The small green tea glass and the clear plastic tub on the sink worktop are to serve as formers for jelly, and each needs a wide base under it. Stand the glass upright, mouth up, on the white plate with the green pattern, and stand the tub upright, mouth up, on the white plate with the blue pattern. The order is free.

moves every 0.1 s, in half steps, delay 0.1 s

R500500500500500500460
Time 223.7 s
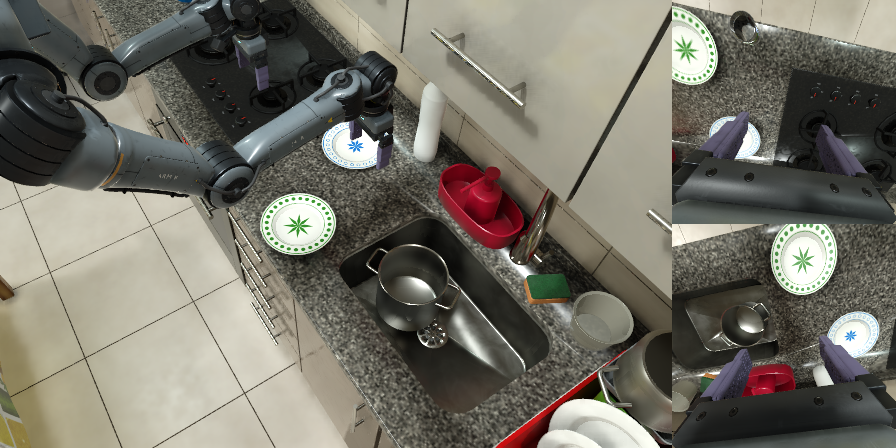C554 R523734474500600500446500584094e454686416 L451742547500600500445500584094e376700499

R499500497500502500460
R498500493500504500460
R497500486503510499500
R496500477503516499460
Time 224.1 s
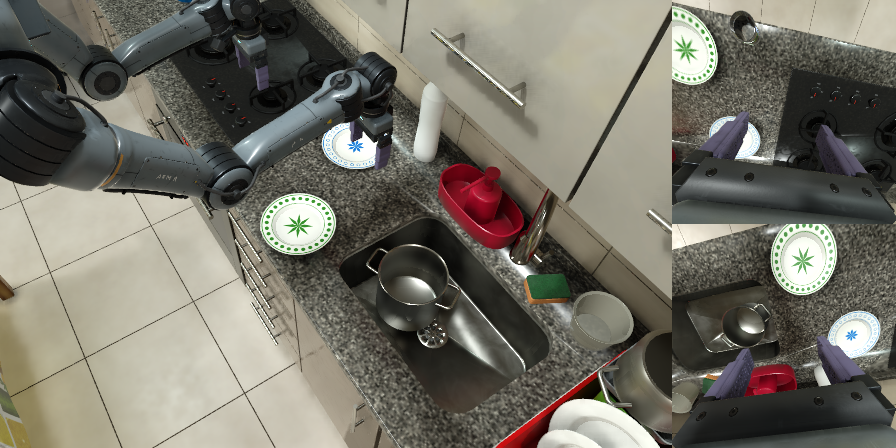C554 R523734473500600500448500585081e454687415 L451742547500600500445500584094e376700499

R491504467503522499472
R492502459504528500500
R491502452507532498500
R491502452505534498500
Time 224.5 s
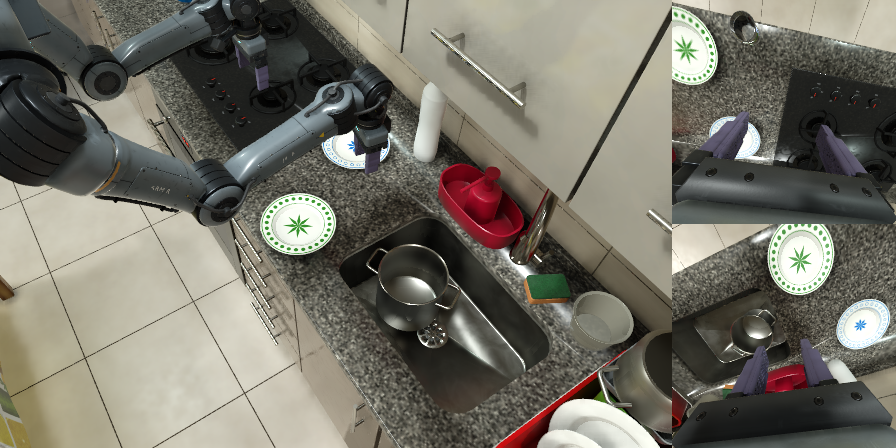C554 R521734465502600503465497593046e450692410 L451742547500600500446500584094e376700498

R488504453504534500500
R488504453505532498500
R489504451505532498500
R491504452506532500500
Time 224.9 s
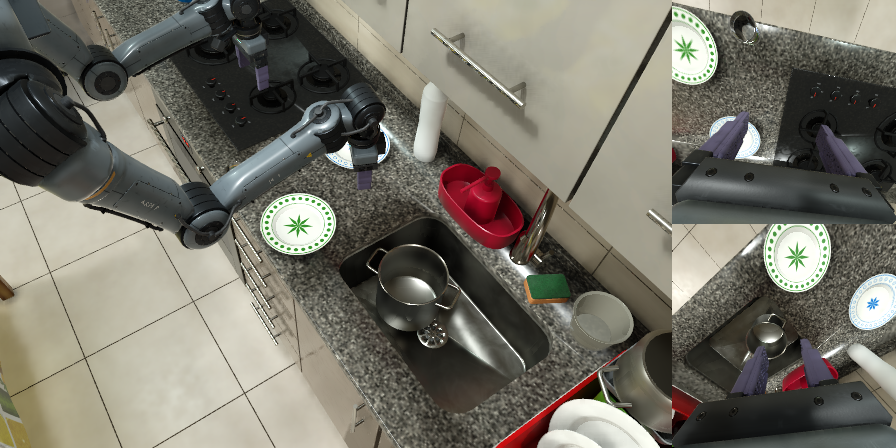C554 R518735454505600507490493599046e443698402 L451742547500600500446500584094e376700498

R492504454507532498500
R490504453505532498500
R488504453504532500500
R490502453504534500500
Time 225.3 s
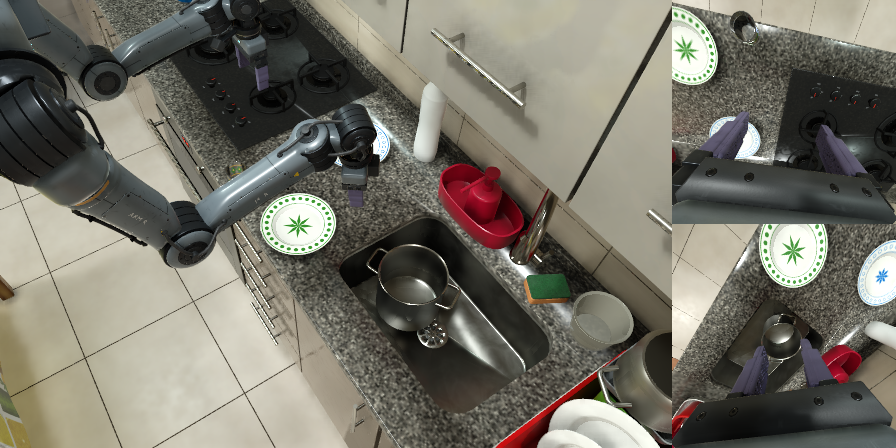C554 R516735444508599510515488598046e437702395 L451742547500600500446500584094e376700498

R491504452505534498500
R491506452505532498500
R491504452504532500500
R492502452505532498500
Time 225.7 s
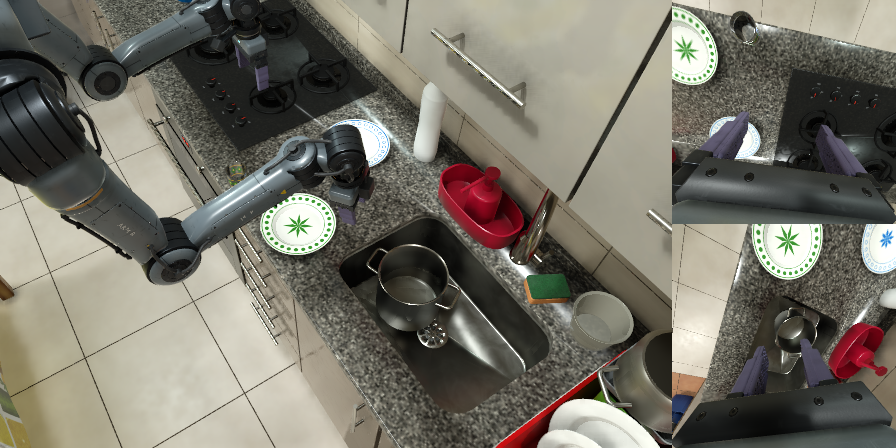C554 R514736433512599512539484591046e431705388 L451742547500600500446500584094e376700498

R492502452505532498500
R491504450504532500500
R491502450505532498500
R489502451505532498500
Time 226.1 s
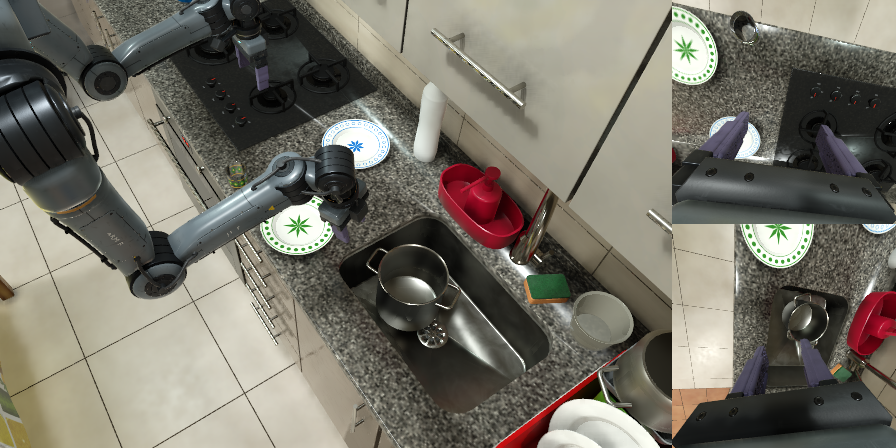C554 R512737422516598513560480578046e426707382 L451742547500600500446500584094e376700498

R488502453504534500500
R488500453505534498500
R489502451507532498500
R489504451506532500500
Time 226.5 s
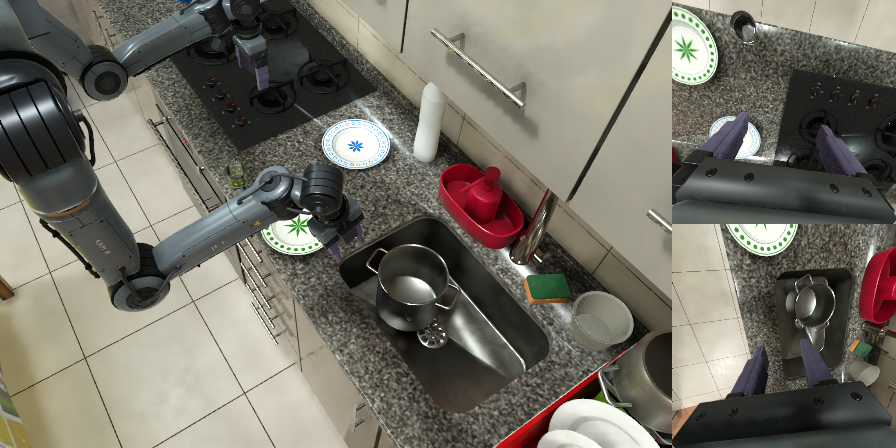C554 R510737411521597512577476559046e419708376 L451742547500600500446500584094e376700498

R492502459504530500500
R494502464503524499500
R495502474503516499500
R497502486501510498500
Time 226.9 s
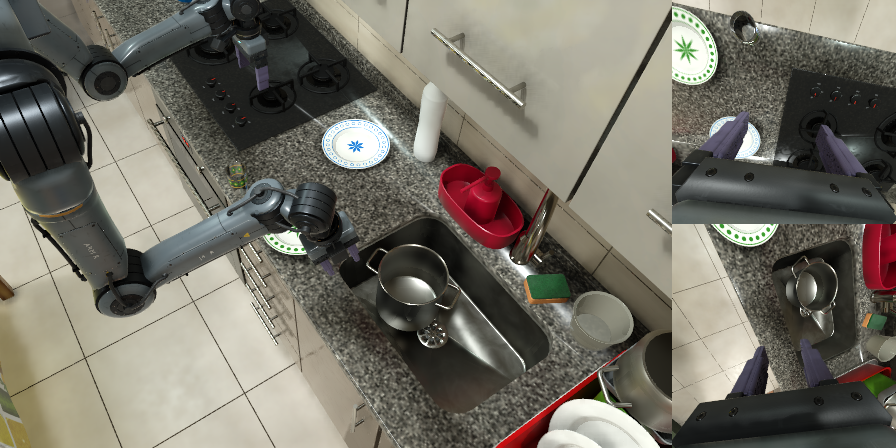C554 R508737402524596511587473541046e414708374 L451742547500600500446500584094e376700498

R498502493
R500500496500502500500
hold
hold
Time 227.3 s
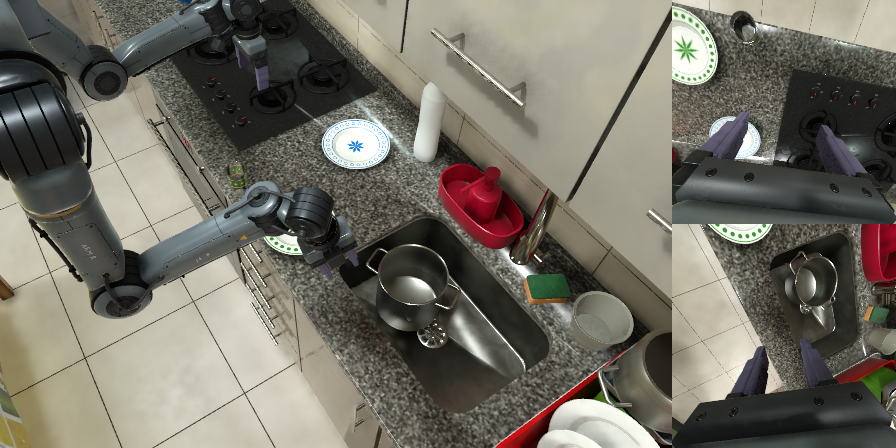C554 R508738401525596511589473537046e413708373 L451742547500600500446500584094e376700498

hold
R500504500 L500504500
R500514500e500514500 L500514500e500514500
R500528500e501530498 L500528500e500530500
R500540500e500540500 L498540499e500540500
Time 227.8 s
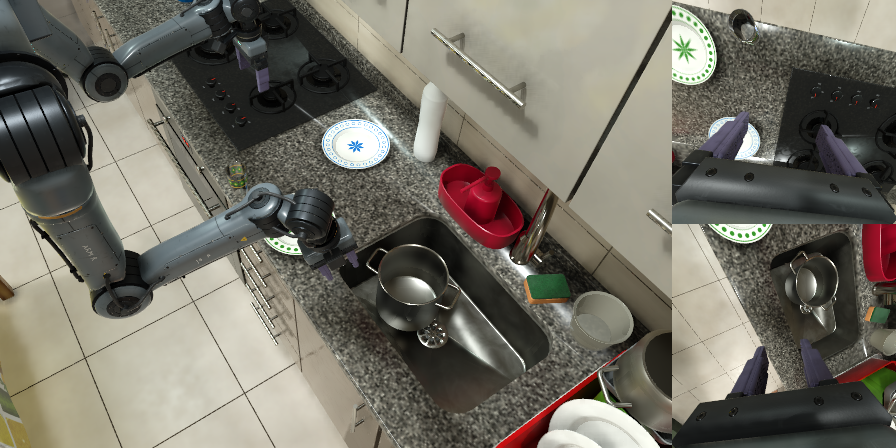C554 R508740401525596511589473537046e413710374 L451744547500600500446500584094e376701499

R500550500e495542507 L500550500e497542501
R500550500e495542507 L500550500e497542501
R500542500e500540500 L500542500e500540500
R500538500e501540498 L500538500e500540500
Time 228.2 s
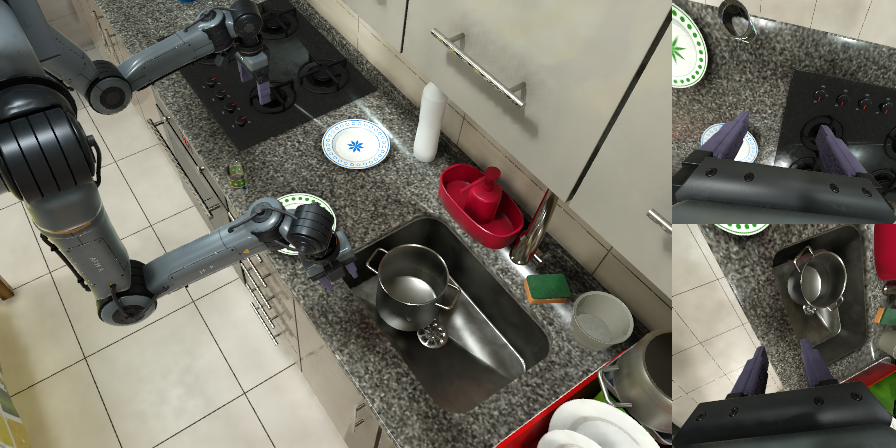C554 R508750401525596511589473537046e412719375 L451755547500600500446500584094e376710499

R500542500e499540502 L500540500e500540500
R498542499e499540502 L500540500e500540500
R500538500e501540498 L500538500e500540500
R500538500e501540496 L500538500e500540500
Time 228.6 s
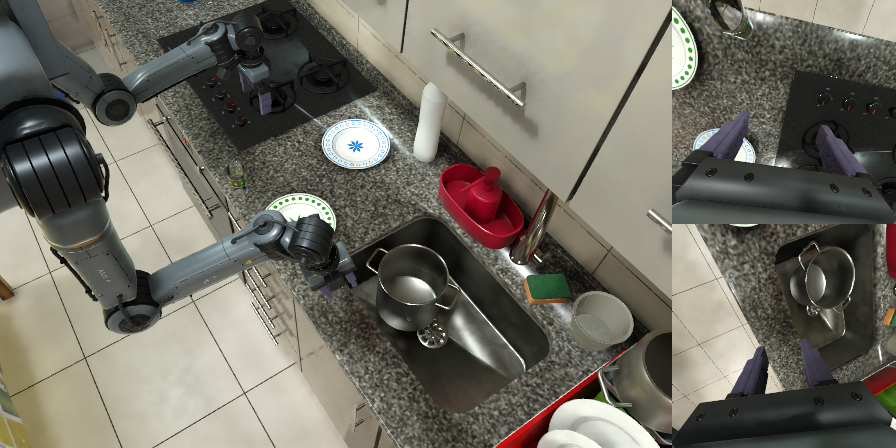C554 R508760401525596511589473537046e412728375 L451764546500600500446500584094e376719499

R500538500e501540498 L500540500e500540500
R500540500e500540500 L500540500e500540500
R500534500e501540496 L500534500e503540499
R500522500e506534489 L500522500e504534500
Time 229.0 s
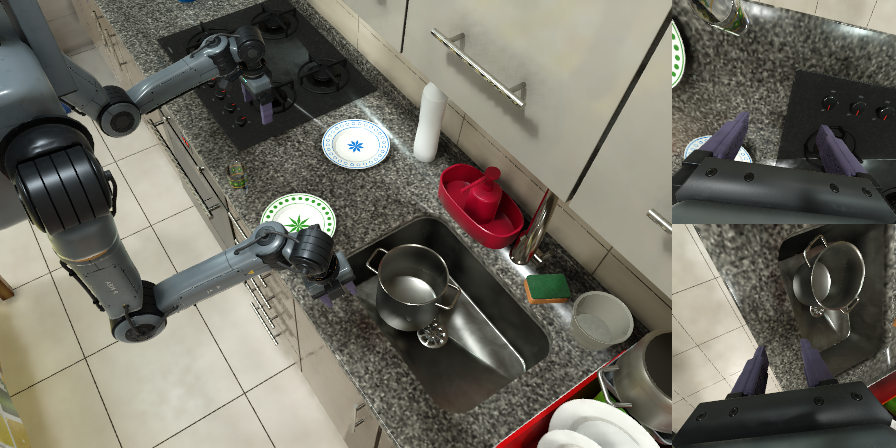C554 R508768401525596511589473537046e412737375 L451773546500600500446500584094e376728499

R500508500
hold
hold
hold
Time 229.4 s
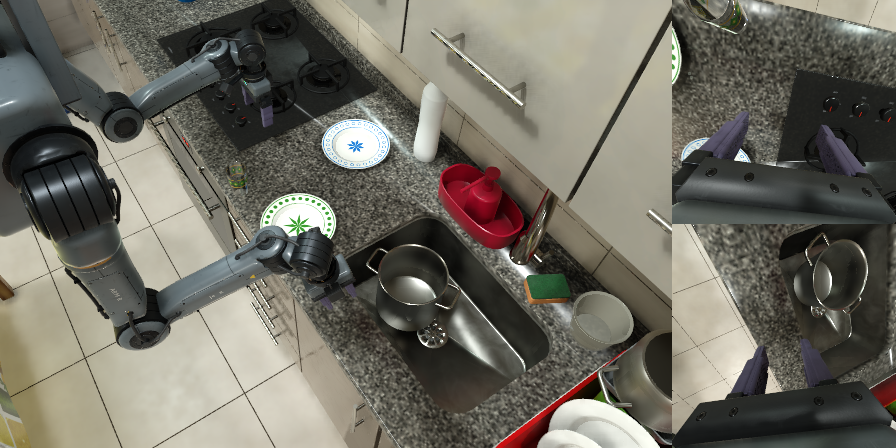C554 R508770401525596511589473537046e413741373 L451774546500600500446500584094e376732498

hold
hold
B501495502
B502487506
B503478509
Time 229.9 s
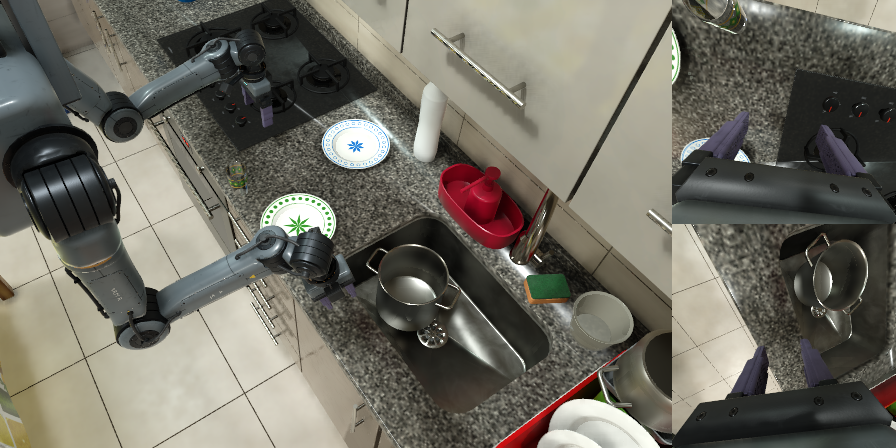C554 R508770401525596511589473537046e414741373 L451774547500600500445500584094e377732498

B503470513
B505462516
B506455519
B507449522
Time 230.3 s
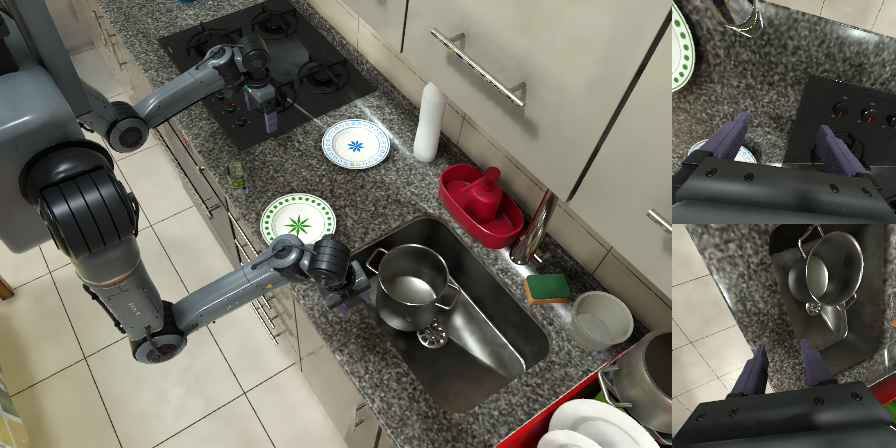C554 R517770396525596512587473541046e424741365 L454774540500600500442500582094e382732488

B508444524
B508440525
L502500501 B509436527
B510434529
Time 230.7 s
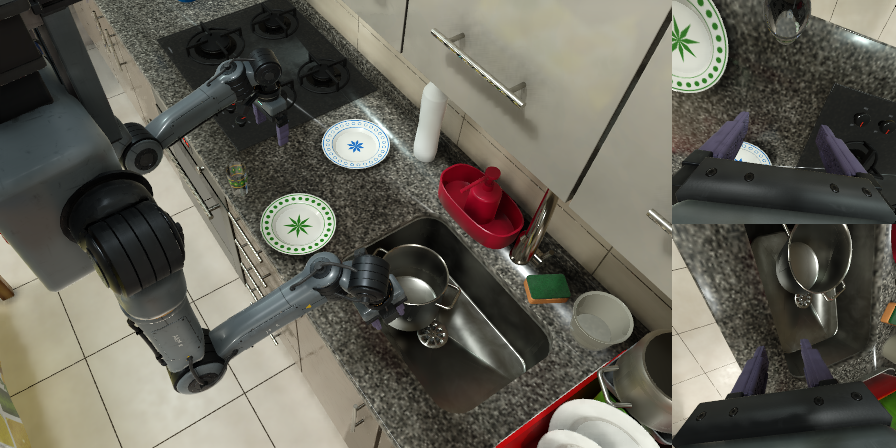C554 R535770389524596513584473547046e445741350 L463774527500600500436500577094e394732471

B510433529
B509432529
B509433528
B509436527
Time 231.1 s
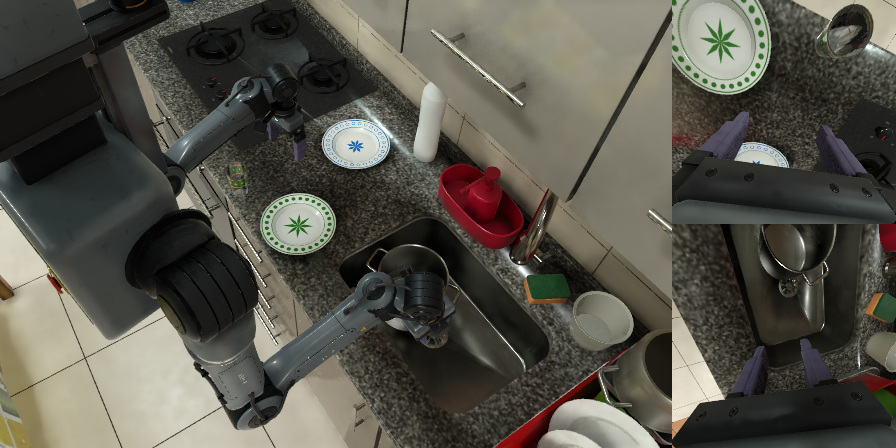C554 R558770381522596515579473554046e471741335 L474774513500600500430500571094e410732450

B509439526
B508443525
B507448522
B506455519
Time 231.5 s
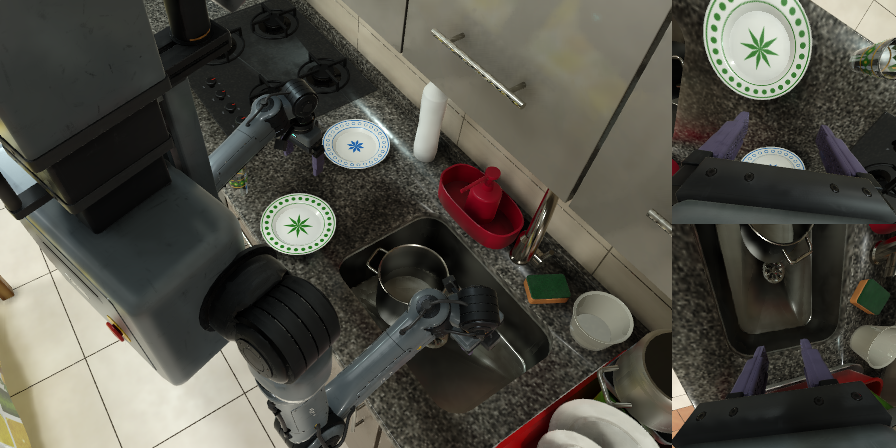C554 R580770376521596517575473561046e497741323 L485774500500600500424500565094e427732433

B506461517
B505468514
B503476510
B501485506
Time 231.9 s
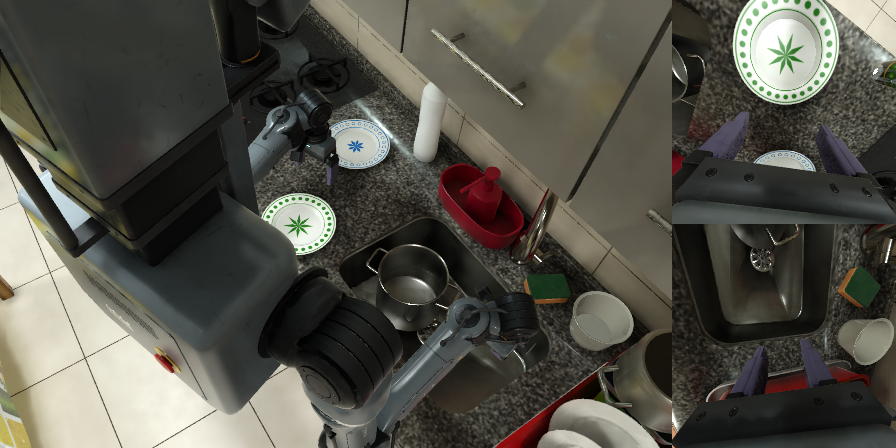C554 R595770374520596518571473565046e514741317 L493774493500600500421500561094e438732423

B500494503
hold
hold
hold
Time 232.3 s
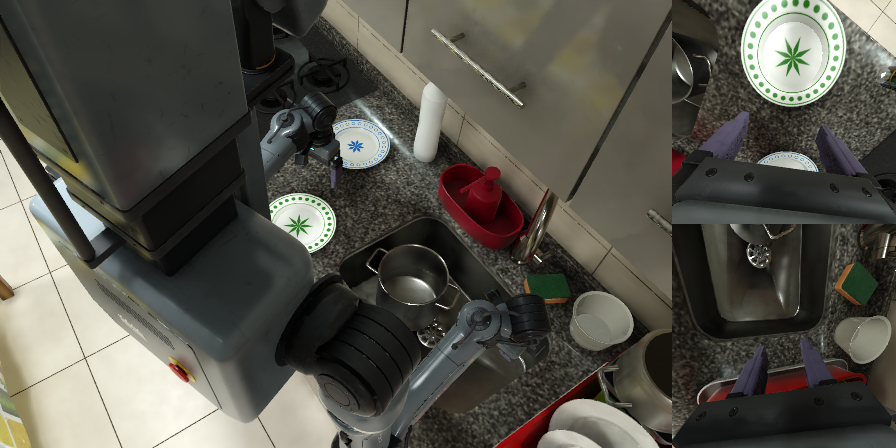C554 R597770374520596519570473566046e518741315 L494774491500600500420500560094e441732421

hold
R506500500 L500500500
R513502499500502500500
R524504498500506500500
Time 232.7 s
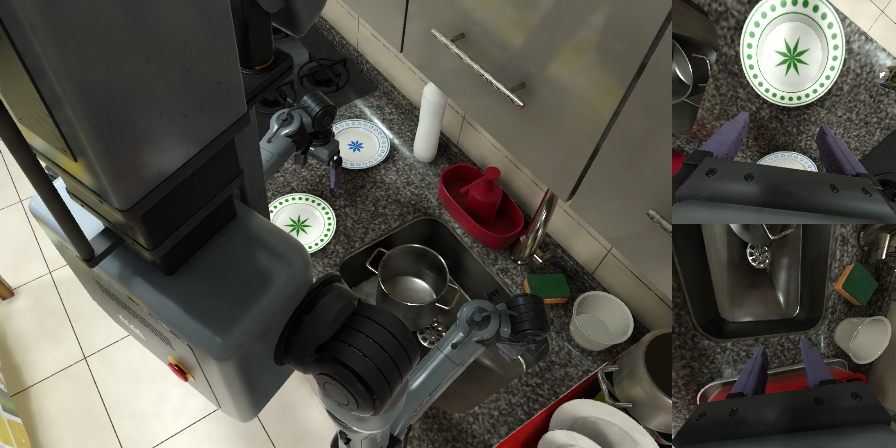C554 R598770374520596519570473566046e518741316 L494774491500600500420500560094e440732421

R533504498500508500500
R545504500500508500500
R553508501500510500500
R556510504501510498500
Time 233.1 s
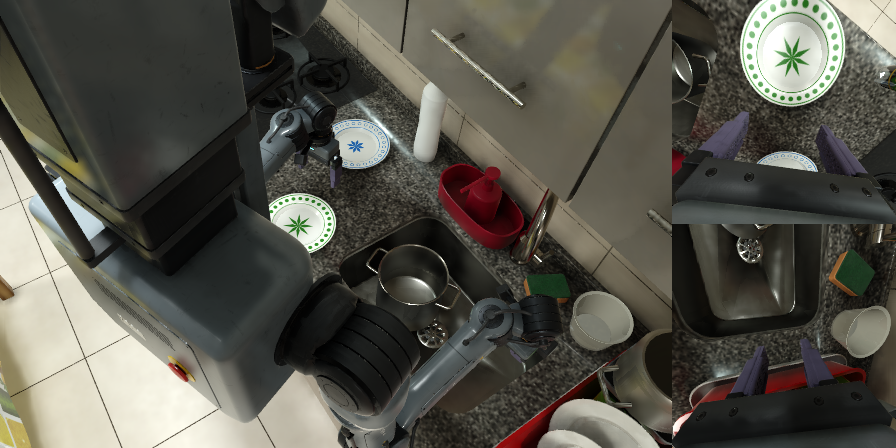C554 R605771373521596518574473562046e522741320 L494774491500600500420500560094e441732421

R555510508501508498500
R551510517498508499500
R549508523498508499500
R550506525500506500500
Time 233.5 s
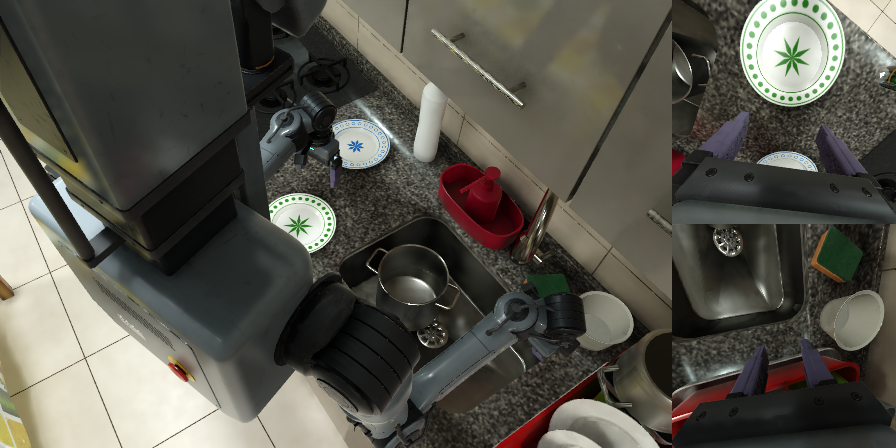C554 R617773376522596516578473557046e529739328 L494774491500600500420500560094e440732421

R549508529500504500500
R549508529501504498500
R550508527501504498500
R547510528
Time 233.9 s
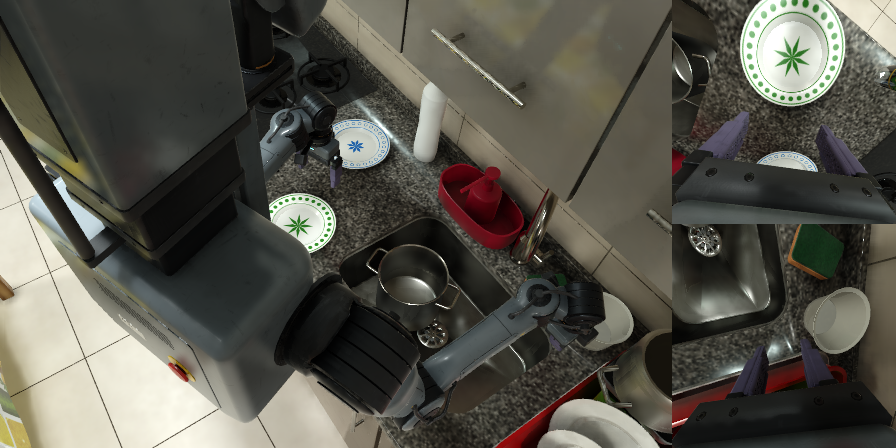C554 R628775382523596515580473553046e537735337 L494774491500600500420500560094e440732421

R545512528500502500500
R536514524
R527514519
R517512511
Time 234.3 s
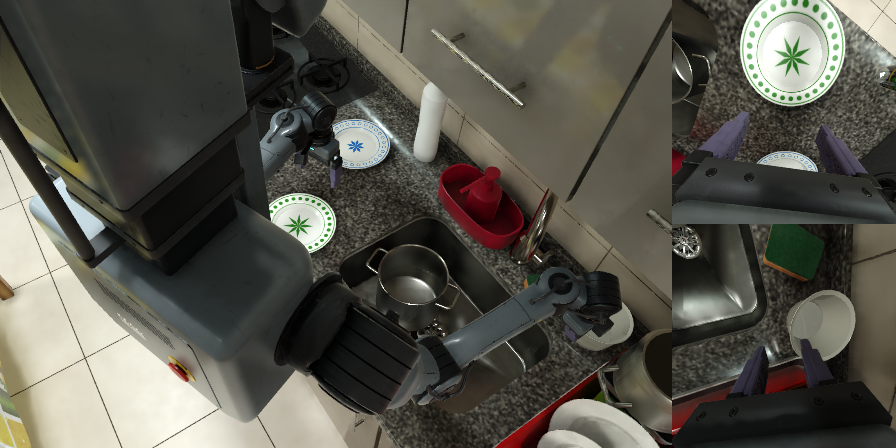C554 R638778388523596515581473552046e545730346 L494774491500600500420500560094e440732421

R511508506
hold
R502500501
hold
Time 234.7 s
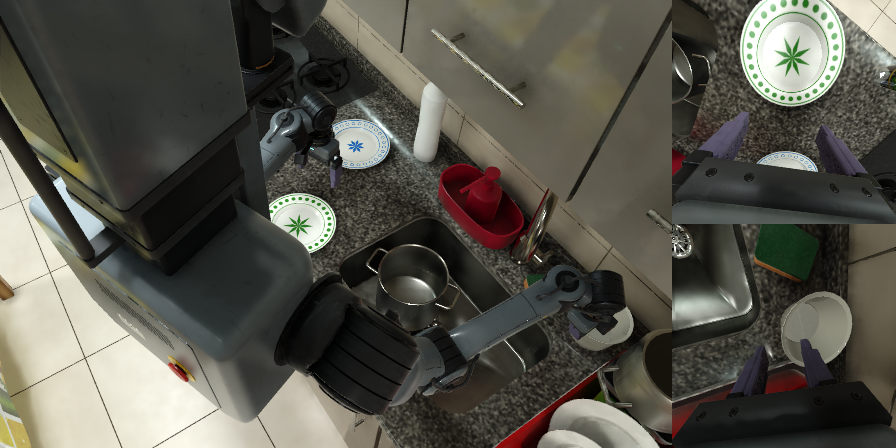C554 R641780389523596515581473552046e547729348 L494774491500600500420500560094e440732421

hold
R499502502
R501508503
R503514503
R506518502
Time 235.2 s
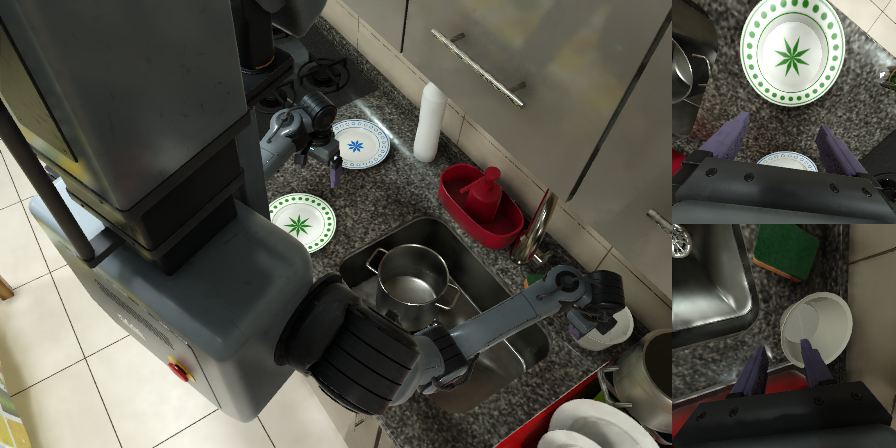C554 R641781390523596515581473552046e547728349 L494774491500600500420500560094e441732421

R507526505
R509534505
R508536507
R510534508
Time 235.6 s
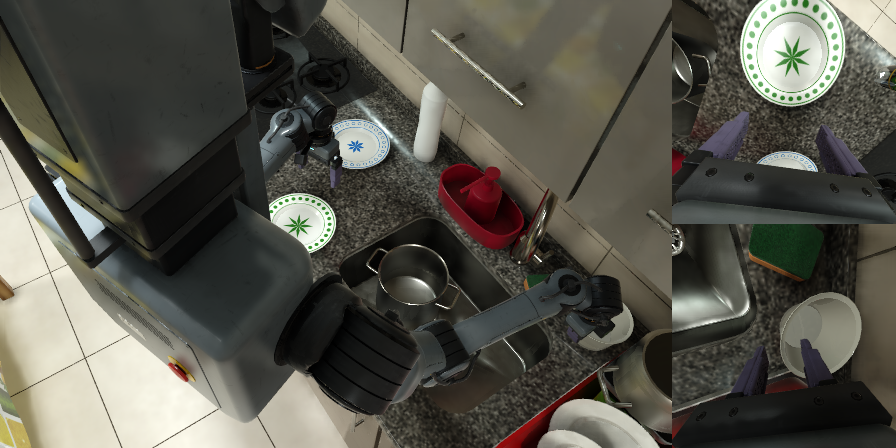C554 R643788391523596515581473552046e548727351 L494774491500600500420500560094e441732421

R511534506
R511532504
R507526503
R505520504
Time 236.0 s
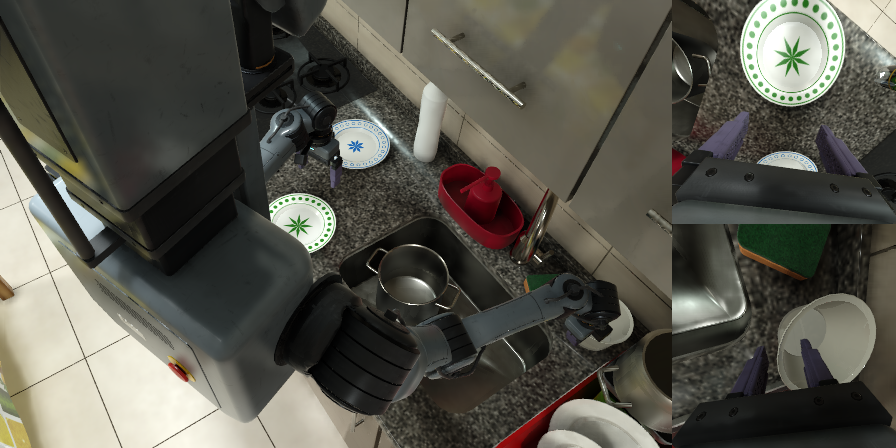C554 R645795392523596515581473552046e550724353 L494774491500600500420500560094e440732421

R503514503
R502510501
R500504500
hold
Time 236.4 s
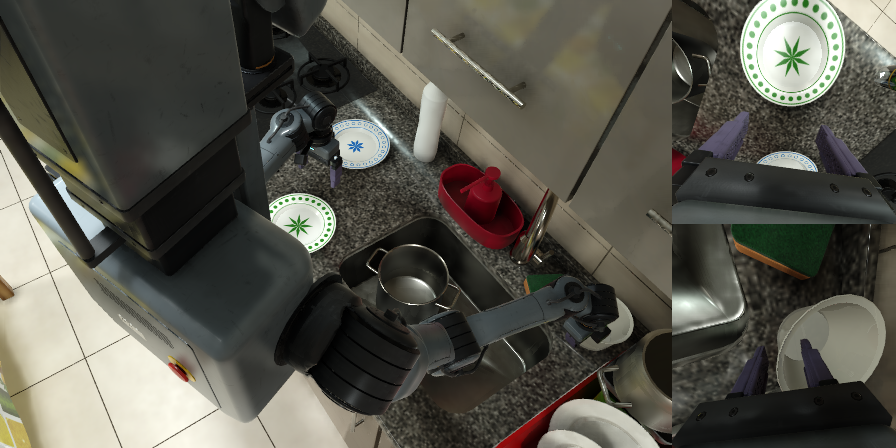C554 R645798393523596515581473552046e552723354 L494774491500600500420500560094e441732421

hold
hold
R500502500500500500496
hold
hold
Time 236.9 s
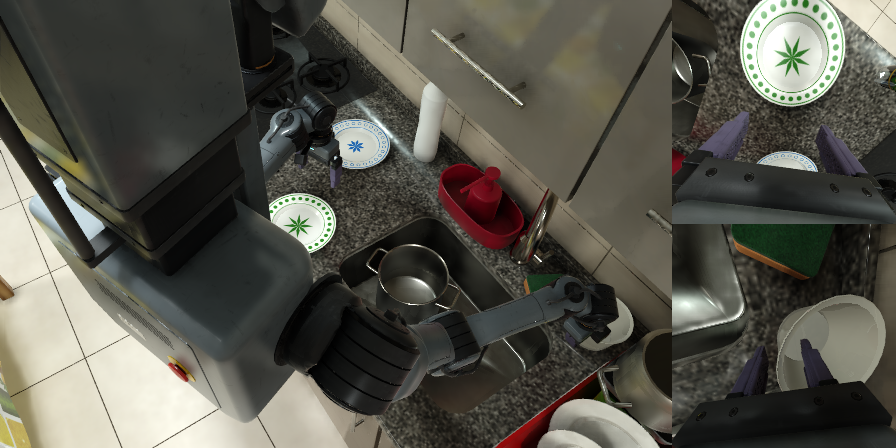C554 R645798393523596515581473552046e552723354 L494774491500600500420500560094e441732421

hold
R500500500500500500496
hold
R500500500500500500496
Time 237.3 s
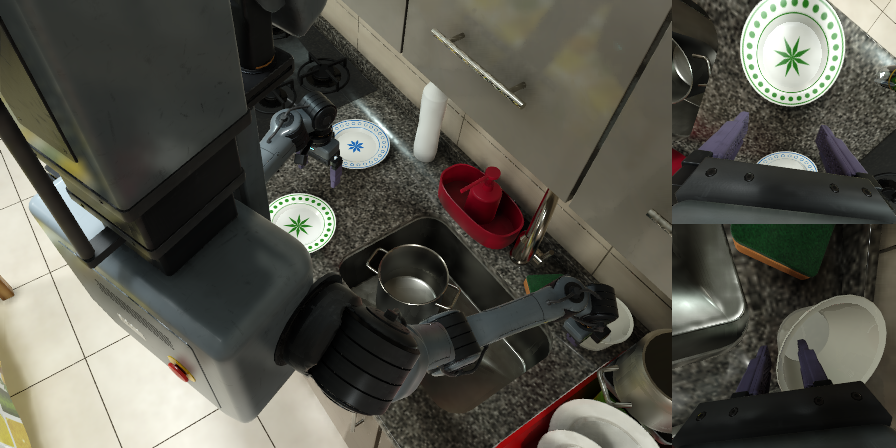C554 R645798393523596515581473552038e552723354 L494774491500600500420500560094e441732421

hold
R500500500500500500496
hold
R500500500500500500496
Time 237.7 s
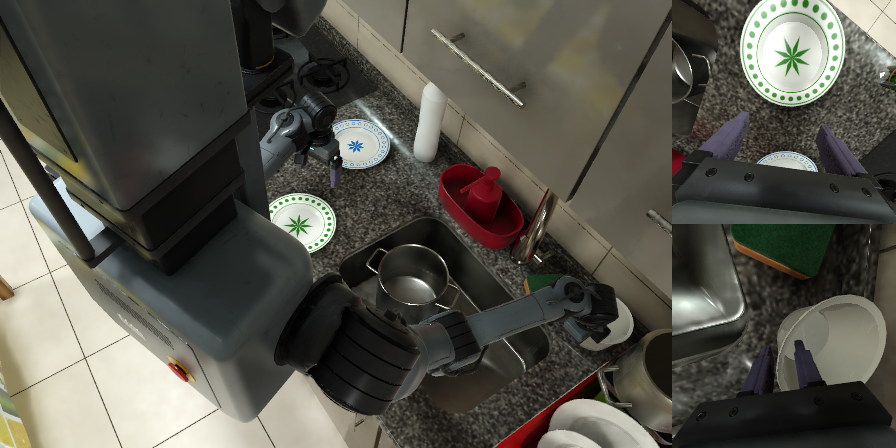C554 R645798393523596515581473552030e552723354 L494774491500600500420500560094e441732421

hold
R500500500500500500496
hold
R500500500500500500496
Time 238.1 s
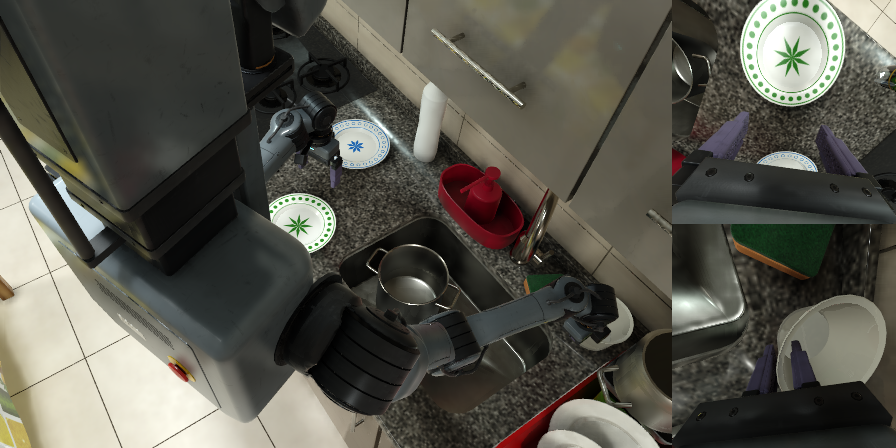C554 R645798393523596515581473552022e552723354 L494774491500600500420500560094e441732421

hold
R500500500500500500496
hold
R500500500500500500496
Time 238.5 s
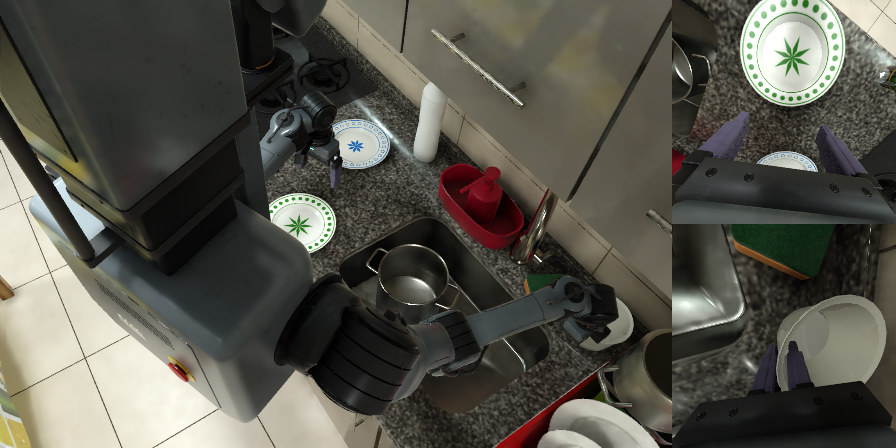C554 R645798393523596515581473552014e552723354 L494774491500600500420500560094e441732421

hold
R500500500500500500497
hold
hold
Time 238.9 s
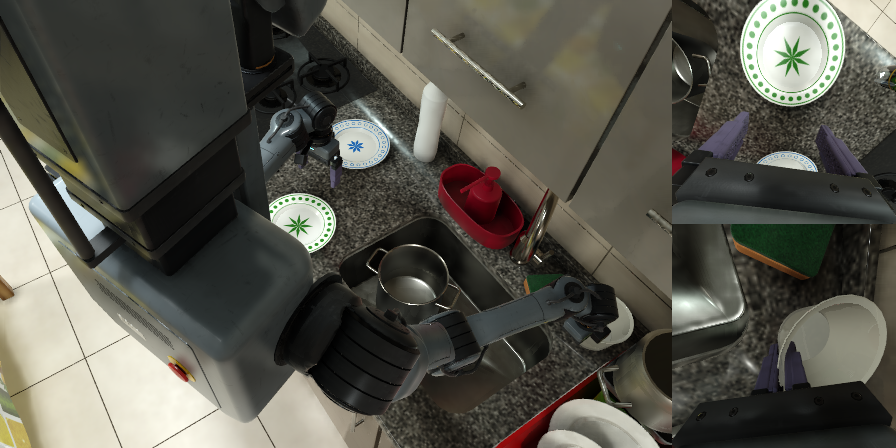C554 R645798393523596515581473552009e552723354 L494774491500600500420500560094e441732421

hold
R500494500
R501486498
R499476497
R494468498
R491462496
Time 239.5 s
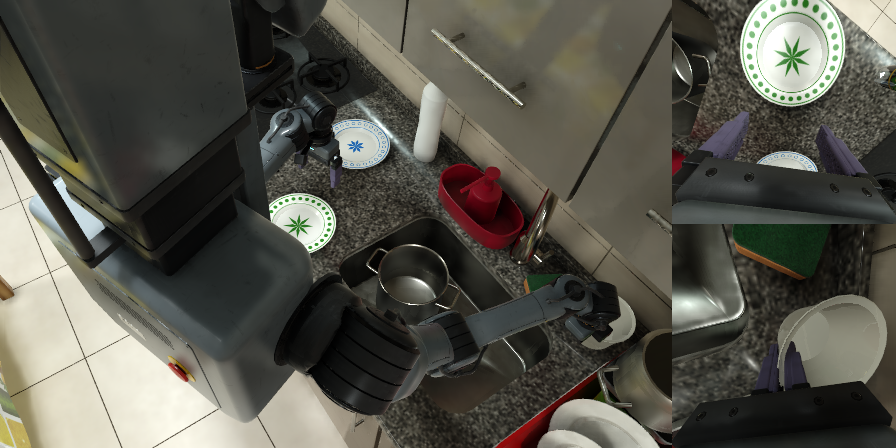C554 R645795392523596515581473552009e551724354 L494774491500600500420500560094e441732421

R488458493
R477458483
R463460473
R456470470
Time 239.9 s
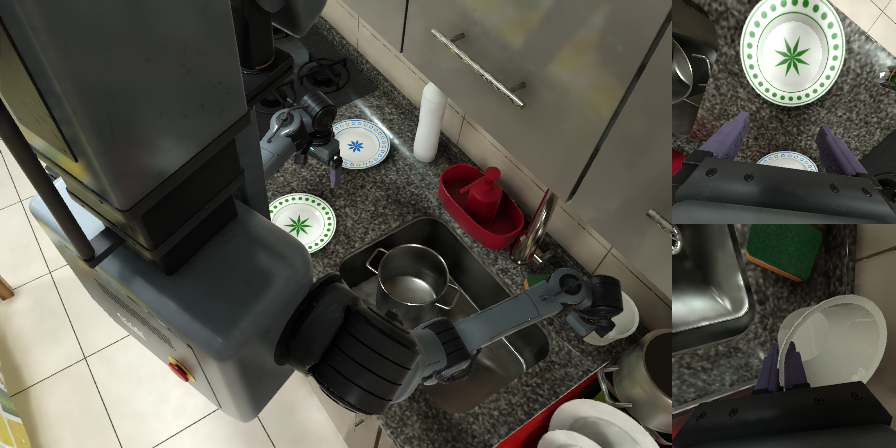C554 R642786390523596515581472552009e547727351 L494774491500600500420500560094e441732421

R457478473
R457486473500498500500
R456492470
R452496469
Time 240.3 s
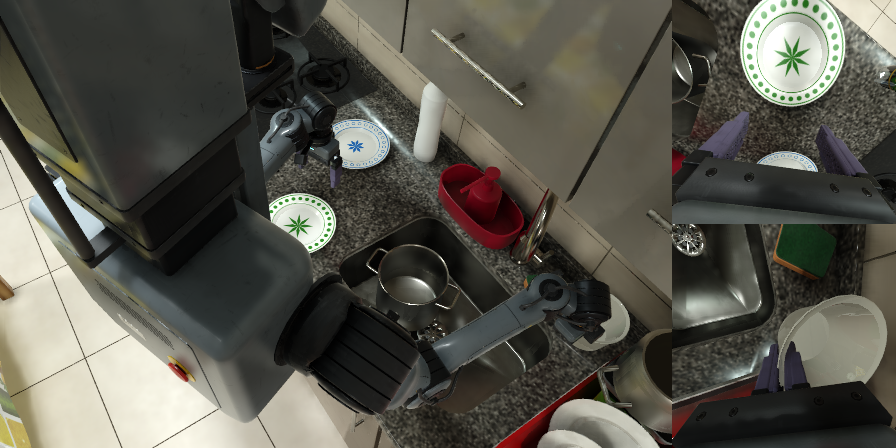C554 R632780384523596515580472553009e539734343 L494774491500600500420500560094e441732421

R453494472
R453494472499498502500
R450494473
R450496475500498500500
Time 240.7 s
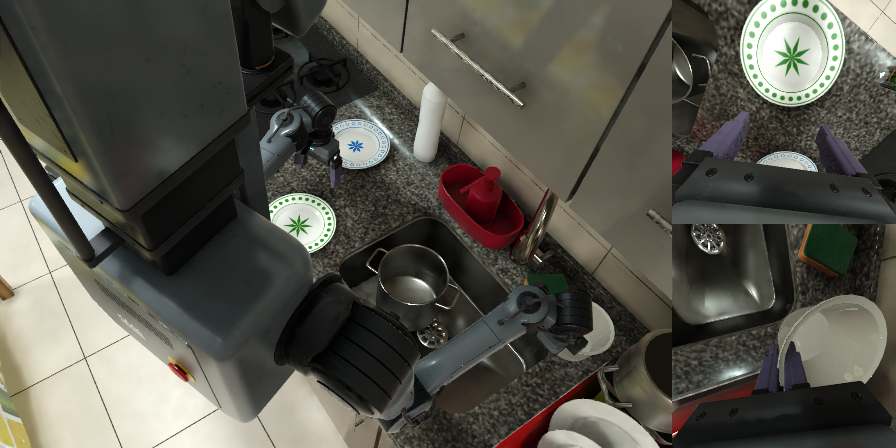C554 R622779378523596515580472553009e530738334 L494774491500600500420500560094e441732421

R451496477500496500500
R450496479500494500500
R449496481500494500500
R454500485500494500500
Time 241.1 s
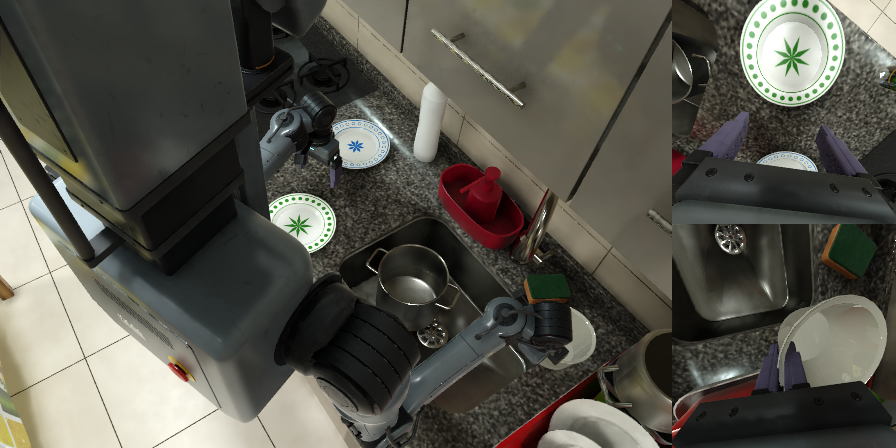C554 R610778372523596516578472556009e522740326 L494774491500600500420500560094e441732421

R467502490499494502500
R479502494
R488500498500498500500
R493500497
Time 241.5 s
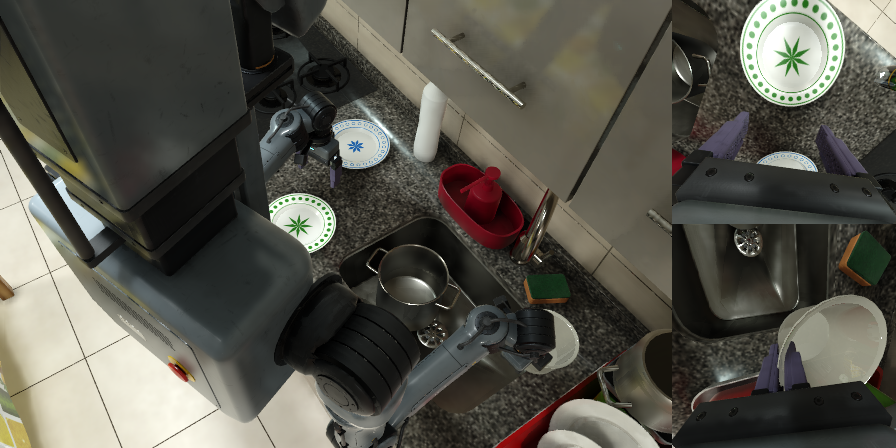C554 R603778370522596517576473559009e516741321 L494774491500600500420500560094e441732421

R498500499
hold
hold
hold
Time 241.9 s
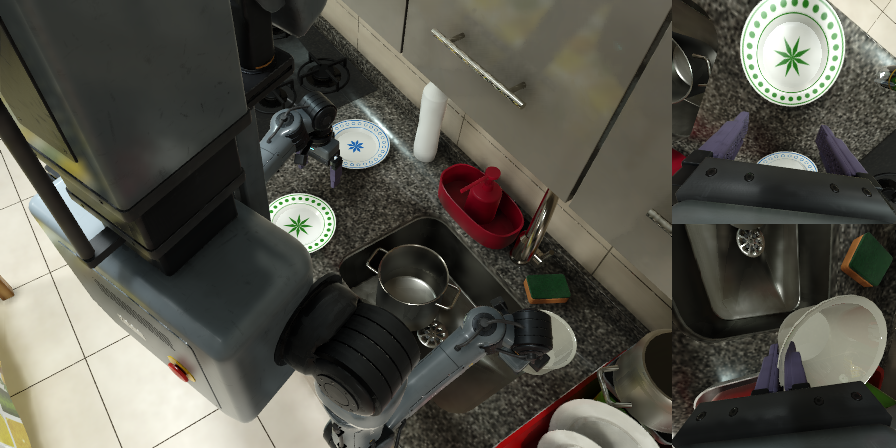C554 R602778369522596517576473559009e515741320 L494774491500600500420500560094e441732421

B500504500
B501510500
B503517500
B504524500
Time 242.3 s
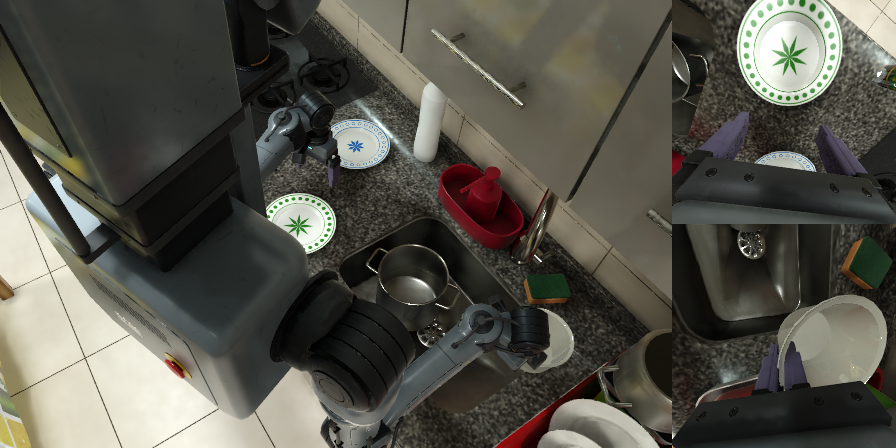C554 R600778371522596517576473559009e513741322 L492775493500600500420500560094e439732422

B505530500
B505536501
B506542501
B507547500
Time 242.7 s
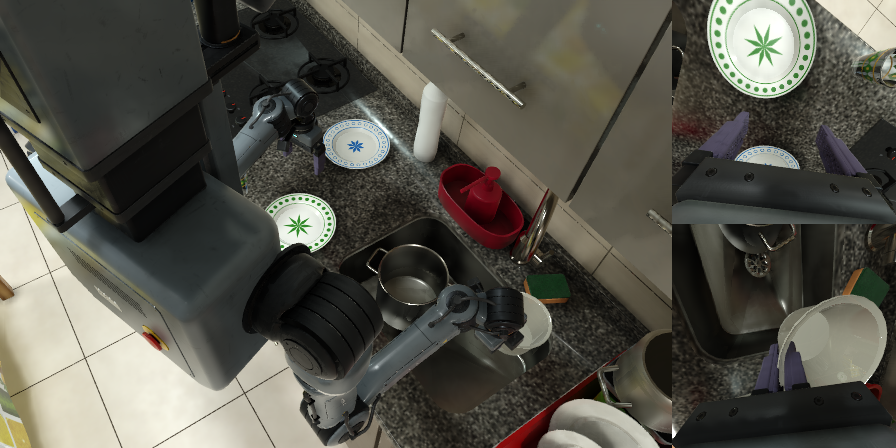C554 R590778382522596517576473559009e504741331 L482774504500600500420500560094e430732431

B508552500
B509556500
B509560500
B510563501
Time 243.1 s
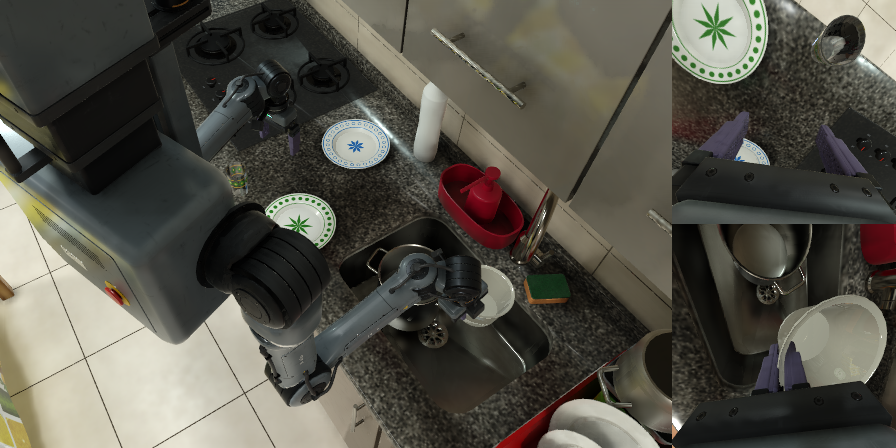C554 R573778399522596517576473559009e488741348 L465774521500600500420500560094e414732448

B510566501
B510568500
B510570500
B511570501
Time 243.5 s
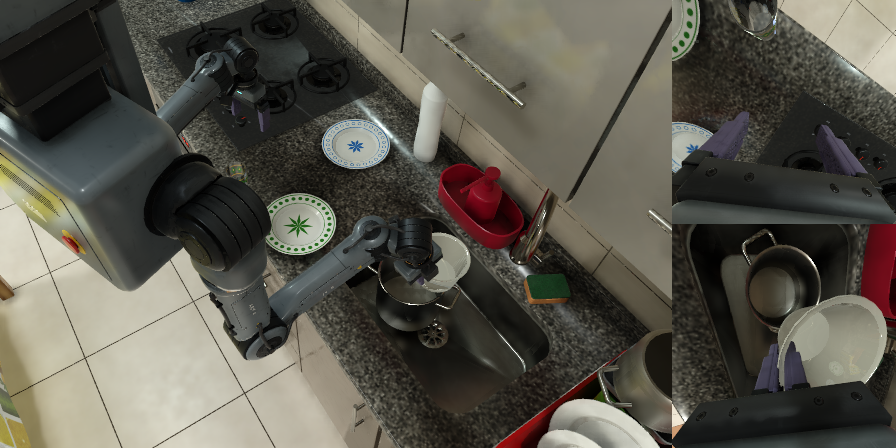C554 R551778421521596517576473559009e467741369 L443774542500600500420500560094e393732469

B511570501
B511568500
B510567500
B510565501
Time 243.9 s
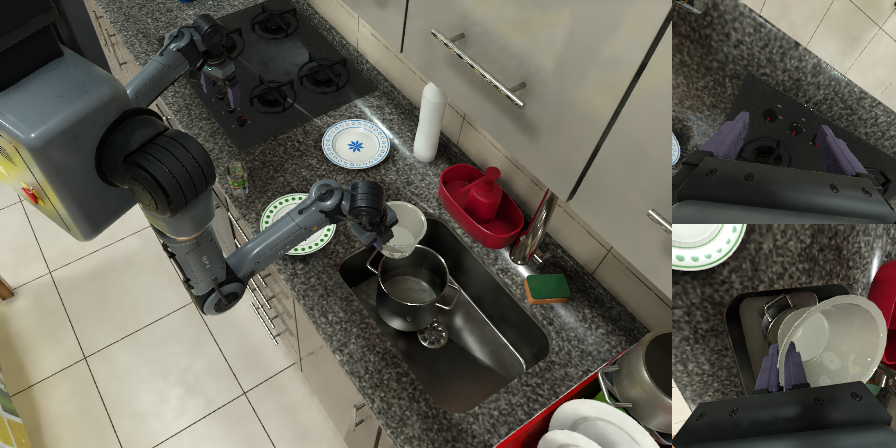C554 R529778444521596517576473560009e445741391 L421774565500600500420500560094e371732491

B509563501
B509559500
B508555500
B508550500
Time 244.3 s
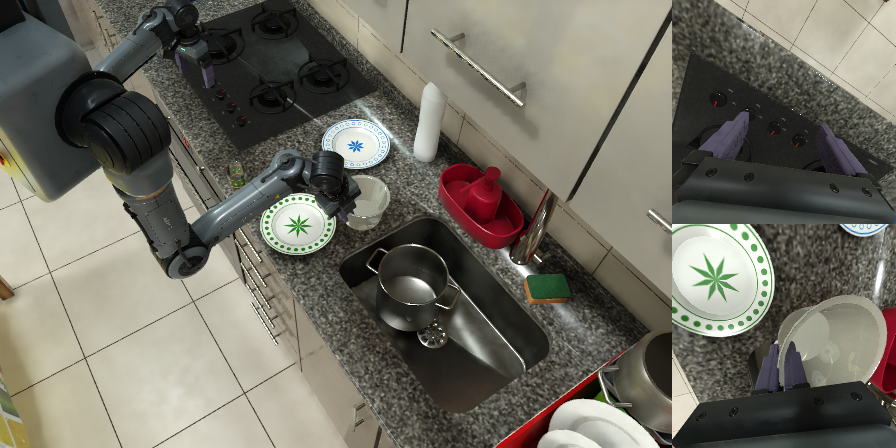C554 R509778464521596517575473560009e425741412 L401774585500600500420500560094e350732511

B507546500
B506540501
B505534501
B504528500
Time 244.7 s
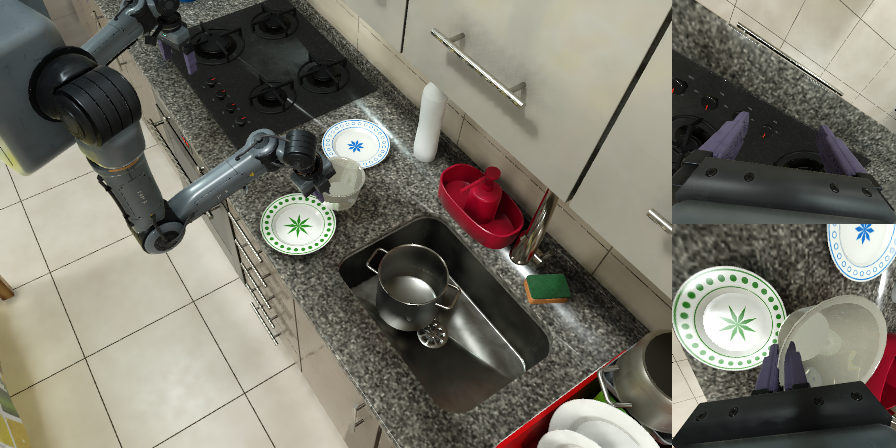C554 R495778478521596517575473560009e411741426 L387774599500600500420500559094e335732526

B503522500
B503515500
B502508500
hold
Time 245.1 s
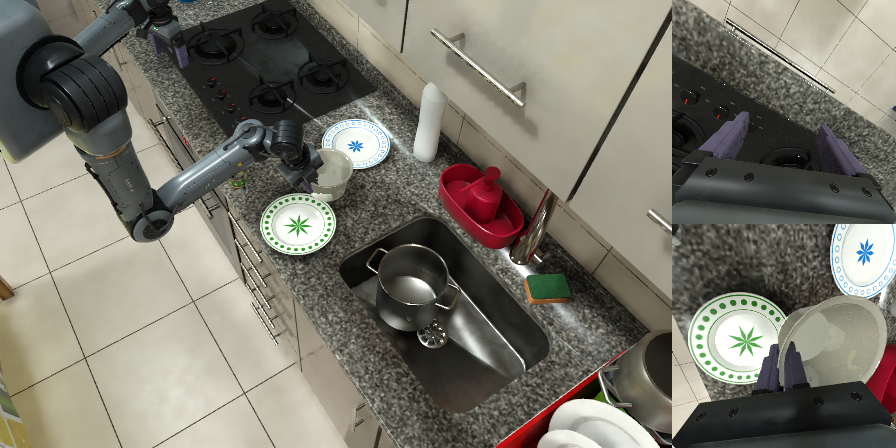C554 R489778484521596517575473560009e403741434 L381774605500600500420500559094e328732533

hold
hold
hold
hold
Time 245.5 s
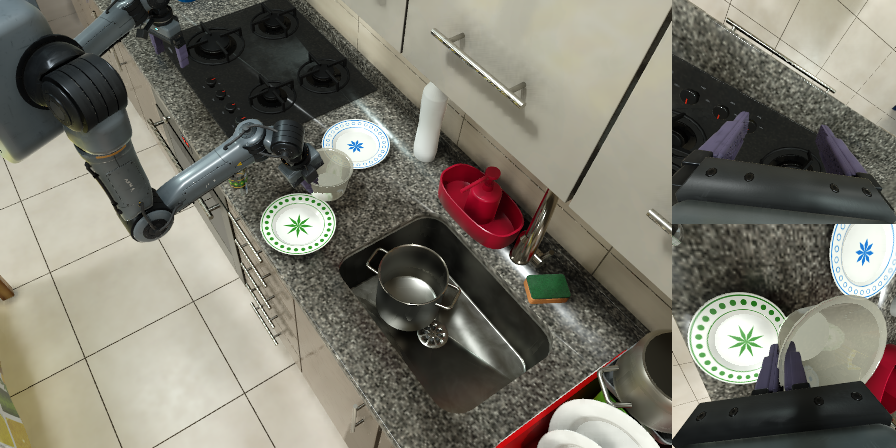C554 R489778484522596517575473560009e403741434 L381774605500600500420500559094e328732534

hold
R502500505
R504500512
R506500524500498500500
R509500533
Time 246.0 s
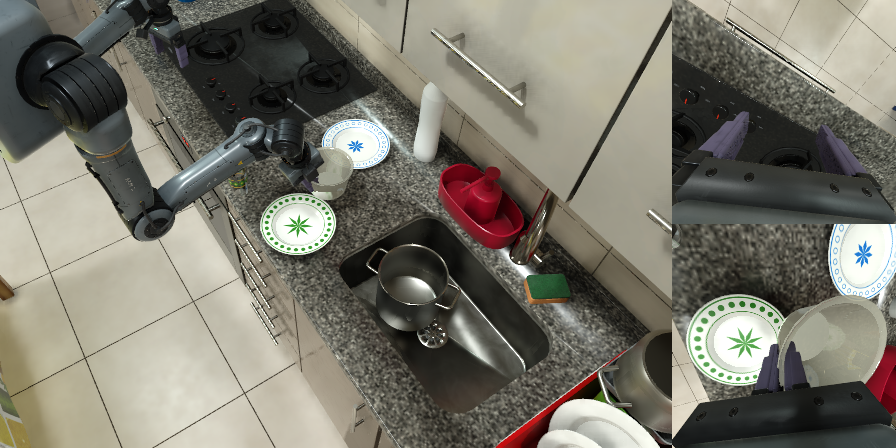C554 R490778485521596517575473560009e404741435 L381774605500600500420500559094e328732534

R515500546500498500500
R517500556
R519500558500498500500
R519502556500496500500
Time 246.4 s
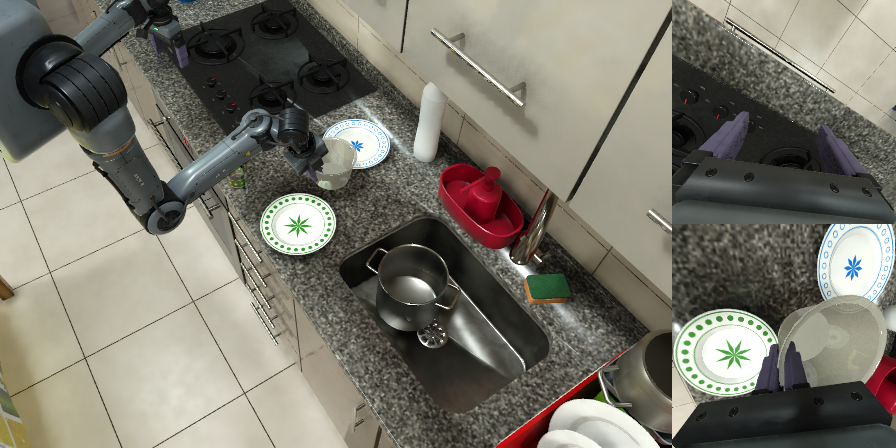C554 R493778495521596517575473561009e410740439 L381774605500600500420500559094e328732534

R519506556
R517506558502498501500
R519504556
R522504555501496498500
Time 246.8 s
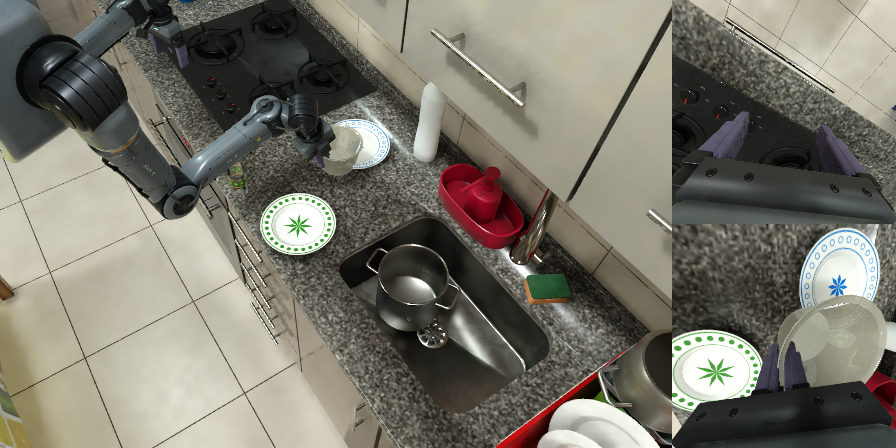C554 R497779508520596518573473562009e416738449 L381774605500600500420500559094e328732534

R522504555
R520504555500498500500
R521506553500498500500
R523510553
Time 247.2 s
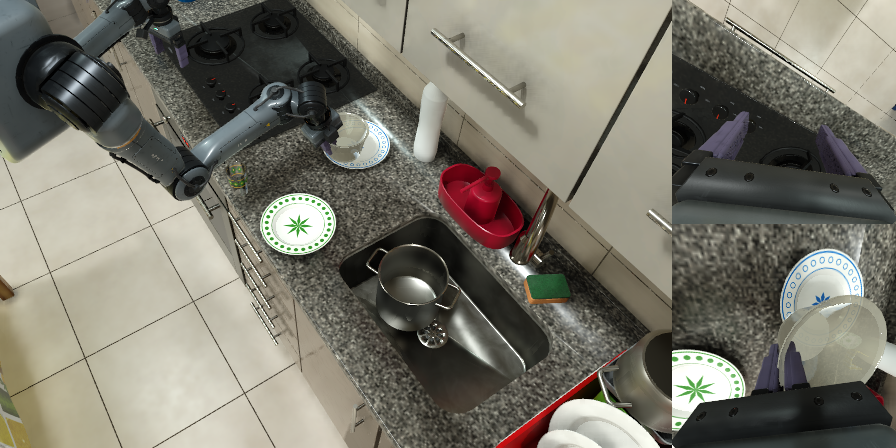C554 R502780520520596518572473564009e421735459 L381774605500600500420500559094e328732534

R522518555500498500500
R524524554500496500500
R522528545
R516532532
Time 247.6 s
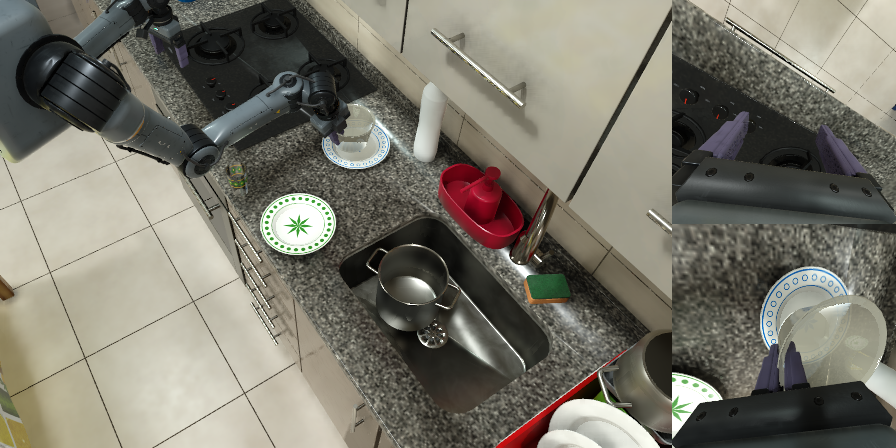C554 R507784532519596518571474566009e426728471 L381774605500600500420500559094e328732534

R507536520
R503534510
R503526503
R502516501
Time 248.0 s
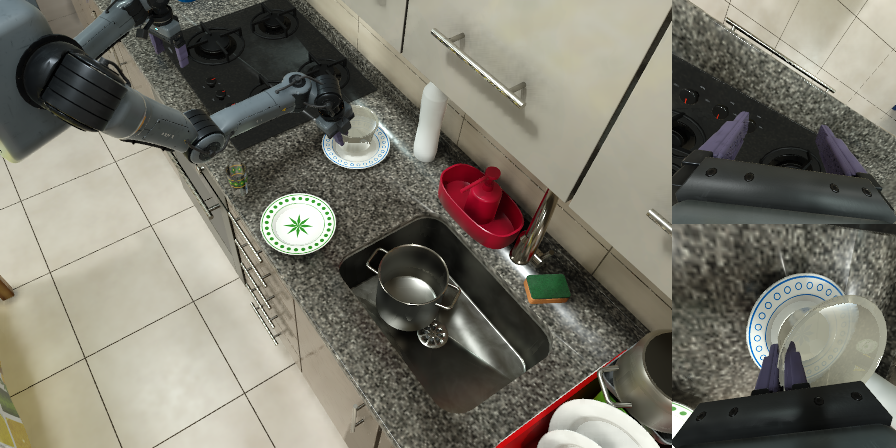C554 R509792538519596518570474566009e428724476 L381774605500600500420500559094e328732534

hold
hold
R500500500
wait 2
R500502500
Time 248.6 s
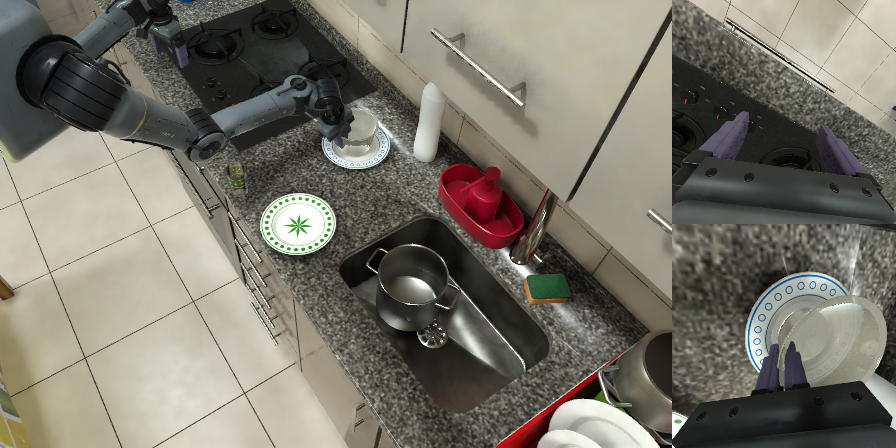C554 R509794538520596518570473566009e428724476 L381774605500600500420500559094e328732534

R501506498
R501508498
R500506500
R502504501
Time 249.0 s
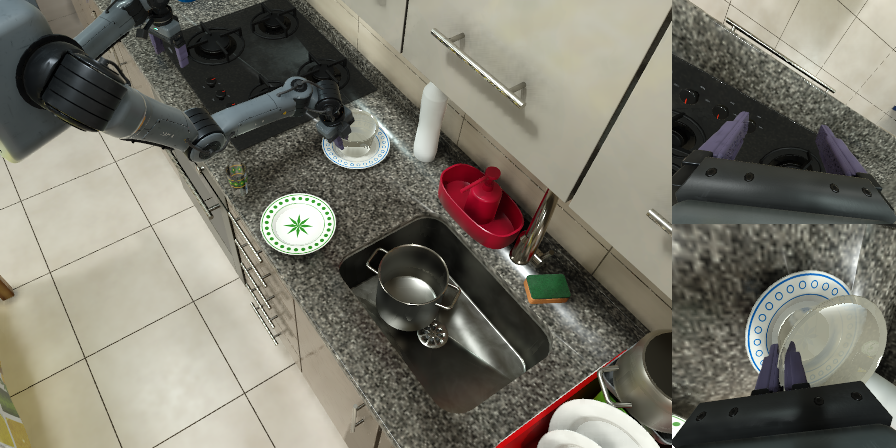C554 R509795538520596518571473566009e428724476 L381774605500600500420500559094e328732534

R502504501
R501504498
hold
R500504500
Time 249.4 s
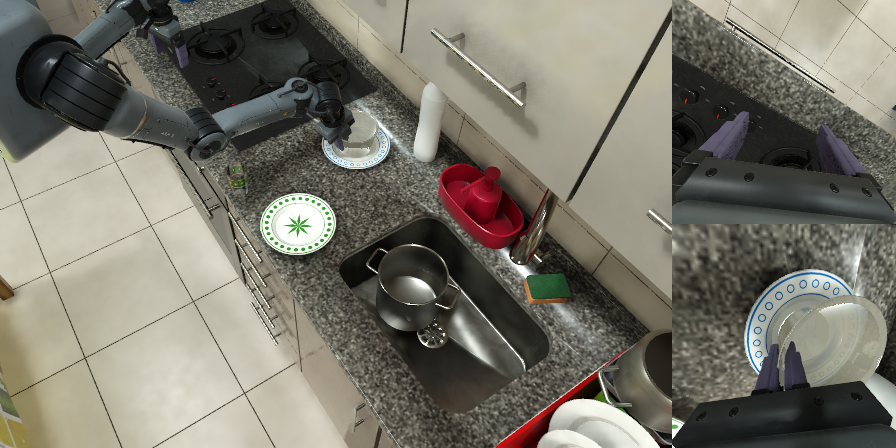C554 R509796537520596518571473566009e429724477 L381774605500600500420500559094e328732534

R499504502
R499504502
R500504500
R500500500
hold
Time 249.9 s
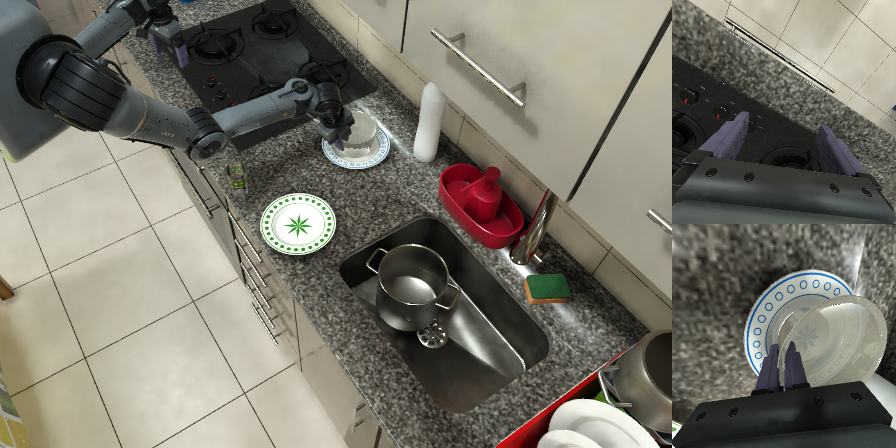C554 R509797538520596518570473566009e429724477 L381774605500600500420500559094e328732534

hold
hold
hold
hold
R500500500500500500531
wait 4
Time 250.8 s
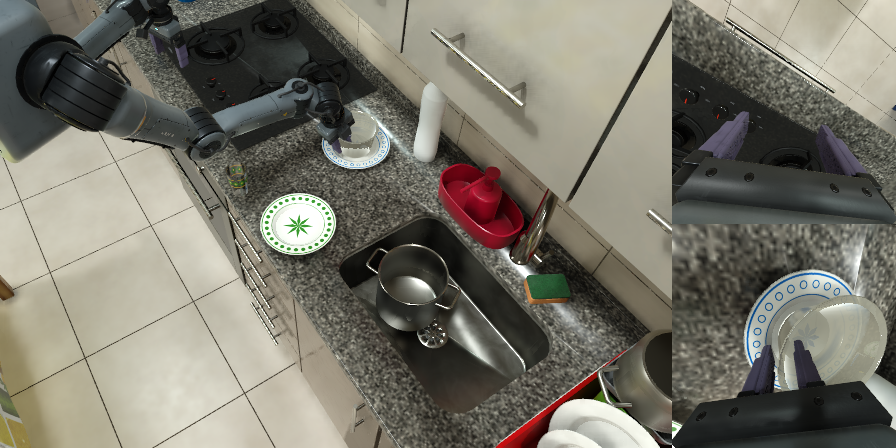C554 R509797538520596518570473566036e429724477 L381774605500600500420500559094e328732534

hold
hold
R501500498
hold
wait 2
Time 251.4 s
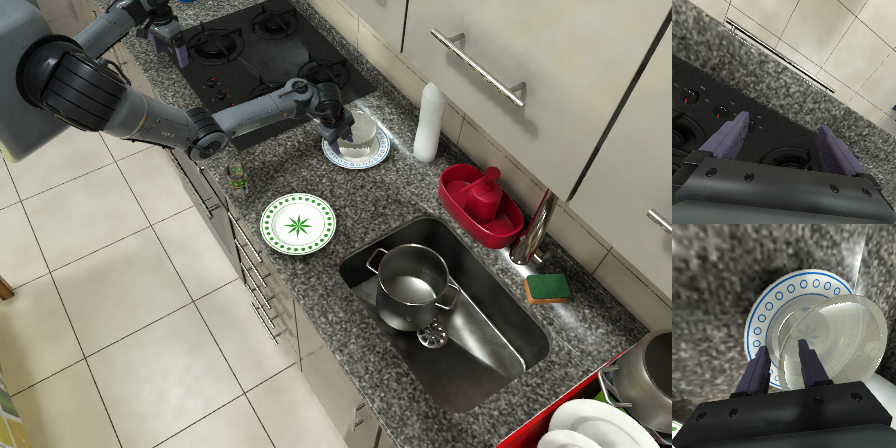C554 R509797538520596518570473566040e429724477 L381774605500600500420500559094e328732534

R498496499
R496490499
R494482498
R493474495
R492464493
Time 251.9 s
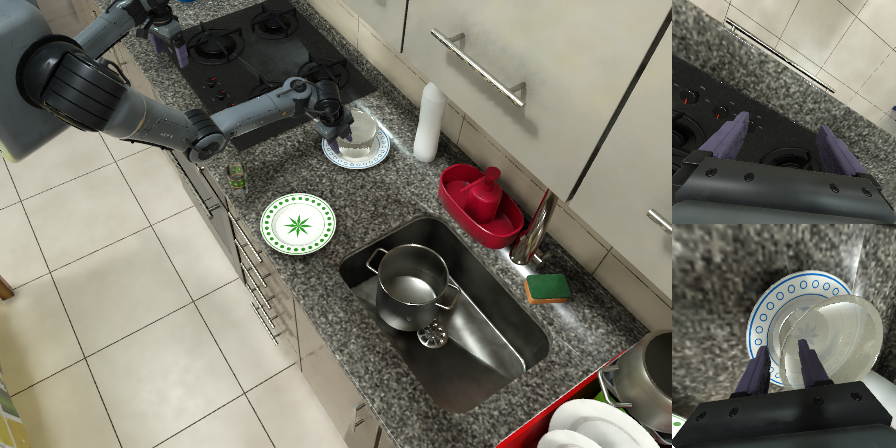C554 R509794537520596518570473566040e428725476 L381774605500600500420500559094e328732534

R493456491
R493454491
R491458490500500500500
R491464495
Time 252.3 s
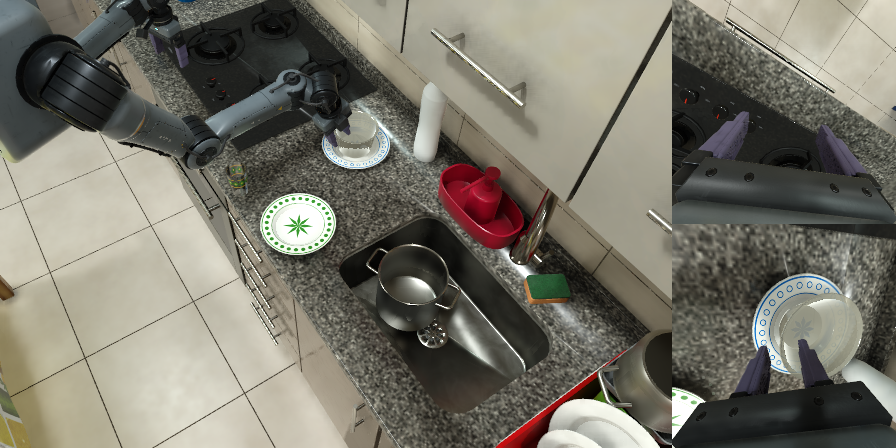C554 R507785535520596518570473566040e426727473 L381774605500600500420500559094e328732534

R493472495
R497482497
R499488497502500501500
hold
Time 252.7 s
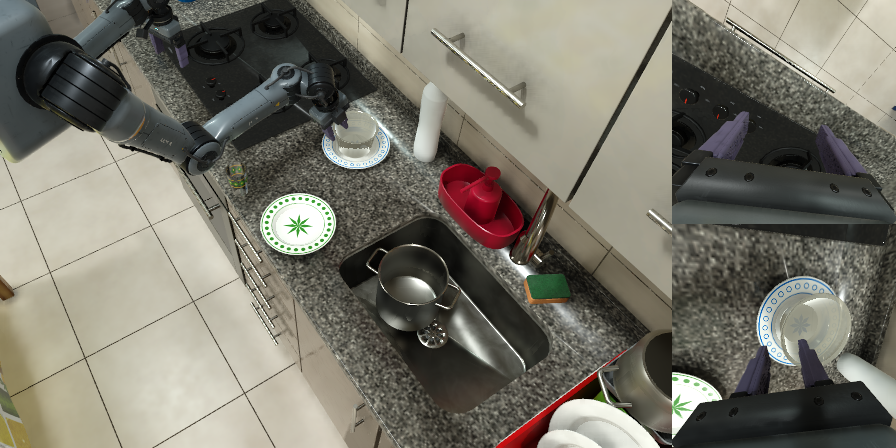C554 R505779534520596519570473566040e426728470 L381774605500600500420500559094e328732534

R500498500500500500500
hold
R500500500
R498500499500500500540
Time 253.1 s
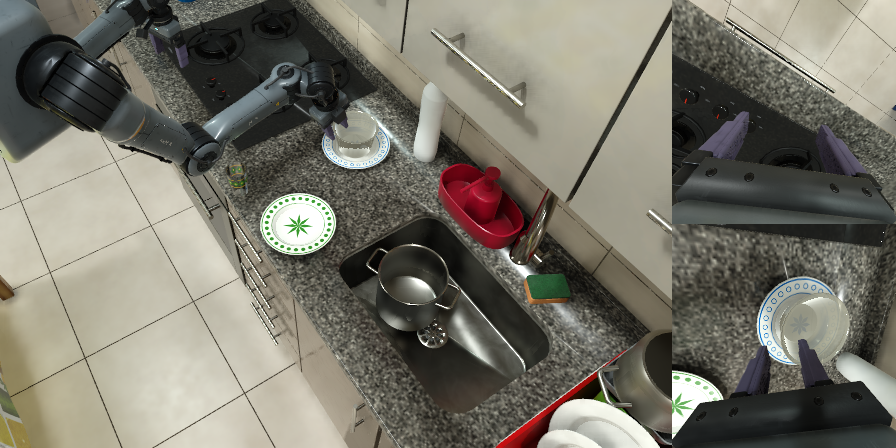C554 R505778534520596519570472566040e426729470 L381774605500600500420500559094e328732534

R493498497500500500540
R485496494499498502540
R471492487497496503540
R455488479494496504530
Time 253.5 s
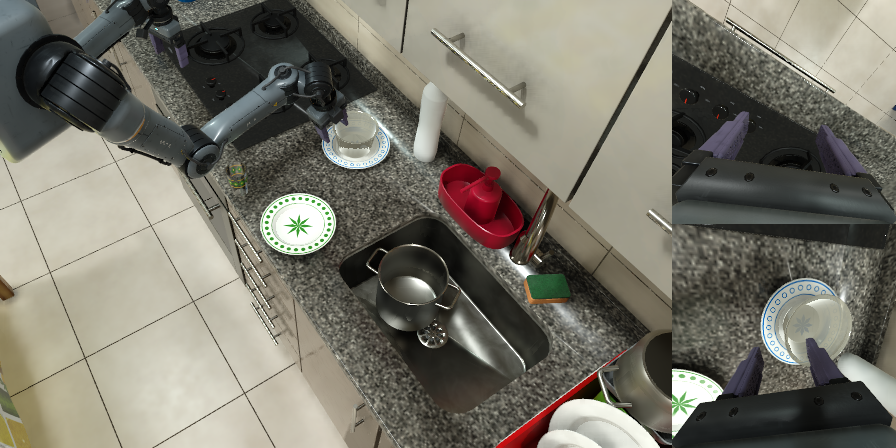C554 R503777533519596519570473566067e425729469 L381774605500600500420500559094e328732534

R437486474494492504500
R426486470493490506500
R419490465493490508500
R417494464492488510500
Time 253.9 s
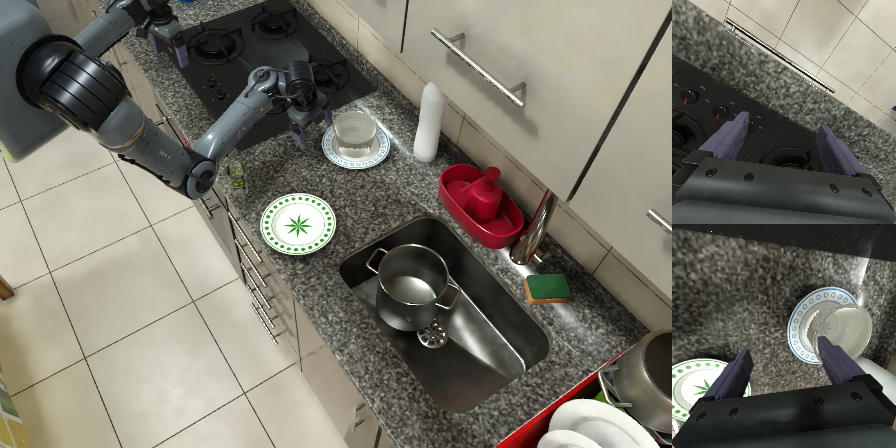C554 R488774527515598515567479572090e424734458 L381774605500600500420500559094e328732534

R417498464490486509500
R417500464491484507500
R418500463490482509500
R416500462490482509500
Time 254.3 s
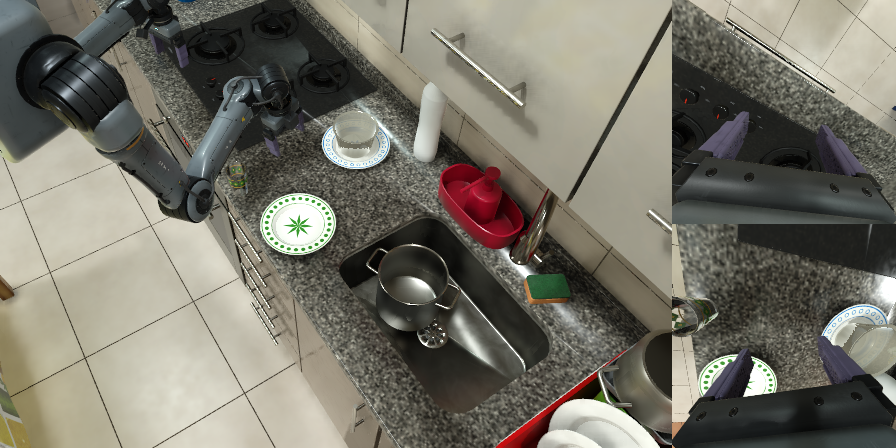C554 R470773519508599510559487580090e424737443 L381774605500600500420500559094e328732534

R418500463491484507500
R418502463491486507500
R422502464492488505500
R425502465492490503500
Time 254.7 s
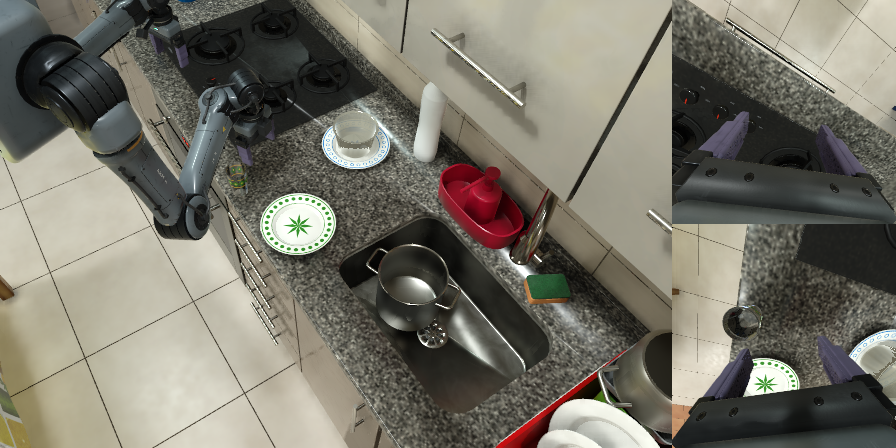C554 R452773510502600504550496587090e424738431 L381774605500600500420500559094e328732534

R439510470494494504500
R451518477497496503500
R467516485
R480510490499498502500
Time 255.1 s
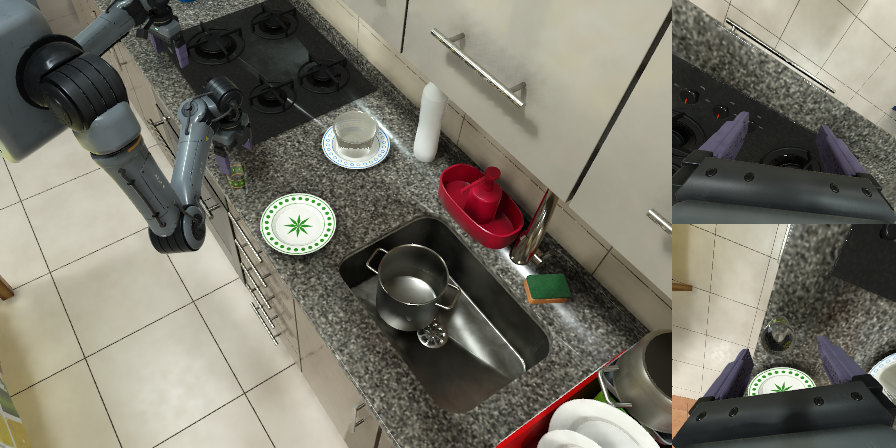C554 R439776504500600500546500589090e423738422 L381774605500600500420500559094e328732534

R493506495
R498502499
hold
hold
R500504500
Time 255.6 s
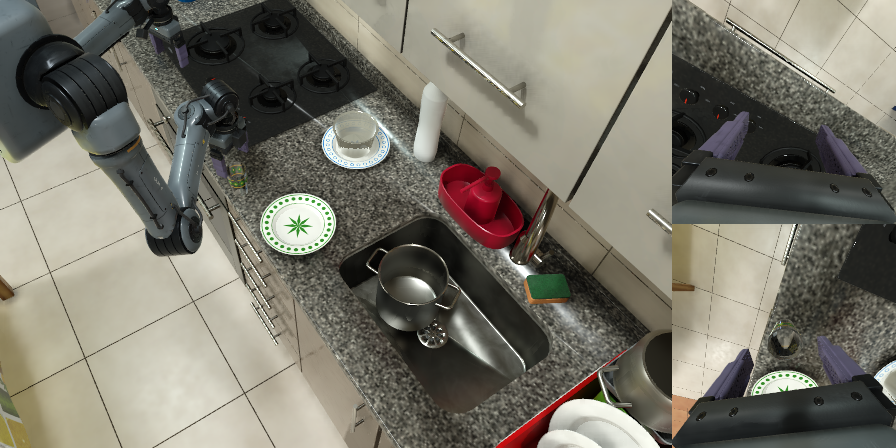C554 R437777503500600500545500589090e422738421 L381774605500600500420500559094e328732534

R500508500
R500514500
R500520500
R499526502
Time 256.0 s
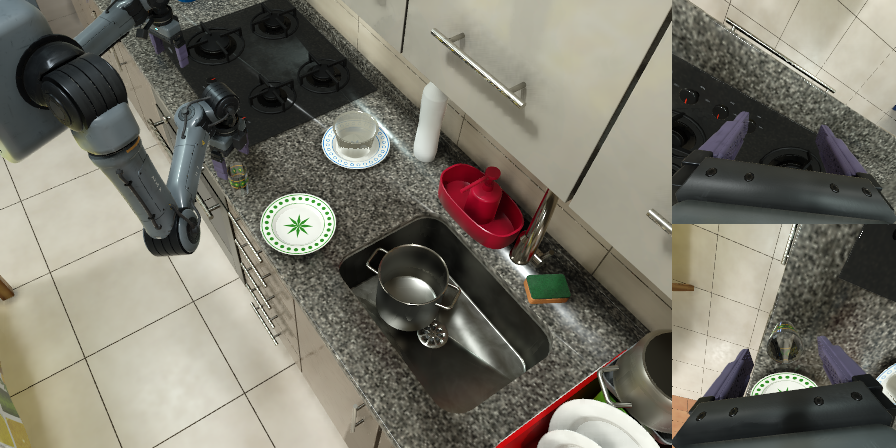C554 R437779503500600500545500589090e420738421 L381774605500600500420500559094e328732534

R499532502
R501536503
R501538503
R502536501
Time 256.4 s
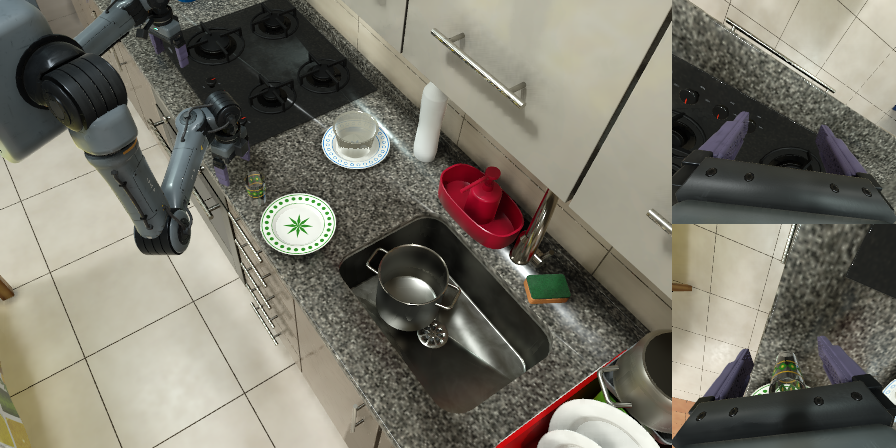C554 R437787504499600500545500589090e415739422 L381774605500600500420500559094e328732534

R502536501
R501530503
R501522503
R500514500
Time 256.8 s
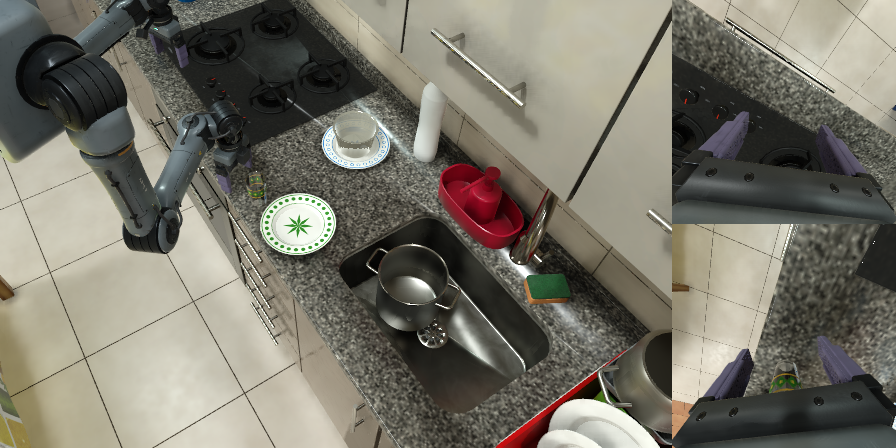C554 R437794504499600500545500589090e409740424 L381774605500600500420500559094e328732534

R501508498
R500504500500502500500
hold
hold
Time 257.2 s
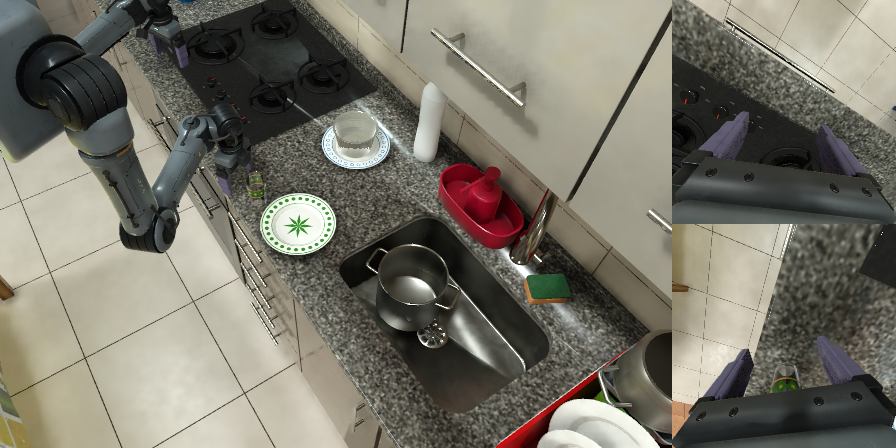C554 R438796504499600500546500589090e407740425 L381774605500600500420500559094e328732534

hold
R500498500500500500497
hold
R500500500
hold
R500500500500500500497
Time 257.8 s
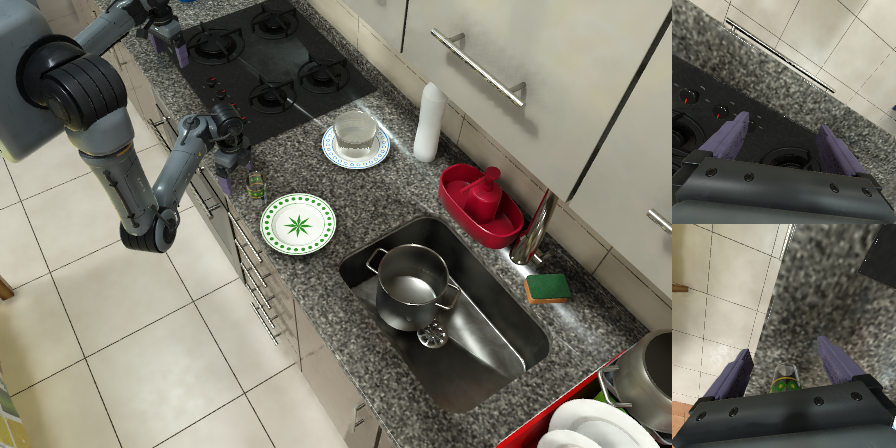C554 R438796504500600500546500589087e407740425 L381774605500600500420500559094e328732534

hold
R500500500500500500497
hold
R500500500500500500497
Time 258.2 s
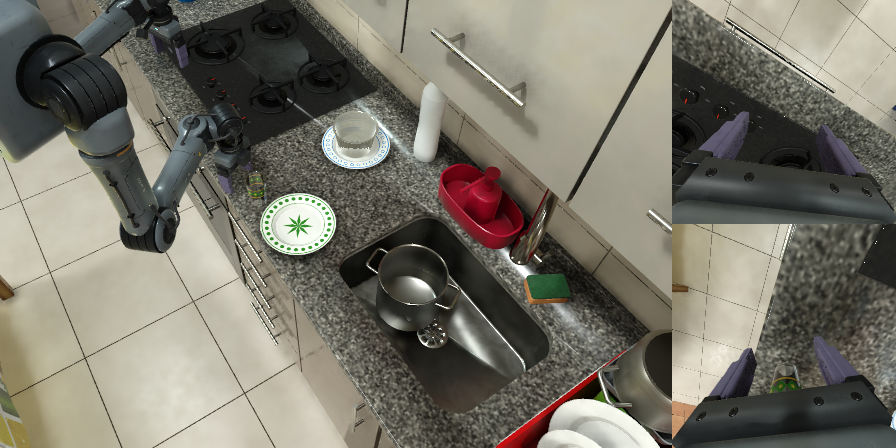C554 R438796504500600500546500589081e407740425 L381774605500600500420500559094e328732534

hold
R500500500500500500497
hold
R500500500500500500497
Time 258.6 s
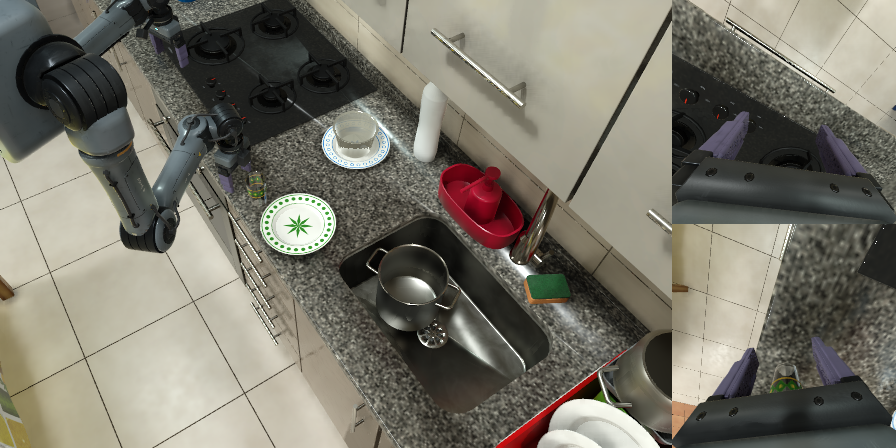C554 R438796504500600500546500589075e407740425 L381774605500600500420500559094e328732534

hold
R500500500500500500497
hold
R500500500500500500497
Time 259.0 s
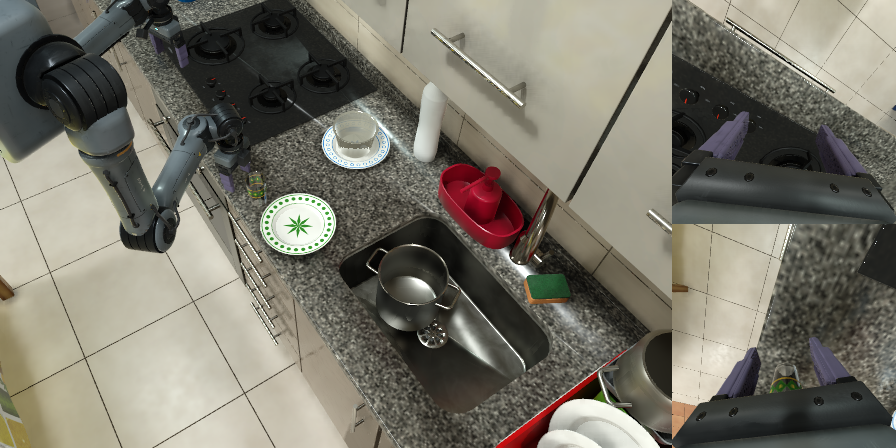C554 R438796504500600500546500589069e407740425 L381774605500600500420500559094e328732534

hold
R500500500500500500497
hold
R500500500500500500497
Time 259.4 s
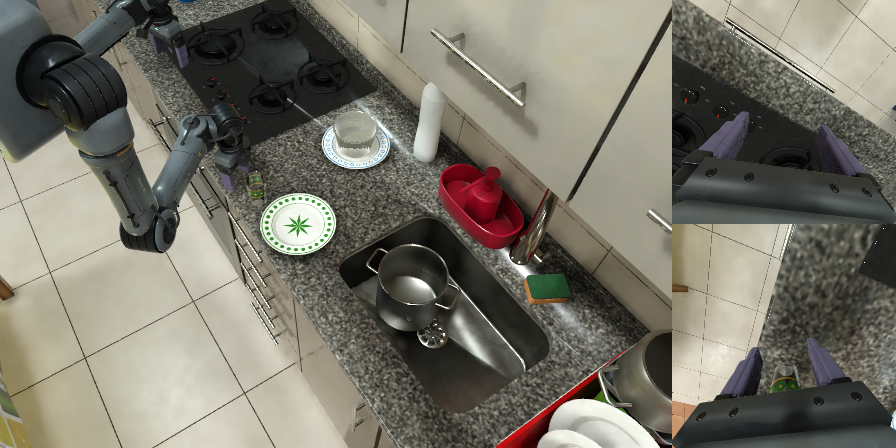C554 R438796504500600500546500589063e407740425 L381774605500600500420500559094e328732534

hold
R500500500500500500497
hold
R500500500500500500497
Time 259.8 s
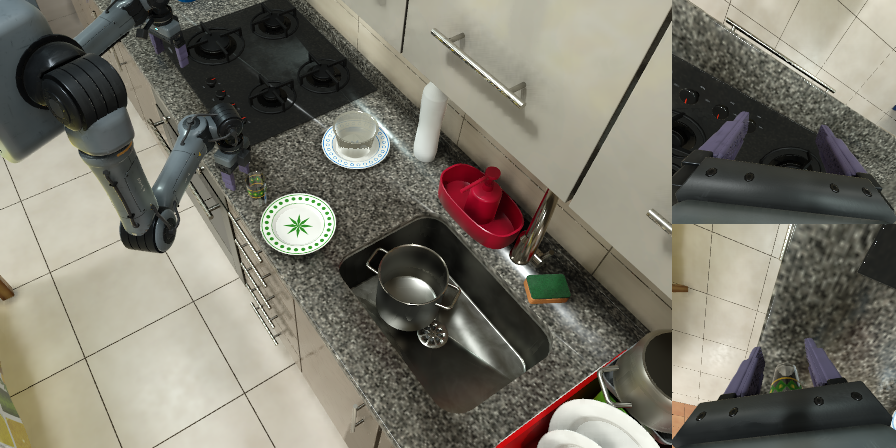C554 R438796504500600500546500589057e407740425 L381774605500600500420500559094e328732534

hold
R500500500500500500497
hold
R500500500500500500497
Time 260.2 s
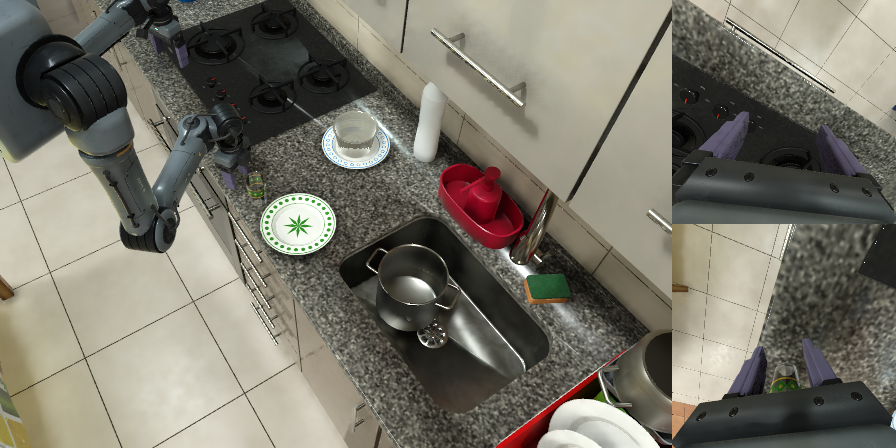C554 R438796504500600500546500589051e407740425 L381774605500600500420500559094e328732534

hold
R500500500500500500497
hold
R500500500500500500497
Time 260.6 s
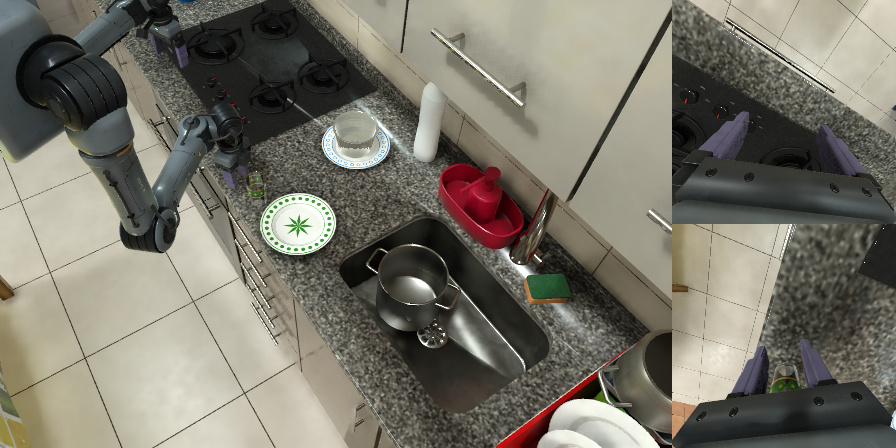C554 R438796504500600500546500589045e407740425 L381774605500600500420500559094e328732534

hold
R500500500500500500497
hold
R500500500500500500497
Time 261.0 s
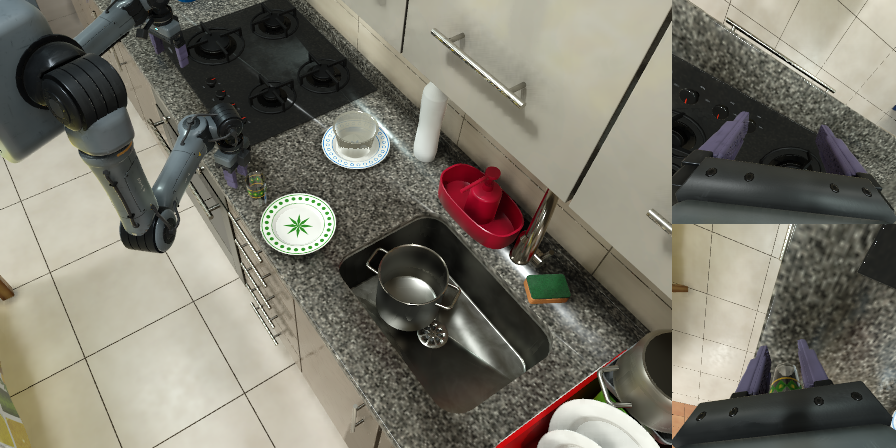C554 R438796504500600500546500589039e407740425 L381774605500600500420500559094e328732534

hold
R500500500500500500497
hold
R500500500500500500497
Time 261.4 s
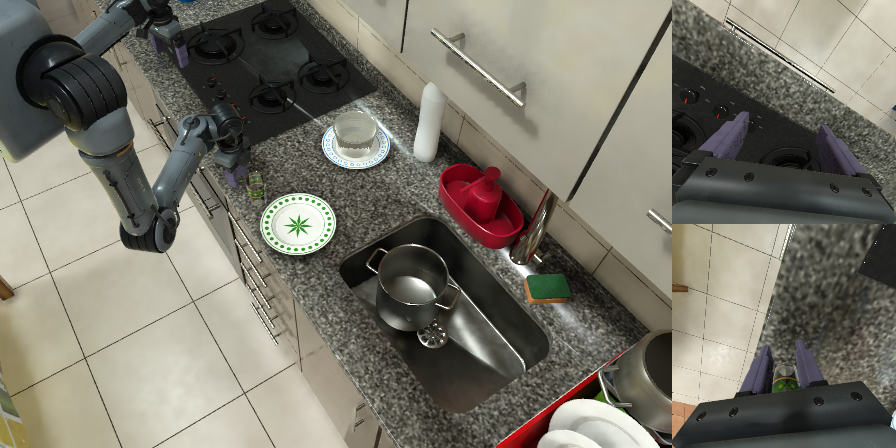C554 R438796504500600500546500589033e407740425 L381774605500600500420500559094e328732534

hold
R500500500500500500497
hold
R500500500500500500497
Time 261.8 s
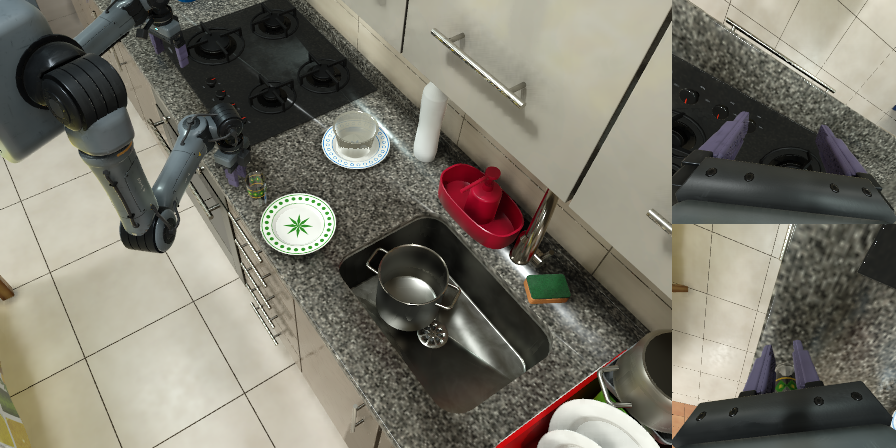C554 R438796504500600500546500589027e407740425 L381774605500600500420500559094e328732534

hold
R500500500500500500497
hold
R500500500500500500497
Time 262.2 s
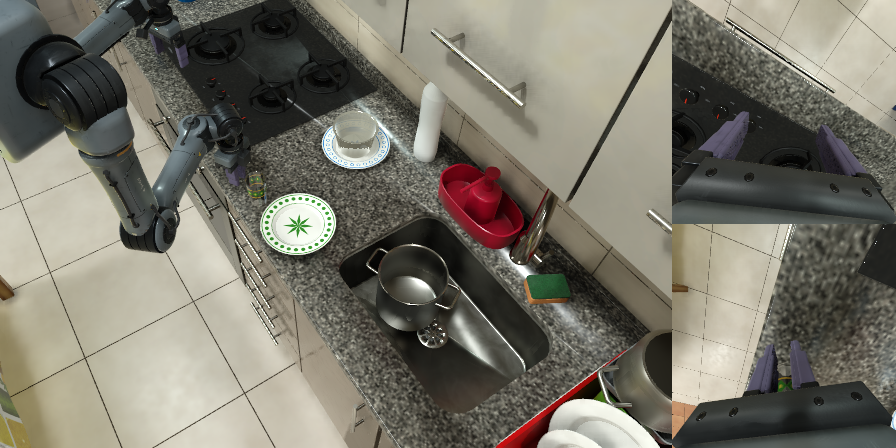C554 R438796504500600500546500589021e407740425 L381774605500600500420500559094e328732534

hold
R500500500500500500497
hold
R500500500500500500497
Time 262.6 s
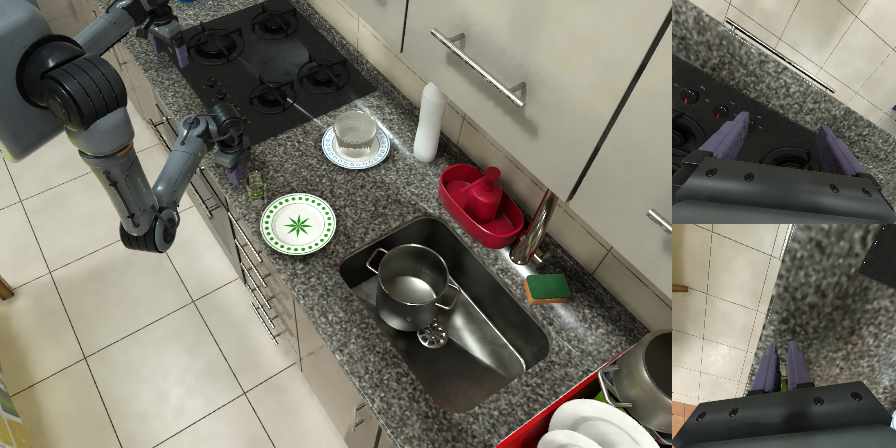C554 R438796504500600500546500589015e407740425 L381774605500600500420500559094e328732534

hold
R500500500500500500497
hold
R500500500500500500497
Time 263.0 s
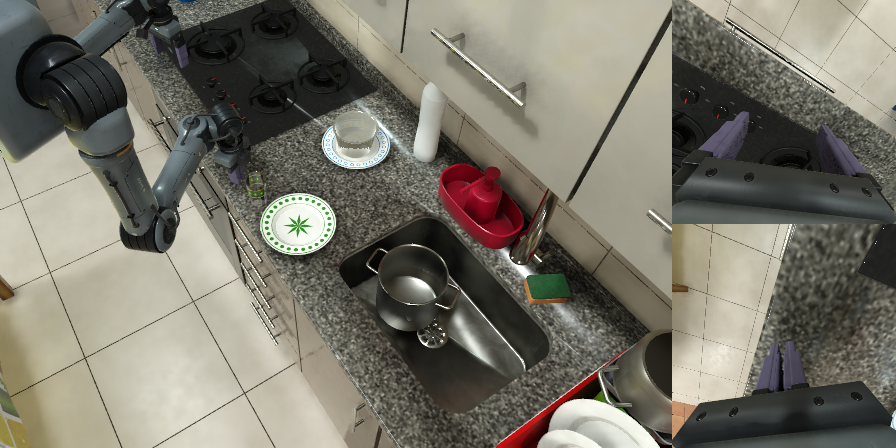C554 R438796504500600500546500589008e407740425 L381774605500600500420500559094e328732534

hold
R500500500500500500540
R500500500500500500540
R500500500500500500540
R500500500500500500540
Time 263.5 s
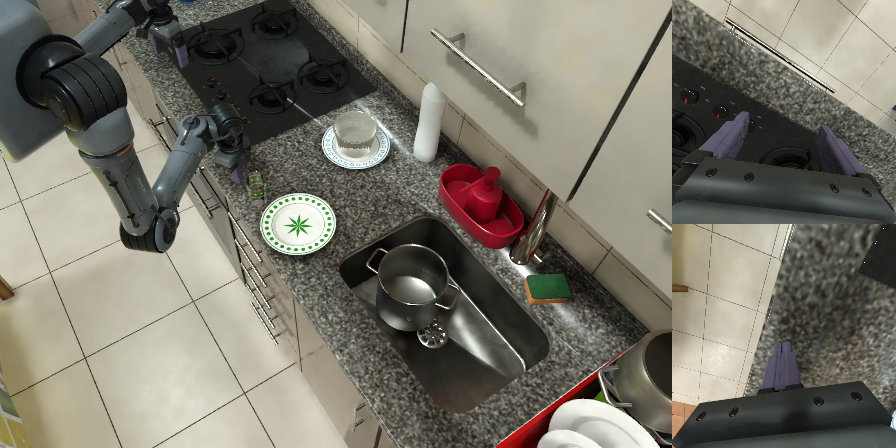C554 R438796504500600500546500589000e407740425 L381774605500600500420500559094e328732534

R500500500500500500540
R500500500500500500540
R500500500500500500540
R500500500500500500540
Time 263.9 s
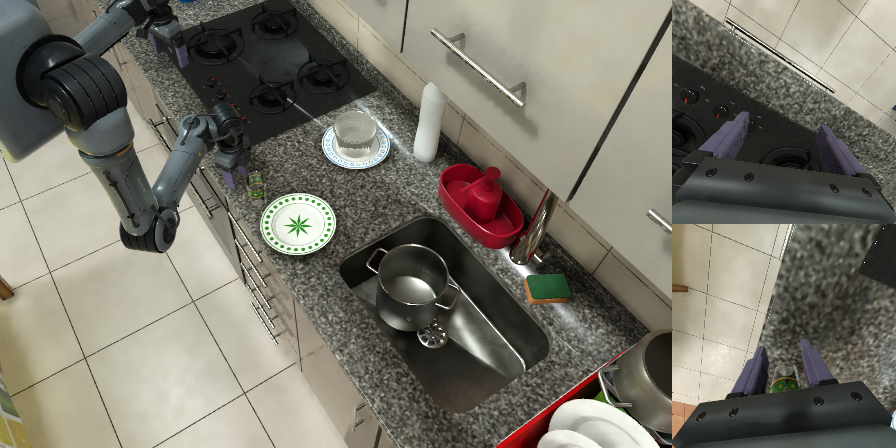C554 R438796504500600500546500589053e407740425 L381774605500600500420500559094e328732534

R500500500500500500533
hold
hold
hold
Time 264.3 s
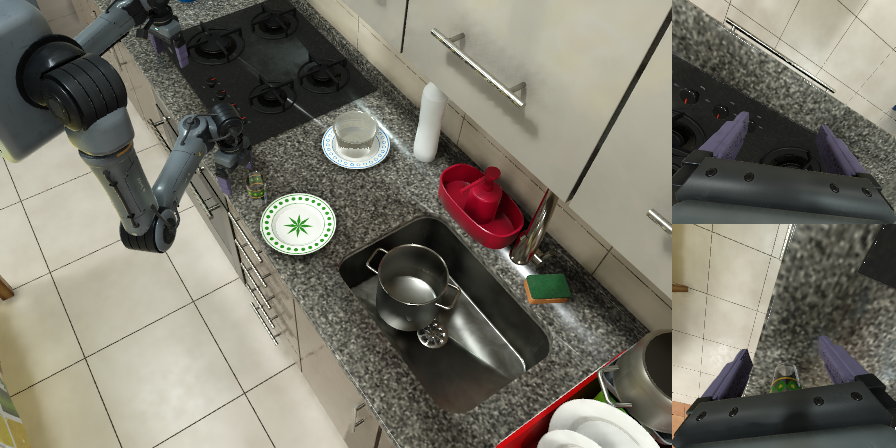C554 R438796504500600500546500589093e407740425 L381774605500600500420500559094e328732534

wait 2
R503500499
R506500496
R509500493500502500500
R515502489500506500500
R523504485501506498500
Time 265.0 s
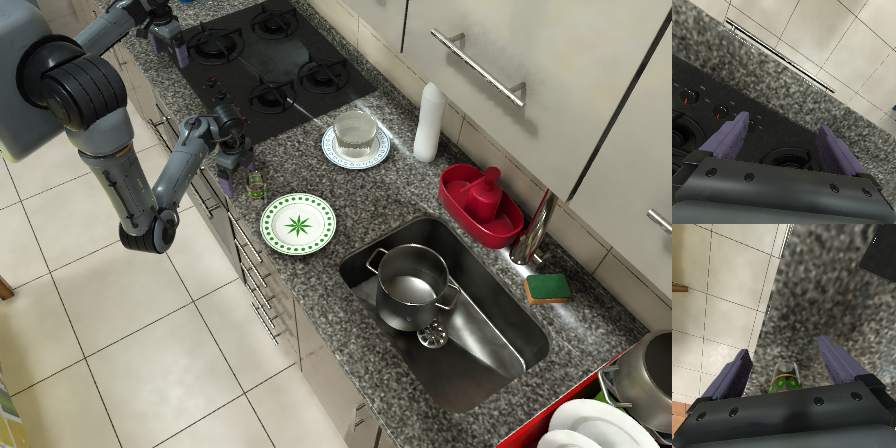C554 R439796503500600500547500588093e407740425 L381774605500600500420500559094e328732534

R525504484499506497500
R528502483498508499500
R530502482500508500500
R529504481500508500500
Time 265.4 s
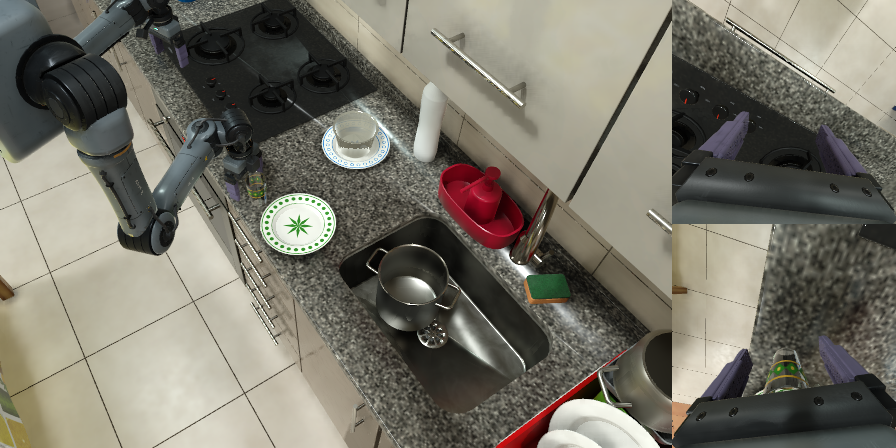C554 R445796500500600500552500586093e406740424 L381774605500600500420500559094e328732534

R524504481500508500500
R521502484500506500500
R515502489500504500500
R512502492
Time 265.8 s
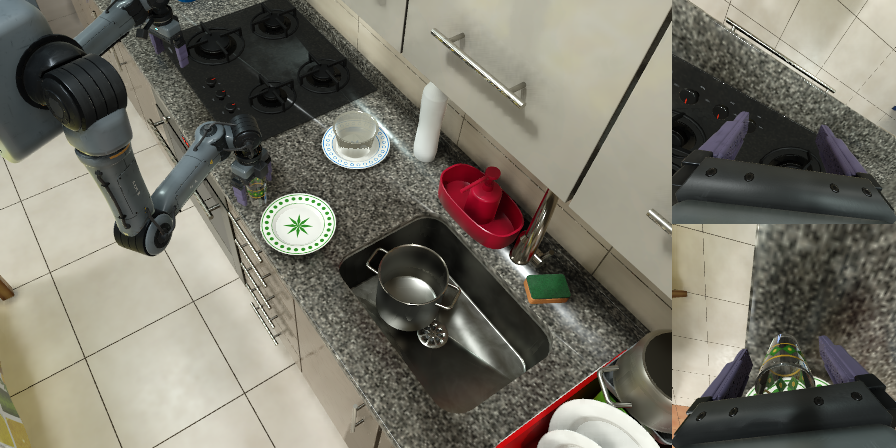C554 R450797496500600500556500583093e404741424 L381774605500600500420500559094e328732534

R508500497498502499500
hold
R503500499
hold
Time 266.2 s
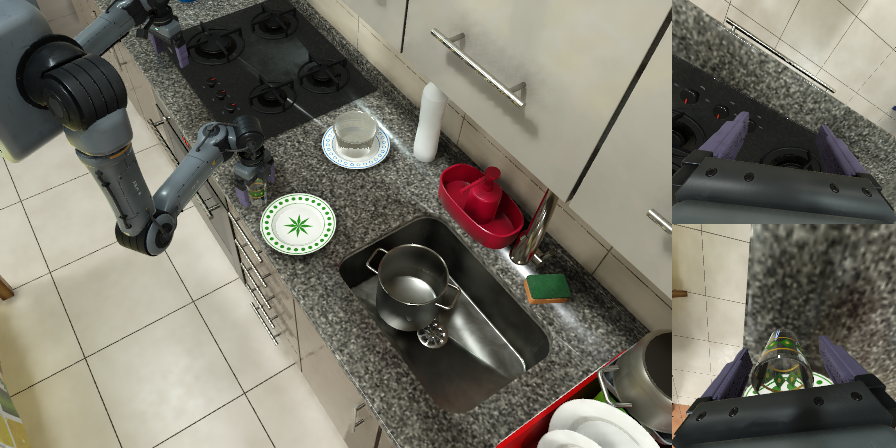C554 R452797495500600499557501582093e405740424 L381774605500600500420500559094e328732534

R498500499
R500500500501500498497
R500500500
hold
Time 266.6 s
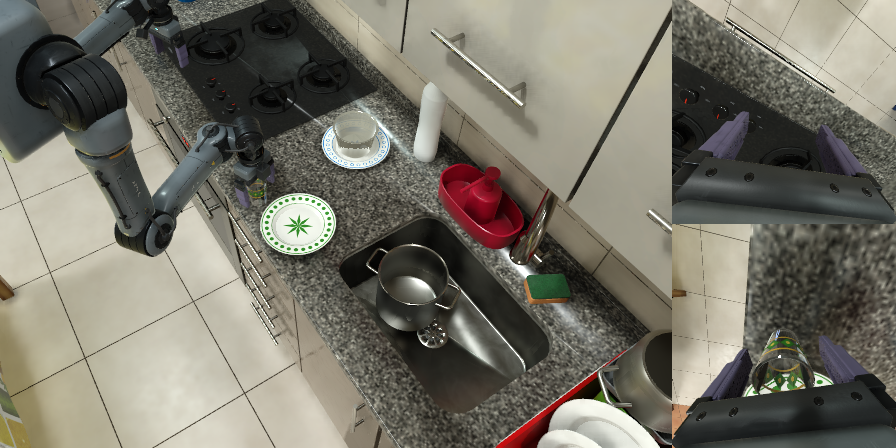C554 R452797495501600499557500582093e405740424 L381774605500600500420500559094e328732534

R500500500499500502497
R500500500499500502497
hold
R500500500502500501497
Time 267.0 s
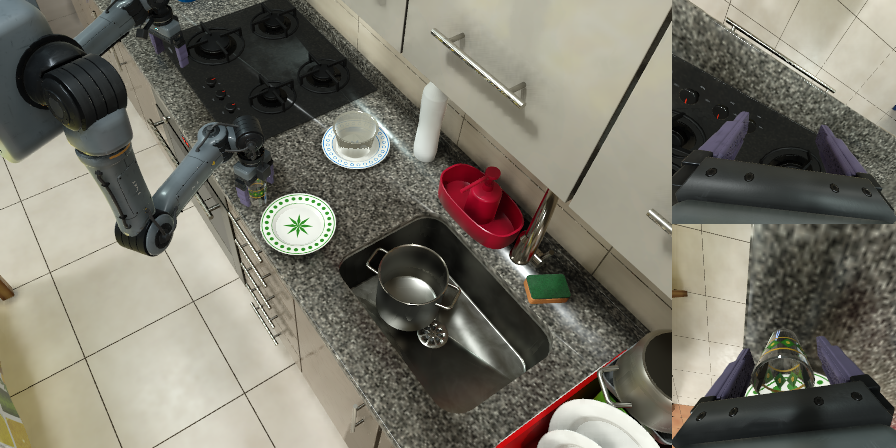C554 R452797495500600499557501582087e405740424 L381774605500600500420500559094e328732534

hold
R500500500500500500497
hold
R500500500501500498497
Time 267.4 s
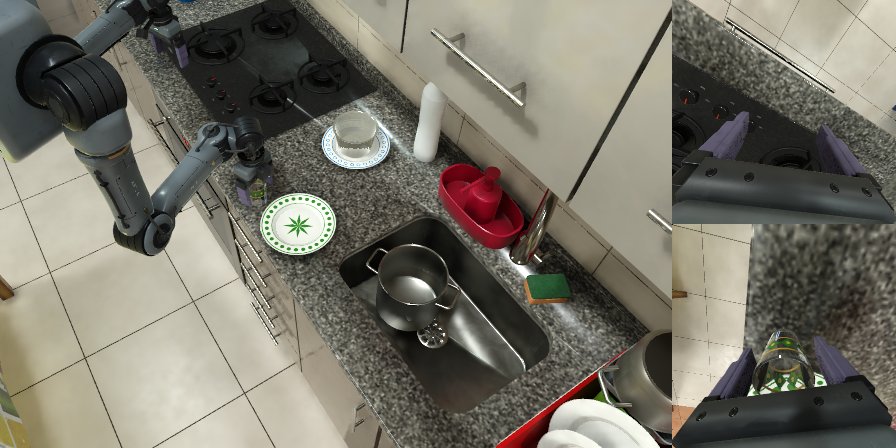C554 R452797495500600500557500582081e404741424 L381774605500600500420500559094e328732534

hold
R500500500500500500497
hold
R500500500500500500497
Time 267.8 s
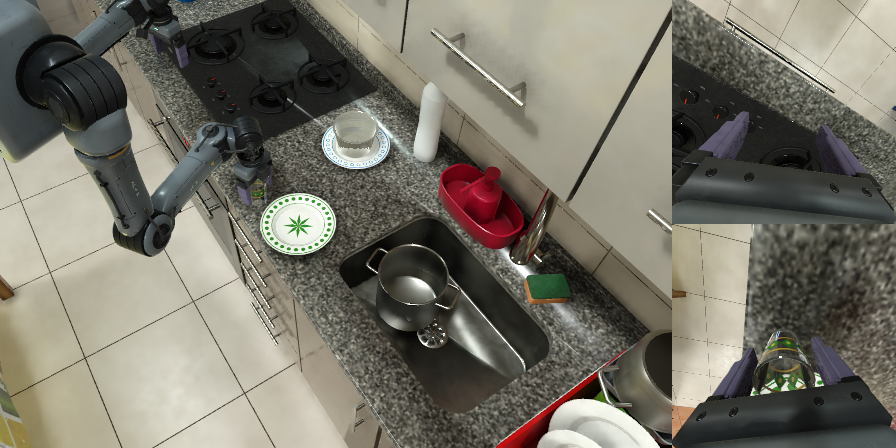C554 R452797495501600500557500582075e404741424 L381774605500600500420500559094e328732534

hold
R500500500500500500497
hold
R500500500500500500497
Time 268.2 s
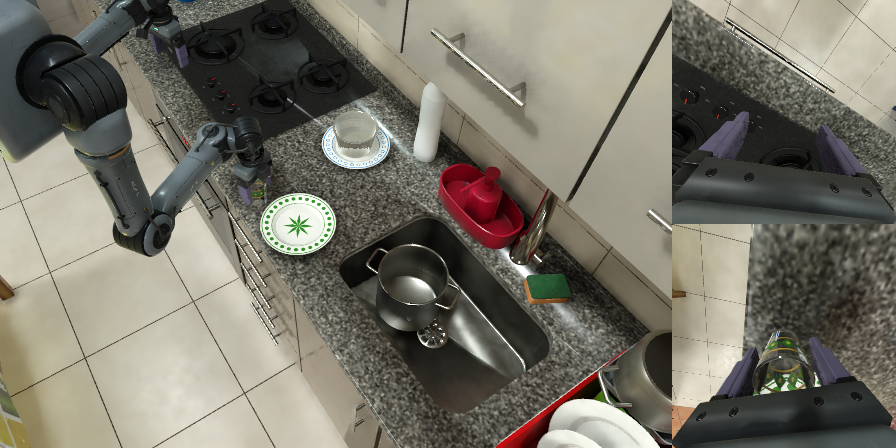C554 R452797495501600500557500582069e404741424 L381774605500600500420500559094e328732534

hold
R500500500500500500497
hold
R500500500500500500497
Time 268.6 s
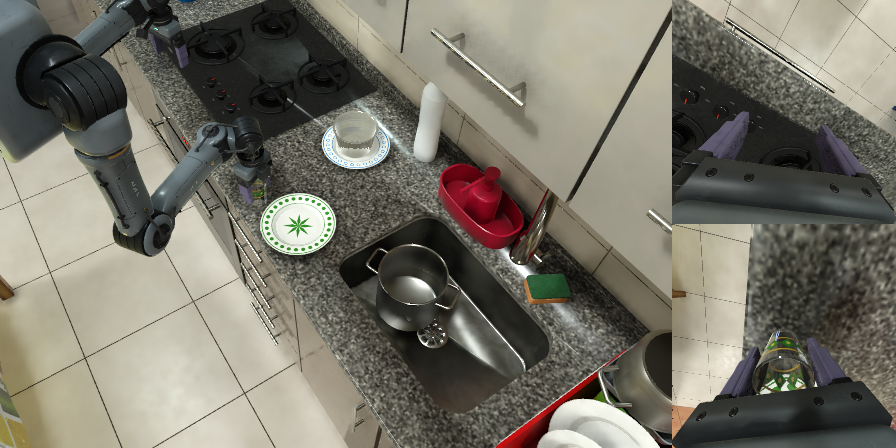C554 R452797495501600500557500582063e404741424 L381774605500600500420500559094e328732534

hold
R500500500500500500497
hold
R500500500500500500497
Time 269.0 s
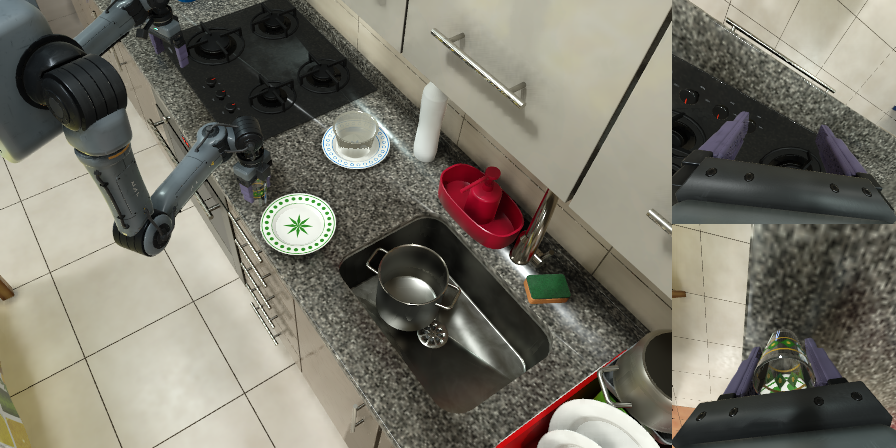C554 R452797495501600500557500582057e404741424 L381774605500600500420500559094e328732534

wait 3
R500496500500500500497
R500490500
R503480499
R504472500
R505466498
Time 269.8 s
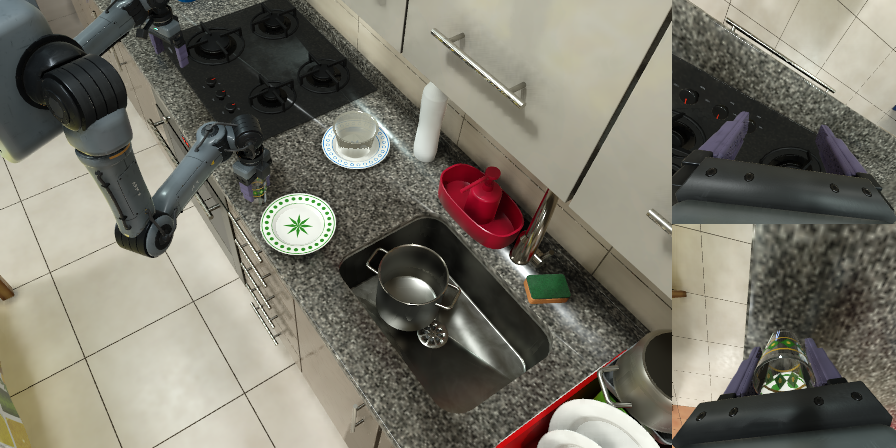C554 R452795495501600500557500582057e406740423 L381774605500600500420500559094e328732534

R506466496
R509474493497502501500
R515482489499504502500
R524488481500504500500
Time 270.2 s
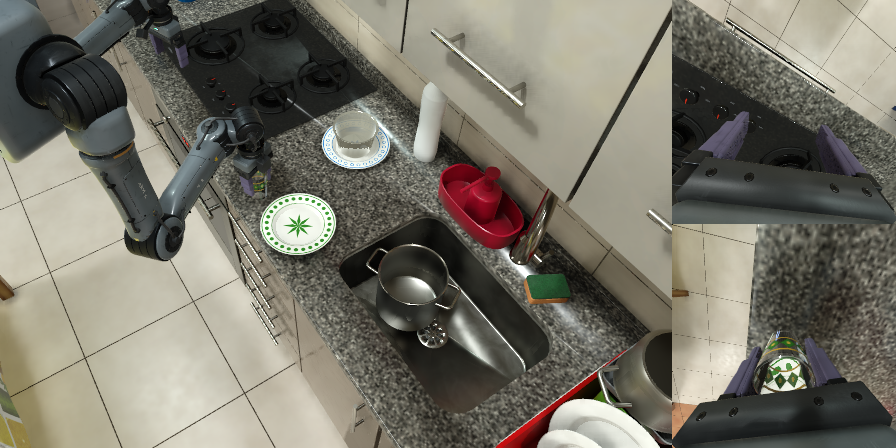C554 R453788494501600499558500582057e412739420 L381774605500600500420500559094e328732534

R531492475500506500500
R536492473500508500500
R537492471500508500500
R537494471500508500500
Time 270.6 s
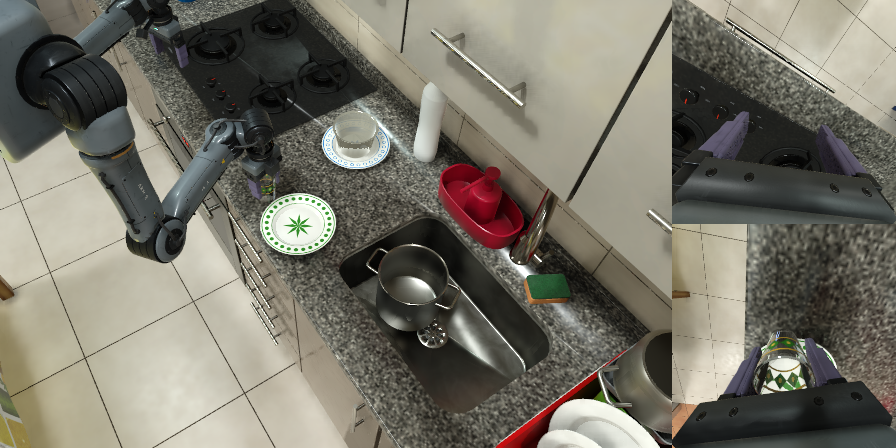C554 R460786489500600500561500579057e412739419 L381774605500600500420500559094e328732534

R537496471500508500500
R536498473500506500500
R536502473498506499500
R534506472498508499500
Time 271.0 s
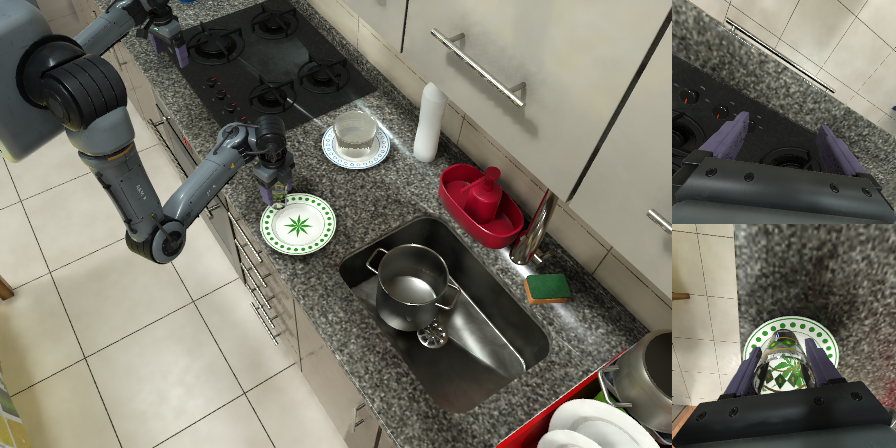C554 R468785482500600500566500575057e412739419 L381774605500600500420500559094e328732534

R535506470500508500500
R531508473500506500500
R528508476500504500500
R523512483501504498500
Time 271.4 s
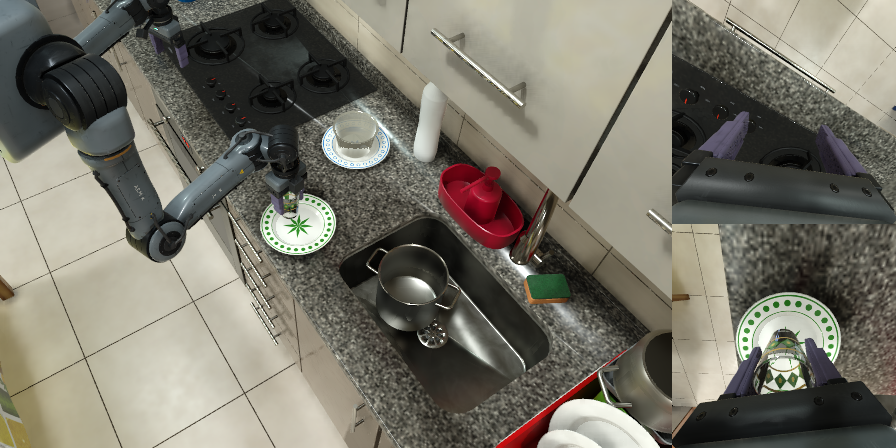C554 R475787476500600499570501572057e412739421 L381774605500600500420500559094e328732534

R518518487
R510524491
R507526494
R503518499
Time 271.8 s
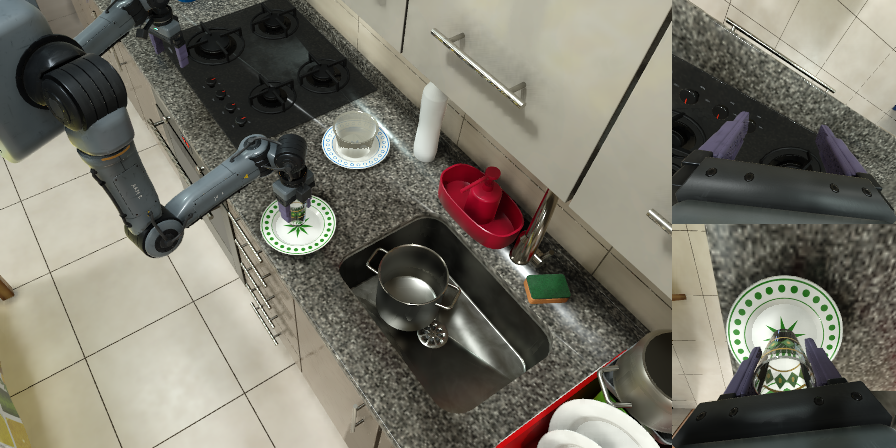C554 R479791473500600500571500571057e410740424 L381774605500600500420500559094e328732534

R502510501
hold
hold
R500500500
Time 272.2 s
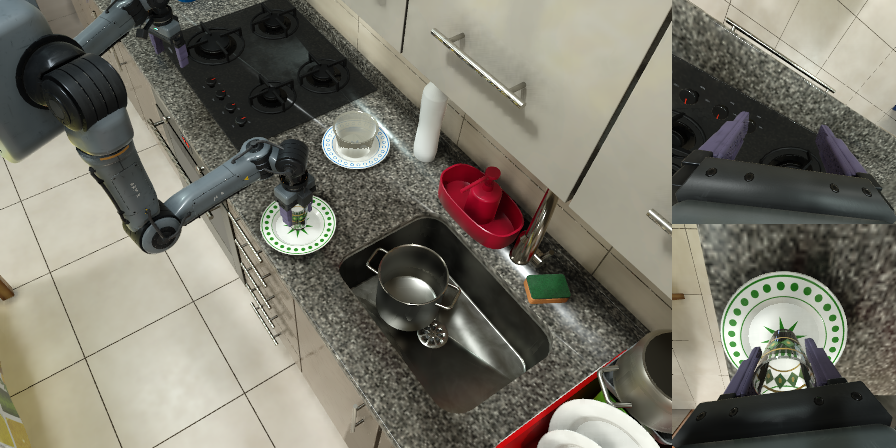C554 R480794473501600500571500571057e408740426 L381774605500600500420500559094e328732534

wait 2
R499502502
R499504502
R499506502
R499504502
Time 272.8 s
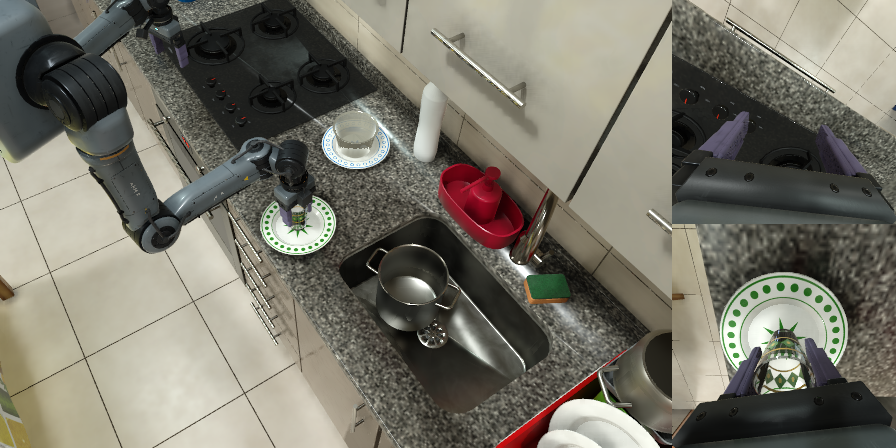C554 R480794473500600500571500571057e408741427 L381774605500600500420500559094e328732534

R499504502
R500504500
hold
R502502501
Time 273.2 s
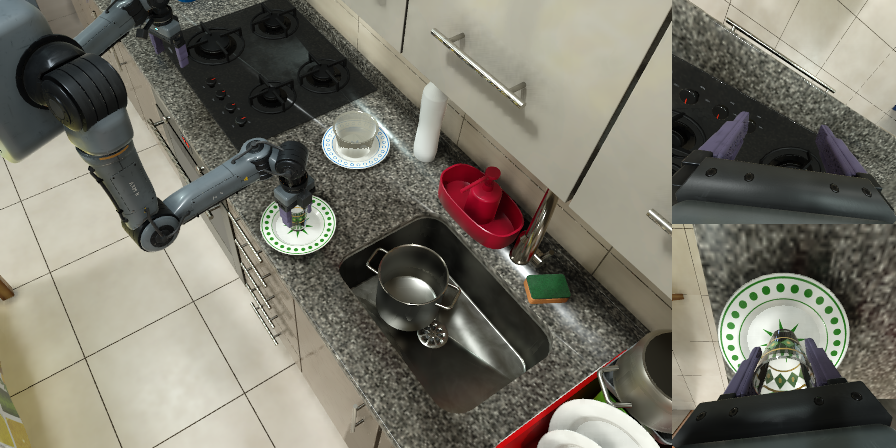C554 R479796473501600500571500571057e407741428 L381774605500600500420500559094e328732534

R502502501
R500502500
R501504498
hold
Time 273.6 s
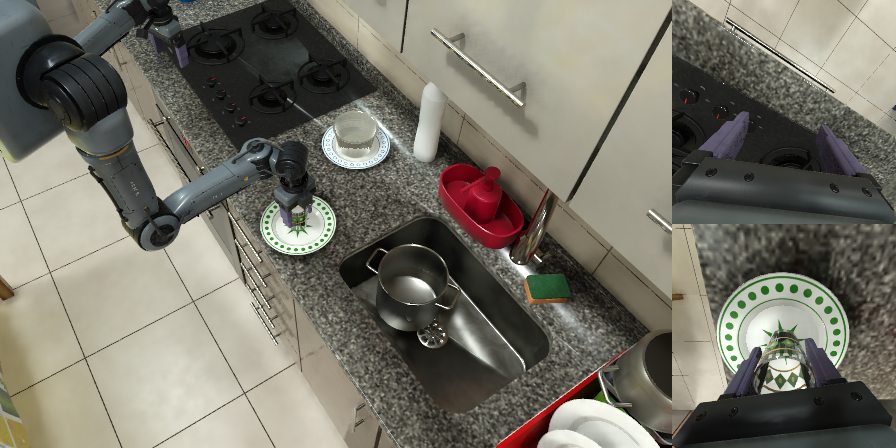C554 R480796473501600500571500571057e407741428 L381774605500600500420500559094e328732534

R500500500
hold
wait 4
R498500499500500500537
hold
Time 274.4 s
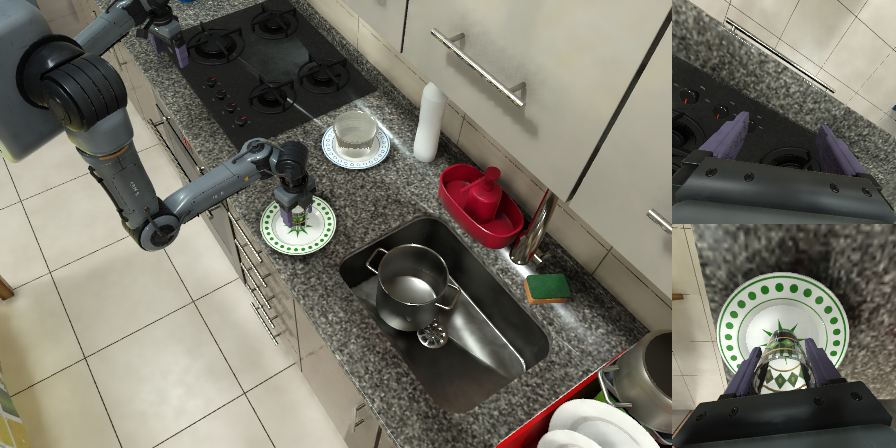C554 R480796473501600500571500571057e407741428 L381774605500600500420500559094e328732534

hold
hold
hold
hold
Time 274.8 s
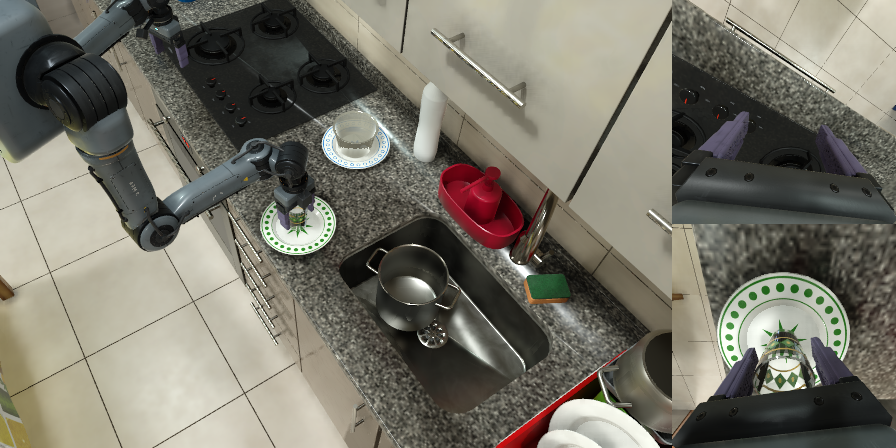C554 R480796473501600500571500571080e407741428 L381774605500600500420500559094e328732534

hold
hold
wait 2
R500494500
R500484500
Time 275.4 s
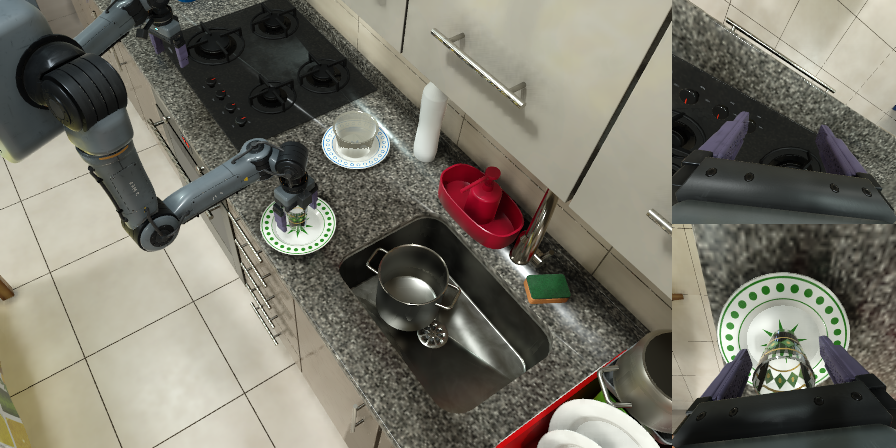C554 R480796473501600500571500571094e407741428 L381774605500600500420500559094e328732534

R501470498
R500460500
R499448502
R500440500
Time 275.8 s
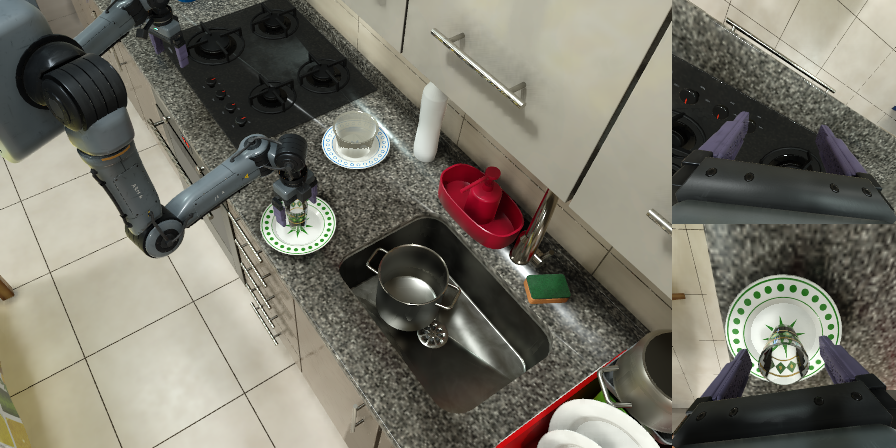C554 R480788473501600500571500571094e411740424 L381774605500600500420500559094e328732534

R503438497
R505440491503500499500
R517446477507502494500
R529454464510504491500
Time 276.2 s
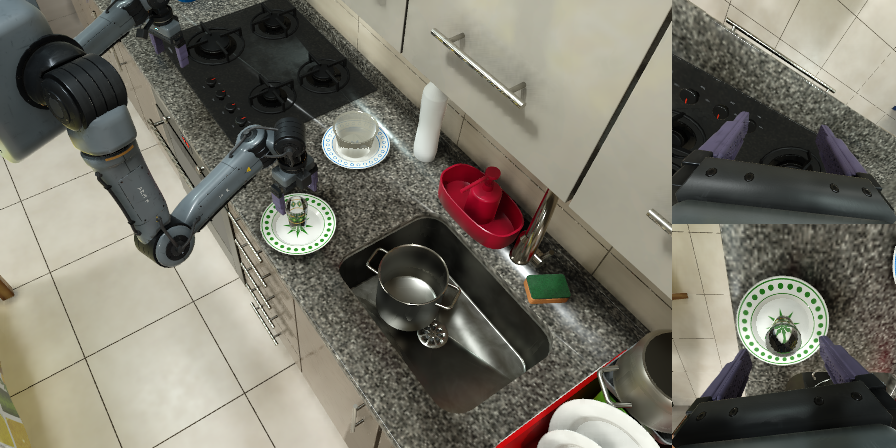C554 R481775472502600501571498570094e417738416 L381774605500600500420500559094e328732534

R531466456512506492500
R533474457510506491500
R534480455507506492500
R534482451505508491500
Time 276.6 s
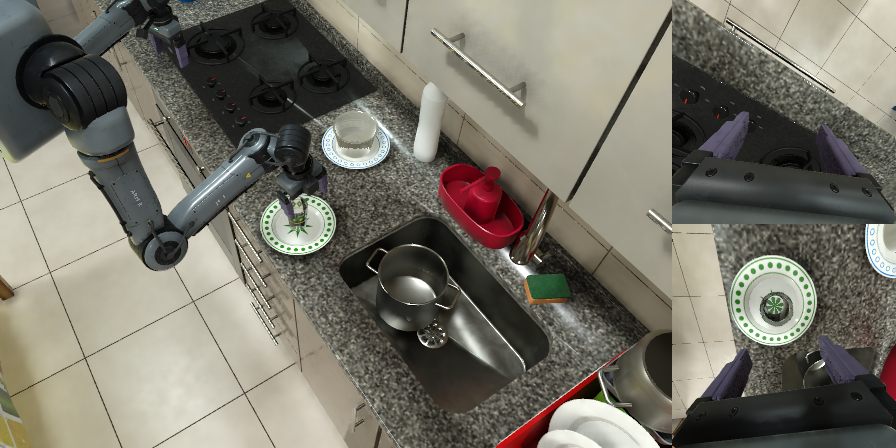C554 R488767463509599509573487567094e414738415 L381774605500600500420500559094e328732534

R535484447505508491500
R535486443505508491500
R535488441507508492500
R534490438505508491500e501502515
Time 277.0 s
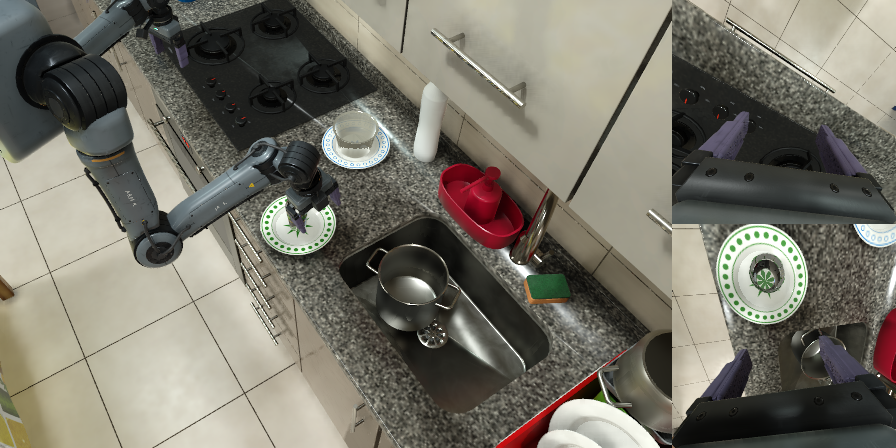C554 R496764450516598513576479561094e412739417 L381774605500600500420500559094e328732534

R528494444503508493500
R521496455502508494500
R513500471
R509500482501502498500
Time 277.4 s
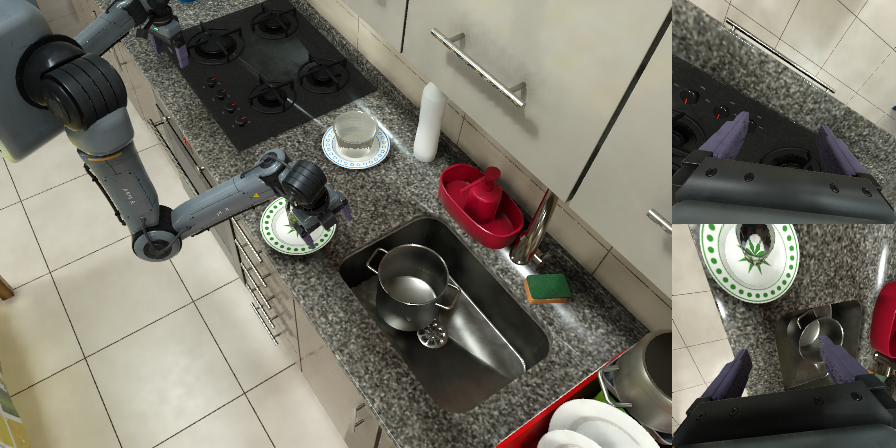C554 R501763439522596516578473556094e412739421 L381774605500600500420500559094e328732534

hold
R501500498
hold
hold
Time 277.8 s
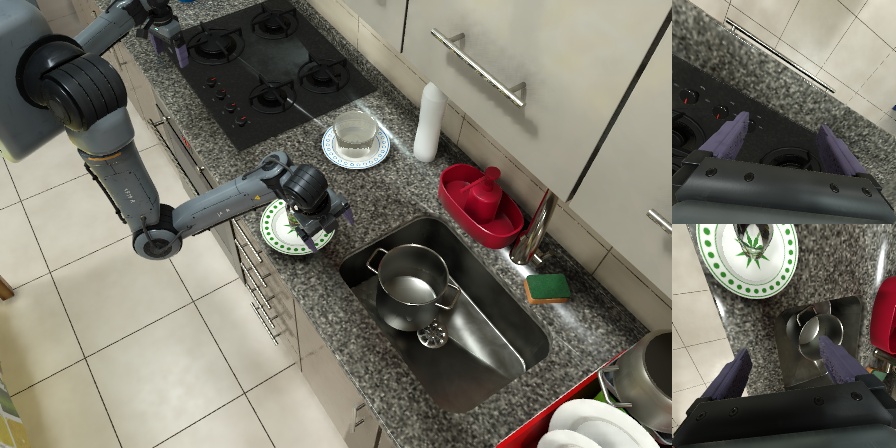C554 R502763437522596516579473556094e412739422 L381774605500600500420500559094e328732534

hold
hold
hold
hold
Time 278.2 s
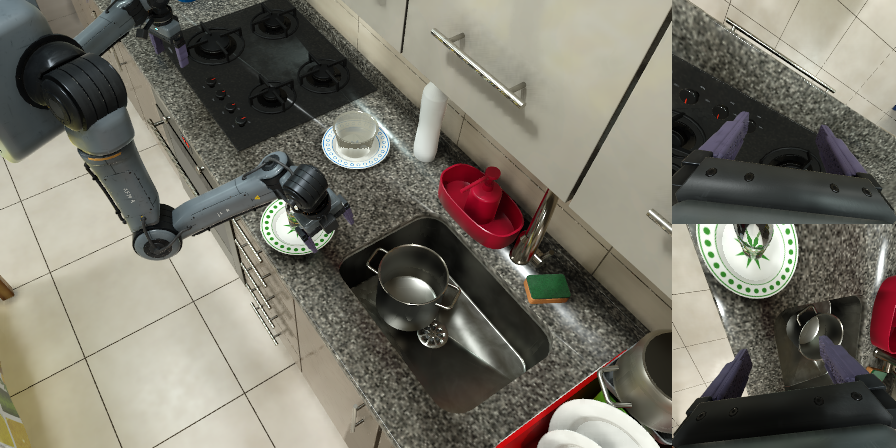C554 R502763437522596516579473556094e412739422 L381774605500600500420500559094e328732534

hold
hold
hold
hold
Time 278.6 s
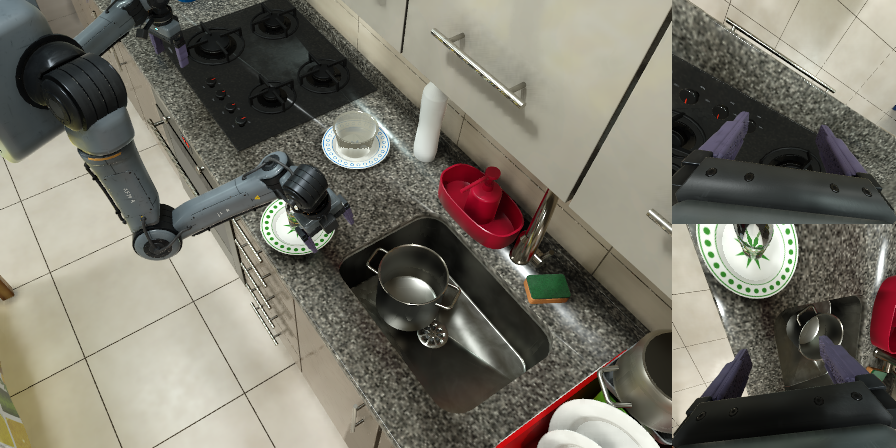C554 R502763437522596516579473556094e412739422 L381774605500600500420500559094e328732534

done
